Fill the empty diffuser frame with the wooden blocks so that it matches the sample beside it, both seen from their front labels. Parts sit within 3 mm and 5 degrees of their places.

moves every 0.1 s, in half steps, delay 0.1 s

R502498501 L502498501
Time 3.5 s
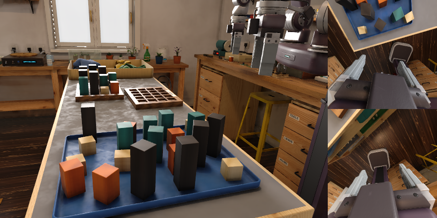C520 R582526538500600500516500599094e624413543 L562523403500600501516499599094e604418431

B502501496
B505505486
R501500502 L501498502 B511509473
B517514460
B522518448
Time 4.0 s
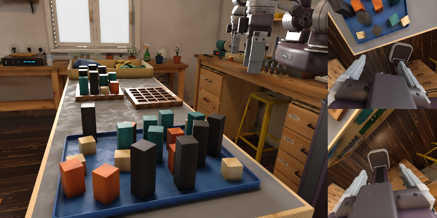C520 R581525541500600500523500597094e622413542 L551522407500600501523499597094e595418432

B526521437
B529522431
B532524425
B533525422
B533525423
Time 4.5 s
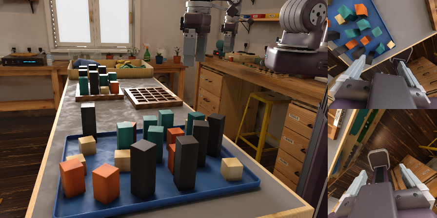C520 R577525551500600500547500588094e618413542 L514522429501600501547499588094e562418442

B531524427
B529523431
B525520440
B521516451
B515512463
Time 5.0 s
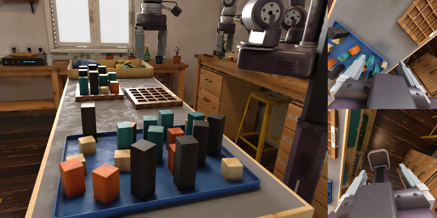C520 R575526561500600500566500575094e613413543 L485523457501600500566499575094e536417459

B510508475
hold
hold
hold
hold
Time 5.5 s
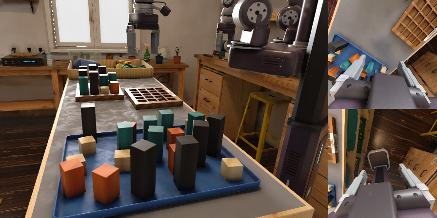C520 R576526563500600500570500572094e613413543 L481522463501600500570499572094e532417462

hold
hold
hold
hold
hold
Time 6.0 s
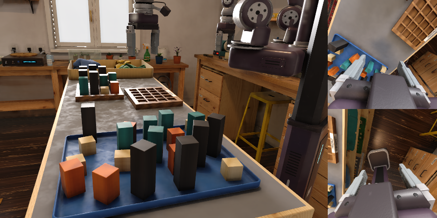C520 R575526563500600500569500572094e612413543 L481523463501600500570499572094e532418462

R504494499 L504492499
R502480501e500482500 L502480501e500482500
R502464501e498464501 L502464501e498466499
R502454501e500454500 L502452501e500454500
R504454499e502456499 L504452499e502456501
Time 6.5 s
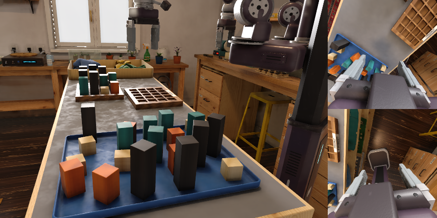C520 R575519563500600500569500572094e613407543 L481516463501600500570499572094e532411462

R504458499e500458500 L504456499e500458500
R502470501e495468503 L502470499e496468501
R502488501
L502498501
hold
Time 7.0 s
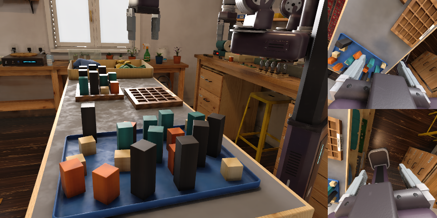C520 R575513563500600500569500572094e612400543 L481510463501600500570499572094e532405462

hold
hold
L514502494500500500460
L527510485500502500460
L543518475500504500460
L556524466500504500487
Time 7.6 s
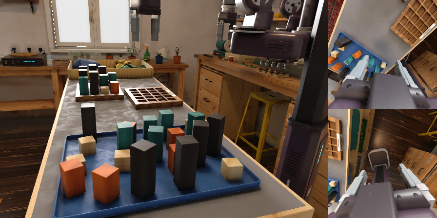C520 R575513563500600500569500572094e612400543 L484512461501600501570499571054e534404461

L570530458500506500500
L582534453500508500500
L588538448500510500500
L589540444498510499500
L588544446498510499500
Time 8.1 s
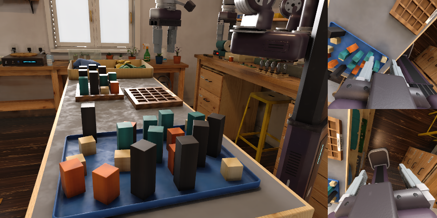C520 R575513563500600500569500572094e612400543 L504521450500600501575499566048e539404454

L585548450498512499500
L576560453498512499500
L565576461498512499500
L548588470498510499500
L531594478498508499500e435582437
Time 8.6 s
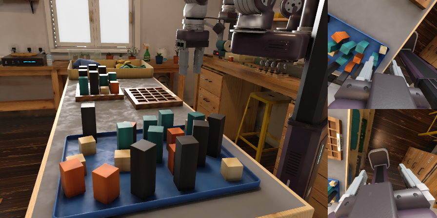C520 R576513563500600500570500572094e612400543 L522536439501600501581499559048e535410444

L518588487500508500500
L512580493498506501500
L507566498
L504554499
L502538501
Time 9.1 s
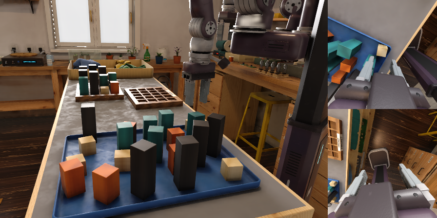C520 R575513563500600500569500572094e612400543 L527558435501600501584499554048e522431431

L502526501
L500512500
hold
hold
L504498501
L504500501
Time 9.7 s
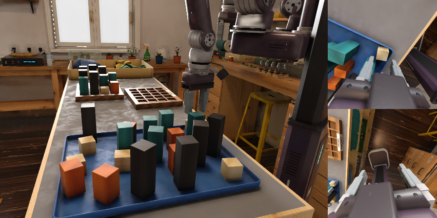C520 R575513563500600500569500572094e612400543 L527564435500600500584500554048e519438430

L502508501500502500500
L501518502
L501526502
L499532502
L499532502
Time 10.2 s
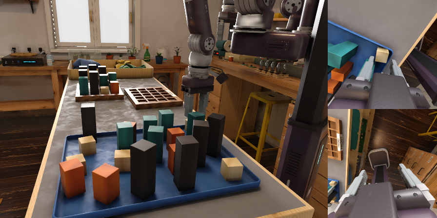C520 R575513563500600500569500572094e612400543 L527568435501600500585499553048e517442429

L501528502
L502522501
L502514501
hold
L501500502
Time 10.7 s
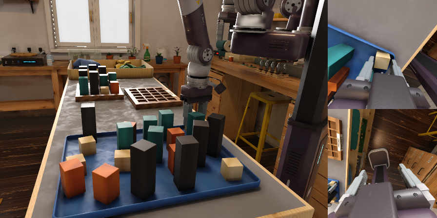C520 R575513563500600500569500572094e612400543 L527575435501600500585499553048e515450428

hold
hold
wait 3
L504496501
hold
hold
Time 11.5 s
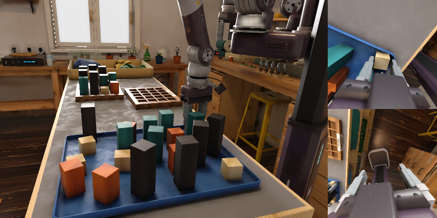C520 R575513563500600500569500572094e612400543 L527575435501600500585499553048e515450428

hold
L502498501500500500460
L502498501500500500460
L502498501500500500460
L502498501500500500490
L502498501500500500490
L502498501500500500490
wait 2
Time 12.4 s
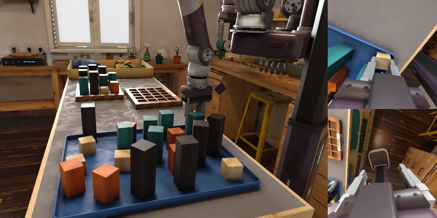C520 R575513563500600500569500572094e612400543 L527575435501600500585499553037e515450428

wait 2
L502486501
L501470502
L500452506500502500500
L497440516
L485442544
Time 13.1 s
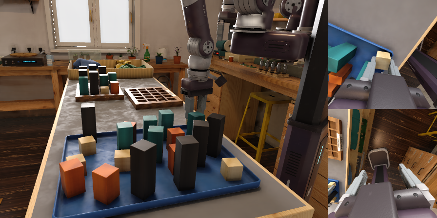C520 R575513563500600500569500572094e612400543 L527568436501600500585500553037e516444430

L475454572502502501500
L467472592502506501500
L465486600502506501500
L464494602502504501500
L464496602502506501500
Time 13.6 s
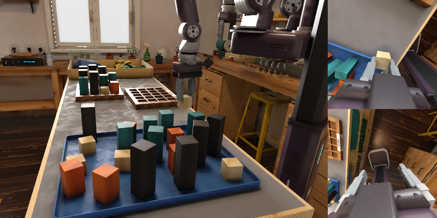C520 R575513563500600500569500572094e612400543 L519560457501600499586500550037e513433454

L466496603504506499500
L465496600504506499500
L465496600502506501500
Re500502500 L465494600502506501500e504498578
L465494600502506501500
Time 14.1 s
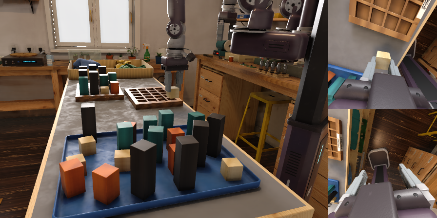C520 R575513563500600500569500572094e612400543 L508559486501600500589499545037e514432484

Re499500502 L463494600502508501500e521508558
L463494600500508500500
L464494602502506501500
L466494603502506501500
L464496602502506501500
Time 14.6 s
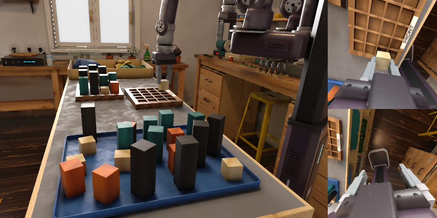C520 R576513563500600500569500572094e612400543 L498558512501600500592499540037e518435498

L464496602502506501500
L464496604502506501500
L467500601
L468504597502504501500
L472514583501504502500
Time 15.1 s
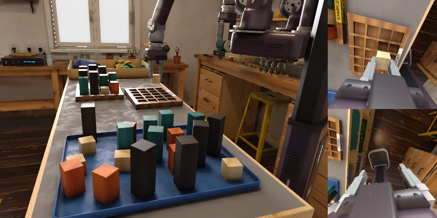C520 R575513563500600500569500572094e612400543 L489558536502600499593499537037e518442508

L476524568501504502500
L485534546
L491538524
L497534510
L502524501
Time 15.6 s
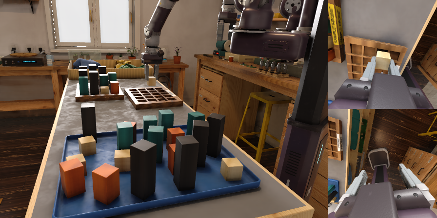C520 R575513563500600500569500572094e612400543 L484565549501600499594499535037e517455515

L502512499
hold
hold
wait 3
L501498496
hold
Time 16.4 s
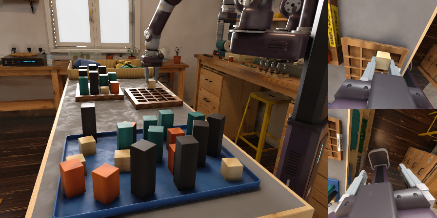C520 R576513563500600500569500572094e612400543 L484568549501600500594499534037e517459516

hold
hold
L501504496
L499508496
L499506496
hold
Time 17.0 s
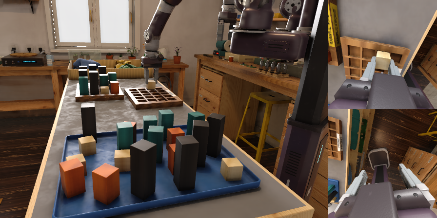C520 R576513563500600500569500572094e612400543 L484569548501600500594499534037e517459516

hold
L502498499
hold
L502502499
L501506498
L501508498
L502506499
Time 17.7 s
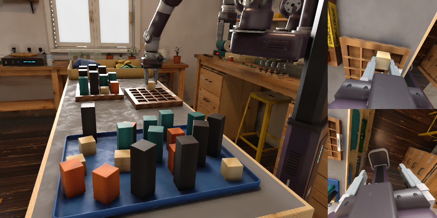C520 R576513563500600500569500572094e612400543 L484571548501600500594499534037e516461516

L502506499
L502506499
L502504499
L502502499
L502502499
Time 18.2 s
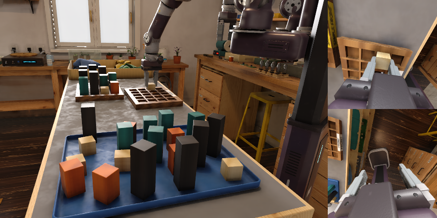C520 R576513563500600500569500572094e612400543 L484572548501600500594499534037e516462516

L502502499
hold
L502498499
hold
hold
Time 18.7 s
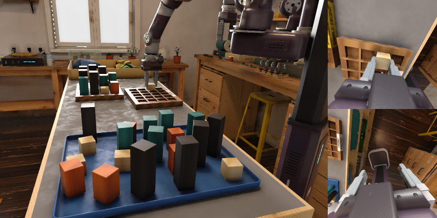C520 R575513563500600500569500572094e612400543 L484573548501600500594500534037e516462516

hold
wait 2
L502498499500500500514
L502498499500500500511
hold
hold
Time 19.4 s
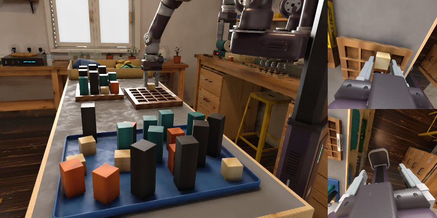C520 R576513563500600500569500572094e612400543 L484573548501600500594500534048e516462516

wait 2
L501486498
L501470498
L502450494
L502438486
L500440458
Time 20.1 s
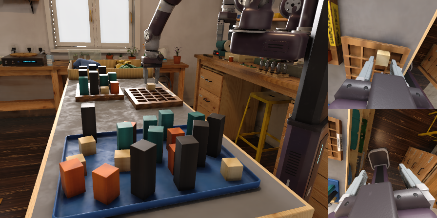C520 R575513563500600500569500572094e612400543 L484565547500600500594500534048e517454514

L498450427501502498500
L496468405
L497484395498502499500
L496494393498504499500
L495496394
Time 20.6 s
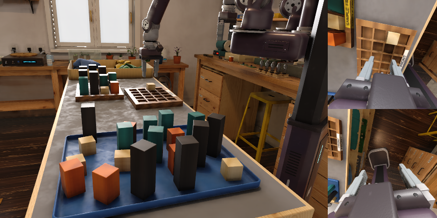C520 R575513563500600500570500572094e612400543 L483556526501600501594499533048e514441501

L496496393498502499500
L498496391498504499500
L498496391
L496498391498504499500
L496496391498504501500
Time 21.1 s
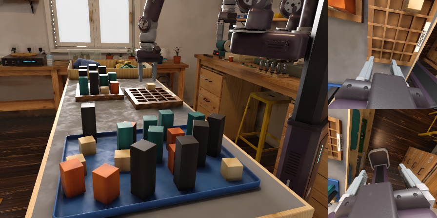C520 R575513563500600500569500572094e612400543 L482556501501600501595499530048e511436488

L496496391498504501500
L496496393498504499500
L496496393498504499500
L496496391498504499500
L498498391498504501500
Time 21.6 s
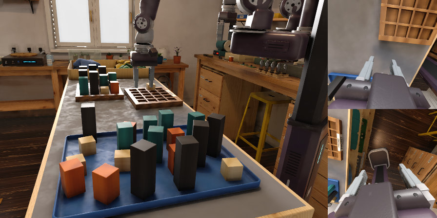C520 R575513563500600500569500572094e612400543 L480555473501600501596499526048e508434469

L498498391498504501500
L498496391498504499500
L496496391498504499500
L496496391498504499500
L498496393498504501500
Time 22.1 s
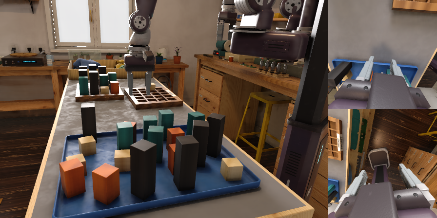C520 R575513563500600500569500572094e612400543 L479555445501600501597499523048e508434450

L498494393498504501500
L498494393
L496494393498504499500
L496496393
L496496391498504501500
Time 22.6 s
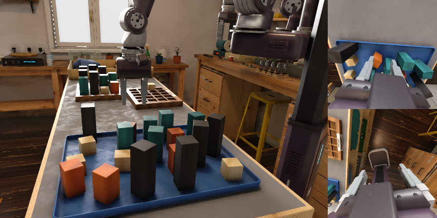C520 R575513563500600500569500572094e612400543 L478554417501600501598499519048e511437432

L498496393
L498498393499502502500
L496504397500502500500
L499514404498502499500
L499530423
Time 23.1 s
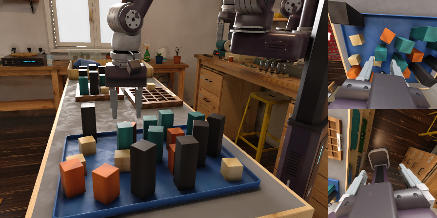C520 R576513563500600500569500572094e612400543 L477554389501600502599499517048e514445417

L499542446498502501500
L500546471
L501544490
L501534498
L500524500
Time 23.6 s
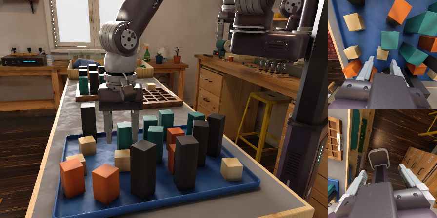C520 R575513563500600500569500572094e612400543 L477564377501600501599499516048e514458410

L502512501
hold
hold
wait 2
L501498502
hold
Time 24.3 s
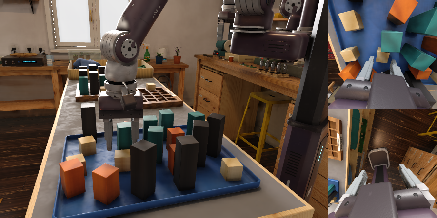C520 R575513563500600500569500572094e612400543 L477567377501600500599499516048e514461410

hold
hold
L501508502
L501518502
L501528502
L501530502
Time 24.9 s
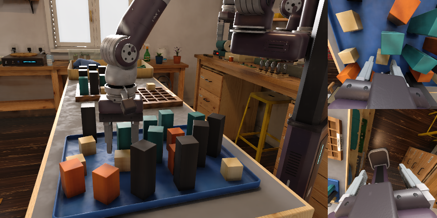C520 R576513563500600500569500572094e612400543 L476570377501600500599499516048e513463410

L501526502
L501518502
L502508501
hold
hold
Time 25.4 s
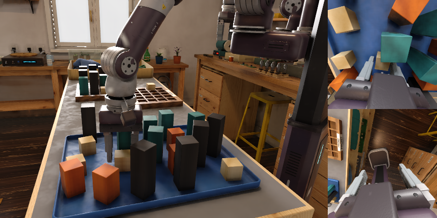C520 R575513563500600500569500572094e612400543 L476576377501600500599499516048e513468410

hold
L501498502500500500460
L501498502500500500460
L502498501500500500463
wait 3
L502484501
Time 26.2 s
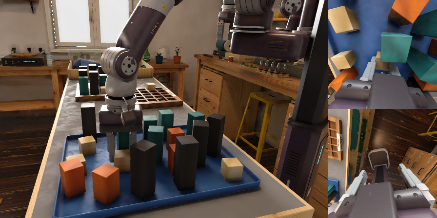C520 R575513563500600500569500572094e612400543 L476576377501600500599499516037e513469409

L502466501
L502446501
L501430502
L501412502
L504404509
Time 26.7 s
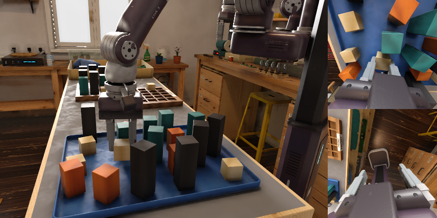C520 R575513563500600500569500572094e612400543 L476566377500600500599500516037e514460410

L508414536
L512434566501498498500
L515460592
L518484605502498499500
L518500611502496499500
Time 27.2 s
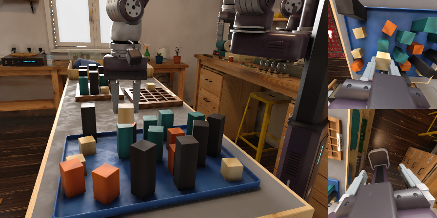C520 R576513563500600500569500572094e612400543 L478547389500600499599500517037e516439419

L518506611
L518508611502498501500
L520508612502496501500
L520506612
L518506611502496499500
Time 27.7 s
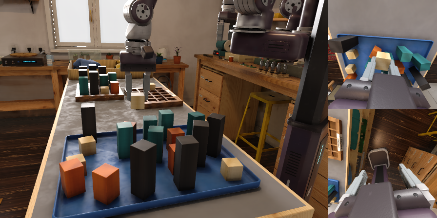C520 R575513563500600500569500572094e612400543 L482549421500600500598500520037e514431437

L516506611
L516506609502496501500
L518506609502496501500
L519508607502496501500
L518508609502496501500
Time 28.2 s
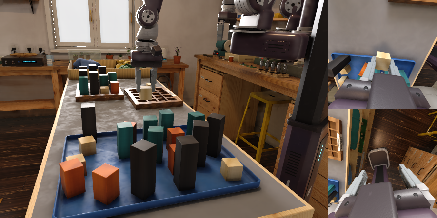C520 R575513563500600500569500572094e612400543 L486551446501600500597499524037e512429451

L518508609502496499500
L518506611502496501500
L518506609502496501500
L520506610502496501500
L520506610502496499500
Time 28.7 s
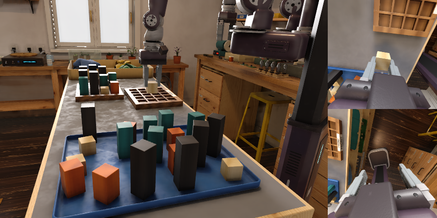C520 R575513563500600500569500572094e612400543 L489553474500600499596500527037e512430471

L518506609
L518508611502496501500
L516508611
L516506611502496501500
L518506611
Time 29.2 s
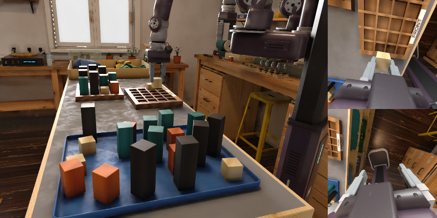C520 R575513563500600500569500572094e612400543 L493555503500600499595500531037e516433491

L520506610504498499500
L520510606504498499500
L517514601
L514524587502498501500
L513532570
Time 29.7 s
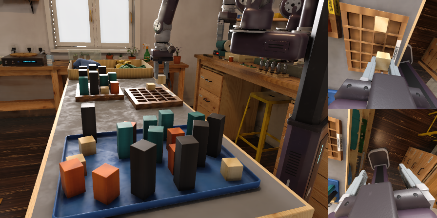C520 R576513563500600500569500572094e612400543 L497558531501600500594499533037e522439508

L509538546502498501500
L505540524
L504534509
L502526501
L502512499
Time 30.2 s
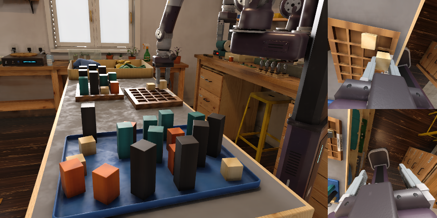C520 R576513563500600500569500572094e612400543 L498567542501600500594499534037e522450515

hold
L502498501
L500498500
hold
L501500498
L501502496
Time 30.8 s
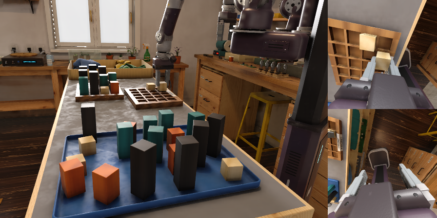C520 R576513563500600500569500572094e612400543 L498569542500600501594499534037e522452515

L501504496
L502504499
L502504499
L502504499
L502508499
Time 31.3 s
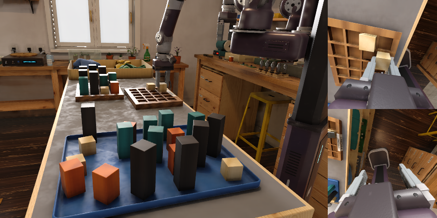C520 R576513563500600500569500572094e612400543 L498570541500600501594499534037e522453516

L500510500
L500508500
L500504500
L502504501
L502504501
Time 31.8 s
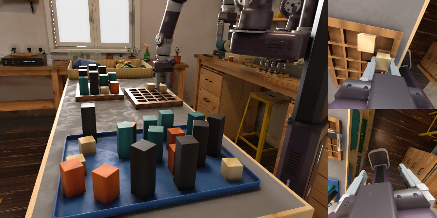C520 R575513563500600500569500572094e612400543 L498573541501600500594499534037e521455516

hold
L502498501
hold
hold
hold
hold
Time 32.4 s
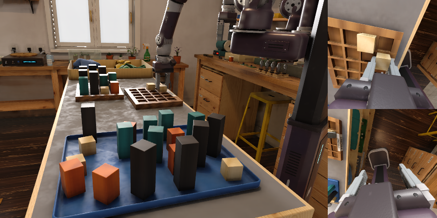C520 R575513563500600500569500572094e612400543 L498573541500600500594499534037e522455516

hold
L500498500500500500514
L500498500500500500511
L502500499
hold
hold
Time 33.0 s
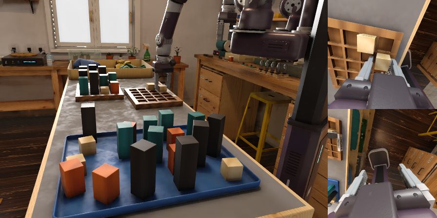C520 R576513563500600500569500572094e612400543 L498573542500600500594499534051e522455516

hold
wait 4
L501498496
hold
hold
hold
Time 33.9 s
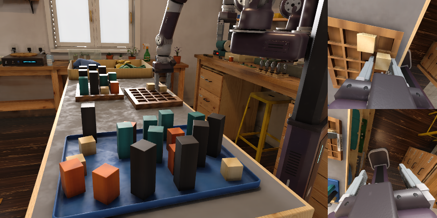C520 R576513563500600500569500572094e612400543 L498573541500600500594499534048e521455516

L502484499500500500497
L501468498500500500507
L499450496502498501500
L500440485502494501500
L491440458502488501500
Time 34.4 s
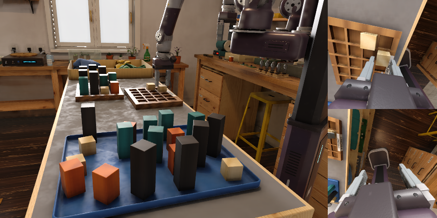C520 R575513563500600500569500572094e612400543 L498566541500600501594499535045e523447513

L484448427500484500500
L480466405502480501500
L477482398502478501500
L477492393502476501500
L473494392501474502500
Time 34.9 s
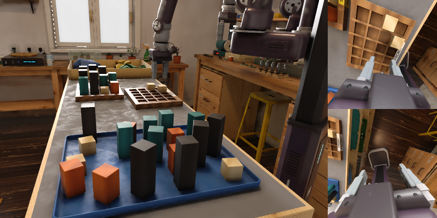C520 R576513563500600500570500572094e612400543 L493556520499600504586499550045e518436498

L473496392501472502500
L475496393501470502500
L475494393503468503500
L475494391503468505500
L475496391501466504500
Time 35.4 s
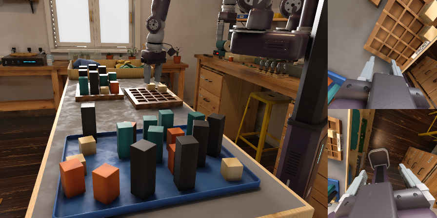C520 R575513563500600500569500572094e612400543 L487555495496600506572498569045e513433483

L477496391501466504500
L477496391501464504500
L477496391501464504500
L479496392501464504500
L477496391500464506500
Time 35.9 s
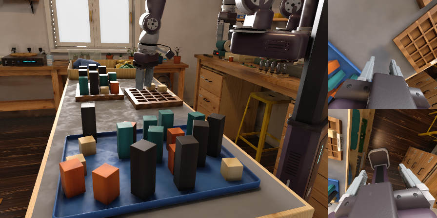C520 R575513563500600500569500572094e612400543 L480554467491599507547498588045e512433462

L477496391500462506500
L479496392498462506500
L477494391498462506500
L475494391498462506500
L477494391498464506500
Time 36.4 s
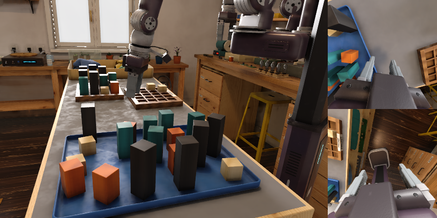C520 R575513563500600500569500572094e612400543 L474553438484599504516499599045e513434445

L478494390498464506500
L478494390498464506500
L476494389498464506500
L476494389496466505500
L478494390496468505500
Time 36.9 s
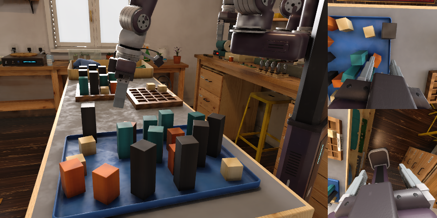C520 R575513563500600500569500572094e612400543 L467552407479598497481498598045e513439427

L477494391496468507500
L477494393496470505500
L477494391496472505500
L475494391496472505500
L477496393496474505500
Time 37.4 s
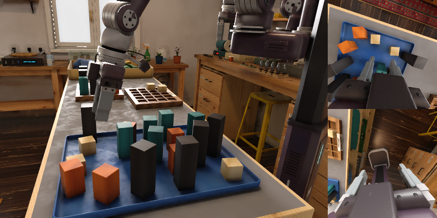C520 R575513563500600500569500572094e612400543 L461551382477597491458499591045e514446418

L477500398497478503500
L482510411495482503500
L485520429495486503500
L491532452497488503500
L496538472498492501500
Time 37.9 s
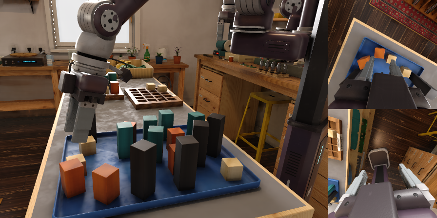C520 R575513563500600500569500572094e612400543 L455554356477596484441499581045e513468407

L499534487498496501500
L501524496
L502512501
hold
hold
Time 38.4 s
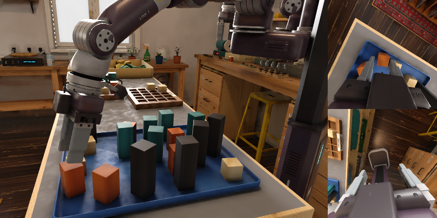C520 R575513563500600500569500572094e612400543 L455560353477596483439499579045e513475407

hold
hold
hold
L501496502
L503496505
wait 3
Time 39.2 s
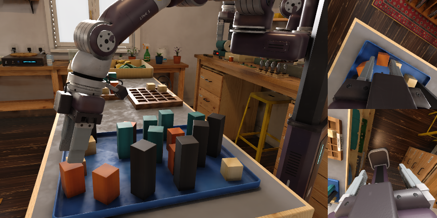C520 R575513563500600500569500572094e612400543 L455560354477596483439500579045e513474407

L501506504
L500514506
L500522506
L501526502
L504528501
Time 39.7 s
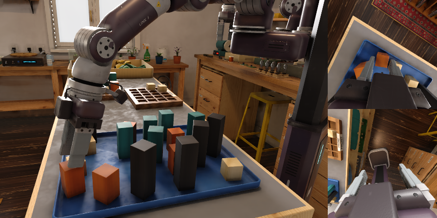C520 R575513563500600500569500572094e612400543 L454565354477596483439500579045e513479407

L504524501
L502518501
L502512501
hold
hold
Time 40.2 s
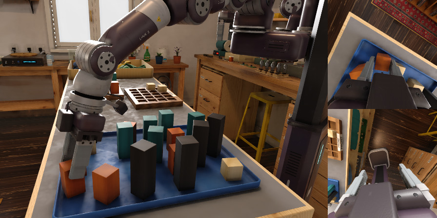C520 R575513563500600500569500572094e612400543 L455570354477596483439500579045e514485408

hold
hold
L503498503500498500460
L503498503500498500460
L501498502500500500463
hold
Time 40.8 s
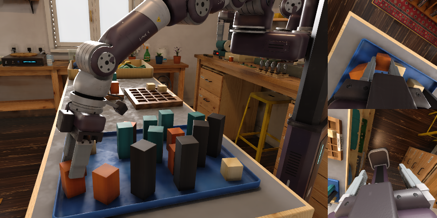C520 R575513563500600500569500572094e612400543 L455570354477596483438500579037e514485408

hold
hold
L504484501
L504466501
L503444503
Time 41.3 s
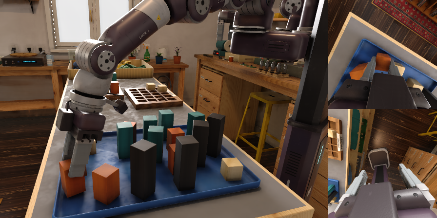C520 R575513563500600500569500572094e612400543 L455568354477596482438500579037e513484408

L503430505
L503412505
L503400503
L504394507
L507396521
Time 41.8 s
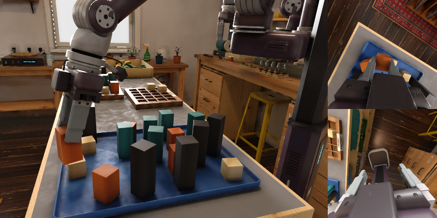C520 R575513563500600500569500572094e612400543 L455548355477596482438500579037e514464408

L509424555500502500500
L510454586500504500500
L511482605501506498500
L512498612502506499500
L512508610502504499500
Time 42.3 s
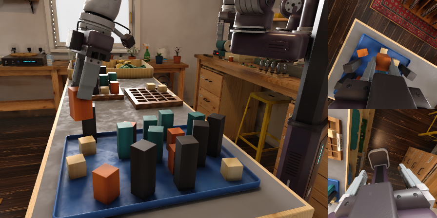C520 R576513563500600500570500572094e612400543 L456534373476595482441500581037e515441417

L512510610502506499500
L514510610502506499500
L514508610500506500500
L514508610500506500500
L512508610502508499500
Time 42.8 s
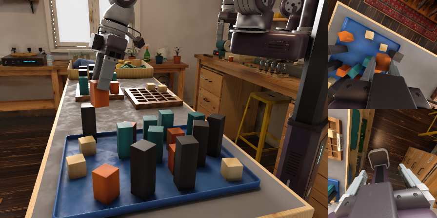C520 R575513563500600500569500572094e612400543 L459537404475595483445500584037e515430435

L512510610502508499500
L514512610502508499500
L516510611502508501500
L515510613500506500500
L513510612500506500500
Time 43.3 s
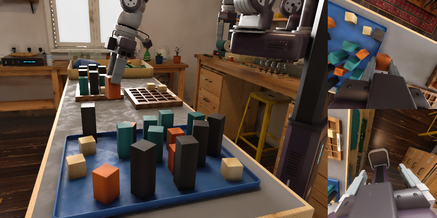C520 R575513563500600500569500572094e612400543 L462540433474596485450500587037e516428450

L514510610502508501500
L512510610502508501500
L513510608502508499500
L513510608502508499500
L515512608502508501500
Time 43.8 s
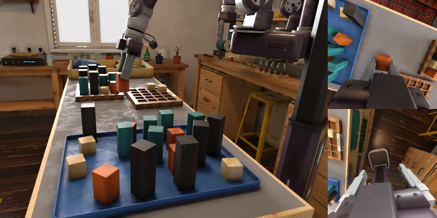C520 R575513563500600500569500572094e612400543 L464543461474596487456500590037e518430466

L514510610502508501500
L516508611500506500500
L516508611500506500500
L514510610502506501500
L514512610502506501500
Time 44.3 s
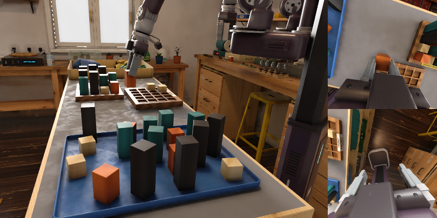C520 R575513563500600500569500572094e612400543 L467546490473596488461500592037e521435482

L512512610502506501500
L511518605502506501500
L510526596
L509538576502504501500
L507548556
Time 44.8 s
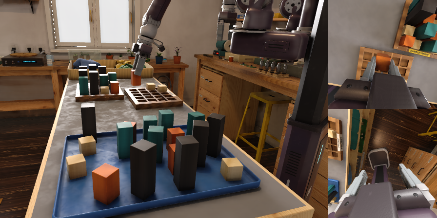C520 R575513563500600500569500572094e612400543 L469551514473596489464500593037e521441494

L504552528
L504548509
L504536501
L502524499500502500500
L502512499
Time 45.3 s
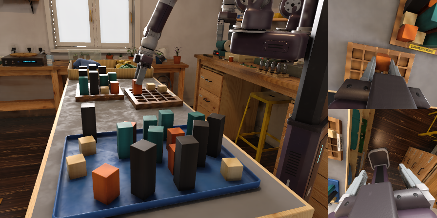C520 R575513563500600500569500572094e612400543 L469563519472596490465500594037e519452500

hold
hold
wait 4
L501498496
hold
L502498499
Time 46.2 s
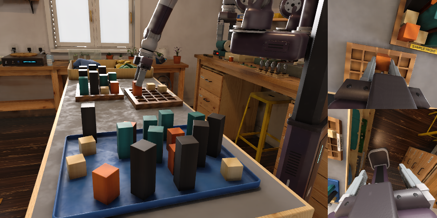C520 R575513563500600500569500572094e612400543 L469564519473596490466500594037e519454500

hold
hold
L504496501
L506496502502498499500
hold
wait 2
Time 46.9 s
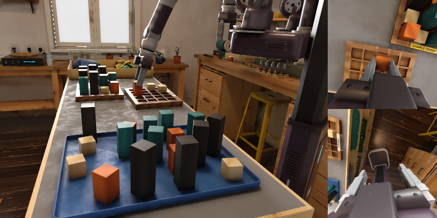C520 R575513563500600500569500572094e612400543 L470564519473596491465499594037e519453500

L502500499
L502504499
L502504501
L502506501
L502508501
L502496499
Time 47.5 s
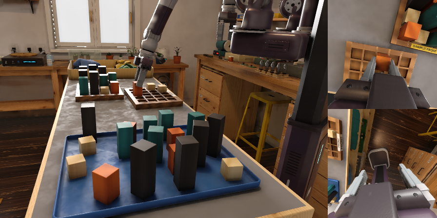C520 R576513563500600500569500572094e612400543 L470565519473596490465500594037e519454500

hold
hold
hold
hold
hold
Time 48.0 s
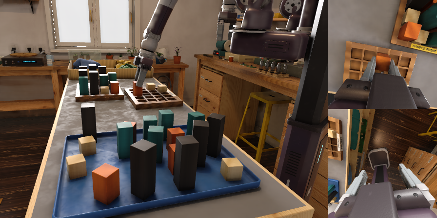C520 R575513563500600500569500572094e612400543 L470565519473596491465499594037e519454500

hold
L502496499500502500500
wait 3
L500496500
L499496498
hold
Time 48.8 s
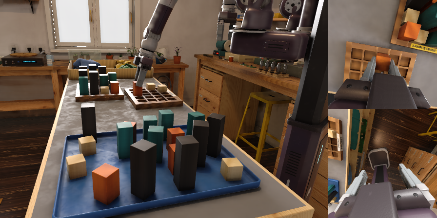C520 R575513563500600500569500572094e612400543 L470564519473596491466499594037e519453500

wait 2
L502496501
L504496501500498500500
hold
L502500501
hold
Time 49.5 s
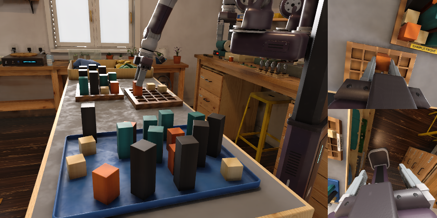C520 R575513563500600500569500572094e612400543 L470564519474596491465499594037e519453500

L502502499
L502502499
L502504499
L502504499
L502504499
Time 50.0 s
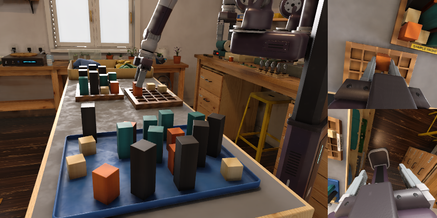C520 R575513563500600500569500572094e612400543 L470565519474596491465499594037e519454500

L502502499
L502502499
L502502499
L502502501
L502502501
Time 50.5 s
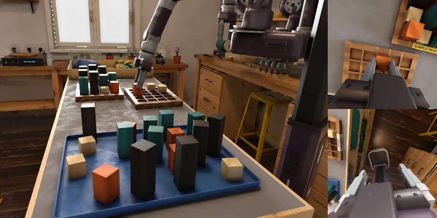C520 R575513563500600500569500572094e612400543 L470567519474596491465499594037e518455500

L502502499
L502502499
hold
hold
hold
L502502499500500500514
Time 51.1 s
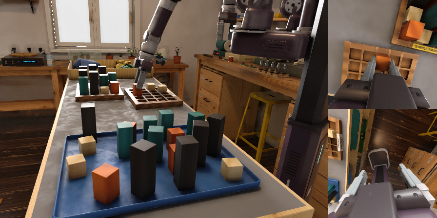C520 R576513563500600500569500572094e612400543 L470567519473596491465499594037e518456500

L502502499500500500511
hold
hold
hold
hold
L502484499
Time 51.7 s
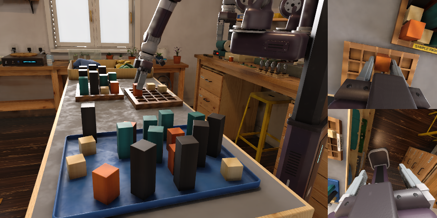C520 R575513563500600500569500572094e612400543 L470568519473596491465499594048e518456500

L501468498
L499448496
L500436485
L497438453500498500500
L490452418
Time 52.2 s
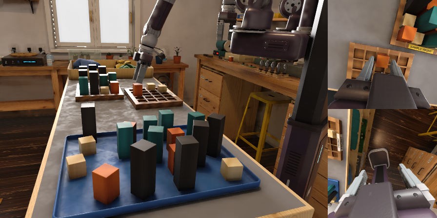C520 R575513563500600500569500572094e612400543 L469558518473596491465499594048e520448498

L488470397501498498500
L488484390499496498500
L486492390499496498500
L486494390499496498500
L487494388501496498500
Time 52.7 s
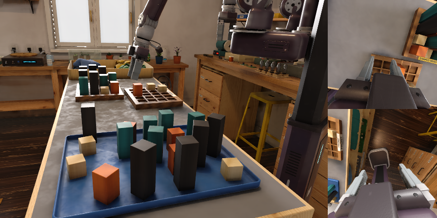C520 R575513563500600500570500572094e612400543 L466551493474596491463499593048e518439483

L487494388501496498500
L487492386499496498500
L487492386499494498500
L489492387
L488492388498496499500
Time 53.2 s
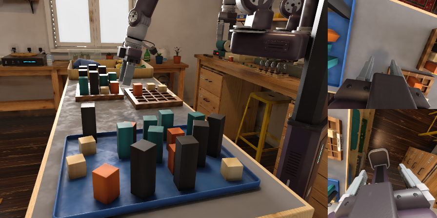C520 R575513563500600500569500572094e612400543 L462550461477597491460499591048e512435463

L487494388499494498500
L485494387
L485494387501496498500
L487492388500494500500
L488492388498494499500
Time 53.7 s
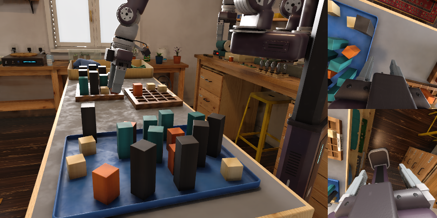C520 R575513563500600500569500572094e612400543 L459549431480598492456499590048e509436445

L489492387499496498500
L489492387501496498500
L489492387500496500500
L487494388498496499500
L487494388499496498500
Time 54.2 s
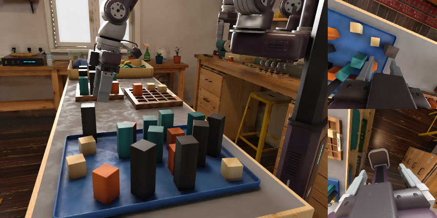C520 R575513563500600500569500572094e612400543 L455547402481598491453499588048e510442429

L487496388
L488500390500496500500
L489518401
L490540414498498499500
L493560446498498499500
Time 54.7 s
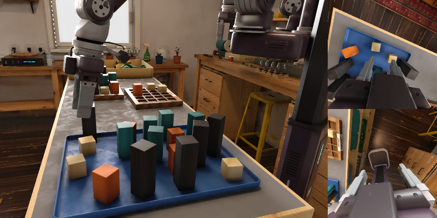C520 R575513563500600500569500572094e612400543 L452549374483598492451499587048e509460414

L497570480
L501566498
L502552501
L502538501
L502526501
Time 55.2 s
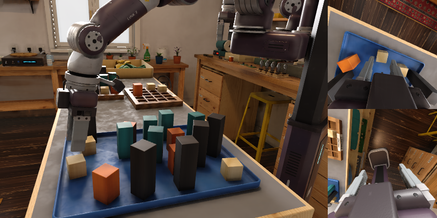C520 R575513563500600500569500572094e612400543 L451565370484598491450499587048e509477413

L501514502
hold
hold
hold
hold
hold
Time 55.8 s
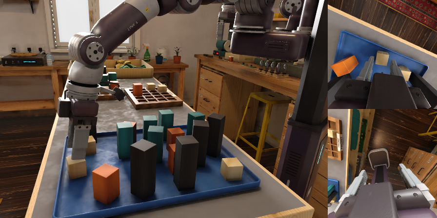C520 R575513563500600500569500572094e612400543 L451568370483598491450499586048e509478413

hold
L503496503
hold
hold
hold
L504510501
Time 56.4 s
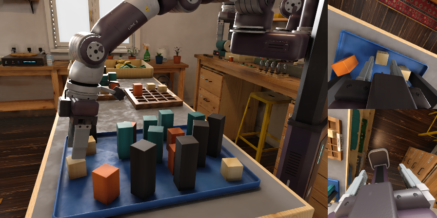C520 R575513563500600500569500572094e612400543 L451568370483598491450499586048e509478413

L502522499
L502530499
L502530499
L504526501
L504518501
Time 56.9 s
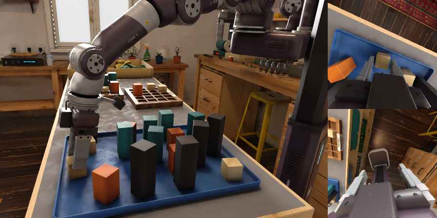C520 R575513563500600500569500572094e612400543 L451575370484598491450499587048e509485413

L502508501
hold
hold
L503498503
hold
hold
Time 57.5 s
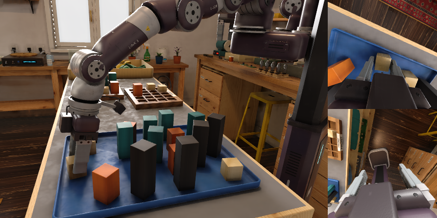C520 R575513563500600500569500572094e612400543 L451577370483598491450499586048e510489413

L502496501499500502460
L502496501499500502460
L504496501500500500463
hold
hold
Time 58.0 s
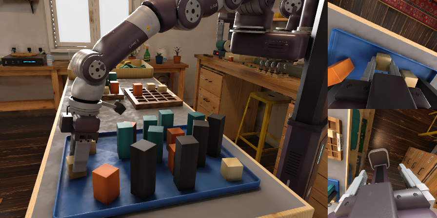C520 R575513563500600500569500572094e612400543 L451577370483598491450499587037e510488413

hold
L502484501
L502466501
L504446501
L504430501
L504410501
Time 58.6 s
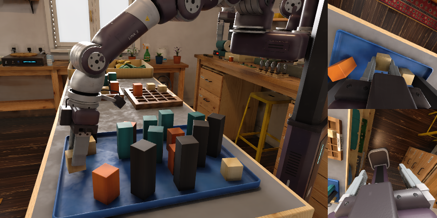C520 R575513563500600500569500572094e612400543 L451569369483598491450499587037e509477413

L505398506
L506398523
L511410543
L517440571501502498500
L522468598
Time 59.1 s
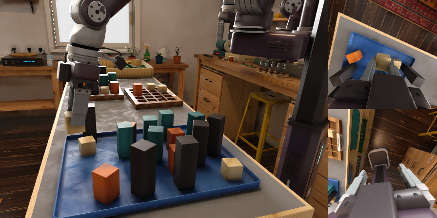C520 R575513563500600500569500572094e612400543 L452546375482598490450500587037e510451418

L525490609501504498500
L522500610
L524504613502504499500
L524504611502504499500
L525504609502504499500
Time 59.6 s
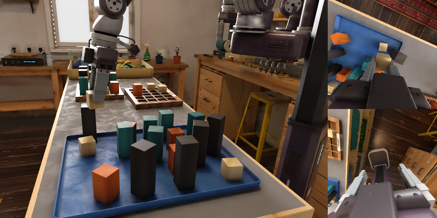C520 R575513563500600500569500572094e612400543 L457544400483598490452500588037e511439430

L526504612502504499500
L524504611502504501500
L524504611500506500500
L525504609
L527504610502504499500
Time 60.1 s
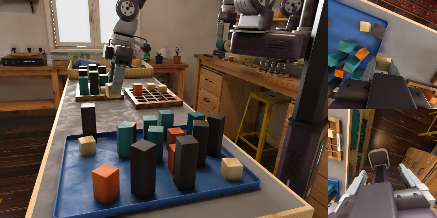C520 R575513563500600500569500572094e612400543 L462546429482598491455500589037e512433445

L527504610502506499500
L527504610502506501500
L527506610502504501500
L525504609502504501500
L525504609502506499500
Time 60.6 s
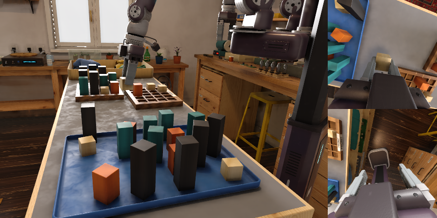C520 R575513563500600500570500572094e612400543 L468547457482598492459500591037e514431462

L525504609
L525504609502504501500
L525504609502504501500
L527504610500506500500
L526504612
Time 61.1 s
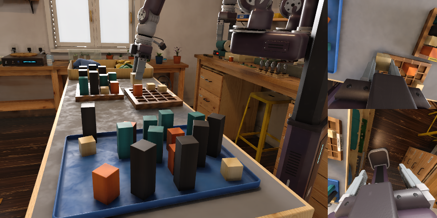C520 R575513563500600500569500572094e612400543 L473548485482598493462500592037e518433479

L527506610502504499500
L525510607
L523520602502504501500
L521532593
L517550565
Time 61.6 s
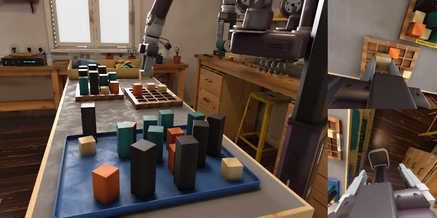C520 R575513563500600500569500572094e612400543 L479551513482598493465500594037e522438496

L510560536
L504560514
L501552502502502501500
L501540498
L501526498
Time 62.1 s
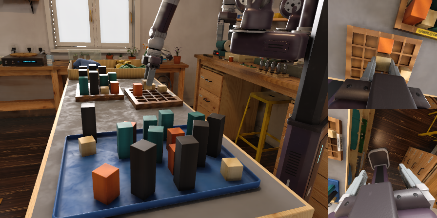C520 R575513563500600500569500572094e612400543 L481565523482598493466500594037e521451503

L502512501
hold
L502498499
hold
hold
hold
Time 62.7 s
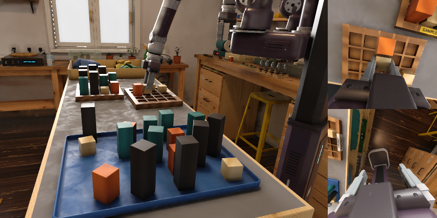C520 R575513563500600500569500572094e612400543 L481569523482598494466500594037e520454504

L501498498
hold
L501498498
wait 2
L504504499
L506510502
L504508501
hold
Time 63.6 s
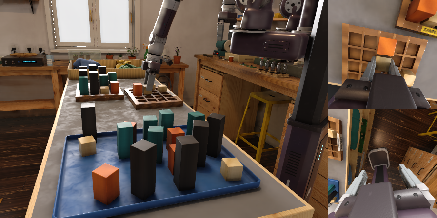C520 R575513563500600500569500572094e612400543 L481570523482598494466500594037e520455504

hold
hold
L502498499500498500500
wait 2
L502500499
L502502499
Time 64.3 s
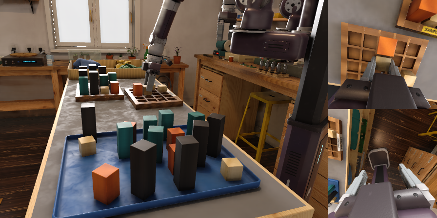C520 R575513563500600500569500572094e612400543 L481571523482598494465500594037e520455504

L502502499
L502502501
L502504501
L502504499
L502504499
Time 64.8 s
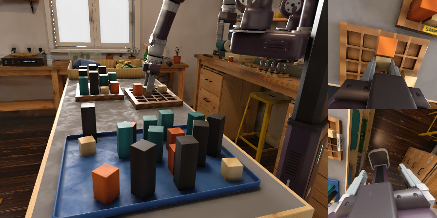C520 R575513563500600500569500572094e612400543 L481572523482598493465500594037e520457504

L502504499
L502504501
L502504501
hold
L502502499
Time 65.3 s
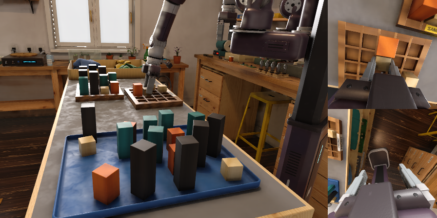C520 R575513563500600500569500572094e612400543 L481574523482598493465500594037e519458504

hold
L502500499
L502502499
hold
L502498499
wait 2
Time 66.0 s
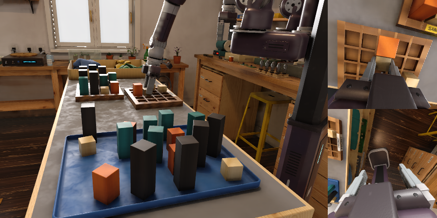C520 R576513563500600500569500572094e612400543 L481574523482598494465499594037e519458504

hold
hold
hold
L502498499500500500514
L502498499500500500511
hold
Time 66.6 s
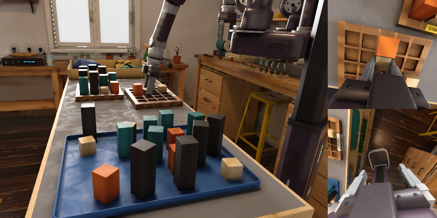C520 R575513563500600500569500572094e612400543 L481574523482598494465500594048e519458504

hold
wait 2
L502486501
L502470501
L502450501
L502438494500498500500
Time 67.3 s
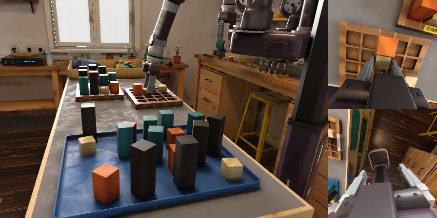C520 R575513563500600500569500572094e612400543 L481570523482598494465499594048e520453504

L495430474501490498500
L490430449501482498500
L482448424501476498500
L480470405501472496500
L476484395501466496500
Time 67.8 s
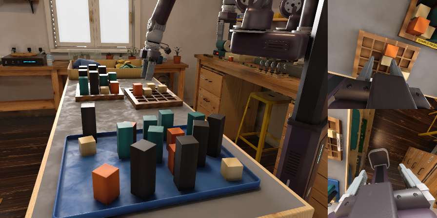C520 R576513563500600500569500572094e612400543 L479555511483598493453499588048e520440493

L476490395501464496500
L477492398501462496500
L478492402501462496500
L479492407501462496500
L480492411501462498500
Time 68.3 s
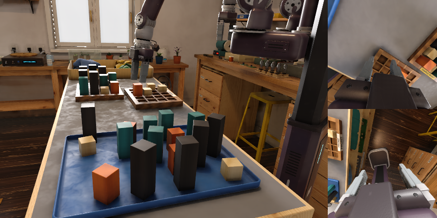C520 R575513563500600500570500572094e612400543 L472552485490599491427499568048e514437478

L481492413501462498500
L483494416501462498500
L483494416502462499500
L482492418502462499500
L482492418502462499500
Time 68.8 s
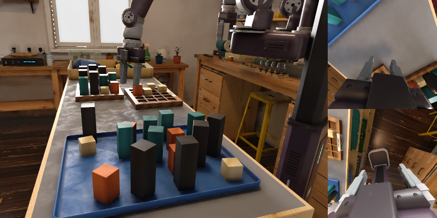C520 R575513563500600500569500572094e612400543 L468551465495599491410499543048e511438467

L480494417502462499500
L482494418502464501500
L482494418502464501500
L482492418502462501500
L481490415504462501500
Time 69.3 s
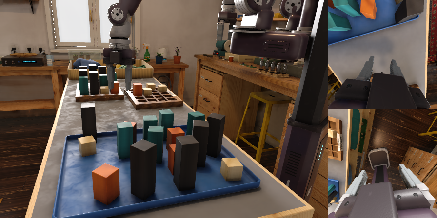C520 R575513563500600500569500572094e612400543 L463550443499600493401500510048e508440453

L480490411504464501500
L480490409502464501500
L477490406502464501500
L476492402501464502500
L475496399501466502500
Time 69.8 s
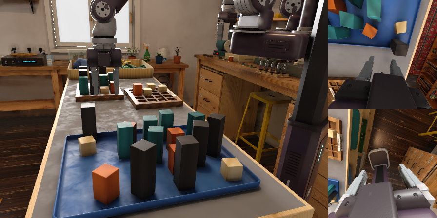C520 R575513563500600500569500572094e612400543 L456548417501600498404500473048e506448436

L474502401501468502500
Re501500498 L479522413501472502500e484560447
L483546429501478502500
L491562460499486502500
L498566487
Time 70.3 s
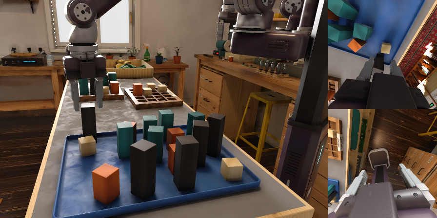C520 R575513563500600500569500572094e612400543 L451552396500600500413501451048e503461425

L500558500
L501548502
L501534502499500502500
L502524501
hold
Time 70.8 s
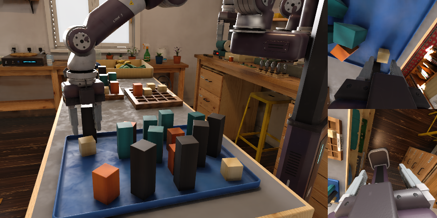C520 R575513563500600500569500572094e612400543 L450567394500600500414500449048e502476423

L502502501
hold
hold
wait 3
L504496501
hold
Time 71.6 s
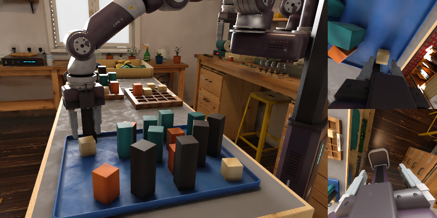C520 R575513563500600500569500572094e612400543 L450568394500600500414500449048e502476424

hold
L504498501
hold
L502504501
L500512500
Re499500502 L500522500e497522497
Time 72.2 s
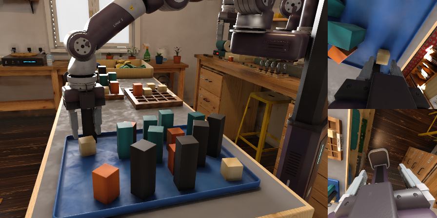C520 R575513563500600500569500572094e612400543 L450569394500600500414500449048e502477424

L502528501
L502528501
L502522501
L504512501
L504504501
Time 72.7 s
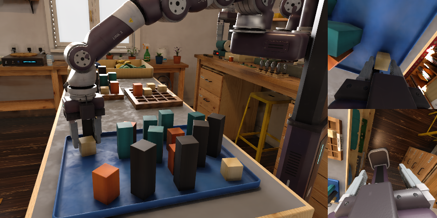C520 R575513563500600500569500572094e612400543 L450576394500600500414500449048e502484423

hold
hold
hold
L502496501500500500460
L502496501500500500460
L502498501500500500460
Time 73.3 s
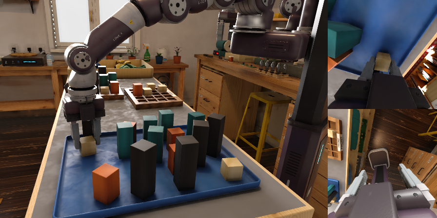C520 R575513563500600500569500572094e612400543 L450576394500600500414500449037e502485424

L504498501499500502490
L504498501499500502490
L504498501500500500490
hold
hold
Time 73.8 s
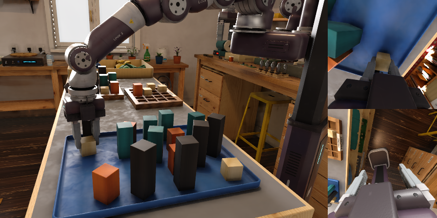C520 R575513563500600500569500572094e612400543 L450576394500600500414499449037e502484424

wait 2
L502484501
L502466501
L504444501
L504428501
L506410502
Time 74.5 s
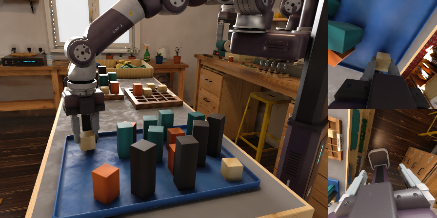C520 R575513563500600500569500572094e612400543 L450571394499600499414499449037e502477423

L505398504
L513400520501506498500
L523414542501516498500
L536444571501524498500
L544472592501528498500
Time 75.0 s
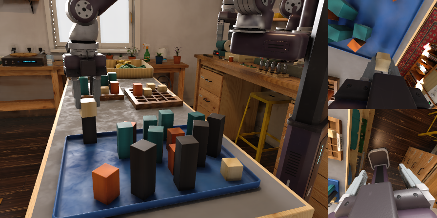C520 R575513563500600500569500572094e612400543 L452548398499600499412498453037e504453426

L548494601502532499500
L548502601502536499500
L548508599501538498500
L547508597501538498500
L548506595502538499500
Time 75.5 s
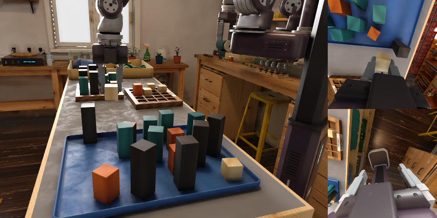C520 R575513563500600500569500572094e612400543 L464546426499600499401499485037e508435442

L547504590502540499500
L545504588501540498500
L542504585501540498500
L540504584502540501500
L540504584502538501500
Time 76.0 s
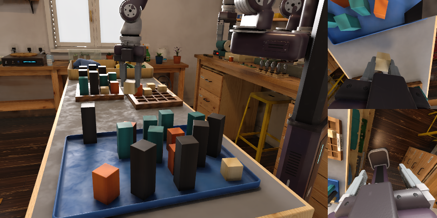C520 R575513563500600500569500572094e612400543 L474547449499600499402499520037e511430456

L541506583502538499500
L541506583501540498500
L542506585501540498500
L542506585502540501500
L542506587502540501500
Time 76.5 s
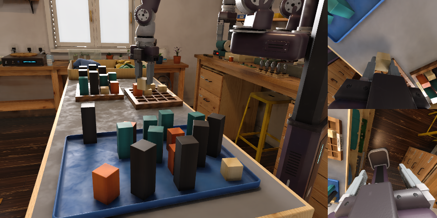C520 R575513563500600500569500572094e612400543 L483549469499600499413500550037e513429467

L545504588502540499500
L546504592502540499500
L549506595502540501500
L551508598502538501500
L550508600502536499500
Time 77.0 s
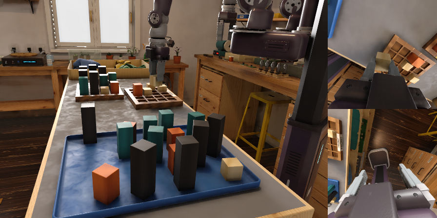C520 R575513563500600500569500572094e612400543 L495551495499600500439500579037e519429487

L548514599502534499500
L544524592502530499500
L535538573502524499500
L526548553502518499500
L514550529502510501500
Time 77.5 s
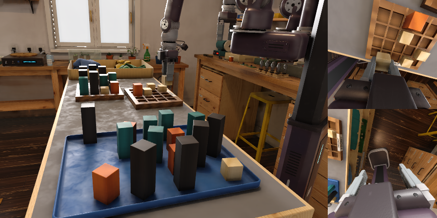C520 R576513563500600500569500572094e612400543 L504557516500600500461500592037e524434501

L505548510500506500500
L502538501
L502526501
L502512501
hold
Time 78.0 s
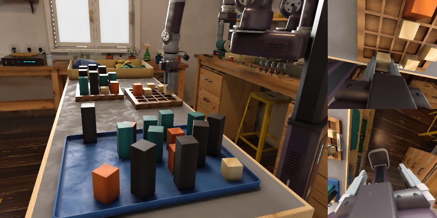C520 R575513563500600500569500572094e612400543 L506568520500600500465500594037e522445506

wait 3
L501498498
hold
L501500498
hold
hold
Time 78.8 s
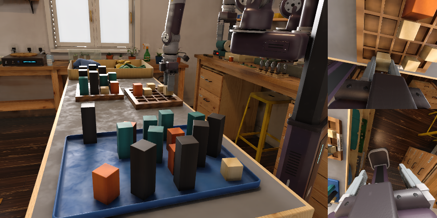C520 R575513563500600500569500572094e612400543 L506569520500600500465500594037e522445506

hold
L505502497
L505508497
hold
L502502499
hold
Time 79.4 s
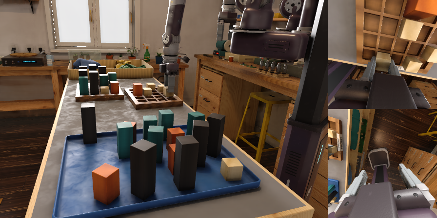C520 R575513563500600500569500572094e612400543 L506570520500600500465500594037e521446507

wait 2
L502500501
hold
L502502501
L500502500
L500502500
L502502501
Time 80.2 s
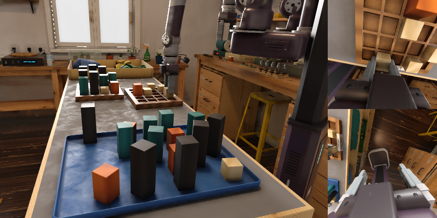C520 R575513563500600500569500572094e612400543 L506571520500600500465500594037e521447507

L502504499
L502504499502500501500
L502504499
L502504499
L501504498
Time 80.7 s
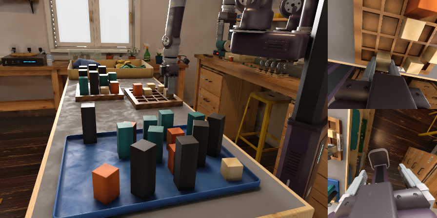C520 R575513563500600500569500572094e612400543 L506572520500600501465499594037e521448507

L502504499
L502502499
L502502499
hold
L502502501
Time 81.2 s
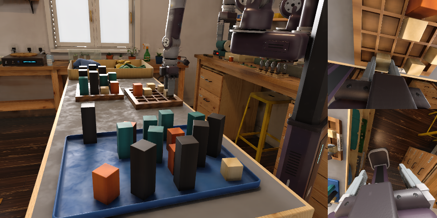C520 R576513563500600500569500572094e612400543 L506574520500600501465499594037e521449507

hold
L502498499
hold
hold
hold
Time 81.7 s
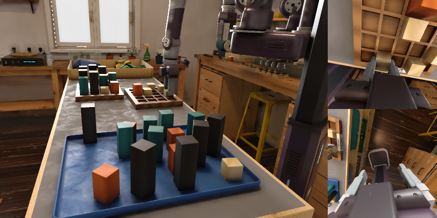C520 R575513563500600500569500572094e612400543 L506574520500600501465499594037e521449507

hold
hold
L500498500500500500514
L500498500500500500511
hold
hold
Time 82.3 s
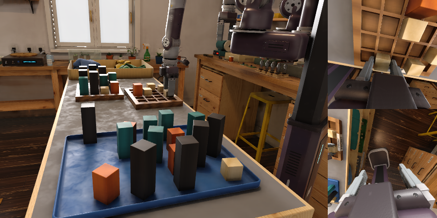C520 R576513563500600500569500572094e612400543 L506574520500600501465499594048e521449507

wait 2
L502484499
L502468499
L502450494500498500500
L501438484500496500500
L498438456500490500500
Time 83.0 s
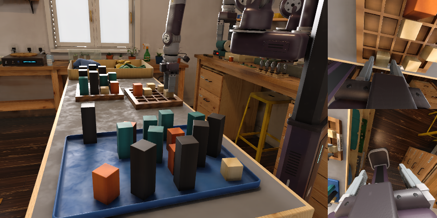C520 R575513563500600500569500572094e612400543 L506568519500600501465499594048e522444506

L494450426498484499500
L490468404498482499500
L489480393500480500500
L492488390498476499500
L496492391498474499500
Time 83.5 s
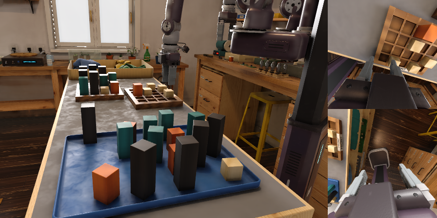C520 R576513563500600500569500572094e612400543 L505557500499600501453498588048e520432491

L498492391498474499500
L499492389498472499500
Re500498500 L501492388498470499500e501494411
L503490388500470500500
L503490388499468502500
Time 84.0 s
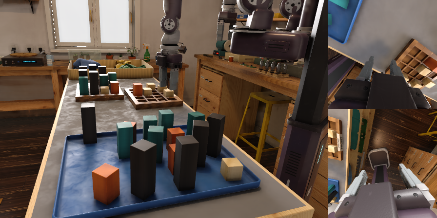C520 R575513563500600500569500572094e612400543 L504555469500600501430499572048e517429465

L509490388498468499500
L514492387498468499500
L518492389498468499500
L521490390498468499500
L525488391498466499500
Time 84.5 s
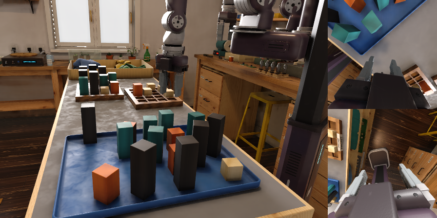C520 R575513563500600500569500572094e612400543 L507553440500600501413499549048e521427443

L529488392498466501500
L535488393498468499500
L541488395498470499500
L544488396498470499500
L550488400498470499500
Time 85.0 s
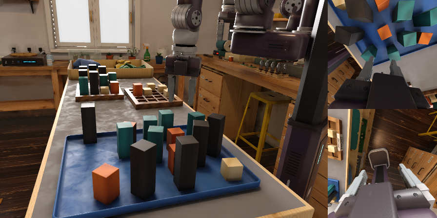C520 R575513563500600500569500572094e612400543 L514550416499600501403499525048e530426428

L553490403498470499500
L559492405496472499500
L562492408497476497500
L567494411499478498500
L571500414498478499500
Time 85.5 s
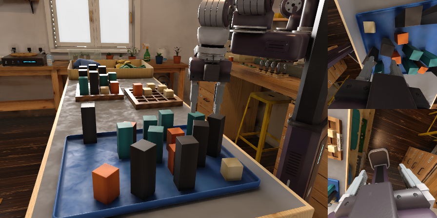C520 R576513563500600500569500572094e612400543 L529548391499600501400499500048e543427414

L564518421498480499500
L554538434499484498500
L534558460499490498500
L515566485496494499500
L504562499
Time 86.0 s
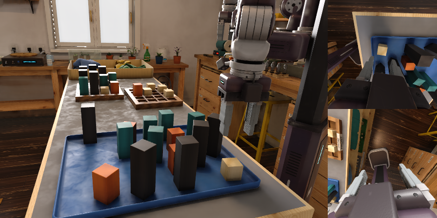C520 R576513563500600500569500572094e612400543 L543555373499600501401499484048e552436402

L502552501
L502538501
L501524502
L501512502
hold
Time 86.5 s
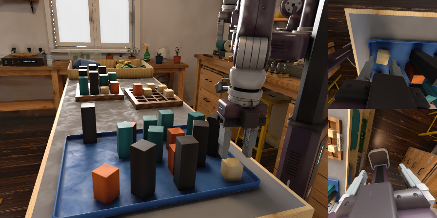C520 R576513563500600500569500572094e612400543 L543568372499600500401499483048e551446397

hold
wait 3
L501498504
hold
hold
hold
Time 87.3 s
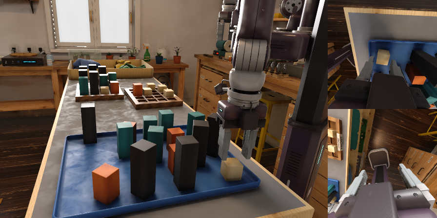C520 R576513563500600500569500572094e612400543 L543569373499600500401499483048e551446397

L498508501
L495518503
L497526503
L499526502
L501522502
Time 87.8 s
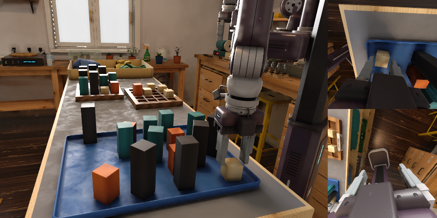C520 R576513563500600500569500572094e612400543 L543573373499600500401499483048e550450396

L501516502
hold
hold
hold
L501498502500500500460
L501498502500498500460
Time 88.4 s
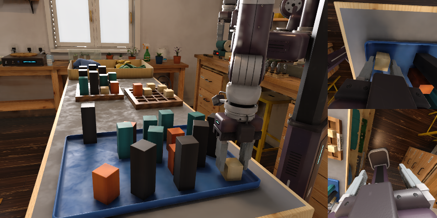C520 R576513563500600500569500572094e612400543 L543576373499600500401499483048e550453395

L499498502500498500460
L499498502500500500490
L501498502500500500490
L501498502500500500490
hold
hold
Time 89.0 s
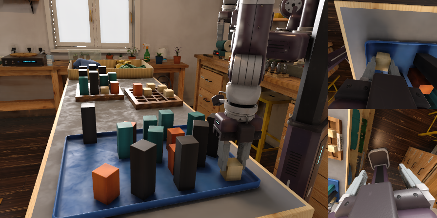C520 R576513563500600500569500572094e612400543 L543576373499600500402499483037e550453395

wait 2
L502484501
L502468501
L502450501
L501434502
L502414501
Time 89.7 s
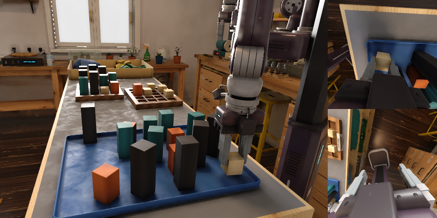C520 R576513563500600500569500572094e612400543 L543569373499600500402499483037e551445398

L501402502
L498396508502504501500
L489400516502506501500
L467426541502512499500
L447458570502516499500
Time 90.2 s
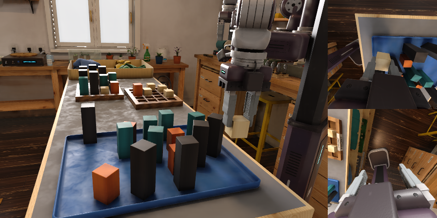C520 R576513563500600500569500572094e612400543 L542546374499600499401499485037e553428407

L434486583500520500500
L431502586500524500500
L435510587502528501500
L439512591501528502500
L444512594501530502500
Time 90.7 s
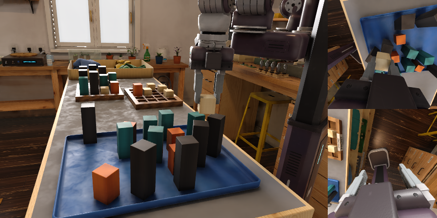C520 R575513563500600500569500572094e612400543 L524542396500600499400500507037e540422422

L448512595501532502500
L451514598502532501500
L456514602502534501500
L460514603502536501500
L466514603503536503500
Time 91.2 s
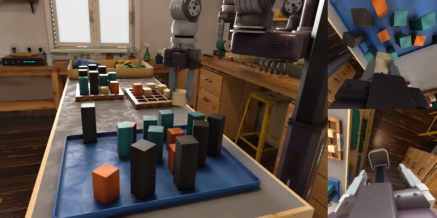C520 R575513563500600500569500572094e612400543 L512546418500600499405500532037e530423432

L470514606504536501500
L473514607502536501500
L477514608502536501500
L483512610502536501500
L487510609502534501500
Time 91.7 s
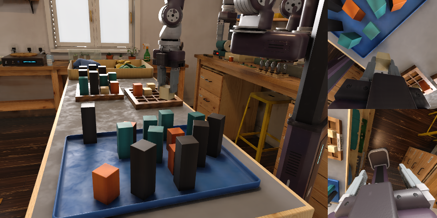C520 R575513563500600500569500572094e612400543 L503550445500600499420500561037e521425450

L489512609502532501500
L493512610504532501500
L495512611504532501500
L499512610502530501500
L501512611502528501500
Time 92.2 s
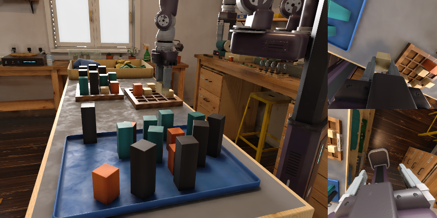C520 R575513563500600500569500572094e612400543 L499553473499600500441500581037e517428471

L504514607502526501500
L505518599502522501500
L505526583502518501500
L506534566502514501500
L504542543502512501500
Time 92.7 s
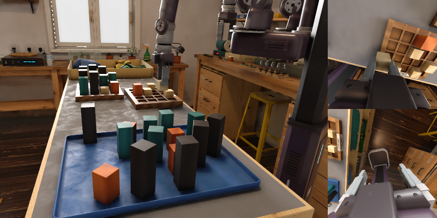C520 R575513563500600500569500572094e612400543 L499558499499600499460500592037e518434490

L504542524502508501500
L504534509
L503522503502502501500
L502510499
hold
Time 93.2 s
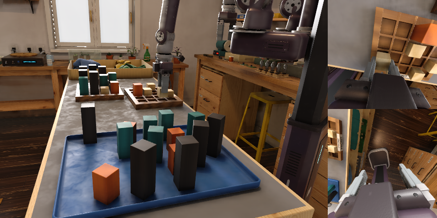C520 R575513563500600500569500572094e612400543 L499567505499600500466499594037e516443496

L502500499
hold
hold
L502506499
L505514497
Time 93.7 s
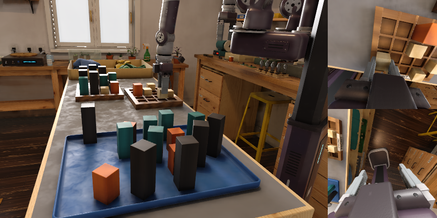C520 R575513563500600500569500572094e612400543 L499568505499600500466499594037e516444496

hold
hold
hold
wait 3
L502500499
hold
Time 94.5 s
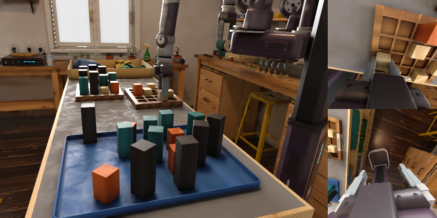C520 R575513563500600500569500572094e612400543 L500570505499600500466499594037e516445496

hold
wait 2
L502498499500498500500
hold
L502500501
L502502501
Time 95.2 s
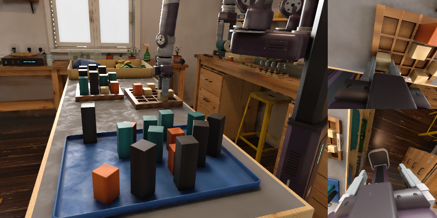C520 R575513563500600500569500572094e612400543 L500570505499600500465499594037e515445496

L500502500
L501502498
L502504499
L502504499
L502504499
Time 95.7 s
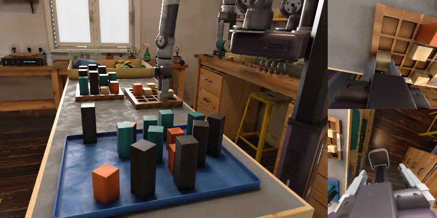C520 R575513563500600500569500572094e612400543 L500572505499600500465499594037e515447496

L502504499
L502504499
L502504499
hold
L502502499
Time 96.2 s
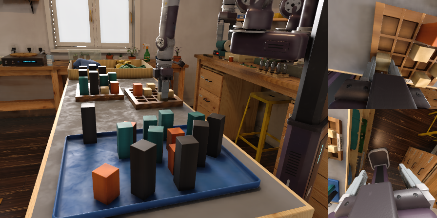C520 R575513563500600500569500572094e612400543 L500573505499600501465499594037e515448496

hold
L502502499
L502498499
hold
hold
hold
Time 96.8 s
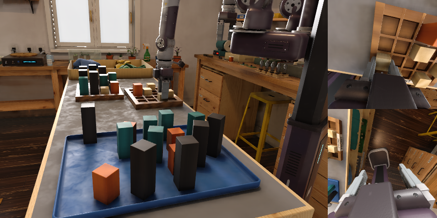C520 R575513563500600500569500572094e612400543 L500573505499600500465499594037e515448496

hold
hold
L502498499500500500515
L502498499500500500511
hold
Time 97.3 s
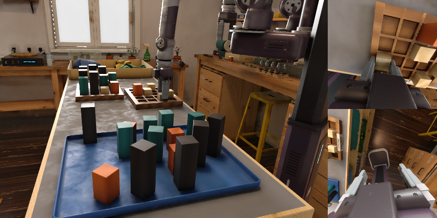C520 R575513563500600500569500572094e612400543 L500573505499600501465499594051e515448496

hold
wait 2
L502484501
L502470501
L501452496
L499440487500498500500
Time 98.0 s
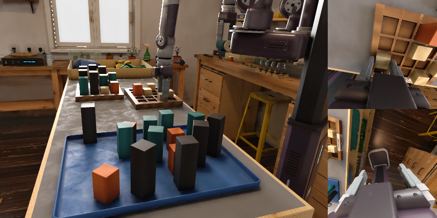C520 R575513563500600500569500572094e612400543 L500569505499600501465499594048e516443495

L495438461500494500500
L490446433500492500500
L485462408498492501500
L482478397498490501500
L480486394498488501500
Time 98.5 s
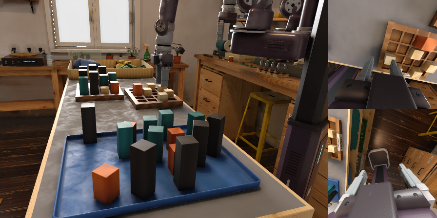C520 R576513563500600500569500572094e612400543 L497556490498600501460499592048e516432481

L480486394498488501500
L483488393497488503500
L484488391497486503500
L484488391497484503500
L482488391498484501500
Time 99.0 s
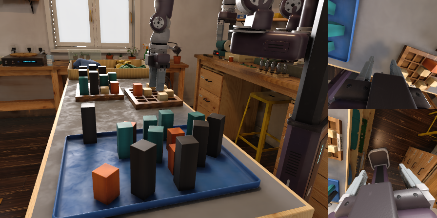C520 R575513563500600500570500572094e612400543 L493554465496600500451498587048e514430465

L482488391496484501500
L481488393495484503500
L483488393495484503500
L482488395495484503500
L482488395495484503500
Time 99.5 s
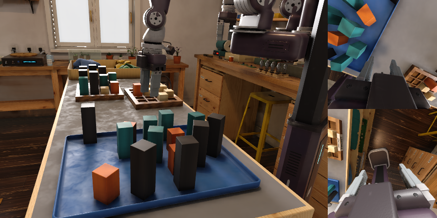C520 R575513563500600500569500572094e612400543 L488551437495600498439499579048e515429446

L483488393497484503500
L484488391497484503500
L484488391495484503500
L483488393495484503500
L484488391495484503500
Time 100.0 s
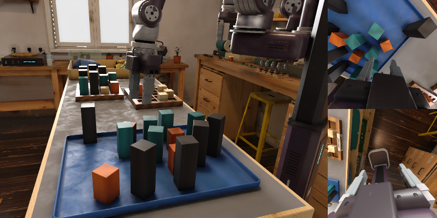C520 R575513563500600500569500572094e612400543 L483549409493600495429499570048e518432431

L484488391495484503500
L482488391496486501500
L481490393496486501500
L481490393495486503500
L483490393497488503500
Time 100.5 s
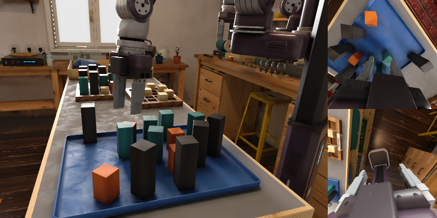C520 R575513563500600500569500572094e612400543 L478546378493599491419499559048e519441415

L483492393498490501500
L483504399496490501500
L484522410495492503500
L491544437497494503500
L495558467498496501500
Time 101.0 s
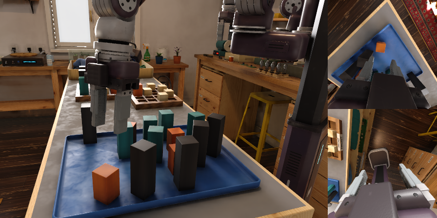C520 R576513563500600500569500572094e612400543 L473548353493599489414499552048e519460404

L499558487
L501548498498498501500
L501536502
L501522502
L502510501
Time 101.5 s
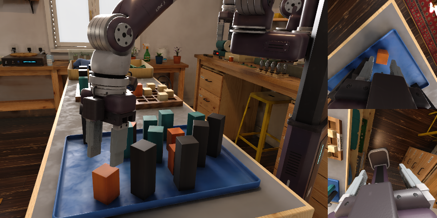C520 R576513563500600500570500572094e612400543 L473561350493599489413499550048e518472403

L502502501
hold
hold
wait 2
L501496504
hold
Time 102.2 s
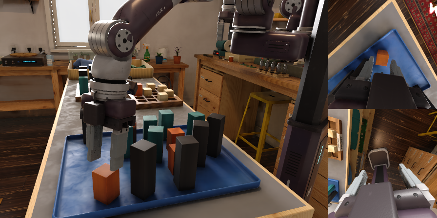C520 R576513563500600500569500572094e612400543 L473562350492599488413499550048e518472403

hold
hold
L504508501
L506520502
L504526501
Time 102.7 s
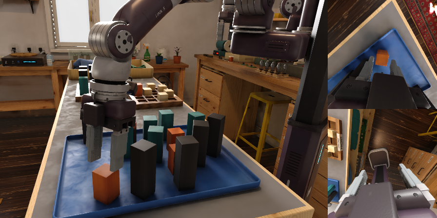C520 R576513563500600500569500572094e612400543 L473563351493599489413499550048e518472403

L502528501
L502524501
L501518502
hold
L501500502
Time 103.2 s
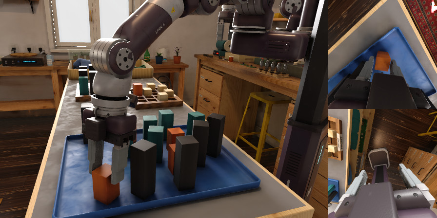C520 R575513563500600500569500572094e612400543 L473570351493599489413499550048e518479403

hold
hold
L502498501500500500460
L502498501500500500460
L501498502500500500463
hold
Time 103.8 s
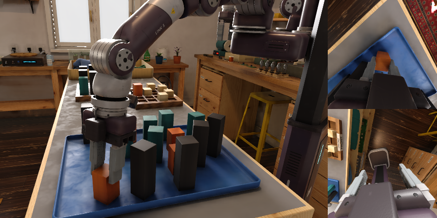C520 R576513563500600500569500572094e612400543 L473570351493599489413499550037e518480403

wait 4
L504484501
L504468501
L502448501
L503432503
L501412502
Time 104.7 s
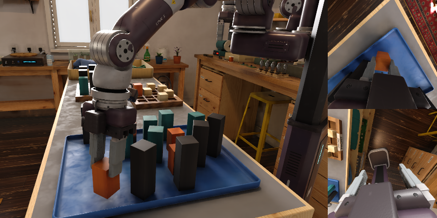C520 R575513563500600500569500572094e612400543 L473563350492599488413499550037e518470403

L502404509
L503410532500502500500
L508426560500506500500
L510456586501508498500
L512482601502510499500
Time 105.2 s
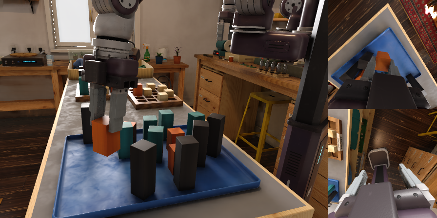C520 R576513563500600500570500572094e612400543 L473543356491599488414499552037e519450407

L511498607502510499500
L510504611502512499500
L510506611502512499500
L512504610502512501500
L513504608502514501500
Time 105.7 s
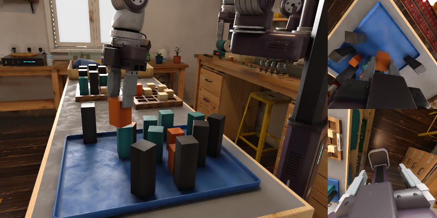C520 R575513563500600500569500572094e612400543 L476542386491599489420499561037e519434424

L512506610502516499500
L510506609501516498500
L510506609500514500500
L510506609502516501500
L510506609502516501500
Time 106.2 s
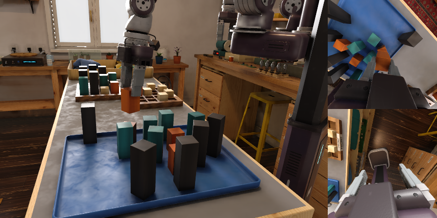C520 R575513563500600500569500572094e612400543 L477544412490599489428500570037e518429436

L510506609502516501500
L512506612502516499500
L512508612502516499500
L512508612502516501500
L510508609502516501500
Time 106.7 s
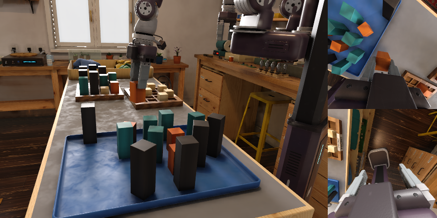C520 R575513563500600500569500572094e612400543 L479546443489599491440500580037e517427455

L512506610502516501500
L512506610502516501500
L513506608502514501500
L515506608502514499500
L514506610502514499500
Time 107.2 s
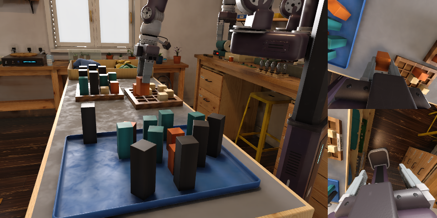C520 R575513563500600500569500572094e612400543 L481548469487599493451500587037e519428469

L514508610502514499500
L511508607502512501500
L511510605502510501500
L511514599502510501500
L511524584502508501500
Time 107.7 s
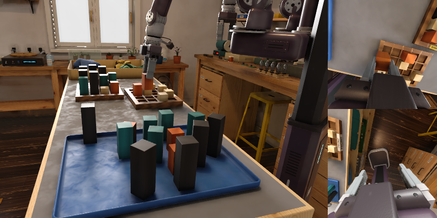C520 R575513563500600500569500572094e612400543 L483550497487599494460500592037e521432486

L508532567502506501500
L504538543
L504538524502504501500
L504532509
L503522503
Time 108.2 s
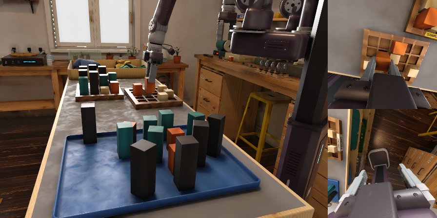C520 R575513563500600500569500572094e612400543 L484559512487599495465500594037e520441496

L502510501
L502502499
hold
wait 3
L501498498
L501498496
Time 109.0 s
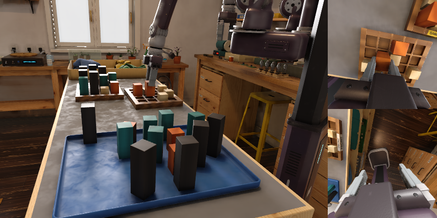C520 R575513563500600500569500572094e612400543 L484562512486599496466499594037e519444497

hold
hold
hold
L502500499
L502504499
L504508499
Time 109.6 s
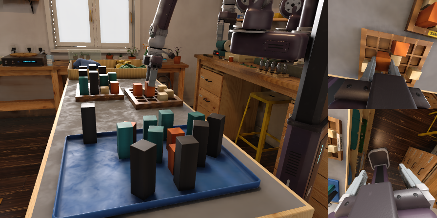C520 R575513563500600500569500572094e612400543 L484562512486599496466499594037e519444497

L502508499
L502506499
L502504499
hold
L502502501
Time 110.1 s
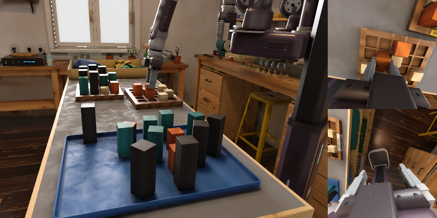C520 R575513563500600500569500572094e612400543 L485564512486599496466499594037e519445497

L502502501
L502502499
L502502499
L502504499
L502504501
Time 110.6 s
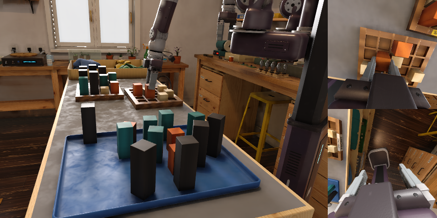C520 R575513563500600500569500572094e612400543 L485566512486599496466499594037e518447497

L502504501
L502504499
L502502499
L502500499
L502500501
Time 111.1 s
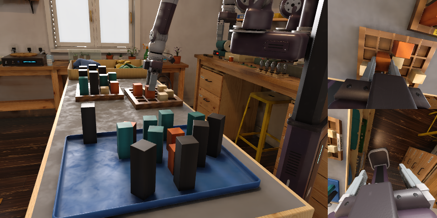C520 R575513563500600500569500572094e612400543 L485567512486599496466499594037e518448498

L502502501
hold
L502498501
hold
hold
L502498499
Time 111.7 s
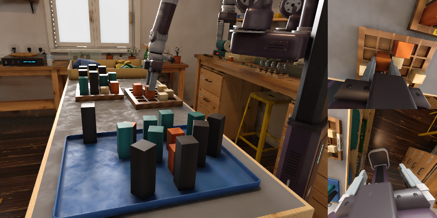C520 R575513563500600500569500572094e612400543 L485567512486599496466500594037e518448498

hold
hold
L502498499500500500514
L502498499500500500511
hold
hold
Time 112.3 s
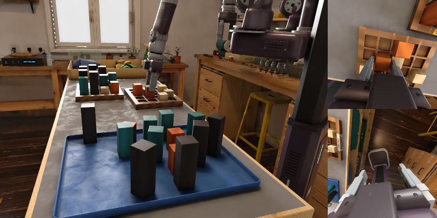C520 R575513563500600500569500572094e612400543 L485567512486599496466499594048e518448498

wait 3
Re500498500 Le503504497
Re499498502 Le509508492
L502494499
L502482499
L502464499
L502446494
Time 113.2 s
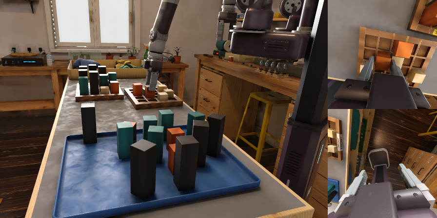C520 R575513563500600500569500572094e612400543 L485565512486599496466499594048e521446496

L506438481501500498500
L512442451
L518454422501500498500
L521472404501500496500
L524486396499500496500
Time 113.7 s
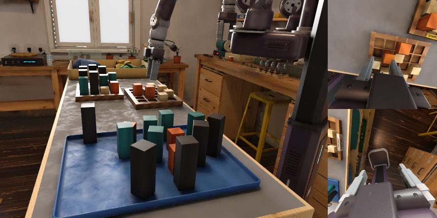C520 R576513563500600500569500572094e612400543 L487551500487599497466498594048e524432485

L524492395499500496500
L524494395499500496500
L525496393499500496500
L525496393499500496500
L524496395499500496500e495488430
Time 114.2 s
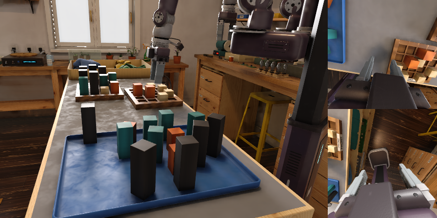C520 R575513563500600500570500572094e612400543 L493550476490600498466498594048e523428472

L524494395499500496500
L525492393499500496500
L527492393499500496500
L524494395499500496500e506494421
L522494394502500494500
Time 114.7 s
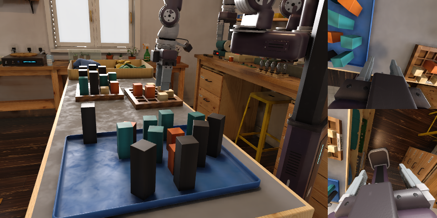C520 R575513563500600500569500572094e612400543 L500549446494600499467499594048e520424449

L523492392
L527492391499500496500
L529496394
L526500395499500496500
L524506401
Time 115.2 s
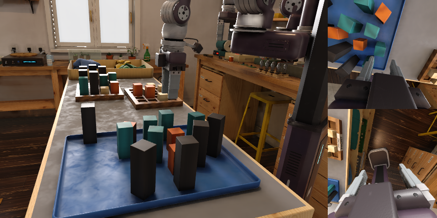C520 R576513563500600500569500572094e611400543 L505548421497600501467498594048e526424433

L522516410
L517530432497500497500
L512542458
L506548479
L504544495
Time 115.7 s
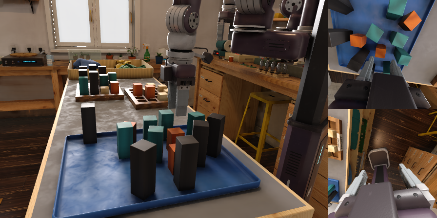C520 R576513563500600500570500572094e612400543 L510554401500600501467499594048e528432419

L502532501
L502520501
hold
hold
hold
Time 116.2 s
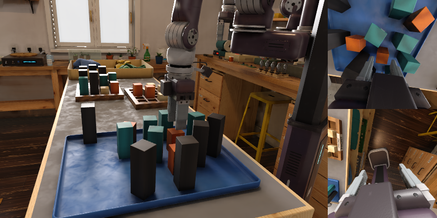C520 R576513563500600500569500572094e612400543 L510562400500600501467499594048e526438416

hold
L500510500
L500522500
L502530501
L504532501
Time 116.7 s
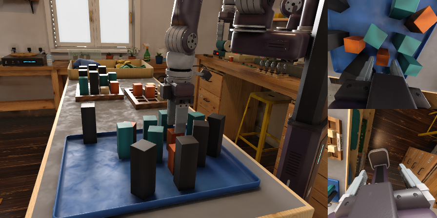C520 R576513563500600500569500572094e612400543 L510565400500600501467499594048e525440416

L502526501500498500500
L502518501
L502510501
hold
hold
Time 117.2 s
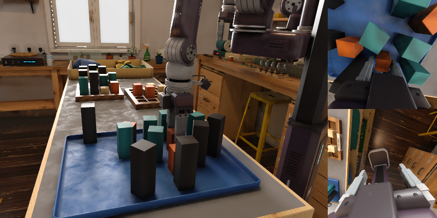C520 R576513563500600500569500572094e612400543 L510571400500600501466499594048e524446414

hold
hold
L501498502
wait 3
L501498502500500500460
L501498502500500500460
L502498501500500500460
L502498501500500500490
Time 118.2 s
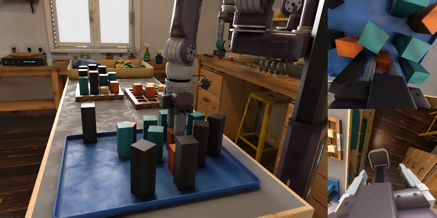C520 R576513563500600500569500572094e612400543 L510570400500600501466499594037e523446414

L502498501500500500490
L501498502500500500490
hold
hold
L502498501
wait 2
L502484501
L501468502
L501450502
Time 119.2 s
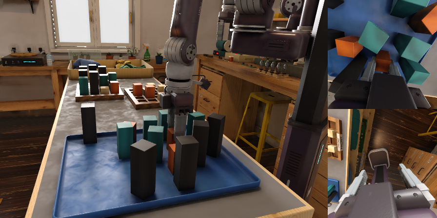C520 R575513563500600500569500572094e612400543 L510569400500600501466499594037e524443415

L501434502
L501418504
L498408514
L495420544
L492440577
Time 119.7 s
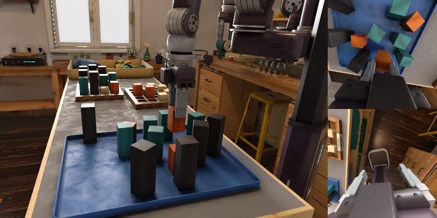C520 R576513563500600500569500572094e612400543 L509549403500600500466500594037e529426424

L489464597
L487482604
L485492608
L487492609
L489492609
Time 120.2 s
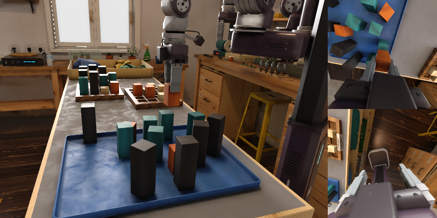C520 R575513563500600500569500572094e612400543 L506543426501600500466501594037e527420438

L489490609
L490492607
L488492607
L488492607
L485490608
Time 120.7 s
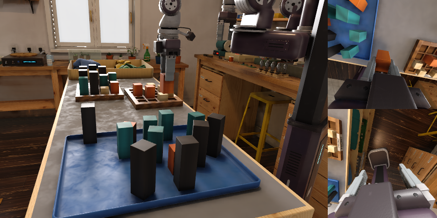C520 R575513563500600500569500572094e612400543 L502541453500600499466501594037e525418457

L487490609
L487492609
L489492609
L489492609
L489492609
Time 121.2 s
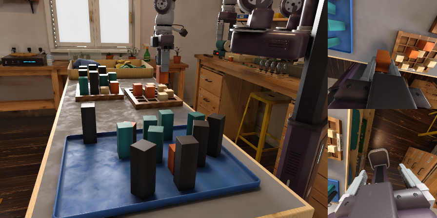C520 R575513563500600500569500572094e612400543 L498539484500600499466501594037e525418478

L487490609
L488490607
L488494607
L488502607
L489514603
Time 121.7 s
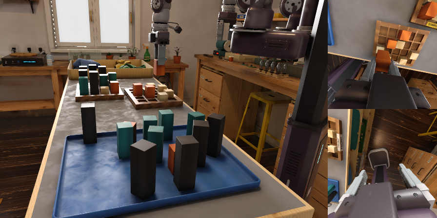C520 R575513563500600500569500572094e612400543 L494537512500600500466500594037e525422493

L491540581
L495566553
L497578524
L500572506
L502562499
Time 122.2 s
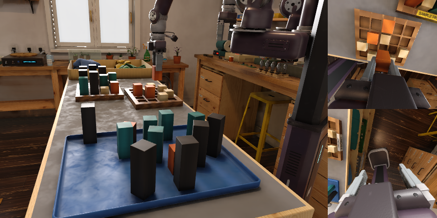C520 R575513563500600500569500572094e612400543 L492551527501600500466500594037e520437503

L502548499
L502536499
L501524498
L501512498
hold
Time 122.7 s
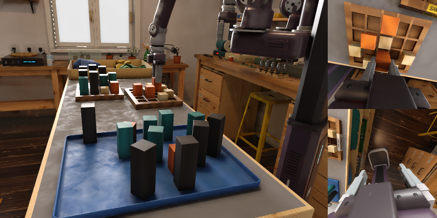C520 R576513563500600500569500572094e612400543 L492562527501600501466500594037e518444505

hold
hold
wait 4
L501500498
L501504498
L501508498
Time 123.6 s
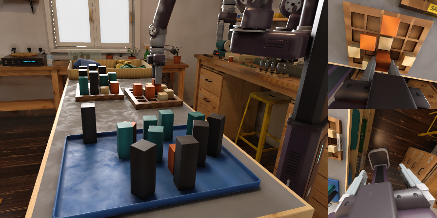C520 R575513563500600500569500572094e612400543 L491562527500600501466499594037e518444505

L501510498
L502508499
L502504499
L502502499
L502502499
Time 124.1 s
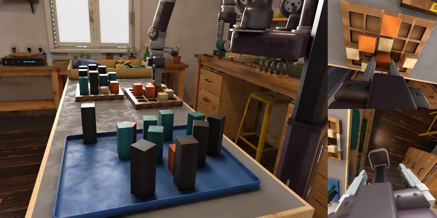C520 R575513563500600500569500572094e612400543 L491565526500600501466499594037e517446506

L502502499
L502502499
L501504498
L501504498
L502504499
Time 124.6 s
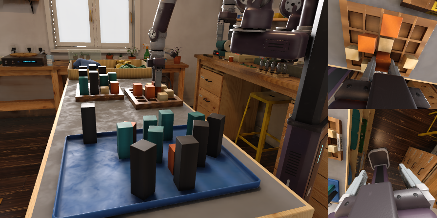C520 R575513563500600500569500572094e612400543 L491566526500600501466499594037e517447506

L502504499
L502504499
L501502498
L501502498
L502502499
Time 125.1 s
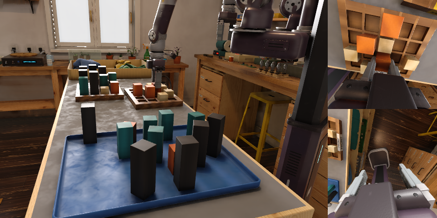C520 R575513563500600500569500572094e612400543 L491568526500600501466499594037e516449506

hold
L502502499
hold
L502498499
hold
hold
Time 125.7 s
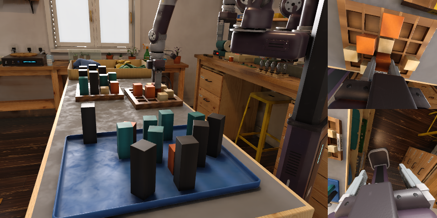C520 R576513563500600500569500572094e612400543 L491568526500600501466499594037e516449506

hold
hold
hold
L501498498500500500514
L502498499500500500511
hold
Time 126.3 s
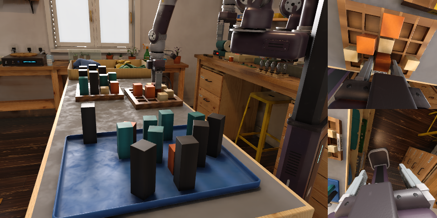C520 R575513563500600500569500572094e612400543 L491568526500600501466499594051e516449506

L502498501
hold
hold
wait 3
L501484498500500500504
L501468498
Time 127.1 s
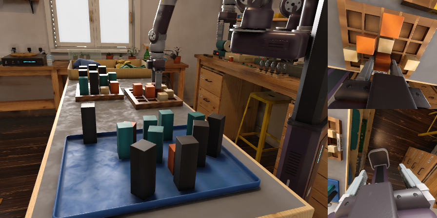C520 R575513563500600500569500572094e612400543 L491568526500600501466499594048e516449506

L502448494
L504436485
L507438454
L510450422
L514468402500502500500
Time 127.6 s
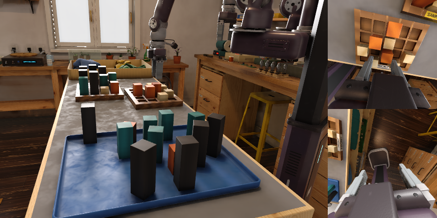C520 R576513563500600500569500572094e612400543 L492554520500600501466499594052e519437501

L515482392
L513492389498502499500
L514494387498502499500
L513496389498502499500
L514496387498502499500
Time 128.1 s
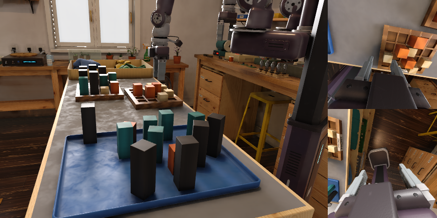C520 R575513563500600500569500572094e612400543 L495550492500600502468498595052e518428484

L514496387498502499500
L514496385498504499500
L514496387
L513494389496502501500
L516494388496502501500
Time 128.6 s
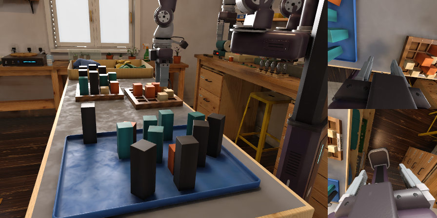C520 R575513563500600500569500572094e612400543 L498549463500600502470498595052e518425464

L516492388498502499500
L516494386498502499500
L514496387
L515504392498502499500
L512516401498502499500
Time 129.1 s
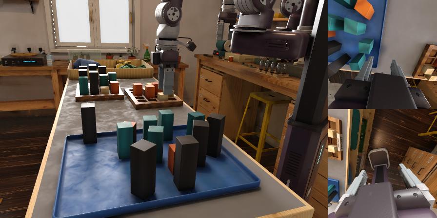C520 R575513563500600500569500572094e612400543 L502549432500600502472498596052e522425440

L511534426
L508550452496502501500
L505554476
L502550492
L502538501
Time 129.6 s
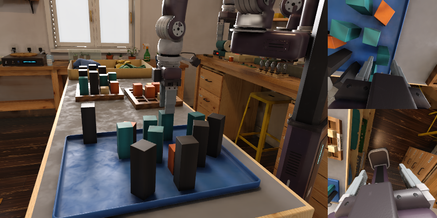C520 R575513563500600500569500572094e612400543 L503559420500600501473499596052e520433430

L501524502
L502510501500500500500
hold
hold
hold
L502498501500500500460
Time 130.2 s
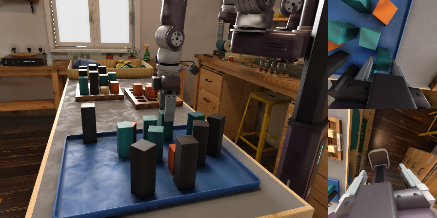C520 R575513563500600500569500572094e612400543 L503564420500600501473499596052e517439429

L502498501500500500460
L502498501500500500460
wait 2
L504498501500500500460
L502498501499500502490
L502498501499500502490
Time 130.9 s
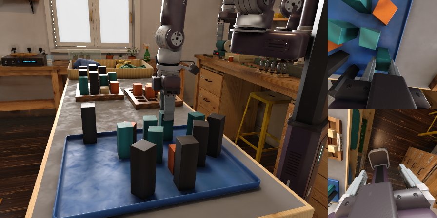C520 R575513563500600500569500572094e612400543 L503564420500600501473499596037e517439429

L502498501500500500490
hold
hold
hold
hold
L502486501
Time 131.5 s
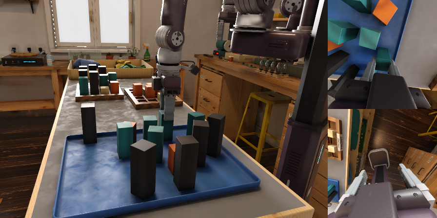C520 R575513563500600500569500572094e612400543 L503564420500600501473499596037e517439429

L501468502
L500448508
L497438518
L487440544
L476450574500498500500
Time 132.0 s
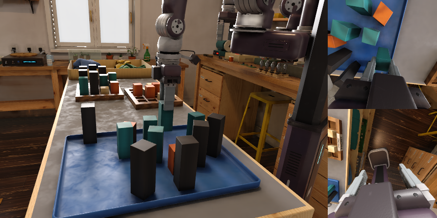C520 R576513563500600500569500572094e612400543 L502553423500600501473499596037e521428435

L471464594
L466478603
L468486605
L468488605502498501500
L468488605
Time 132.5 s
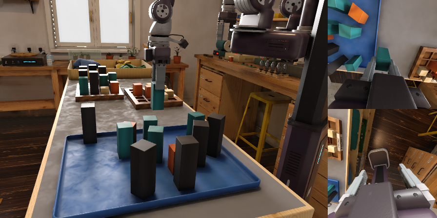C520 R575513563500600500569500572094e611400543 L494546445500600500472500596037e519424451

L470488604502498501500
L468488605504498501500
L468490605504496501500
L468490605
L467488607502498501500
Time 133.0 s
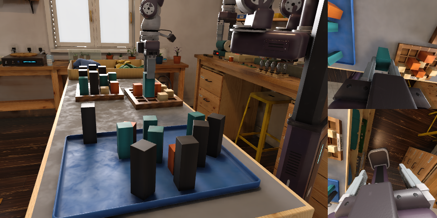C520 R575513563500600500569500572094e612400543 L484543474500600500469500595037e516424472

L467488607502498501500
L468488605
L468488605502498501500
L468488605502498501500
L469488608502498501500
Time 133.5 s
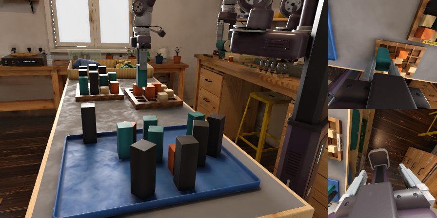C520 R575513563500600500569500572094e612400543 L475541502500600500468500595037e514429487

L470490606502498501500
L470492606
L468494603502498501500
L469504599
L472520590
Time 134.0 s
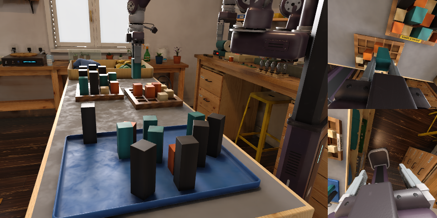C520 R575513563500600500569500572094e612400543 L467539526500600500466501594037e513438498

L480542563
L491560533503498503500
L499560512
L502550501
L502536499
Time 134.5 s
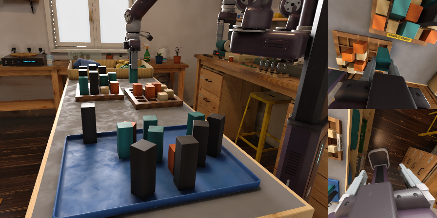C520 R575513563500600500569500572094e612400543 L462550540500600500465500594037e509454506

L502526499
L502512501
hold
hold
hold
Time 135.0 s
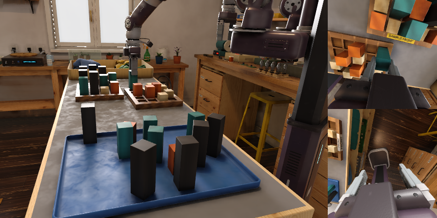C520 R575513563500600500569500572094e612400543 L462556540500600501465499594037e509459507

L503504497
L503510497
L503508497
L502502499
hold
hold
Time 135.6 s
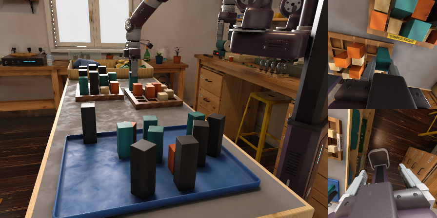C520 R575513563500600500569500572094e612400543 L462558540500600501465499594037e508460507

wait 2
L502498501
L502500501
hold
L502502499
L502502499
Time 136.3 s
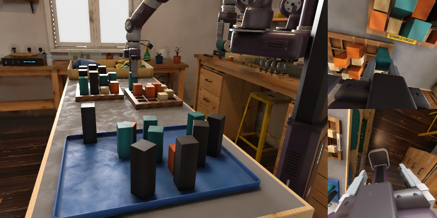C520 R575513563500600500569500572094e612400543 L462558540500600501465499594037e508461507

L502502499
L502502499
L502504499
L502504499
L502504499
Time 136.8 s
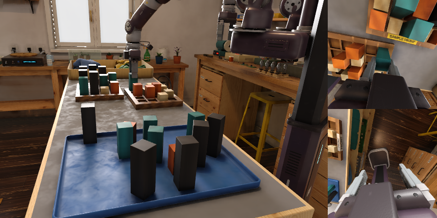C520 R575513563500600500569500572094e612400543 L462560540500600501465499594037e508462507

L502502501
L502502501
L502502499
hold
L502500499
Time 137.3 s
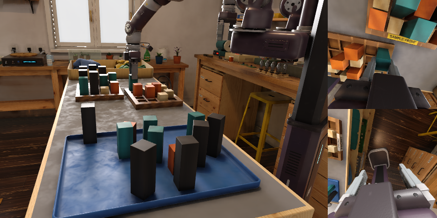C520 R575513563500600500569500572094e612400543 L462561540500600501465499594037e508463507

L502502499
hold
L502498499
hold
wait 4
L502498499500500500514
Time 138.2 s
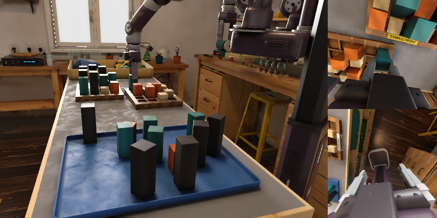C520 R575513563500600500569500572094e612400543 L462561540500600501465499594037e508463507

L502498499500500500511
hold
hold
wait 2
L501484498500500500504
L502468499
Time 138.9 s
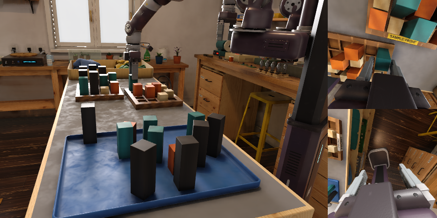C520 R575513563500600500569500572094e612400543 L462560540500600501465499594050e508462507

L503450497
L510438488
L522440460
L536452431498498499500
L546470411498496499500
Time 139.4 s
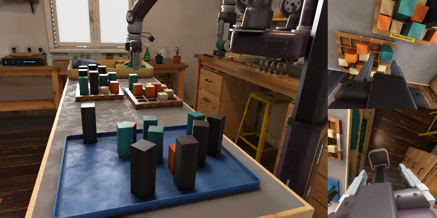C520 R575513563500600500569500572094e612400543 L465548535499600501465499594052e510450505

L550486406
L551496402499496498500
L551500402499496498500
L553500403499496498500
L553500403498494499500
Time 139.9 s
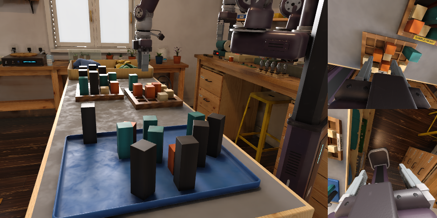C520 R575513563500600500570500572094e612400543 L479545508499600501462499592052e515431490

L554502401498494499500
L551502402498496499500
L551502402499496498500
L554500401499494498500
L554500401498494499500
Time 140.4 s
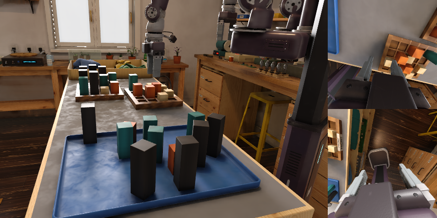C520 R575513563500600500569500572094e612400543 L491546486500600501458499591052e518426479

L552500400498494499500
L551500402498496499500
L553502403498496499500
L553502403498494499500
L553500403498494499500
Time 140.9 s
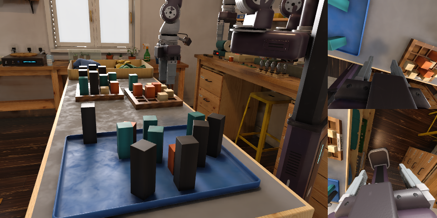C520 R575513563500600500569500572094e611400543 L505546458499600501453498589052e522421458

L551498402498496499500
L553500403498496499500
Re500498500 L552502400498496499500e536504427
L551504402499496498500
L548512406498496499500e537514429
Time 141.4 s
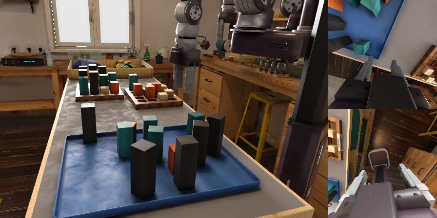C520 R575513563500600500569500572094e611400543 L517547435499600501451499587052e528421443

L544524413500496500500
Re502500499 L533538437e522540446
L519550462
L511552484
Re500498500 L506548495e492546485
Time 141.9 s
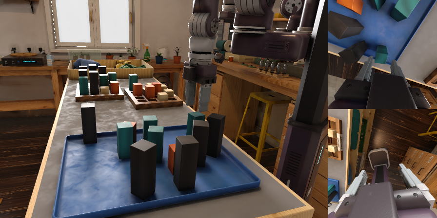C520 R576513563500600500569500572094e612400543 L526558418500600501449499586052e532432425

L502536501
Re500498500 L501524502e501526502
L501510502
L502502501
hold
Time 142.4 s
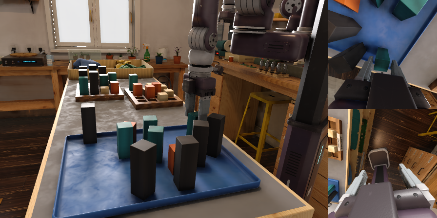C520 R575513563500600500569500572094e612400543 L525564418500600501449499586052e532437425

hold
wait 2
L502498501500500500460
L502498501500498500460
L502498501500498500460
L501498502500500500490
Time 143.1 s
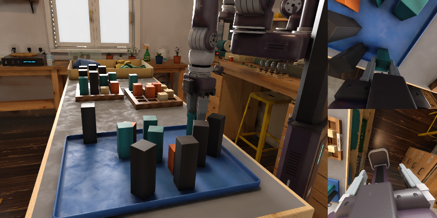C520 R575513563500600500569500572094e612400543 L526564418500600501448499586037e532437425

L501498502500500500490
L502498501500500500490
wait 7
L503498503
hold
hold
hold
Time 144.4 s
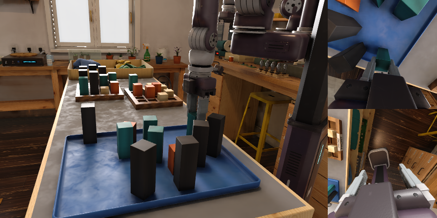C520 R575513563500600500569500572094e612400543 L526564418500600501448499586037e532437425

L501484502
L501468502e516474517
L500450506
L497440516500502500500
L484440541
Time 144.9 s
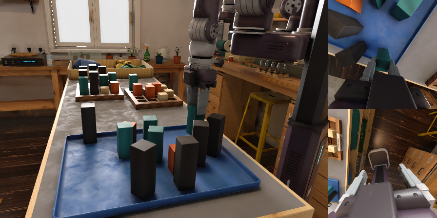C520 R575513563500600500569500572094e612400543 L525556419500600501448499586037e535432428

L472452567500502500500
L464466589500504500500
L461476599502504501500
L460484603502504501500
L462490603502506501500
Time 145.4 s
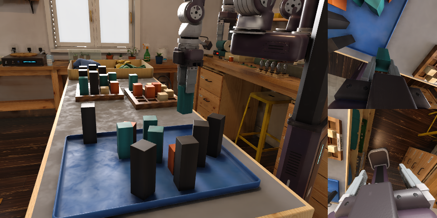C520 R575513563500600500569500572094e612400543 L517546439500600499451501587037e534422445

L462490603504506501500
L462490603504506501500
L460488603504506501500
L460488603
L458488602504506501500
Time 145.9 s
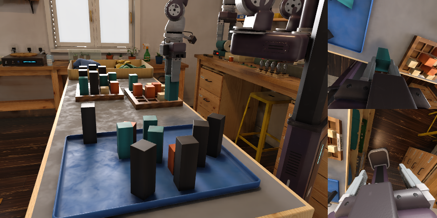C520 R575513563500600500569500572094e612400543 L506544465500600499455500589037e530421463

L460488603502506501500
L460488603502506501500
L458488602504506501500
L459488600504506501500
L461488599502506501500
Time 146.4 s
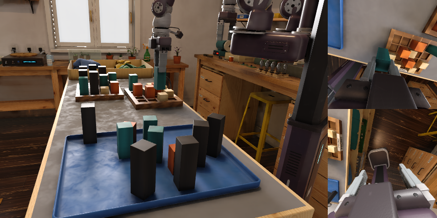C520 R575513563500600500569500572094e612400543 L495541491500600500460500592037e527423478

L461488599
L460488603502504501500
L460490601502504501500
L461494599502506501500
L462504595
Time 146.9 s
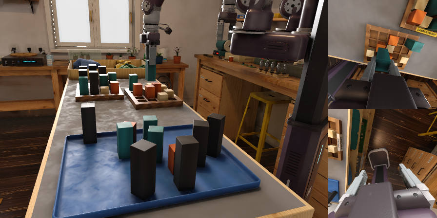C520 R575513563500600500569500572094e612400543 L482539520500600499464501593037e522431494

L466520588
L477542560504502501500
L487558532
L497558512
L501550502
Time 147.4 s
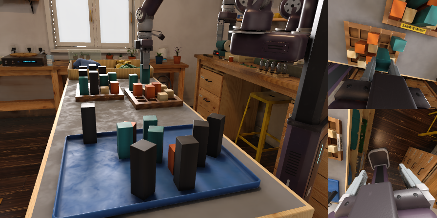C520 R575513563500600500569500572094e612400543 L476550533500600500465500594037e517444503

L502536501
L502524501
L502512501
hold
hold
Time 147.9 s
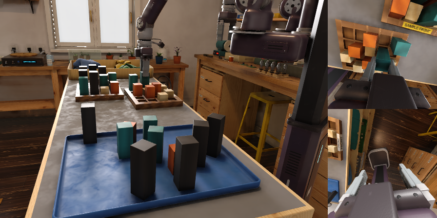C520 R575513563500600500569500572094e612400543 L476556534500600501465499594037e515449504

hold
hold
hold
L501498496
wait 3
L502500499
L504502499500502500500
L502506499
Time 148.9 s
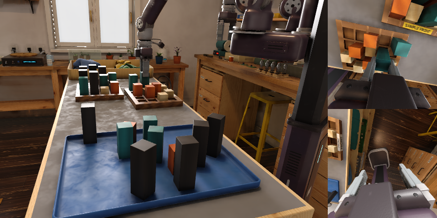C520 R575513563500600500569500572094e612400543 L476556533500600501465499594037e515449504

L502508501
L502506501
L502502499
L502502499
hold
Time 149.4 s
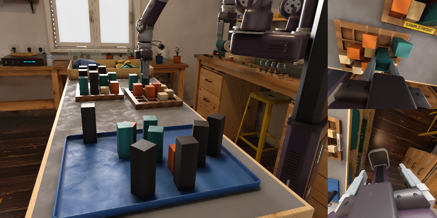C520 R575513563500600500569500572094e612400543 L477558533500600501466499594037e515450504

L500502500
L501502498
L502504499
L502504499
L502504499
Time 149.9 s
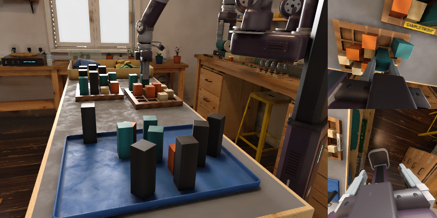C520 R575513563500600500569500572094e612400543 L476559533500600501466499594037e515451504

L502504499
L502504499
L502502499
L502500499
L502500499
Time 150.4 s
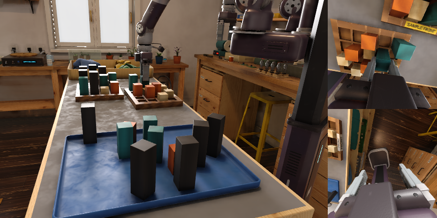C520 R575513563500600500569500572094e612400543 L476561533500600501466499594037e514453504

L502500499
L502502499
hold
L502498499
hold
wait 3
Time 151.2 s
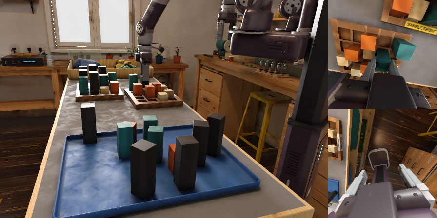C520 R575513563500600500569500572094e612400543 L476561533500600501466499594037e514453505

hold
L502498499500500500514
L502498499500500500511
hold
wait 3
L502484499500500500504
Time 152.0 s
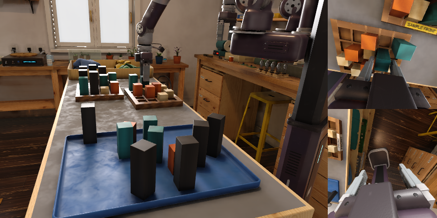C520 R575513563500600500569500572094e612400543 L477561533500600501466499594048e514453505

L502468499
L502450494
L500438485
L501440454
L502454421
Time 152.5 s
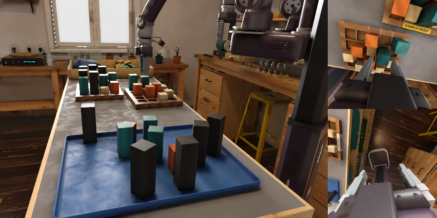C520 R575513563500600500569500572094e612400543 L476550531500600501466499594052e517442500

L500472400
L498488391498500499500
L499498389
L501500390
L501500390
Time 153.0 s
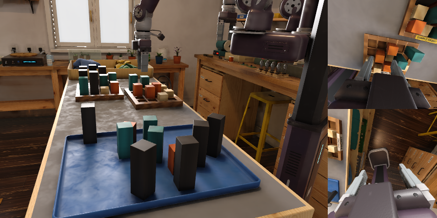C520 R575513563500600500570500572094e612400543 L476545507500600501466499594052e516434488

L501498390
L501498390498502499500
L501500390
L501502388
L499500389
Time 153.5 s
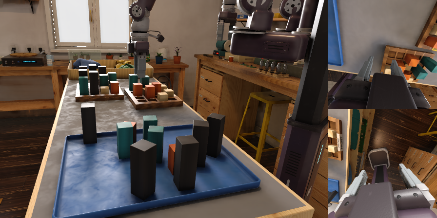C520 R575513563500600500569500572094e612400543 L476546476500600502467499594052e515431468

L499500389
L501500390
L501498390
L501498388
L501500388498502501500
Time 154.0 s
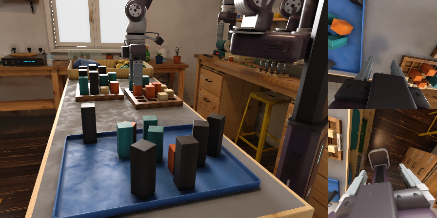C520 R575513563500600500569500572094e612400543 L476546447500600502467499594052e514431451

L501500388
L501500388
L499500389
L498500391
L499502389
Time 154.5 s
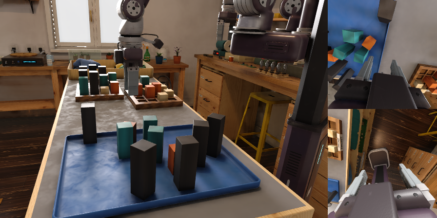C520 R575513563500600500569500572094e612400543 L475546421500600502468498595052e515434438

L500510392
L499522402
L501540425
L501554452
L502554478
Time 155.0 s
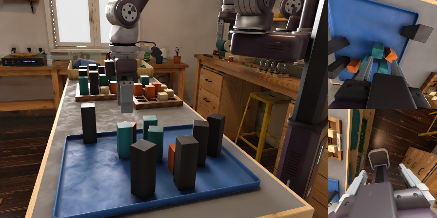C520 R575513563500600500569500572094e612400543 L475553395500600502468499595052e514447422

L502548492
L502536499
L502524501
L502510501
hold
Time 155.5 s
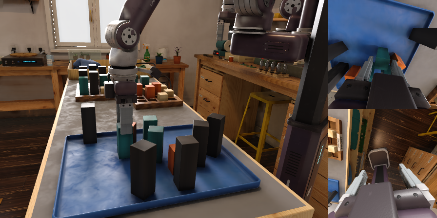C520 R575513563500600500570500572094e612400543 L475563393500600501468499595052e513453420

hold
L502498501
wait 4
L501498502
hold
hold
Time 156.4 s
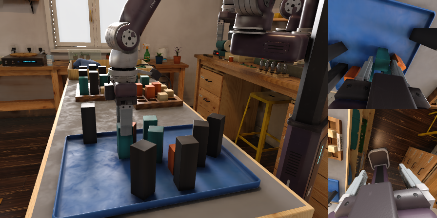C520 R575513563500600500569500572094e612400543 L475563393500600501468499595052e513454420

hold
L502498501500500500460
L502498501500500500460
L502498501500500500460
L502498501500500500490
L502498501500500500490
L502498501500500500490
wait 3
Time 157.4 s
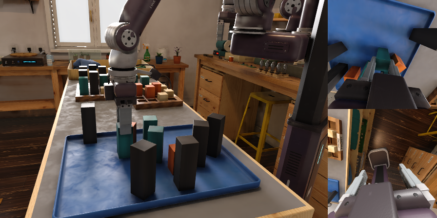C520 R575513563500600500569500572094e612400543 L475563393500600501468499595037e513454420

hold
L504484501
L504468499
L502446501
L503430503
L504414507
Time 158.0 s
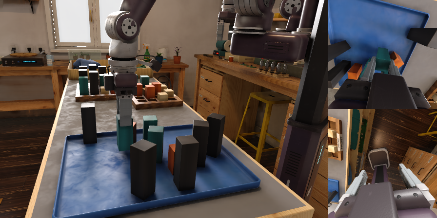C520 R575513563500600500569500572094e612400543 L475554393500600500468499595037e515446421

L508406517500500500500
L511420549
L516444582
L521472602
L518486609
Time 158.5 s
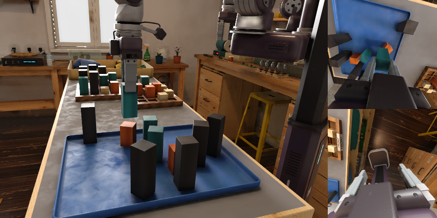C520 R576513563500600500569500572094e612400543 L477537405499600500468500595037e520432429

L520492610
L520494610
L522494610
L522494610
L524494611502498501500
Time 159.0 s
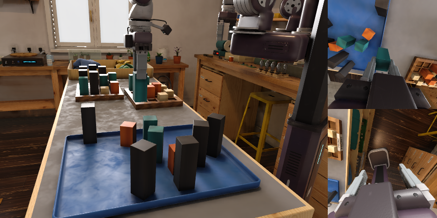C520 R575513563500600500569500572094e612400543 L482536434500600500468500595037e522424445

L522494610
L520494610
L520494610502500499500
L522494610
L523494609
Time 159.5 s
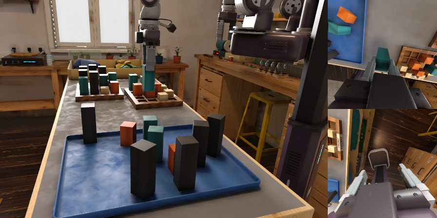C520 R575513563500600500569500572094e612400543 L487535465500600499467501594037e526419464

L525496609
L525496609
L522496610
L522496610502498499500
L522498610
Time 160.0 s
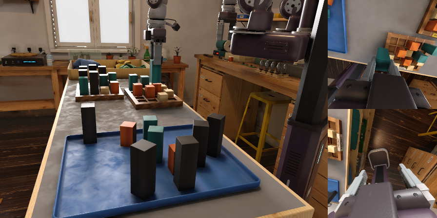C520 R575513563500600500569500572094e612400543 L491534491500600499467501594037e528419476

L521504608
L518522595
L515544577
L509562546
L505568518
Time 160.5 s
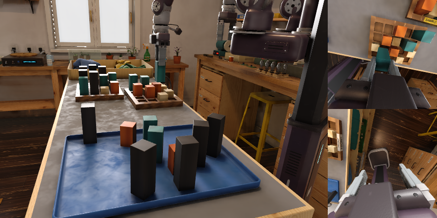C520 R576513563500600500569500572094e612400543 L495542515500600499466501594037e527427493

L501562502
L502552501501500502500
L502536499
L504524499
L502512501
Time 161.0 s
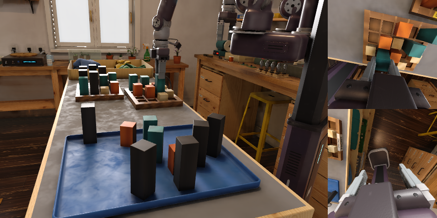C520 R575513563500600500569500572094e612400543 L495555516500600500466500594037e523436497

hold
hold
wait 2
L502502499
L501508496
hold
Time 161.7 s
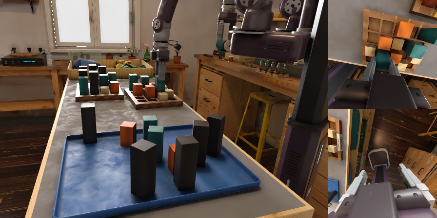C520 R575513563500600500569500572094e612400543 L495556516500600500466500594037e522437497

hold
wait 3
L502498501
hold
L499500502
L500502500
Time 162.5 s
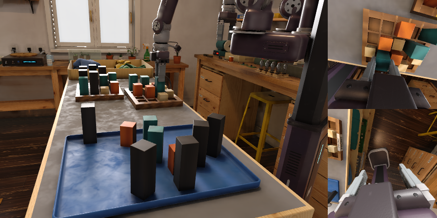C520 R575513563500600500569500572094e612400543 L495557516500600500466500594037e522438497

L502502499
L502502499
L502502499
L502502499
L502504499
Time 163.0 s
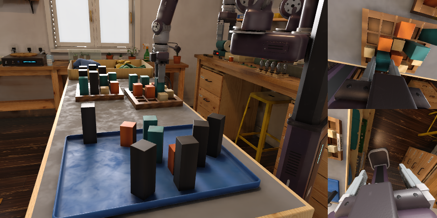C520 R575513563500600500569500572094e612400543 L495558516500600500466500594037e521439498

L502504499
L502504501
L502504501
L502504499
L502502499
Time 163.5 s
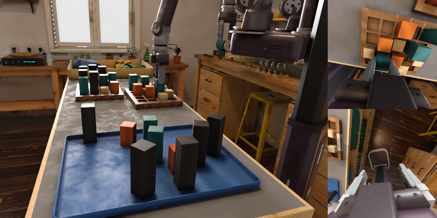C520 R575513563500600500569500572094e612400543 L495560516500600500466500594037e521440498

hold
L502500501
L502502501
hold
L502502499
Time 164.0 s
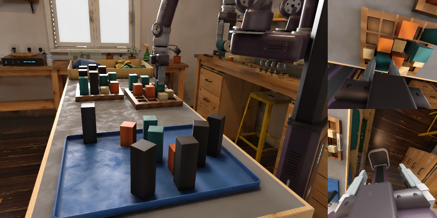C520 R576513563500600500569500572094e612400543 L495561516500600500466500594037e521441498

hold
L502498501
hold
hold
hold
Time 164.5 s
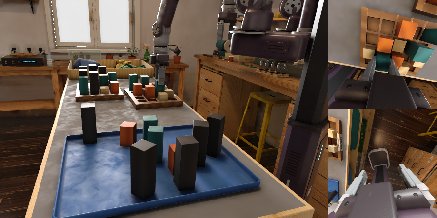C520 R575513563500600500569500572094e612400543 L495561516500600500466500594037e521441498

L502498499
hold
L502498499500500500514
L502498499500500500511
hold
hold
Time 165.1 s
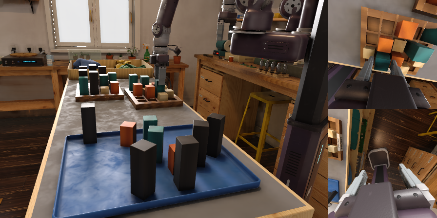C520 R575513563500600500569500572094e612400543 L495561516500600500466500594048e521441498

hold
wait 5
L501486498
L501470498
L502452494
L504442487
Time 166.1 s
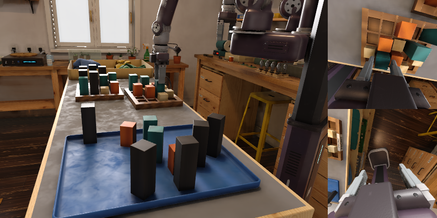C520 R575513563500600500569500572094e612400543 L495558516500600500466500594048e521439497

L503442459500502500500
L503452430500506500500
L503470409500508500500
L503486397498508499500
L500496392498508499500
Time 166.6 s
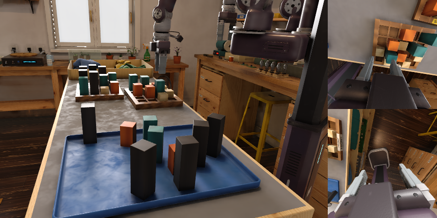C520 R576513563500600500569500572094e612400543 L496545503499600501469499595048e525427487

L499500394498508499500
L499500394498508499500
L502500392498510499500
L502498392498512499500
L502498392498512499500
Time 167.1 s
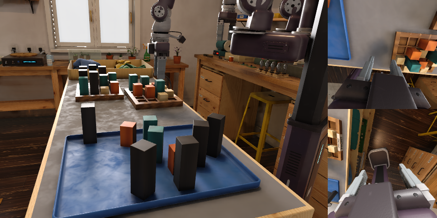C520 R575513563500600500569500572094e612400543 L495545473500600502478498598048e523424467

L501498394498510501500
L501498394498510501500
L504498393496512499500
L504498393496512499500
L504500393498510499500
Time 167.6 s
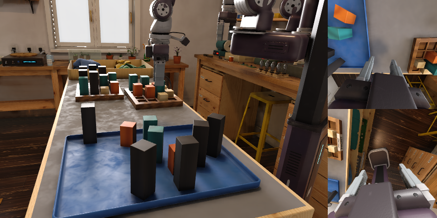C520 R575513563500600500569500572094e612400543 L495545448500600502487498599048e523424452

L504500393498510501500
L504500393498510501500
L501500394498510499500
L503500395496510499500
L503500395496510501500
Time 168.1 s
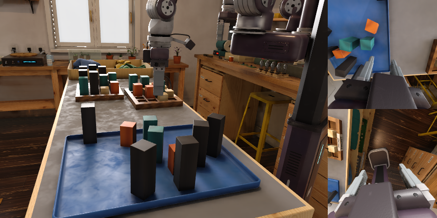C520 R575513563500600500569500572094e612400543 L496545420500600502497498600048e525427436

L503502397498508499500
L502506405498506499500
L503516418498506499500
L502526434
L500534456498504501500
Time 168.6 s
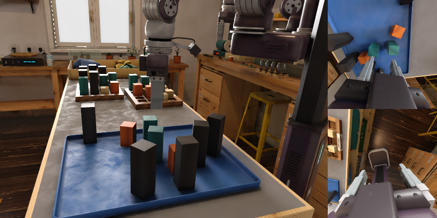C520 R576513563500600500569500572094e612400543 L496548393500600502504498600048e526435419

L500538477
L501532490
L503522497
L502510501
hold
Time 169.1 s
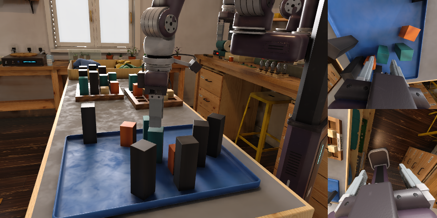C520 R575513563500600500569500572094e612400543 L496556388500600501506499600048e525441416

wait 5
L501498502
hold
hold
hold
L502508501
L504520501
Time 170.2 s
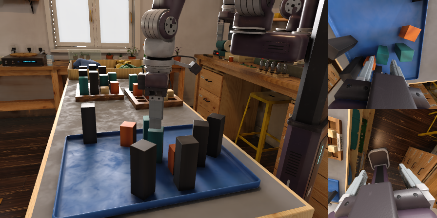C520 R575513563500600500569500572094e612400543 L496556389500600501506499600048e525441416

L504528501
L502530501500502500500
L502524501
L504518501
hold
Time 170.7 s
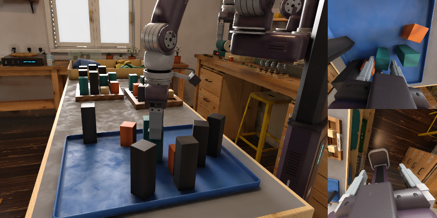C520 R575513563500600500569500572094e612400543 L497564389500600501507499600048e523447414

hold
hold
L502498501500500500460
L500498500500500500460
L500498500500500500490
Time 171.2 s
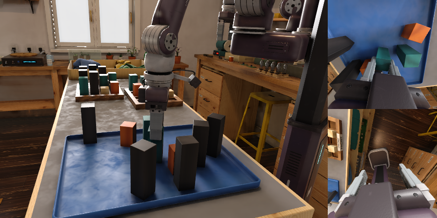C520 R576513563500600500569500572094e612400543 L497564388500600501507499600037e523447414

L501498502500500500490
L501498502500500500490
hold
L502498501
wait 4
L502484501
L502466501
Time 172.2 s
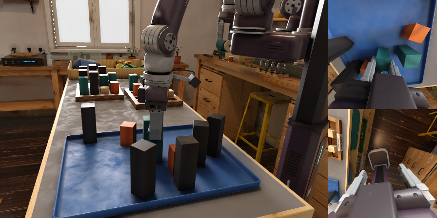C520 R575513563500600500569500572094e612400543 L497564389500600501507499600037e523447414

L502446501
L501430502
L501410502
L502400509500498500500
L496412536500496500500
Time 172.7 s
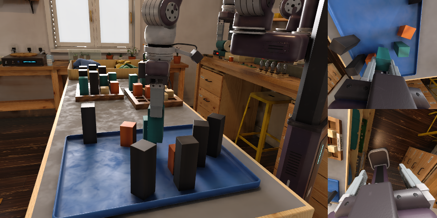C520 R575513563500600500569500572094e612400543 L497546389500600501507499600037e527436418

L490436570500494500500
L487468596501492498500
L485492610502490499500
L484504612502490501500
L484508612502490501500
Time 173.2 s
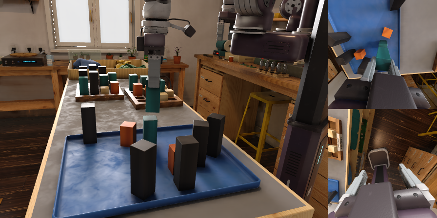C520 R575513563500600500569500572094e612400543 L493536413500600500498500600037e528422435

L484510612502488501500
L485510610502486501500
L484510612502486501500
L484510612502486501500
L484510612502486501500
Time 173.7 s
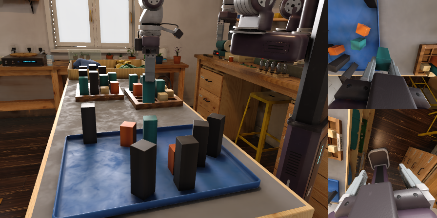C520 R575513563500600500569500572094e612400543 L488539438500600499488501599037e524422447

L484510612502486501500
L484510612504488501500
L485510610504488501500
L485510610502488501500
L484510612502488501500
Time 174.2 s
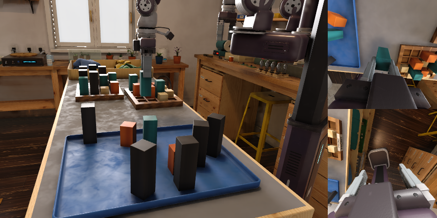C520 R575513563500600500569500572094e612400543 L483542470500600499475501597037e519425467

L487512609502488501500
L488514601502490501500
L489522588503492503500
L492532571504494501500
L495542546502496501500
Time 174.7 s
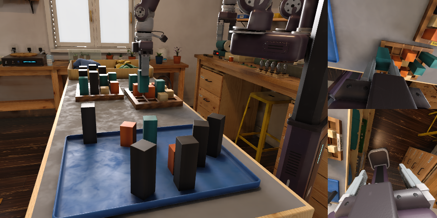C520 R575513563500600500569500572094e612400543 L479547492500600500467500595037e516431479

L499542527
L501534511502498501500
L501524502
L502512499
L502502499499500502500
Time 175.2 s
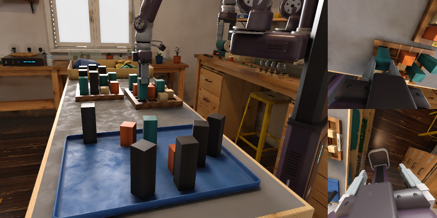C520 R575513563500600500569500572094e612400543 L478556497500600501466500594037e512439484

hold
hold
L502498501
L502502501
L502504501
L502506499
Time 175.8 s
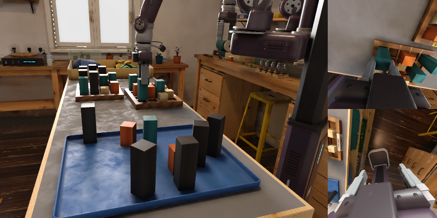C520 R575513563500600500569500572094e612400543 L478557497500600500466500594037e512440485

L502506499
L504504499
L504502501
L502502501
L502502501
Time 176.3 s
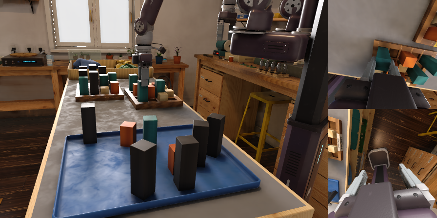C520 R575513563500600500569500572094e612400543 L478558497500600500466500594037e511441485

L502502499
L502504499
L502504501
L502504501
L502504499
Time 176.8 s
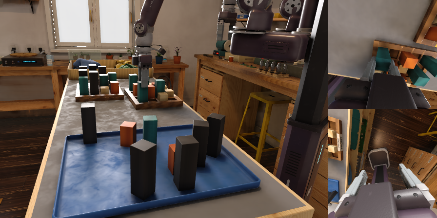C520 R575513563500600500569500572094e612400543 L478560497500600500466500594037e511442485

L502502499
L502502501
hold
L502500501
L502500499
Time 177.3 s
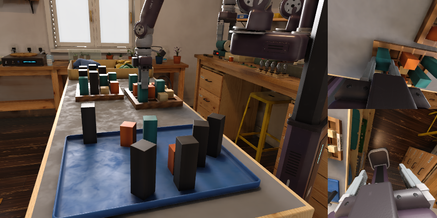C520 R575513563500600500569500572094e612400543 L478561497500600500466500594037e510443485

hold
L502502499
hold
L502498501
hold
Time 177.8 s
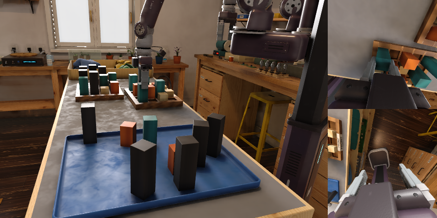C520 R576513563500600500569500572094e612400543 L478561497500600501466499594037e510443485

hold
hold
L502498499
hold
L502498499500500500514
L502498501500500500511
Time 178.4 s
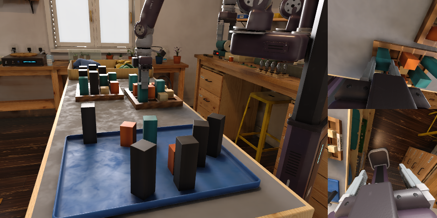C520 R575513563500600500569500572094e612400543 L478561497500600500466499594037e510443485

hold
hold
L502498499
L502498499500500500507
hold
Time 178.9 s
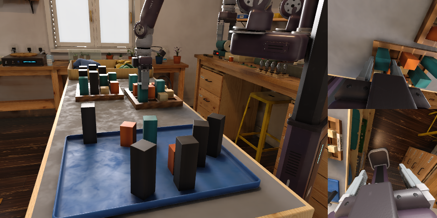C520 R575513563500600500569500572094e612400543 L478561497500600500466500594048e510443485

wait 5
L502498499
hold
hold
hold
L502484499500500500504
L502468499
L504450495
L506440485500502500500
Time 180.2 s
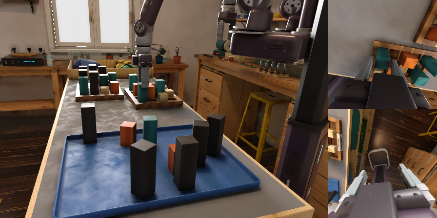C520 R575513563500600500569500572094e612400543 L478558497500600501466499594052e511441485

L508442457
L513452427500504500500
L515472406498506499500
L515488396498506499500
L516498394499506498500
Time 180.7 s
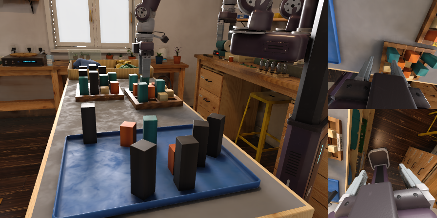C520 R576513563500600500569500572094e612400543 L481546481499600501469499595052e516429472

L516500394499506498500
L516502392498506499500
L517500390498508501500
L517500390498508501500
L518500393498508499500
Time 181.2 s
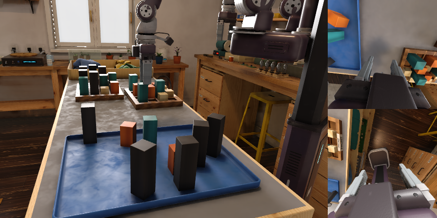C520 R575513563500600500570500572094e612400543 L484546456500600501474499597052e517427458

L518500393498506499500
L516500392498506499500
L516502392498506499500
L518504393498506499500
L520514395498506499500
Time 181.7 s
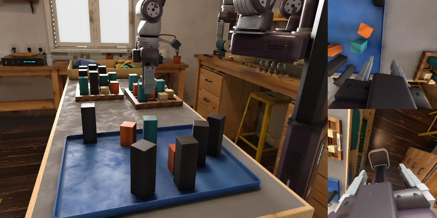C520 R575513563500600500569500572094e612400543 L488547425500600502481498598052e521429437

L517526405496506499500
L511542432
L508552459498502501500
L506554481
L504548495
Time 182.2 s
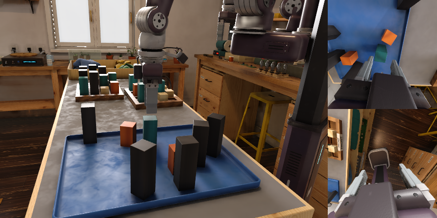C520 R575513563500600500569500572094e612400543 L491555407500600501484499599052e520437427

L502536501
L501522502
L502512501
hold
hold
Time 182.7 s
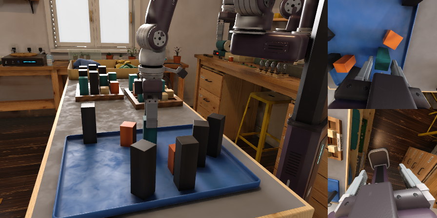C520 R575513563500600500569500572094e612400543 L492564407500600501485499599052e517444424

hold
L502498501500500500460
L502498501500500500460
L502498501500500500460
L502498501500500500490
L501498502500500500490
L501498502500500500490
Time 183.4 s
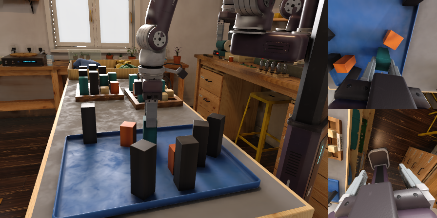C520 R575513563500600500569500572094e612400543 L492564406500600501484499599037e517444424

hold
hold
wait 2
L502484501
L502468501
L503450505
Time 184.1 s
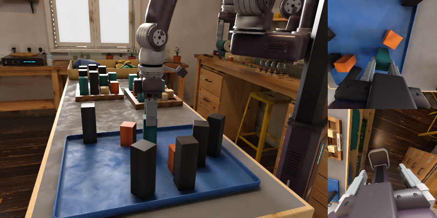C520 R575513563500600500569500572094e612400543 L491561407500600501485499599037e518442425

L504438514
L505436541500498500500
L509444571
L511458593500498500500
L512472601501496498500
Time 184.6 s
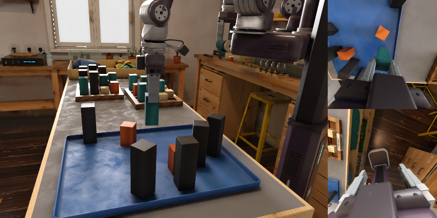C520 R576513563500600500569500572094e612400543 L492548417499600500483500599037e522431433

L511478605502496499500
L513482606502496501500
L513482606502496501500
L513482606502494501500
L515482608502494499500
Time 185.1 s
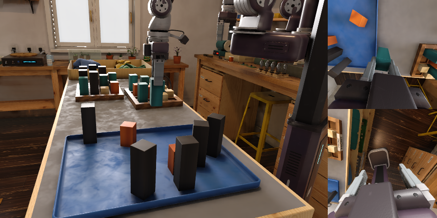C520 R575513563500600500569500572094e612400543 L495542444500600499479501598037e524423450

L515484608502496499500
L513484608504496499500
L513484608504494501500
L513482606502494501500
L513482606502494499500
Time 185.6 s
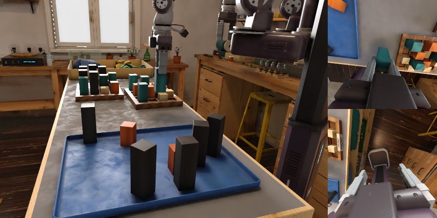C520 R575513563500600500569500572094e612400543 L497538472499600499474501597037e527419467

L511482605
L513482606502496501500
L513482608502494501500
L513482608
L513484606504496499500
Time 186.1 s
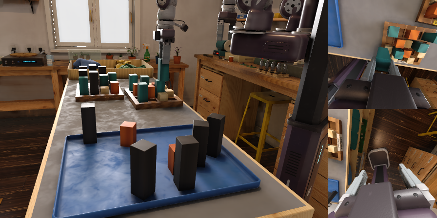C520 R575513563500600500569500572094e612400543 L500534500499600499470501595037e532417482

L513486606502496499500
L513492606502496499500
L512506601502496501500
L509536577
L505564549
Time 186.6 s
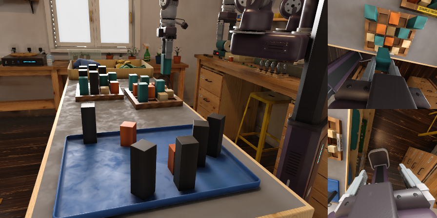C520 R576513563500600500569500572094e612400543 L502535528500600499466501594037e533423499

L504574522
L503572505
L502560499
L502550499502498501500
L502536499
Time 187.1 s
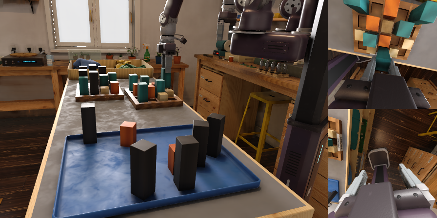C520 R575513563500600500569500572094e612400543 L503551531500600500466500594037e529434505

L501522498
L501510498
hold
L502498499
hold
hold
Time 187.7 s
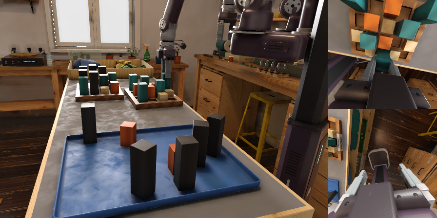C520 R576513563500600500569500572094e612400543 L503556531500600500465500594037e527438506

L502502501
L500506500
L500508500
L501506498
L502506499
hold
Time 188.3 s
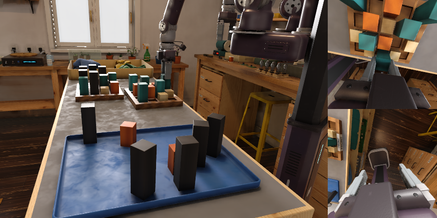C520 R575513563500600500569500572094e612400543 L502558531500600500465500594037e526440507

L502502499
L501502498
L501502498
L502502501
L502504501
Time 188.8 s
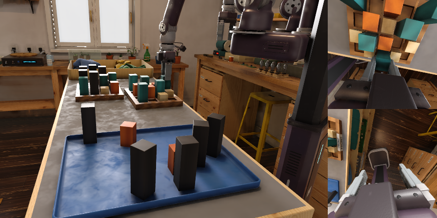C520 R576513563500600500569500572094e612400543 L502559531500600500465500594037e526441507

L502506501
L502506501
L502504501
L502502501
L502502501
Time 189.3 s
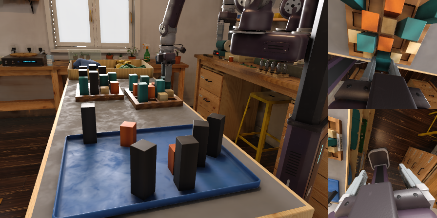C520 R575513563500600500569500572094e612400543 L502561531500600500465500594037e526442508

L502502501
hold
L501500498
hold
L502502501
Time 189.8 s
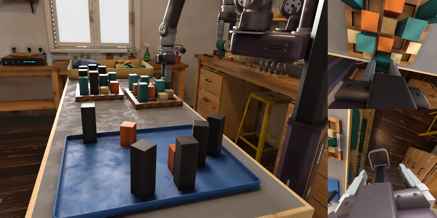C520 R576513563500600500569500572094e612400543 L502561531500600500465500594037e526442508

hold
L501498498
L501498498
hold
hold
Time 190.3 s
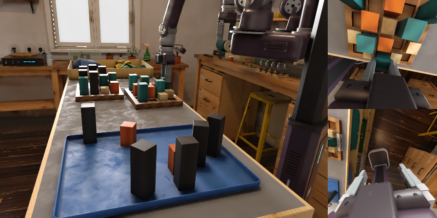C520 R575513563500600500570500572094e612400543 L502561531500600500465500594037e526442508

hold
hold
L502498501500500500514
L502498501500500500511
hold
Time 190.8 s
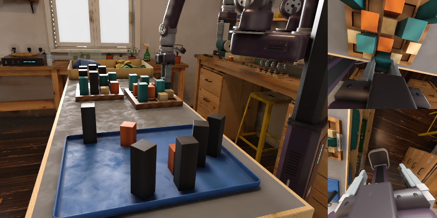C520 R575513563500600500569500572094e612400543 L502561531500600500465500594051e526442508

hold
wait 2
L502486499500500500504
L502470499
L502452494500502500500
L498440485
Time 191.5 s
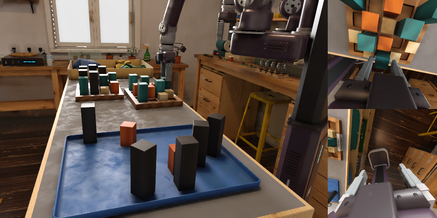C520 R575513563500600500569500572094e612400543 L502558531500600500465500594052e526440507

L492444456500504500500
L484456425500508500500
L480476405500510500500
L476494395498510499500
L477504393498510499500
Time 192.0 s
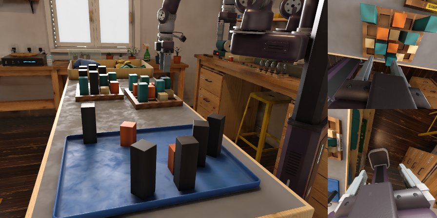C520 R576513563500600500569500572094e612400543 L500546517500600501471499596052e527429496

L477504391498512499500
L479504392498514501500
L479504392498514501500
L479504394498514499500
L476506395498514499500
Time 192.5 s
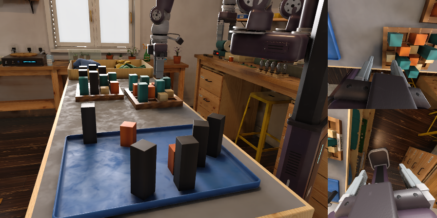C520 R575513563500600500569500572094e612400543 L493548490500600501482499598052e521427480

L476508395498516501500
L477508393498516501500
L479508392498516501500
L479506394498514501500
L479504394498514501500
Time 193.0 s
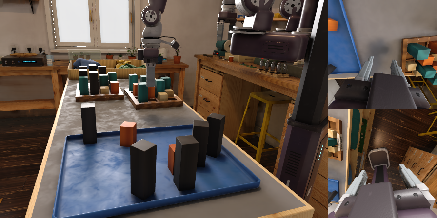C520 R575513563500600500569500572094e612400543 L487550462500600502496499600052e516429462

L479504394498514501500
L479506392498514501500
L479506392498514499500
L477506391498512499500
L479508394498512501500
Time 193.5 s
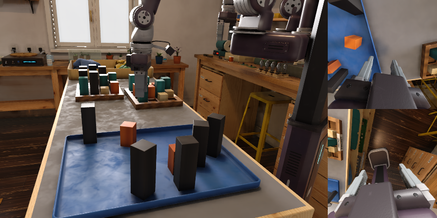C520 R575513563500600500569500572094e612400543 L481551435500600502508498600052e514433444

L479516400498510501500
L480526409498508501500
L486542433498506501500
L493554460498506501500
L499556481
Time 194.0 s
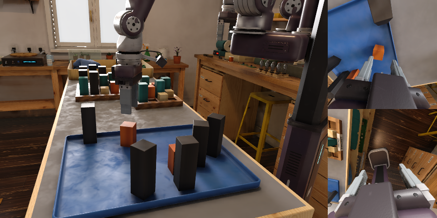C520 R575513563500600500569500572094e612400543 L476559410500600502517498599052e511446428

L502548492
L502536499
L502524501
L502512501
hold
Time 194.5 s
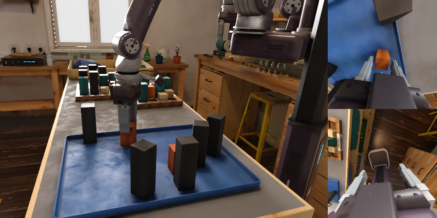C520 R575513563500600500569500572094e612400543 L475569409500600501518499598052e509453427

hold
hold
L502498501500500500460
L502498501500500500460
L502498501500500500463
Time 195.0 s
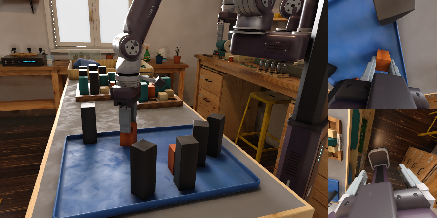C520 R575513563500600500569500572094e612400543 L475570408500600501518499598037e509454427

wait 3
L502484501
L502468501
L502448507500498500500
L505436518
L510434545500496500500
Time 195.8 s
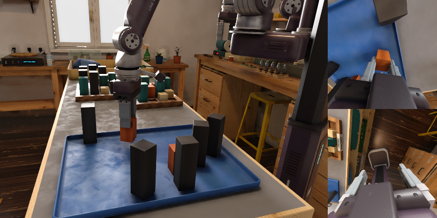C520 R575513563500600500569500572094e612400543 L475564409500600501518499598037e510449428

L512440572500494500500
L515454594501492498500
L516468604502492499500
L518476609502490499500
L519478607502490499500
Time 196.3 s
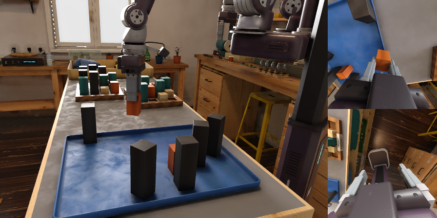C520 R576513563500600500569500572094e612400543 L478551428500600500512500599037e513435441

L519480607502490499500
L518480609502488501500
L520478610502488501500
L521478608502488499500
L519478607502486499500
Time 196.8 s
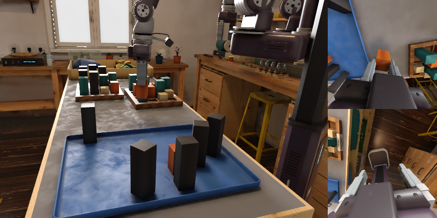C520 R575513563500600500569500572094e612400543 L482545459499600500500500600037e517426462

L516480609502486499500
L516480609502488501500
L520480606502488501500
L520478606502486499500
L519478607502486499500
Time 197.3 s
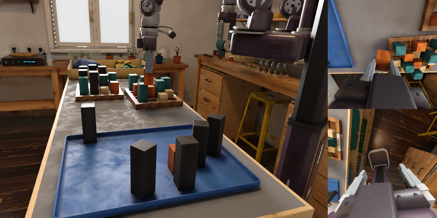C520 R575513563500600500569500572094e612400543 L485541484499600500490500599037e521424475

L518478609502488499500
L516478609502488501500
L516478609502488501500
L519480607502488499500
L518478609502488499500
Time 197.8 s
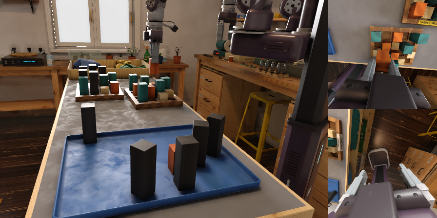C520 R575513563500600500569500572094e612400543 L489535512500600500478500598037e526423490

L519478607502490501500
L519480607502490501500
L519488607502492501500
L516512603502492501500
L514540587502494501500
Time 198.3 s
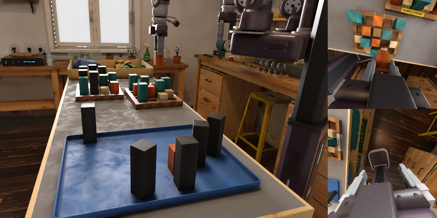C520 R576513563500600500569500572094e612400543 L493531543500600500468500595037e530429507

L510570553502496499500
L503588520
L500590500
L499578496
L501564496501500502500
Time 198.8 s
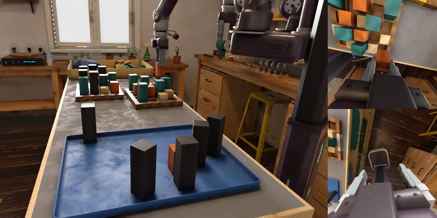C520 R575513563500600500569500572094e612400543 L494550552501600500466500594037e526445515

L503552497
L502538499
L500526500
L501512498
L501502498
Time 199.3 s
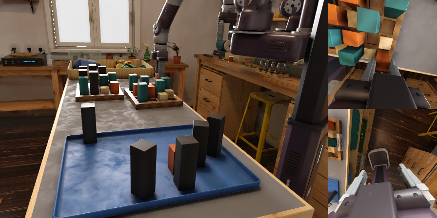C520 R576513563500600500569500572094e612400543 L494562552500600500466500594037e524452517

hold
L502498499
L502500499
L502506501
L500510500
L500508500
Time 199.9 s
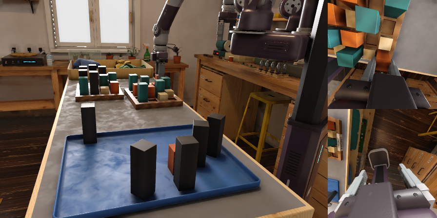C520 R576513563500600500569500572094e612400543 L494562552500600500466500594037e524453517

hold
hold
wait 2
L502500499
L502502499
L501502498
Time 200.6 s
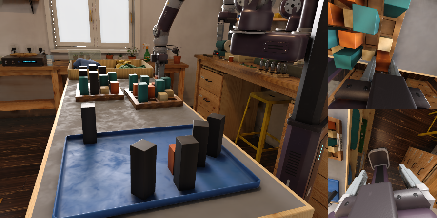C520 R576513563500600500569500572094e612400543 L494564552500600500466499594037e524454517

L501502498
L502502499
L502504499
L502504499
L501504498
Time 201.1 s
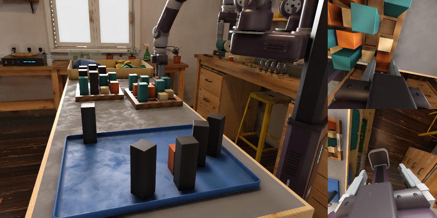C520 R576513563500600500569500572094e612400543 L494565552500600500466499594037e524455517

L501504498
L501502498
L502502499
hold
L502502499
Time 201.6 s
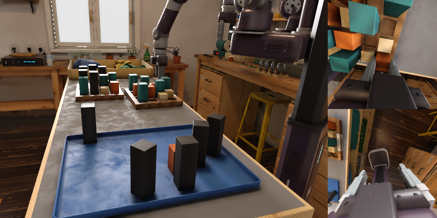C520 R576513563500600500569500572094e612400543 L494567552500600500466499594037e524456518

hold
hold
L501500498
hold
hold
L502500499500498500514
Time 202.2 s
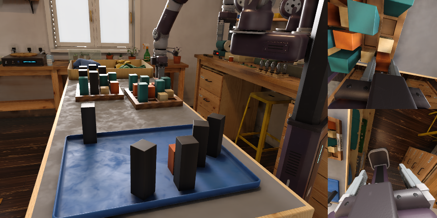C520 R576513563500600500569500572094e612400543 L494567552500600501466499594037e524457518

L502500499500498500511
hold
hold
hold
hold
L501484498500500500504
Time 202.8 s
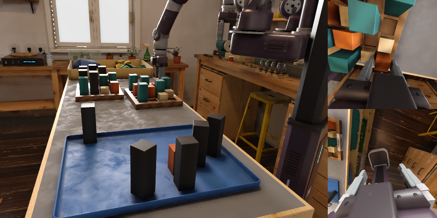C520 R576513563500600500569500572094e612400543 L494567552500600501465499594048e524457518

L501468498
L502448494
L503436482
L506436452500502500500
L507446419
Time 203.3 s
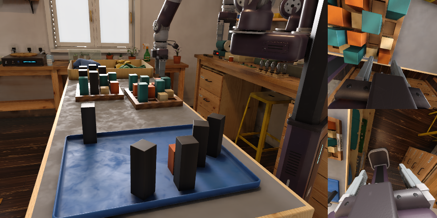C520 R576513563500600500569500572094e612400543 L494556550500600501465499594052e525449515

L510466399
L511484391
L509492388
L510494386
L512494387498502499500
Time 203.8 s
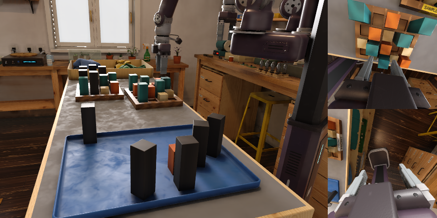C520 R575513563500600500569500572094e612400543 L497550523500600502466498594052e525434501

L514494387
L514494387
L514494387
L512492385
L512492385498502501500
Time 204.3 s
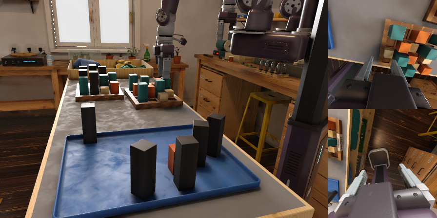C520 R575513563500600500569500572094e612400543 L500548491500600502467498594052e523426481

L512492387
L512492387
L512492387
L512492387498502499500
L514492387
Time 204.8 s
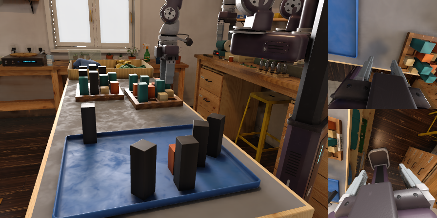C520 R575513563500600500569500572094e612400543 L503546462499600502468498595052e524422461

L514492385
L514492387496500499500
L514492387496502499500
L514494387
L512494387
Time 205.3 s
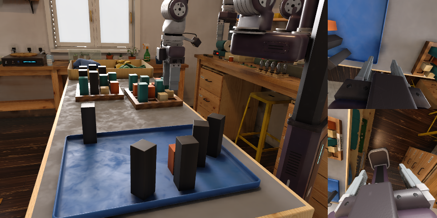C520 R575513563500600500569500572094e612400543 L506545436500600502469498595052e527422446

L512492387
L514492387
L514490387496502499500
L514490387
L511492389
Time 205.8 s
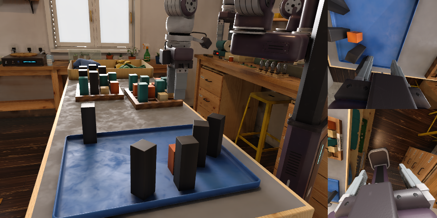C520 R575513563500600500569500572094e612400543 L509543406500600502470498595052e532423429

L511494389
L513494389498502501500
L513494389
L513500391
L512512399
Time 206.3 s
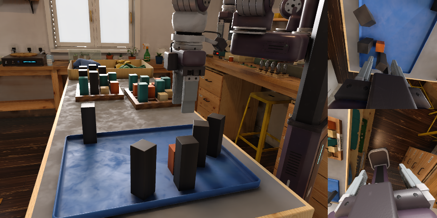C520 R576513563500600500569500572094e612400543 L512542375499600502471498596052e537431411

L510532422
L507550448
L503554476
L502550492
L502538501
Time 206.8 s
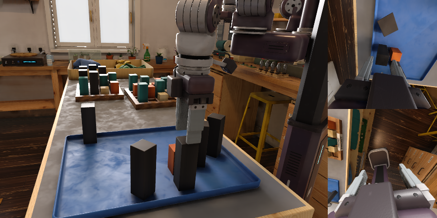C520 R576513563500600500569500572094e612400543 L513552363500600502471498596052e537442403

L501526502498500499500
L501512502
hold
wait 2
L502498501
L502498501500500500460
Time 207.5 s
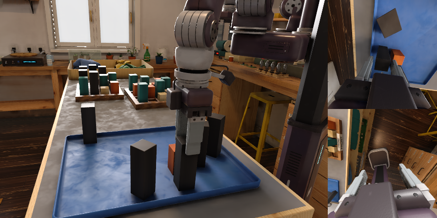C520 R576513563500600500569500572094e612400543 L514557363500600501471499596052e536446401

L500498500500500500460
L500498500500500500462
hold
L501498502
hold
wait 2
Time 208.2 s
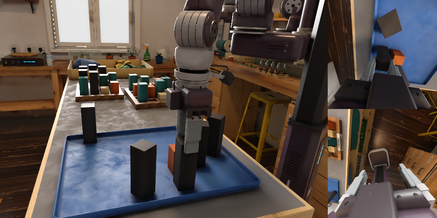C520 R576513563500600500569500572094e612400543 L513557362500600501471499596037e536446401

hold
L501498504
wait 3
L500484500
L500468500
L499446502
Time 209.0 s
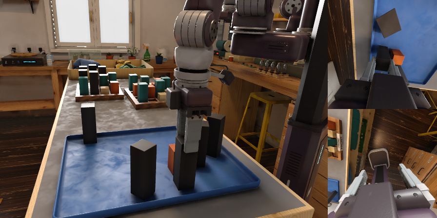C520 R576513563500600500569500572094e612400543 L513556363500600501471499596037e536446402

L502430507
L498418522
L492416543
L485434573
L482458597
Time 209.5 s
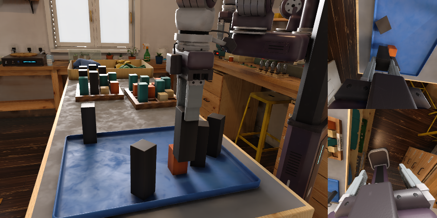C520 R576513563500600500569500572094e612400543 L512539367500600500471500596037e538432409

L479476608
L478486612
L479490610502498501500
L480492611
L480492611
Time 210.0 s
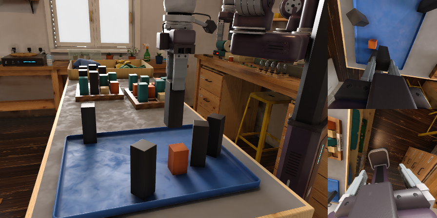C520 R575513563500600500569500572094e612400543 L506532393500600500470500595037e536420425

L478492612
L478492612
L478492612
L478490612502498501500
L479490610
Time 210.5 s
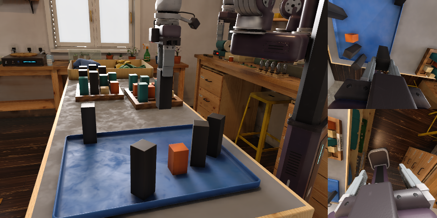C520 R575513563500600500569500572094e612400543 L499530425500600499470501595037e533414444

L479492610
L480492613
L478490612504498501500
L479488610
L479490610
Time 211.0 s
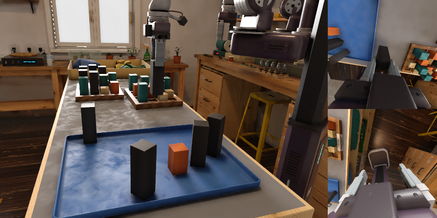C520 R575513563500600500569500572094e612400543 L493528453499600499468500595037e531413459

L480490611
L480492613
L478492612502498499500
L479492610
L479490610
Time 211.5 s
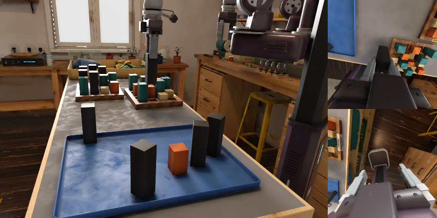C520 R575513563500600500569500572094e612400543 L487527479500600499468500595037e529414471

L479490608
L479490608
L480490611501498502500
L480492611
L480490611
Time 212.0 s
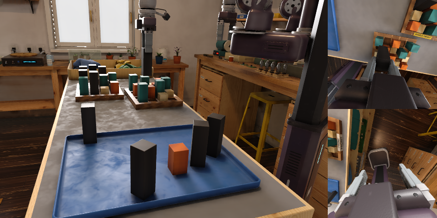C520 R575513563500600500569500572094e612400543 L480524507500600499467501594037e525419485

L482492611
L482496611
L482508607
L485536587
L490564564
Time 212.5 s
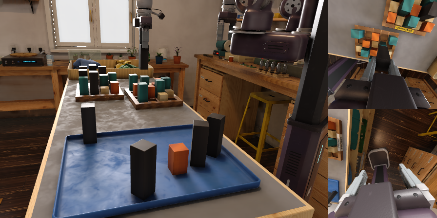C520 R575513563500600500569500572094e612400543 L474524538500600499466501594037e520433503

L494576534504498501500
L499576512
L502566501
L503552497
L502538499
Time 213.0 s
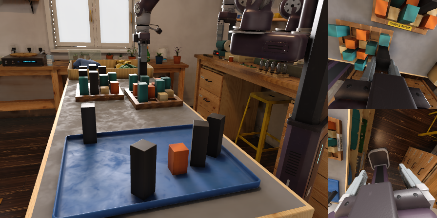C520 R575513563500600500569500572094e612400543 L473542545500600501466499594037e517445508

L502526499
L502514499
hold
hold
hold
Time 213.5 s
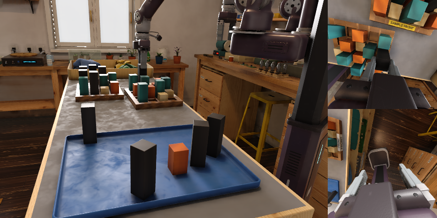C520 R575513563500600500569500572094e612400543 L473548545499600501466499594037e515449509

hold
hold
L503496497
hold
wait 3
L502502501
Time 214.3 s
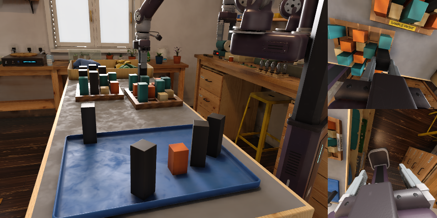C520 R575513563500600500569500572094e612400543 L473548544499600501466499594037e516449509

L502508499
L502510499
L502510499
L502508499
L502506499
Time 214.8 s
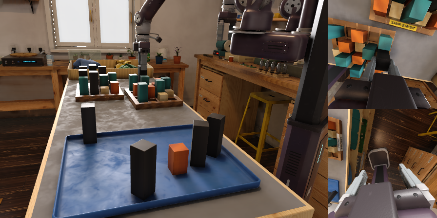C520 R575513563500600500569500572094e612400543 L473551544500600501466499594037e515451509

L502502499
L502502499
L502502499
L502502499
L502502501
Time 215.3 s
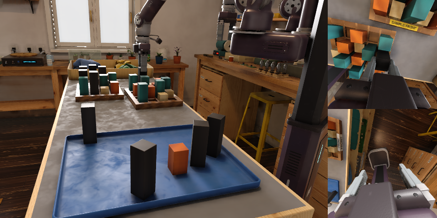C520 R575513563500600500569500572094e612400543 L473552544499600501466499594037e515451509

L502504501
L502506499
L502496499
hold
hold
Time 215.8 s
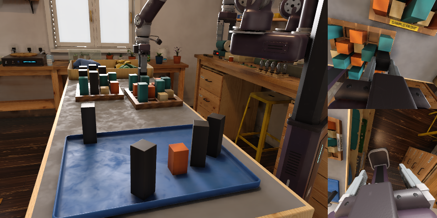C520 R575513563500600500569500572094e612400543 L473552544499600501466499594037e515452509

hold
hold
hold
L502498501
L502500501
L502502501
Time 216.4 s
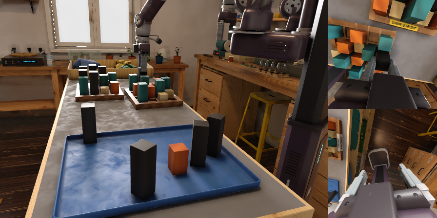C520 R575513563500600500569500572094e612400543 L473552544499600500466499594037e515452509

L502504499
L502504499
L502504499
L502502501
L502502501
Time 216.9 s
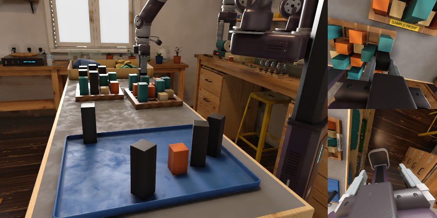C520 R575513563500600500569500572094e612400543 L473554544499600501466499594037e515453509

hold
L502500499
L502500499
L502502501
hold
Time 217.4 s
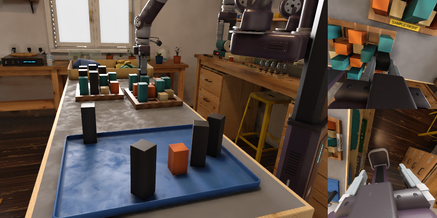C520 R575513563500600500569500572094e612400543 L473555544499600501466499594037e515453509

hold
L502500499
hold
hold
L502500499500500500514
L502500499500500500511
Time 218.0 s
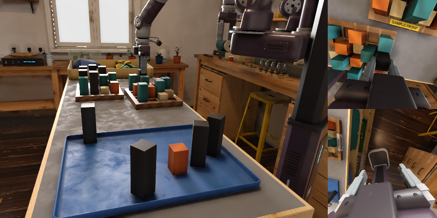C520 R575513563500600500569500572094e612400543 L473555544499600501466499594037e514453510

hold
L502498501
hold
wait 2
L502484499500500500504
L502468499
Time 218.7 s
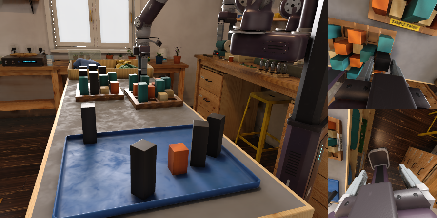C520 R576513563500600500569500572094e612400543 L473555544500600500466499594048e514454510

L504450495
L508440486500498500500
L518440459500496500500
L530452432500494500500
L540470412500492500500
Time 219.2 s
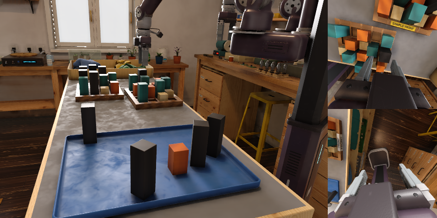C520 R575513563500600500569500572094e612400543 L474543541499600501464499593052e517442506

L543486402498490499500
L543496400499488498500
L543500400499488498500
L546502399498488499500
L545500401498488499500
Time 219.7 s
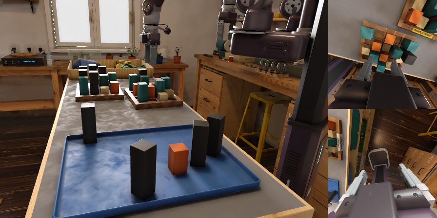C520 R575513563500600500569500572094e612400543 L485539517499600501456498590052e522428493

L545500401499486498500
L546500399499486498500
L546500399498486499500
L544502398498484499500
L544502398498484499500
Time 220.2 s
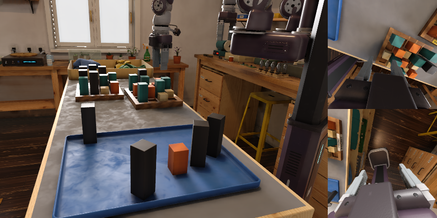C520 R575513563500600500569500572094e612400543 L498539488499600502444498583052e527419476

L544500398498484499500
L546500399498484499500
L546500399498484499500
L546502399496486499500
L546500399496486499500
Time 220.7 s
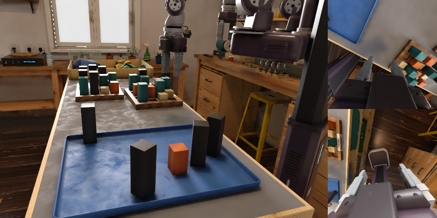C520 R575513563500600500569500572094e612400543 L508540465499600502434498575052e531417463

L545500401498484499500
L545500401498484499500
L545502401498486499500
L546502399496486499500
L546502399496486499500
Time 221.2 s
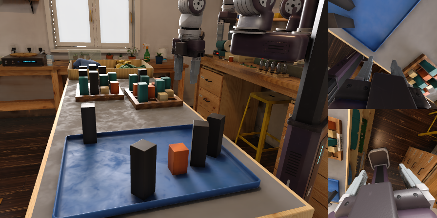C520 R575513563500600500569500572094e612400543 L520540437499600502424498565052e538416443

L545502401497488497500
L543502400499488498500
L543504400498490499500
L542512404496490499500
L539524414496492499500
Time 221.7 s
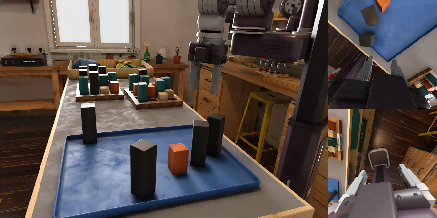C520 R575513563500600500569500572094e612400543 L531542411498600502417498556052e546419426

L530540438497494497500
L519554462499494498500
L509556482
L504548493
L502536501
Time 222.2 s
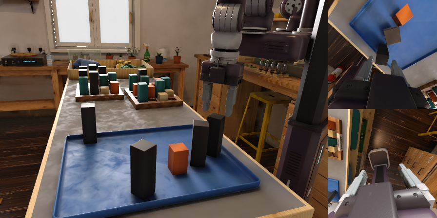C520 R576513563500600500569500572094e612400543 L537552399500600502415499552052e546428415

L501524502
hold
L502502501
hold
hold
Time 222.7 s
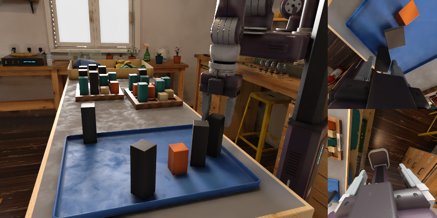C520 R576513563500600500569500572094e612400543 L537558399500600501415499552052e544433413

hold
hold
L501498502
L501498504
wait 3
L502498501500500500460
L502498501500500500460
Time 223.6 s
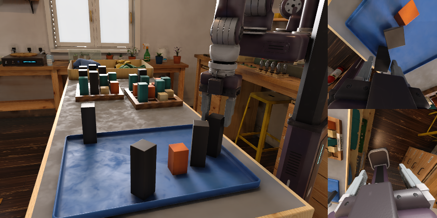C520 R576513563500600500569500572094e612400543 L536558399500600501415499552052e544433413

L501498502499500502460
hold
hold
hold
L502486501
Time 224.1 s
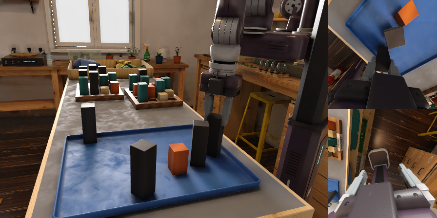C520 R576513563500600500569500572094e612400543 L536558399499600501415499552037e544433413

L502470501
L500450506500502500500
L496438515
L481438538501506498500
L467446563501508498500
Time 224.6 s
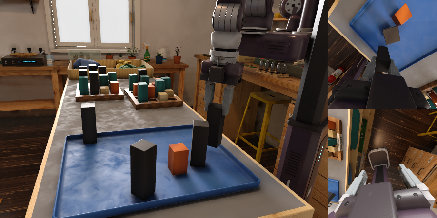C520 R576513563500600500570500572094e612400543 L536549400499600500415499553037e546425418

L458460581500510500500
L454474595502510501500
L451482596502512501500
L451484596502512501500
L451484596504514501500
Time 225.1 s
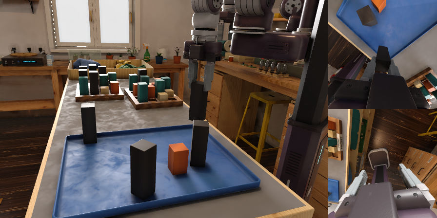C520 R575513563500600500569500572094e612400543 L524539423500600499421501561037e539415439

L451484596504514501500
L451482596502514501500
L451482596501516502500
L451484596503516503500
L451486596504516501500
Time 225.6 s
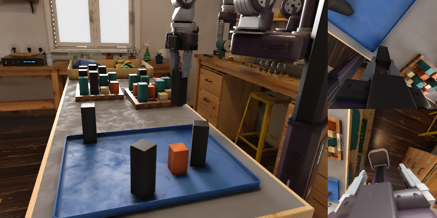C520 R575513563500600500569500572094e612400543 L510535447500600499430501571037e534413455

L451484596504516499500
L451484596502518501500
L451482596502516501500
L454484595504516501500
L454484595504516501500
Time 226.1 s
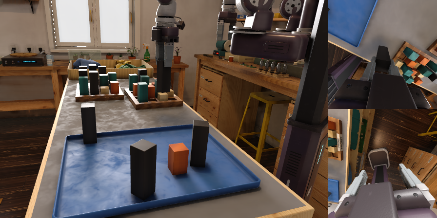C520 R575513563500600500569500572094e612400543 L498532469500600499440501580037e531413466

L452484594502516501500
L450484594502516501500
L450484594502516501500
L452484594502514501500
L451482596502514501500
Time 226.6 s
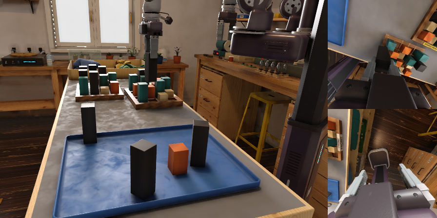C520 R575513563500600500569500572094e612400543 L485528494501600500452501588037e526417479

L451482596504512501500
L451486596503512503500
L453492592501510502500
L456500587502510501500
L465520569502508501500
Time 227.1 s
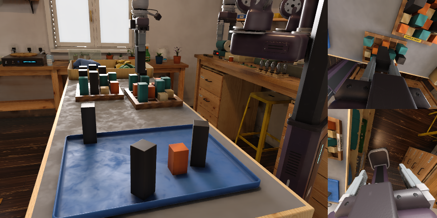C520 R575513563500600500569500572094e612400543 L471525518501600500461500592037e519426491

L477540552501506502500
L488548526
L497544510
L504534501
L504524501
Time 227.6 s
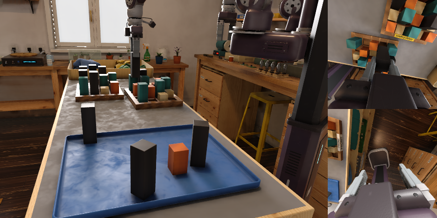C520 R575513563500600500569500572094e612400543 L465534529500600500465500594037e514437499

L502512501
L502502501
hold
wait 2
L502498499
L503498497
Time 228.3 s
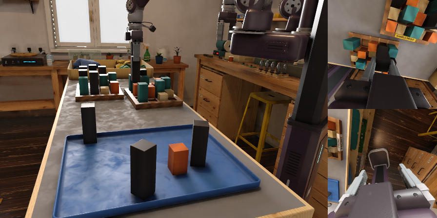C520 R575513563500600500569500572094e612400543 L466538530500600501465499594037e513439499

hold
hold
hold
L502506499
L502516499
L502526499
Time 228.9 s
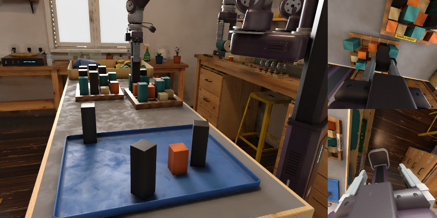C520 R575513563500600500569500572094e612400543 L466540529500600501465499594037e512440499

L502532499
L502534499
L502532499
L502528499
L502524499
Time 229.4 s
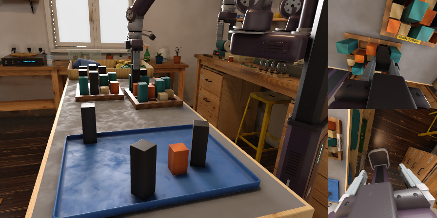C520 R575513563500600500569500572094e612400543 L466548529500600501465500594037e511445500

L502516501
L502510501500502500500
hold
hold
L502498499
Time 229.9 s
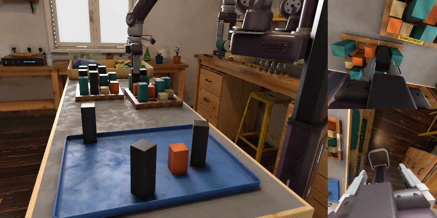C520 R575513563500600500569500572094e612400543 L466552529500600501466500594037e510449501

L502498499
hold
L502498501
L502500501500498500500
L502502501
L502502501
L504502499
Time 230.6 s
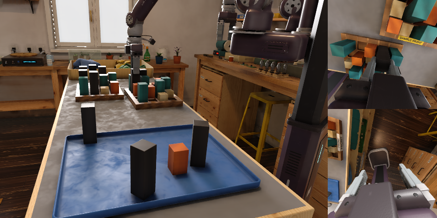C520 R575513563500600500569500572094e612400543 L466552529501600500465500594037e510450501

L504502499
L502502499
L502504499
L502504499
L502504499
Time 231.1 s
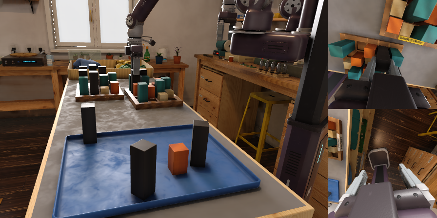C520 R575513563500600500569500572094e612400543 L466554529500600501465500594037e509450501

L502504499
L502502499
L502502499
hold
L502500499
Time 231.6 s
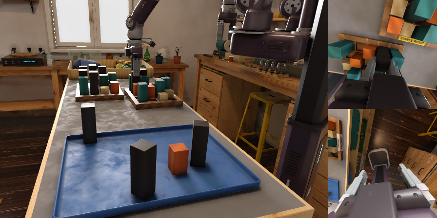C520 R575513563500600500569500572094e612400543 L466555529500600501465500594037e509451501

L502500499
hold
L502502499
hold
L502498499
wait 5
L502498499500500500514
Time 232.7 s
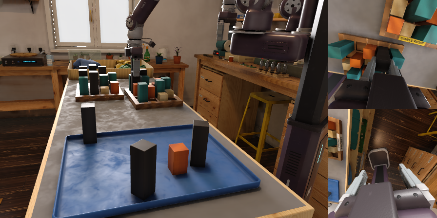C520 R575513563500600500569500572094e612400543 L466555529500600501465499594037e509451501

L502498499500500500511
hold
hold
hold
hold
L502484501500500500504
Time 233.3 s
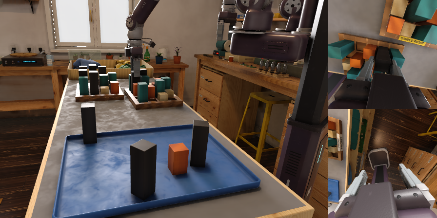C520 R575513563500600500569500572094e612400543 L466555529501600501465499594048e509451501

L502468499
L504448495
L509438484500502500500
L519440456500504500500
L530454423500506500500
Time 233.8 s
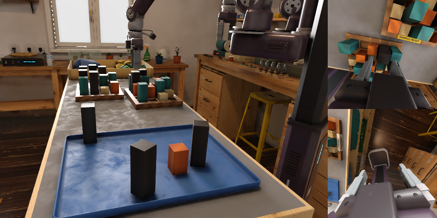C520 R575513563500600500569500572094e612400543 L467544527500600501466499594052e511444500

L538474403500506500500
L543488396498506499500
L543496394499508498500
L545500394499508498500
L546502397498508499500
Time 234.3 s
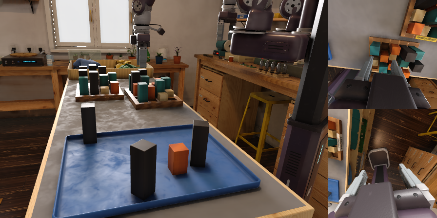C520 R575513563500600500569500572094e612400543 L477540502500600502472498596052e516429486

L546500397498510499500
L545500394498510499500
L545500394498510499500
L545500394498510499500
L543500394498510499500
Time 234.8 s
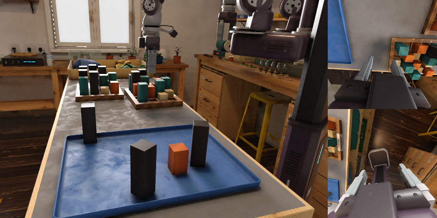C520 R575513563500600500569500572094e612400543 L488540475500600502481498598052e521422471

L543500396496510499500
L543498396496510499500
L545500394498510499500
L543502394498512499500
L545502394498512499500
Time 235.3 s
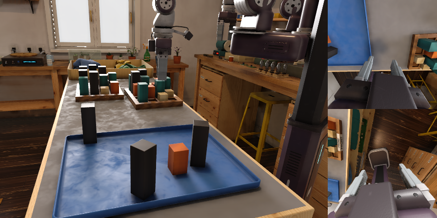C520 R575513563500600500569500572094e612400543 L499540448500600502490498599052e525419454

L544500396498510499500
L545498394496510499500
L545498394496510499500
L545500394496510499500
L544500396498508499500
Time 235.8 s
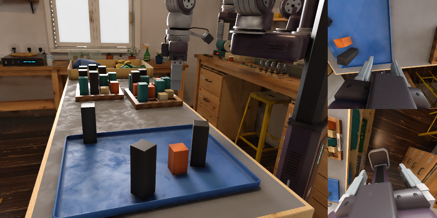C520 R575513563500600500569500572094e612400543 L510541421500600502500498600052e532419437

L544500396498508499500
L544502396496508499500
L543510400496506499500
L539520407496506499500
L531538428
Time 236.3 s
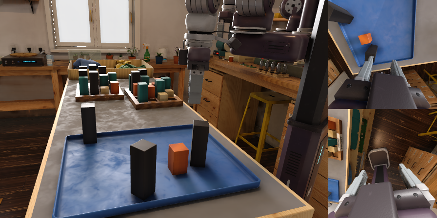C520 R576513563500600500569500572094e612400543 L521542394500600502507498600052e540422421

L522554452498504499500
L511558476
L504552493
L502538501
L501524502
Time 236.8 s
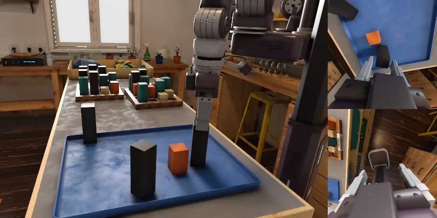C520 R576513563500600500569500572094e612400543 L524555386500600502509498600052e540434410

L501512502
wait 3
L502498501
hold
L501498502
hold
hold
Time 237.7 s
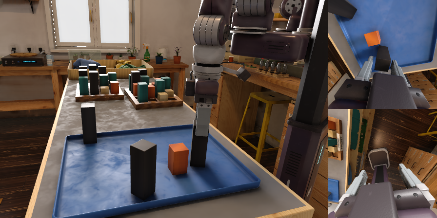C520 R576513563500600500569500572094e612400543 L524558386500600501509499600052e539436409

hold
L501498502500500500460
L501498502500500500460
L501498502500500500460
L500498500500500500490
L500498500500500500490
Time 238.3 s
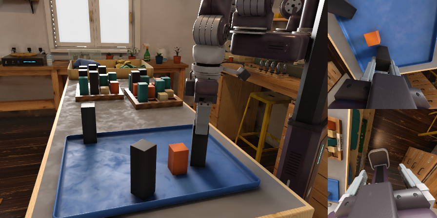C520 R576513563500600500569500572094e612400543 L524558386500600501509499600037e539436409

L502498501500500500490
hold
hold
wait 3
L499484502
L499466504
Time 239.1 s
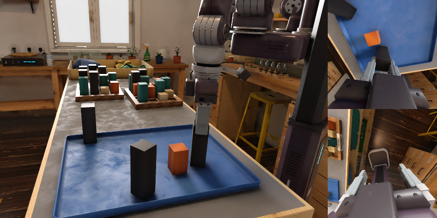C520 R576513563500600500569500572094e612400543 L524558386500600501509499600037e539436409

L500446508500498500500
L496434520
L490436549500496500500
L484448579500496500500
L480464598500494500500
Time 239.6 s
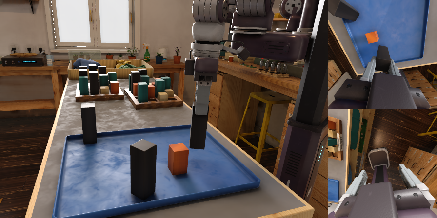C520 R576513563500600500569500572094e612400543 L523545391500600500508500600037e541425417

L478476606502494501500
L477482610504492501500
L477486608502492501500
L477486608502492501500
L477484608502490501500
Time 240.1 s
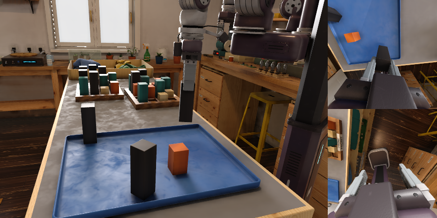C520 R575513563500600500569500572094e612400543 L516539417500600499501501600037e537417434

L477484610504490501500
L477484610504490501500
L478484612504490501500
L478484612502490501500
L478486612502490499500
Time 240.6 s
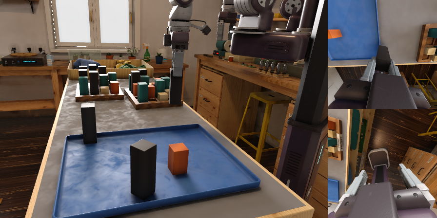C520 R575513563500600500569500572094e612400543 L509534448500600499491501600037e535412456

L476486612504490501500
L477486610504490501500
L475484607504488501500
L477484608504488499500
L477486610504490501500
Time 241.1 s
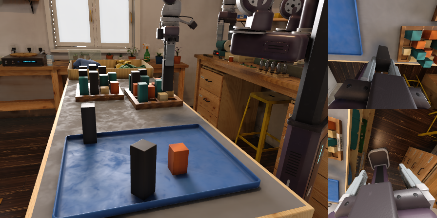C520 R575513563500600500569500572094e612400543 L502531476500600499481501598037e534412471

L477486610502490501500
L475486609502490501500
L475486609502492501500
L477486608502492501500
L477484608504492501500
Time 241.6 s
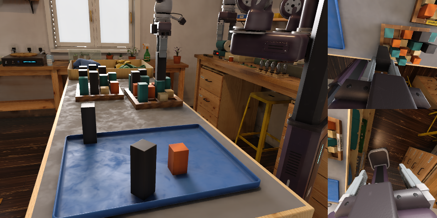C520 R575513563500600500569500572094e612400543 L495528504500600499473501596037e531415486

L477484608504492501500
L477490608502492501500
L478502606502494501500
L481532586502494501500
L489560561
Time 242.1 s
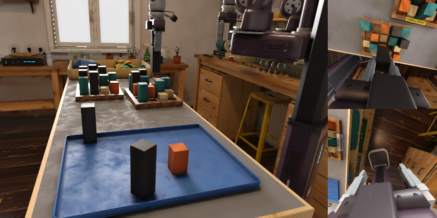C520 R576513563500600500569500572094e612400543 L488526532500600499467500594037e527425500

L495574532
L499572510
L501562498
L502552499
L502538499
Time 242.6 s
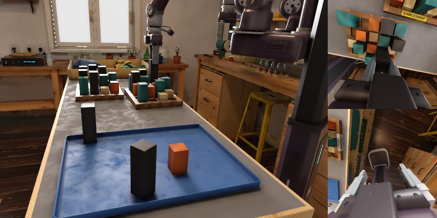C520 R575513563500600500569500572094e612400543 L487543538500600500466500594037e523435506

L502526499
L502512499
hold
hold
hold
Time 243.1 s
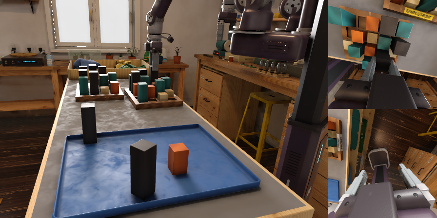C520 R575513563500600500569500572094e612400543 L487549538499600500466500594037e521439507

hold
hold
L501498498
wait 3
L504502499
L504508499500498500500
L505508497
L505506497
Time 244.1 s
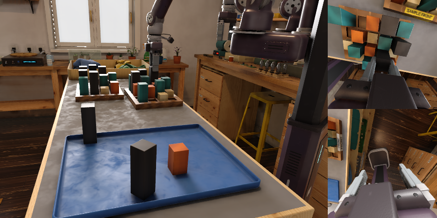C520 R576513563500600500569500572094e612400543 L487550538500600500465500594037e521440507

hold
L502500499
hold
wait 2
L502500501
L502502501
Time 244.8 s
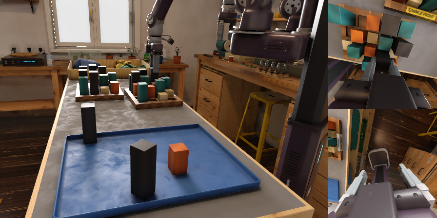C520 R575513563500600500569500572094e612400543 L488552538500600500465500594037e521441508

hold
L501502498
L501502498
L502502499
L502502499
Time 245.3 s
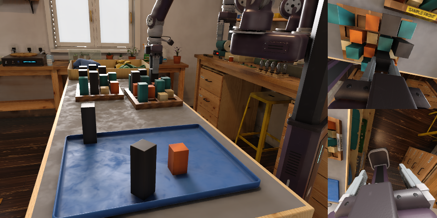C520 R575513563500600500569500572094e612400543 L488553538500600500465500594037e521442508

L502502499
L502504499
L502504499
L502504499
L502504499
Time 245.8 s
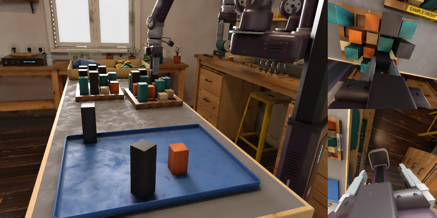C520 R575513563500600500569500572094e612400543 L488554538500600500465500594037e520443508

hold
L502500499
L502500499
L502502499
hold
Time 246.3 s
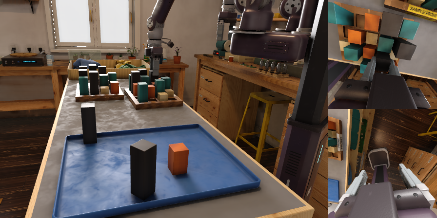C520 R576513563500600500569500572094e612400543 L488555538499600500465500594037e520443508

hold
hold
L502502501500500500514
L502502501500500500511
hold
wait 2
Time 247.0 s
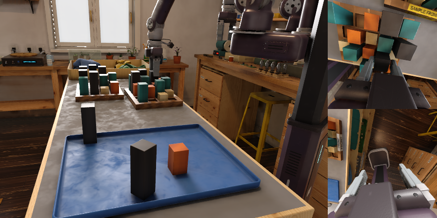C520 R575513563500600500569500572094e612400543 L488556538500600500465500594048e520444509

hold
L502484499500500500504
L501468498
L502448494
L503436482
L508444452
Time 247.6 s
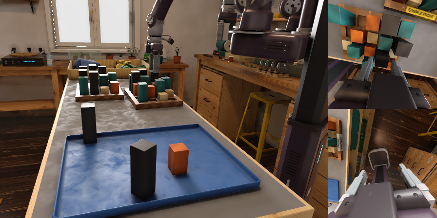C520 R575513563500600500569500572094e612400543 L488548537499600500465499594052e522437506

L512460422
L514480400
L515496392
L515504390
L515506390
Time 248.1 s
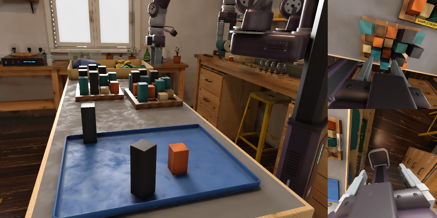C520 R576513563500600500570500572094e612400543 L491542515499600501465499594052e523426492

L517508390
L517510390
L519508391500502500500
L517508390
L517508390498500499500
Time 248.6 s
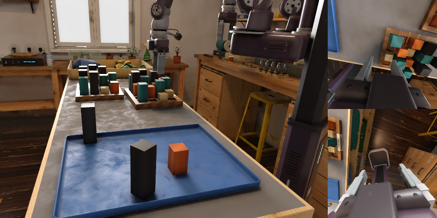C520 R575513563500600500569500572094e612400543 L494544489500600501466498594052e522423479

L517508390
L517508390
L517508390
L517508390
L518508389
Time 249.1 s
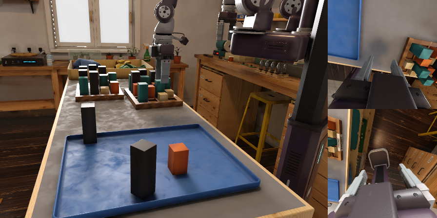C520 R575513563500600500569500572094e612400543 L499546458500600502466498594052e521423457

L518508389
L515508390
L517510390
L518508389
L515508390
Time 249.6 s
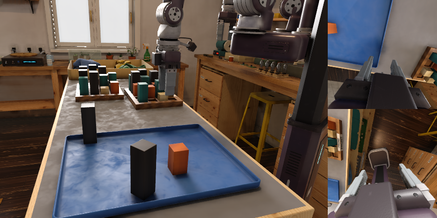C520 R575513563500600500569500572094e612400543 L503549433500600502466498594052e523425441

L516508388
L516508388
L515506390
L517508390
L517510390
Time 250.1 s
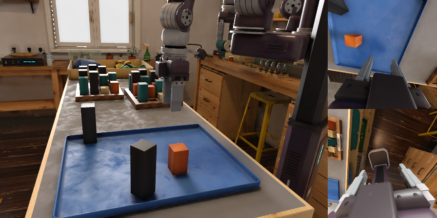C520 R575513563500600500569500572094e612400543 L507551401500600502466498594052e529432419

L515518396
L513528406
L510544430498502499500
L506556456
L504556480
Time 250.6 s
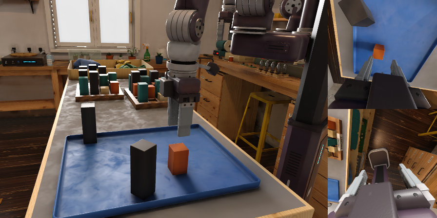C520 R576513563500600500569500572094e612400543 L510559378500600502467498594052e531444406

L502550494
L502538501
L501524502
L501512502
hold
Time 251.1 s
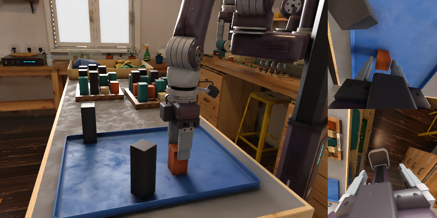C520 R576513563500600500569500572094e612400543 L510570377500600501467499594052e530452404

hold
L502498501
hold
hold
L501498502
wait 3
L501498502500500500460
L501498502500500500460
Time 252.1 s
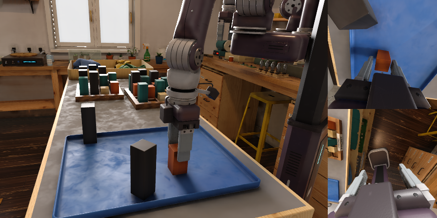C520 R576513563500600500569500572094e612400543 L510570377500600501467499594052e530452404

L502498501500500500462
hold
hold
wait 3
L501484502
L501468502
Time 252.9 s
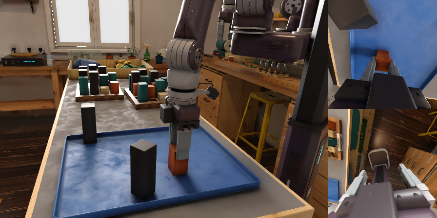C520 R576513563500600500569500572094e612400543 L511570377500600501467499594037e530451404

L502448509
L502438521
L502440551500500500500
L500452581
L500468602
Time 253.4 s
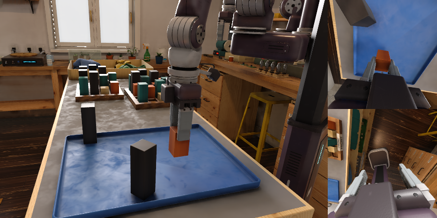C520 R576513563500600500570500572094e612400543 L511557384500600500466500594037e531437412

L499480610
L501490611
L503494611
L505494612
L505494614
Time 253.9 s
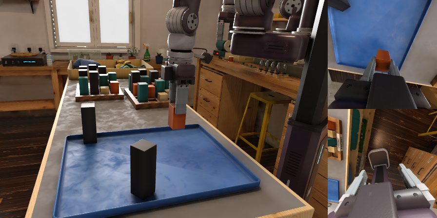C520 R575513563500600500569500572094e612400543 L510553409500600500466500594037e528430425

L503492613
L501492613
L501492613
L503492613502498499500
L503490611
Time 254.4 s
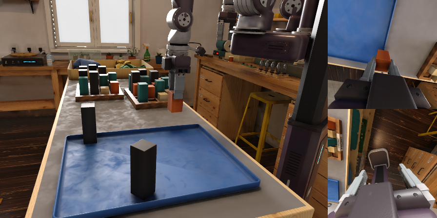C520 R575513563500600500569500572094e612400543 L510551438500600500466500594037e523426444

L501490611
L501492611e506496589
L501492611
L501488611
L501488611e522496583
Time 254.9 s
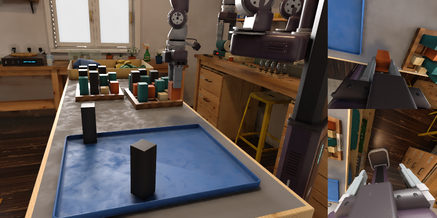C520 R575513563500600500569500572094e612400543 L510550467500600501466500594037e521424466

L499488610
L499490612
L501496611
L503508605
L502526586
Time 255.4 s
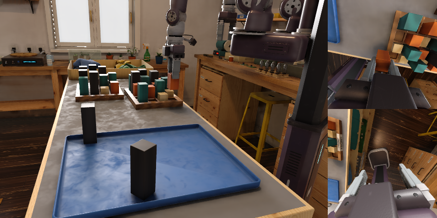C520 R575513563500600500569500572094e612401543 L510548496500600500466500594037e525424487

L501542563
L501548532
L502546509
L502536501
L502524499
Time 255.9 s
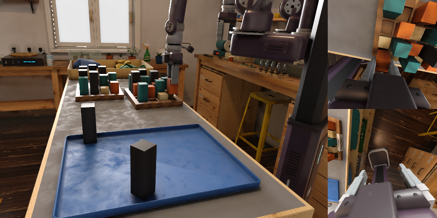C520 R575513563500600500569500572094e613401543 L509559509501600501466500594037e523434498

L502512499
hold
hold
hold
L504504499
L505508497
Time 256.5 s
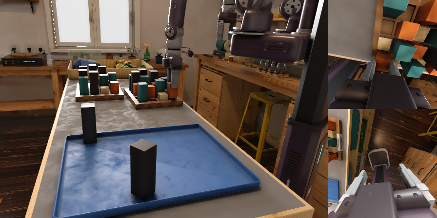C520 R575513563500600500569500572094e612401543 L509562509501600501466499594037e522437499

L505506497
hold
hold
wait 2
L502500499
hold
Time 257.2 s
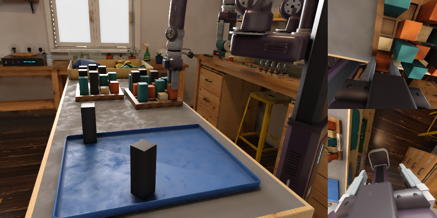C520 R575513563500600500569500572094e612401543 L510564509501600501466499594037e522438500

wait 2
L501498498
L501498496
L501500496
hold
L502502499
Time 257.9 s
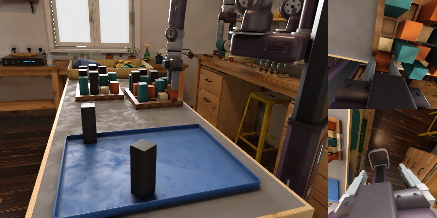C520 R575513563500600500569500572094e612401543 L510564509501600501466499594037e521438500

L502502501
L502502501
L501502498
L501504498
L502506499
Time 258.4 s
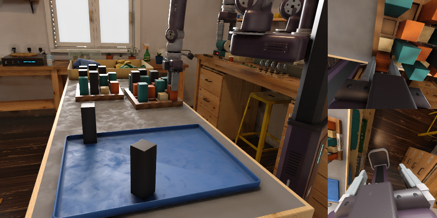C520 R575513563500600500569500572094e612401543 L510565509501600501466499594037e521439500

L502506499
L502504499
L502504499
hold
L502502499
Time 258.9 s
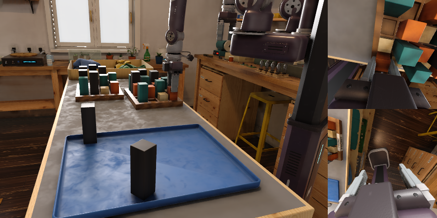C520 R575513563500600500569500572094e612401543 L510567509500600501466499594037e521441500

L501502498
hold
L501500498
hold
hold
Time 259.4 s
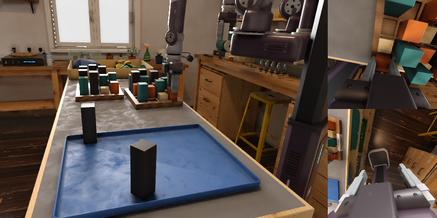C520 R575513563500600500569500572094e612401543 L510567509501600501466499594037e520442500

L502500499500500500514
L502500499500500500511
hold
hold
hold
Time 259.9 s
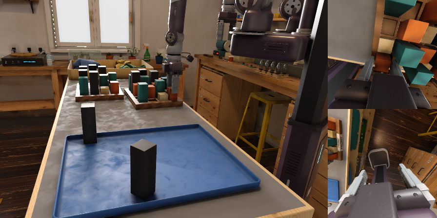C520 R575513563500600500569500572094e612401543 L510568509501600501466499594048e520442500

hold
L502484499500500500504
L501470498
L500452500
L501438496
L501430475500496500500
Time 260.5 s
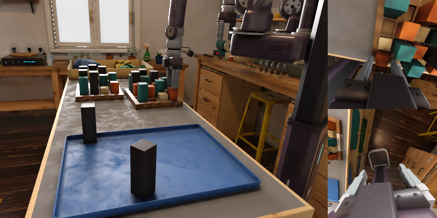C520 R575513563500600500569500572094e612401543 L510560509501600501466499594052e522437499

L497430447500494500500
L494448421498494499500
L491470402498492499500
L489486393498490499500
L489492393498490499500
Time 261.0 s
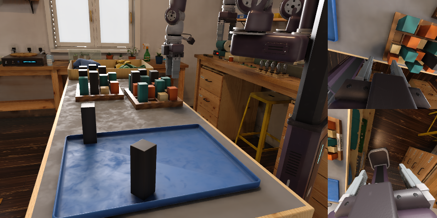C520 R576513563500600500570500572094e612401543 L508547488500600502460499591052e524422481

L490496391498490499500
L488496390498488499500
L488494388498488499500
L490494391498488501500
L489496393498486501500
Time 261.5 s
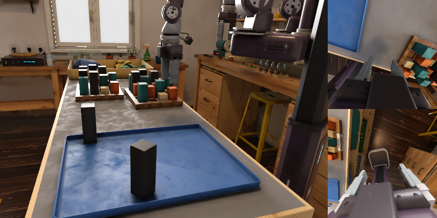C520 R575513563500600500569500572094e612401543 L505546463501600502452498588052e522421464

L488494390498486501500
L490494391496486499500
L490494391496486499500
L490496391498486499500
L488494390498486501500
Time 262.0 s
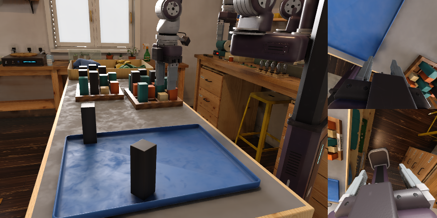C520 R575513563500600500569500572094e612401543 L501545432500600502440498580052e524422441

L490494391496488501500
L491492393496488499500
L489492393498486499500
L489494393498486501500
L489494393498488501500
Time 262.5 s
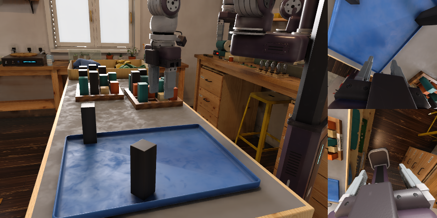C520 R575513563500600500569500572094e612401543 L498543404500600502431498572052e526426426

L488494390498488499500
L488496390498488499500
L488496390496488499500
L489496393498490501500
L489498395498490501500
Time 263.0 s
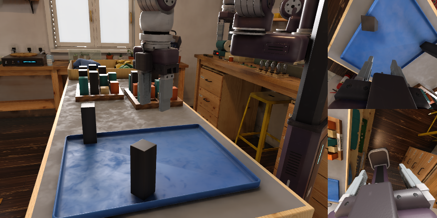C520 R575513563500600500569500572094e612401543 L495542376500600501424499565052e527435412

L488506399498492501500
L489518409498492499500
L492538433
L495552459498496501500
L499554481
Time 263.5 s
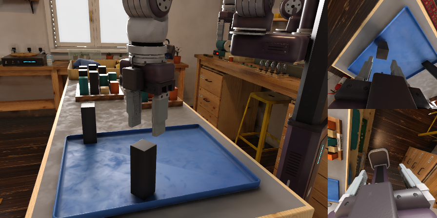C520 R576513563500600500569500572094e612401543 L492547356500600502421499561052e526449402

L501548496
L501536502
L499524502
hold
hold
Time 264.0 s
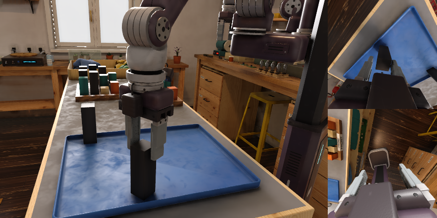C520 R576513563500600500570500572094e612401543 L492558355500600501420499560052e525459400

L501498502
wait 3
L501498502
L501498504
hold
hold
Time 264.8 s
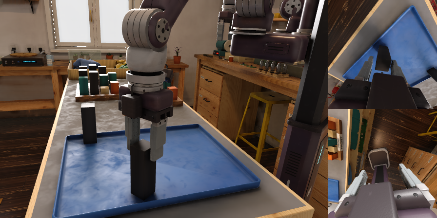C520 R576513563500600500569500572094e612401543 L492558355499600500420499560052e525459400

hold
L502498501500500500460
L502498501500500500460
L501498502500500500460
L501498502500500500490
L501498502500500500490
L501498502500500500490
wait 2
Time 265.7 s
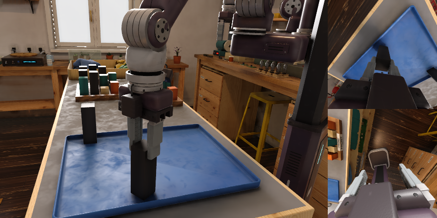C520 R576513563500600500569500572094e612401543 L492558355500600500420499560037e525459400

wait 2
L502484501
L501468502
L502448507
L501438517500502500500
L495436544500504500500
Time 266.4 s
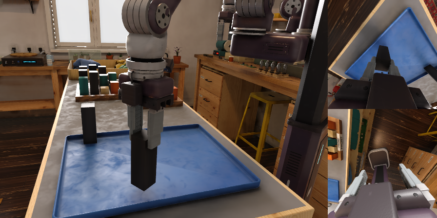C520 R576513563500600500569500572094e612401543 L492549356499600500420499560037e526451402

L493444573500506500500
L491458595500508500500
L490472605502510499500
L490480607502510499500
L490482605502510499500
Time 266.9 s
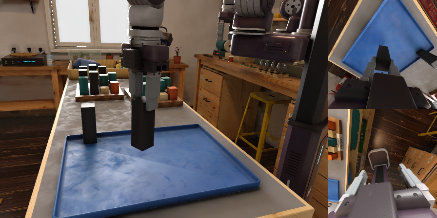C520 R576513563500600500569500572094e612401543 L489540377499600500424500565037e525436413

L492482606502512501500
L492484608502512501500
L489482611500512500500
L489482611501512498500
L489482609502514499500
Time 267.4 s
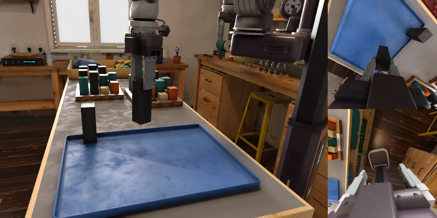C520 R576513563500600500569500572094e612401543 L486536405499600499431500573037e523425429

L489482609502514501500
L489484609502514501500
L490484607502514501500
L490484607502514501500
L488484605502514501500
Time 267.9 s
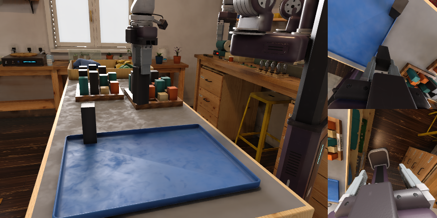C520 R575513563500600500569500572094e612401543 L482532433500600499441500581037e523419445

L490484605502514501500
L490482605502512501500
L492482608502512501500
L492482608502514501500
L490482607502514501500
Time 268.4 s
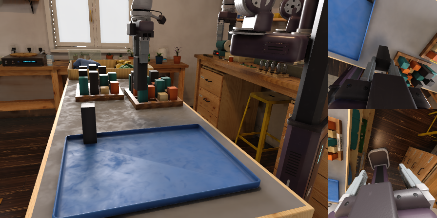C520 R575513563500600500569500572094e612401543 L479528461500600499451501587037e523416460

L489482609502512501500
L491482612502510501500
L489482609504510501500
L489486609504510499500
L490496605502510501500
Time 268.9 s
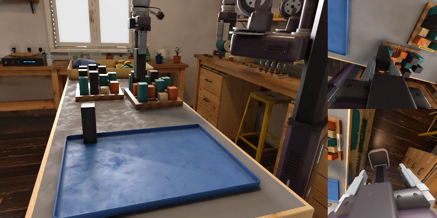C520 R575513563500600500569500572094e612401543 L476524489499600500460500592037e523417475

L491518595502508501500
L494540579502506501500
L497558547502504501500
L501564517
L503560503
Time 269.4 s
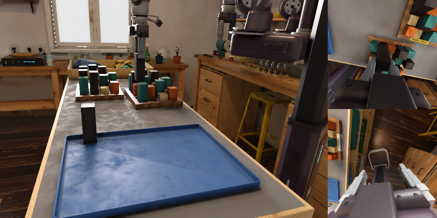C520 R575513563500600500569500572094e613401543 L473533508500600500465500594037e518425487

L502550499
L502534501
L502524501
hold
L502502499
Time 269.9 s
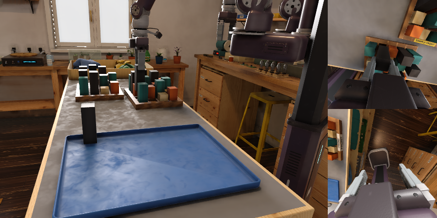C520 R575513563500600500569500572094e613400543 L473544508500600500465500594037e514433489

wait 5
L502498499
hold
hold
L504496499
hold
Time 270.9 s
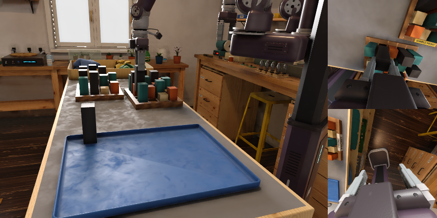C520 R575513563500600500569500572094e613400543 L473544508500600501465499594037e514433489

L502502499
L502512499
L505520497
L504522499
L504520499
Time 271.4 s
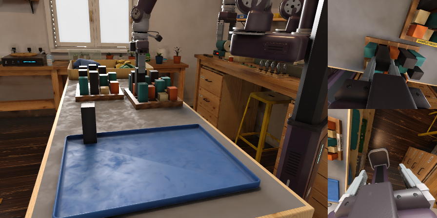C520 R575513563500600500569500572094e613401543 L474548508500600500465500594037e513436490

L504516499
L504510499
hold
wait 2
L502498499
L502500501500502500500
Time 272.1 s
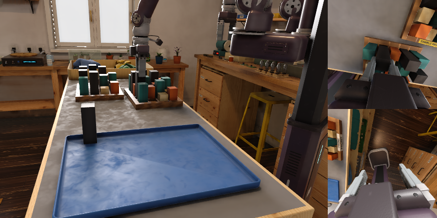C520 R575513563500600500569500572094e613400543 L474551508500600501465499594037e512437490

L502502501
L502502501
L502502499
L502502499
L502502499
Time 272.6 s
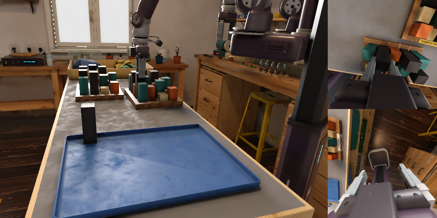C520 R575513563500600500569500572094e613400543 L474552508500600500466500594037e511438490

L502502501
L502502501
L502504501
L502506501
L502496501
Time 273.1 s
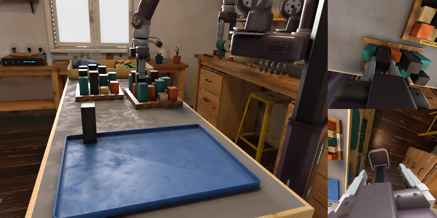C520 R575513563500600500569500572094e612401543 L474554508500600500466500594037e511440491

hold
hold
hold
hold
hold
hold
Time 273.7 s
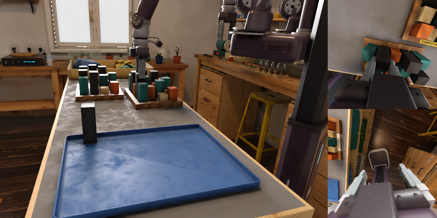C520 R575513563500600500569500572094e613400543 L474553508500600500466500594037e511439491

L502500501
L504502501
L504502501
L504502501
L502504501
L502504501502500501500
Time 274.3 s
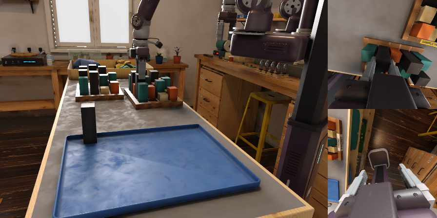C520 R575513563500600500569500572094e612401543 L474554508500600500466500594037e511440491

hold
L502500501
L502500501
L502502501
hold
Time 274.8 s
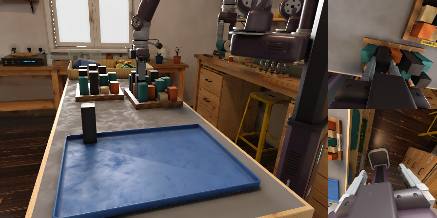C520 R575513563500600500569500572094e612401543 L474555508500600500466500594037e510440491

hold
hold
L502500501500500500514
L502500501500500500511
hold
hold
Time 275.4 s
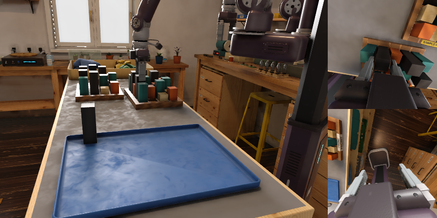C520 R575513563500600500569500572094e612401543 L474555508500600500466500594048e510441491

hold
hold
L502484499500500500504
L502468499
L501452496
L499440487
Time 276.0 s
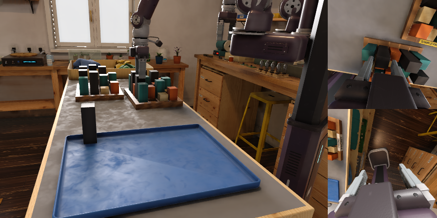C520 R575513563500600500569500572094e613400543 L474551508500600500466500594052e511438491

L491442458
L483452429500502500500
L476472410
L473488400500502500500
L469498397
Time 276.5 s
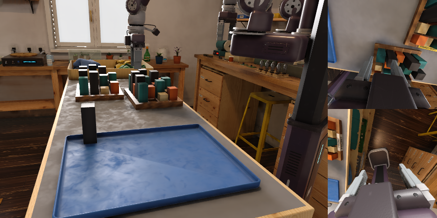C520 R576513563500600500569500572094e613401543 L470540493499600501467499594052e513429481

L471500398498502499500
L473502399
L474502397498502501500
L474502397499504502500
L474500397
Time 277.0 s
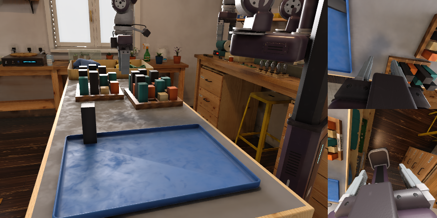C520 R575513563500600500569500572094e612401543 L461540463500600501469499595052e508431462

L472500396498502499500
L472500396498502499500
L472500394
L474500397498502501500
L474500397498502501500
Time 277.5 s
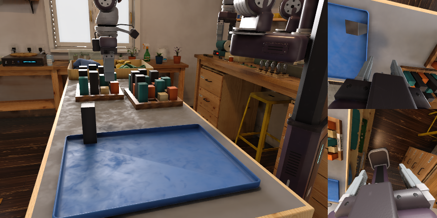C520 R575513563500600500569500572094e612401543 L454541438500600502471499596052e506436450

L473502399
L474512403499502502500
L477524414
L483542437
L490556462498502501500
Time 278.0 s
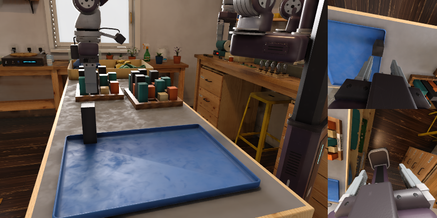C520 R575513563500600500569500572094e612401543 L448544414500600502472498596052e502447436

L497556482
L500548494
L502536501
L502524501
L502510499
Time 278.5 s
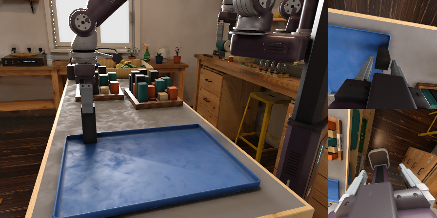C520 R575513563500600500569500572094e612401543 L446557411500600501473499596052e500460432

L502502499
hold
L504498501
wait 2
L502496501500500500460
L502496501500500500460
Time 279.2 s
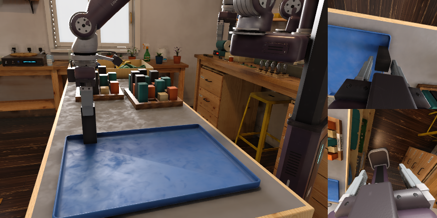C520 R575513563500600500569500572094e612401543 L446558411500600501473499596052e500461432

L504498501500500500460
L504498501500500500490
L504498501500500500490
L502498499500500500490
hold
hold
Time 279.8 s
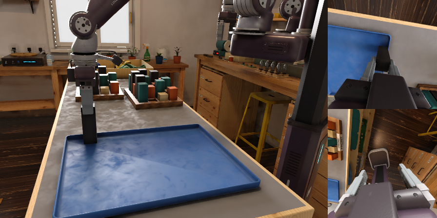C520 R575513563500600500569500572094e612401543 L446558411500600501473499596037e500461432

L504498501
hold
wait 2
L502486501
L502470501
L503450503
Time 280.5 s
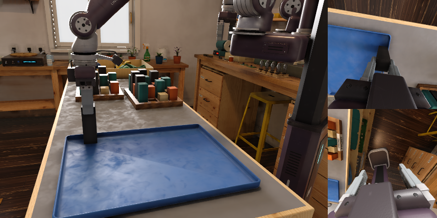C520 R575513563500600500569500572094e612401543 L447557411500600501473499596037e500460432

L509438511
L522434533500498500500
L533438559
L542452579
L545464590501498498500
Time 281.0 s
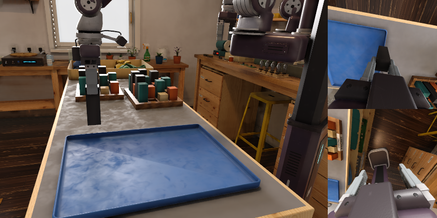C520 R575513563500600500570500572094e612401543 L450543417499600500472500596037e503445437

L546472594
L546476592502498499500
L548476593502498499500
L549474595502496499500
L548476595
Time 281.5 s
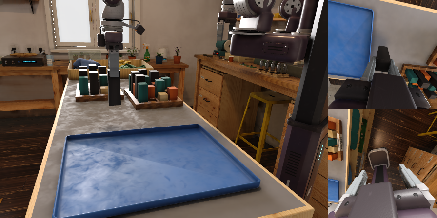C520 R575513563500600500569500572094e612401543 L462536444499600500470500595037e512427453

L548478595
L546478594500498500500
L546476594500496500500
L548476595
L548476595502498499500
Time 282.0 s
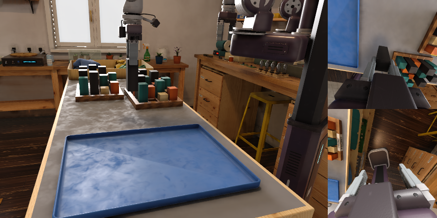C520 R575513563500600500569500572094e612401543 L472531466499600500468500595037e518421464

L546476594502498499500
L548478595
L548486595502498499500
L545500590
L535534566
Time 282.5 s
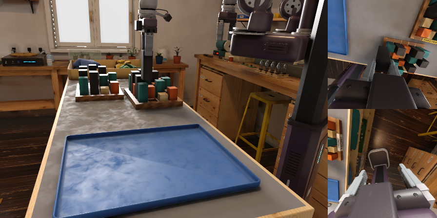C520 R575513563500600500569500572094e612401543 L483526491499600500466500594037e527416477

L523564542
L511574520502498501500
L505570506
L504558499
L504548499
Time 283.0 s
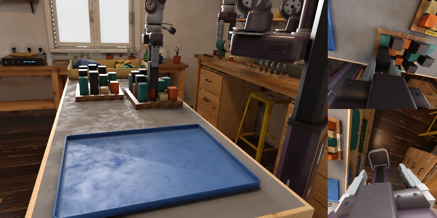C520 R575513563500600500569500572094e612401543 L488540501500600501465499594037e522424485

L502534501
L502522499
L502510501
hold
hold
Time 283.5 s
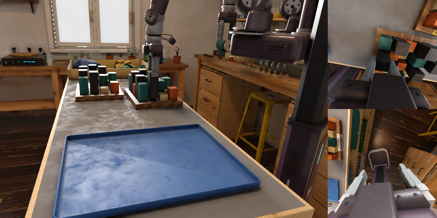C520 R575513563500600500569500572094e613401543 L488549501500600501465499594037e518430487

hold
L502500499
L502504499500502500500
L502508499
L502508499
L502508499
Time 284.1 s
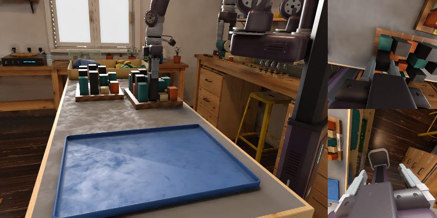C520 R575513563500600500569500572094e612401543 L488551501500600501466499594037e517431487

L502504499
L502502499
L502502499
L502502499
L502502499
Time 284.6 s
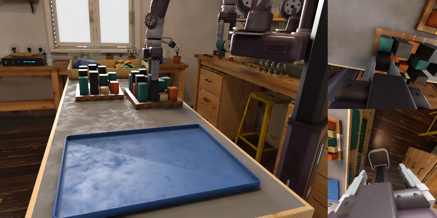C520 R575513563500600500569500572094e612401543 L488552501500600501466499594037e517432487

L502502499
L502504499
L502504499
L502504499
L502504499
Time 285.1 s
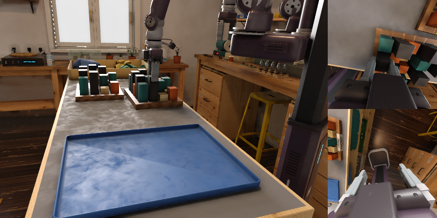C520 R575513563500600500569500572094e612401543 L488554501500600501466499594037e516434488

L502504501
hold
L502500501
L502500499
L502500499
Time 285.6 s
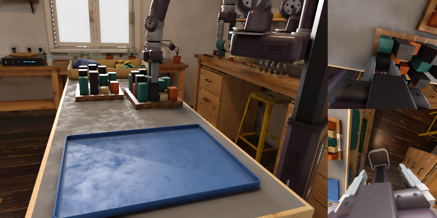C520 R575513563500600500569500572094e612401543 L488555501500600501466499594037e516435488

hold
hold
L502500501500500500540
L502500501500500500540
L502500499500500500540
L502498499500500500527
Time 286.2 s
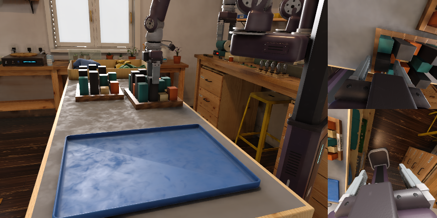C520 R575513563500600500569500572094e612401543 L488555501500600501466499594077e515435488

hold
hold
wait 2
L502484499
L502468499
L502448499
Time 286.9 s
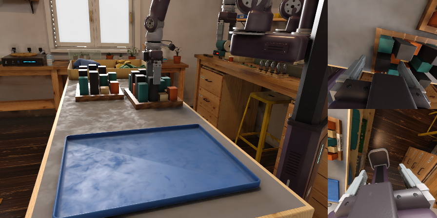C520 R575513563500600500569500572094e612401543 L488554501500600501466499594094e516434488

L502432499499502502500
L506412495500514500500
L507402490500526500500
L511404476500534500500
L515418463498536499500
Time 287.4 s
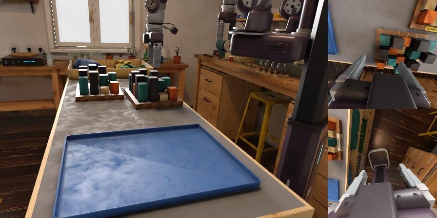C520 R575513563500600500569500572094e612401543 L489533499499600501478498598094e528417481

L519436449499538498500
L522454440499540498500
L524472432498540499500
L527484429498538499500
L528492425498538499500
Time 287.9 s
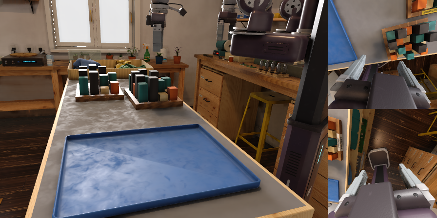C520 R575513563500600500570500572094e612401543 L493520487499600501510499600094e536409473

L528494423498538499500
L527494427498534499500
L526494431498528499500
L522496438498522499500
L519498447498518499500
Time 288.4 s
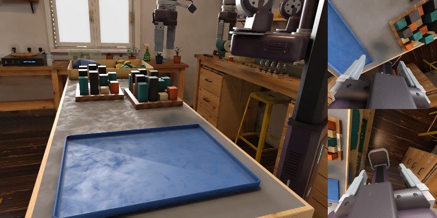C520 R575513563500600500569500572094e612401543 L500519468500600502540499592094e542406464

L515498461498512499500
L510498472498508499500
L506498485
hold
L502498499
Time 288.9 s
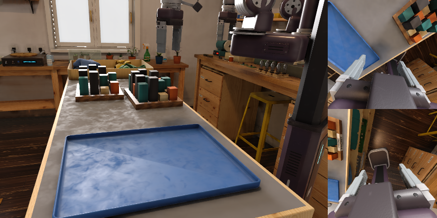C520 R576513563500600500569500572094e612401543 L503518459500600502549499587094e545405460

hold
hold
hold
hold
hold
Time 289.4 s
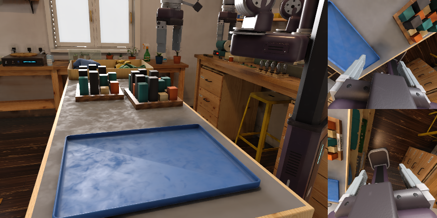C520 R575513563500600500569500572094e612401543 L503518459500600501549499587094e545405460

hold
hold
hold
hold
hold
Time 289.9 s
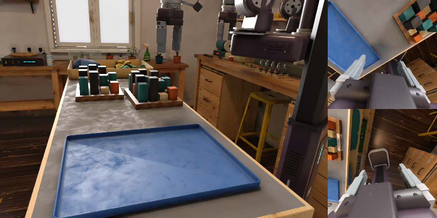C520 R575513563500600500569500572094e612401543 L503518459500600501549499587094e545405460

done
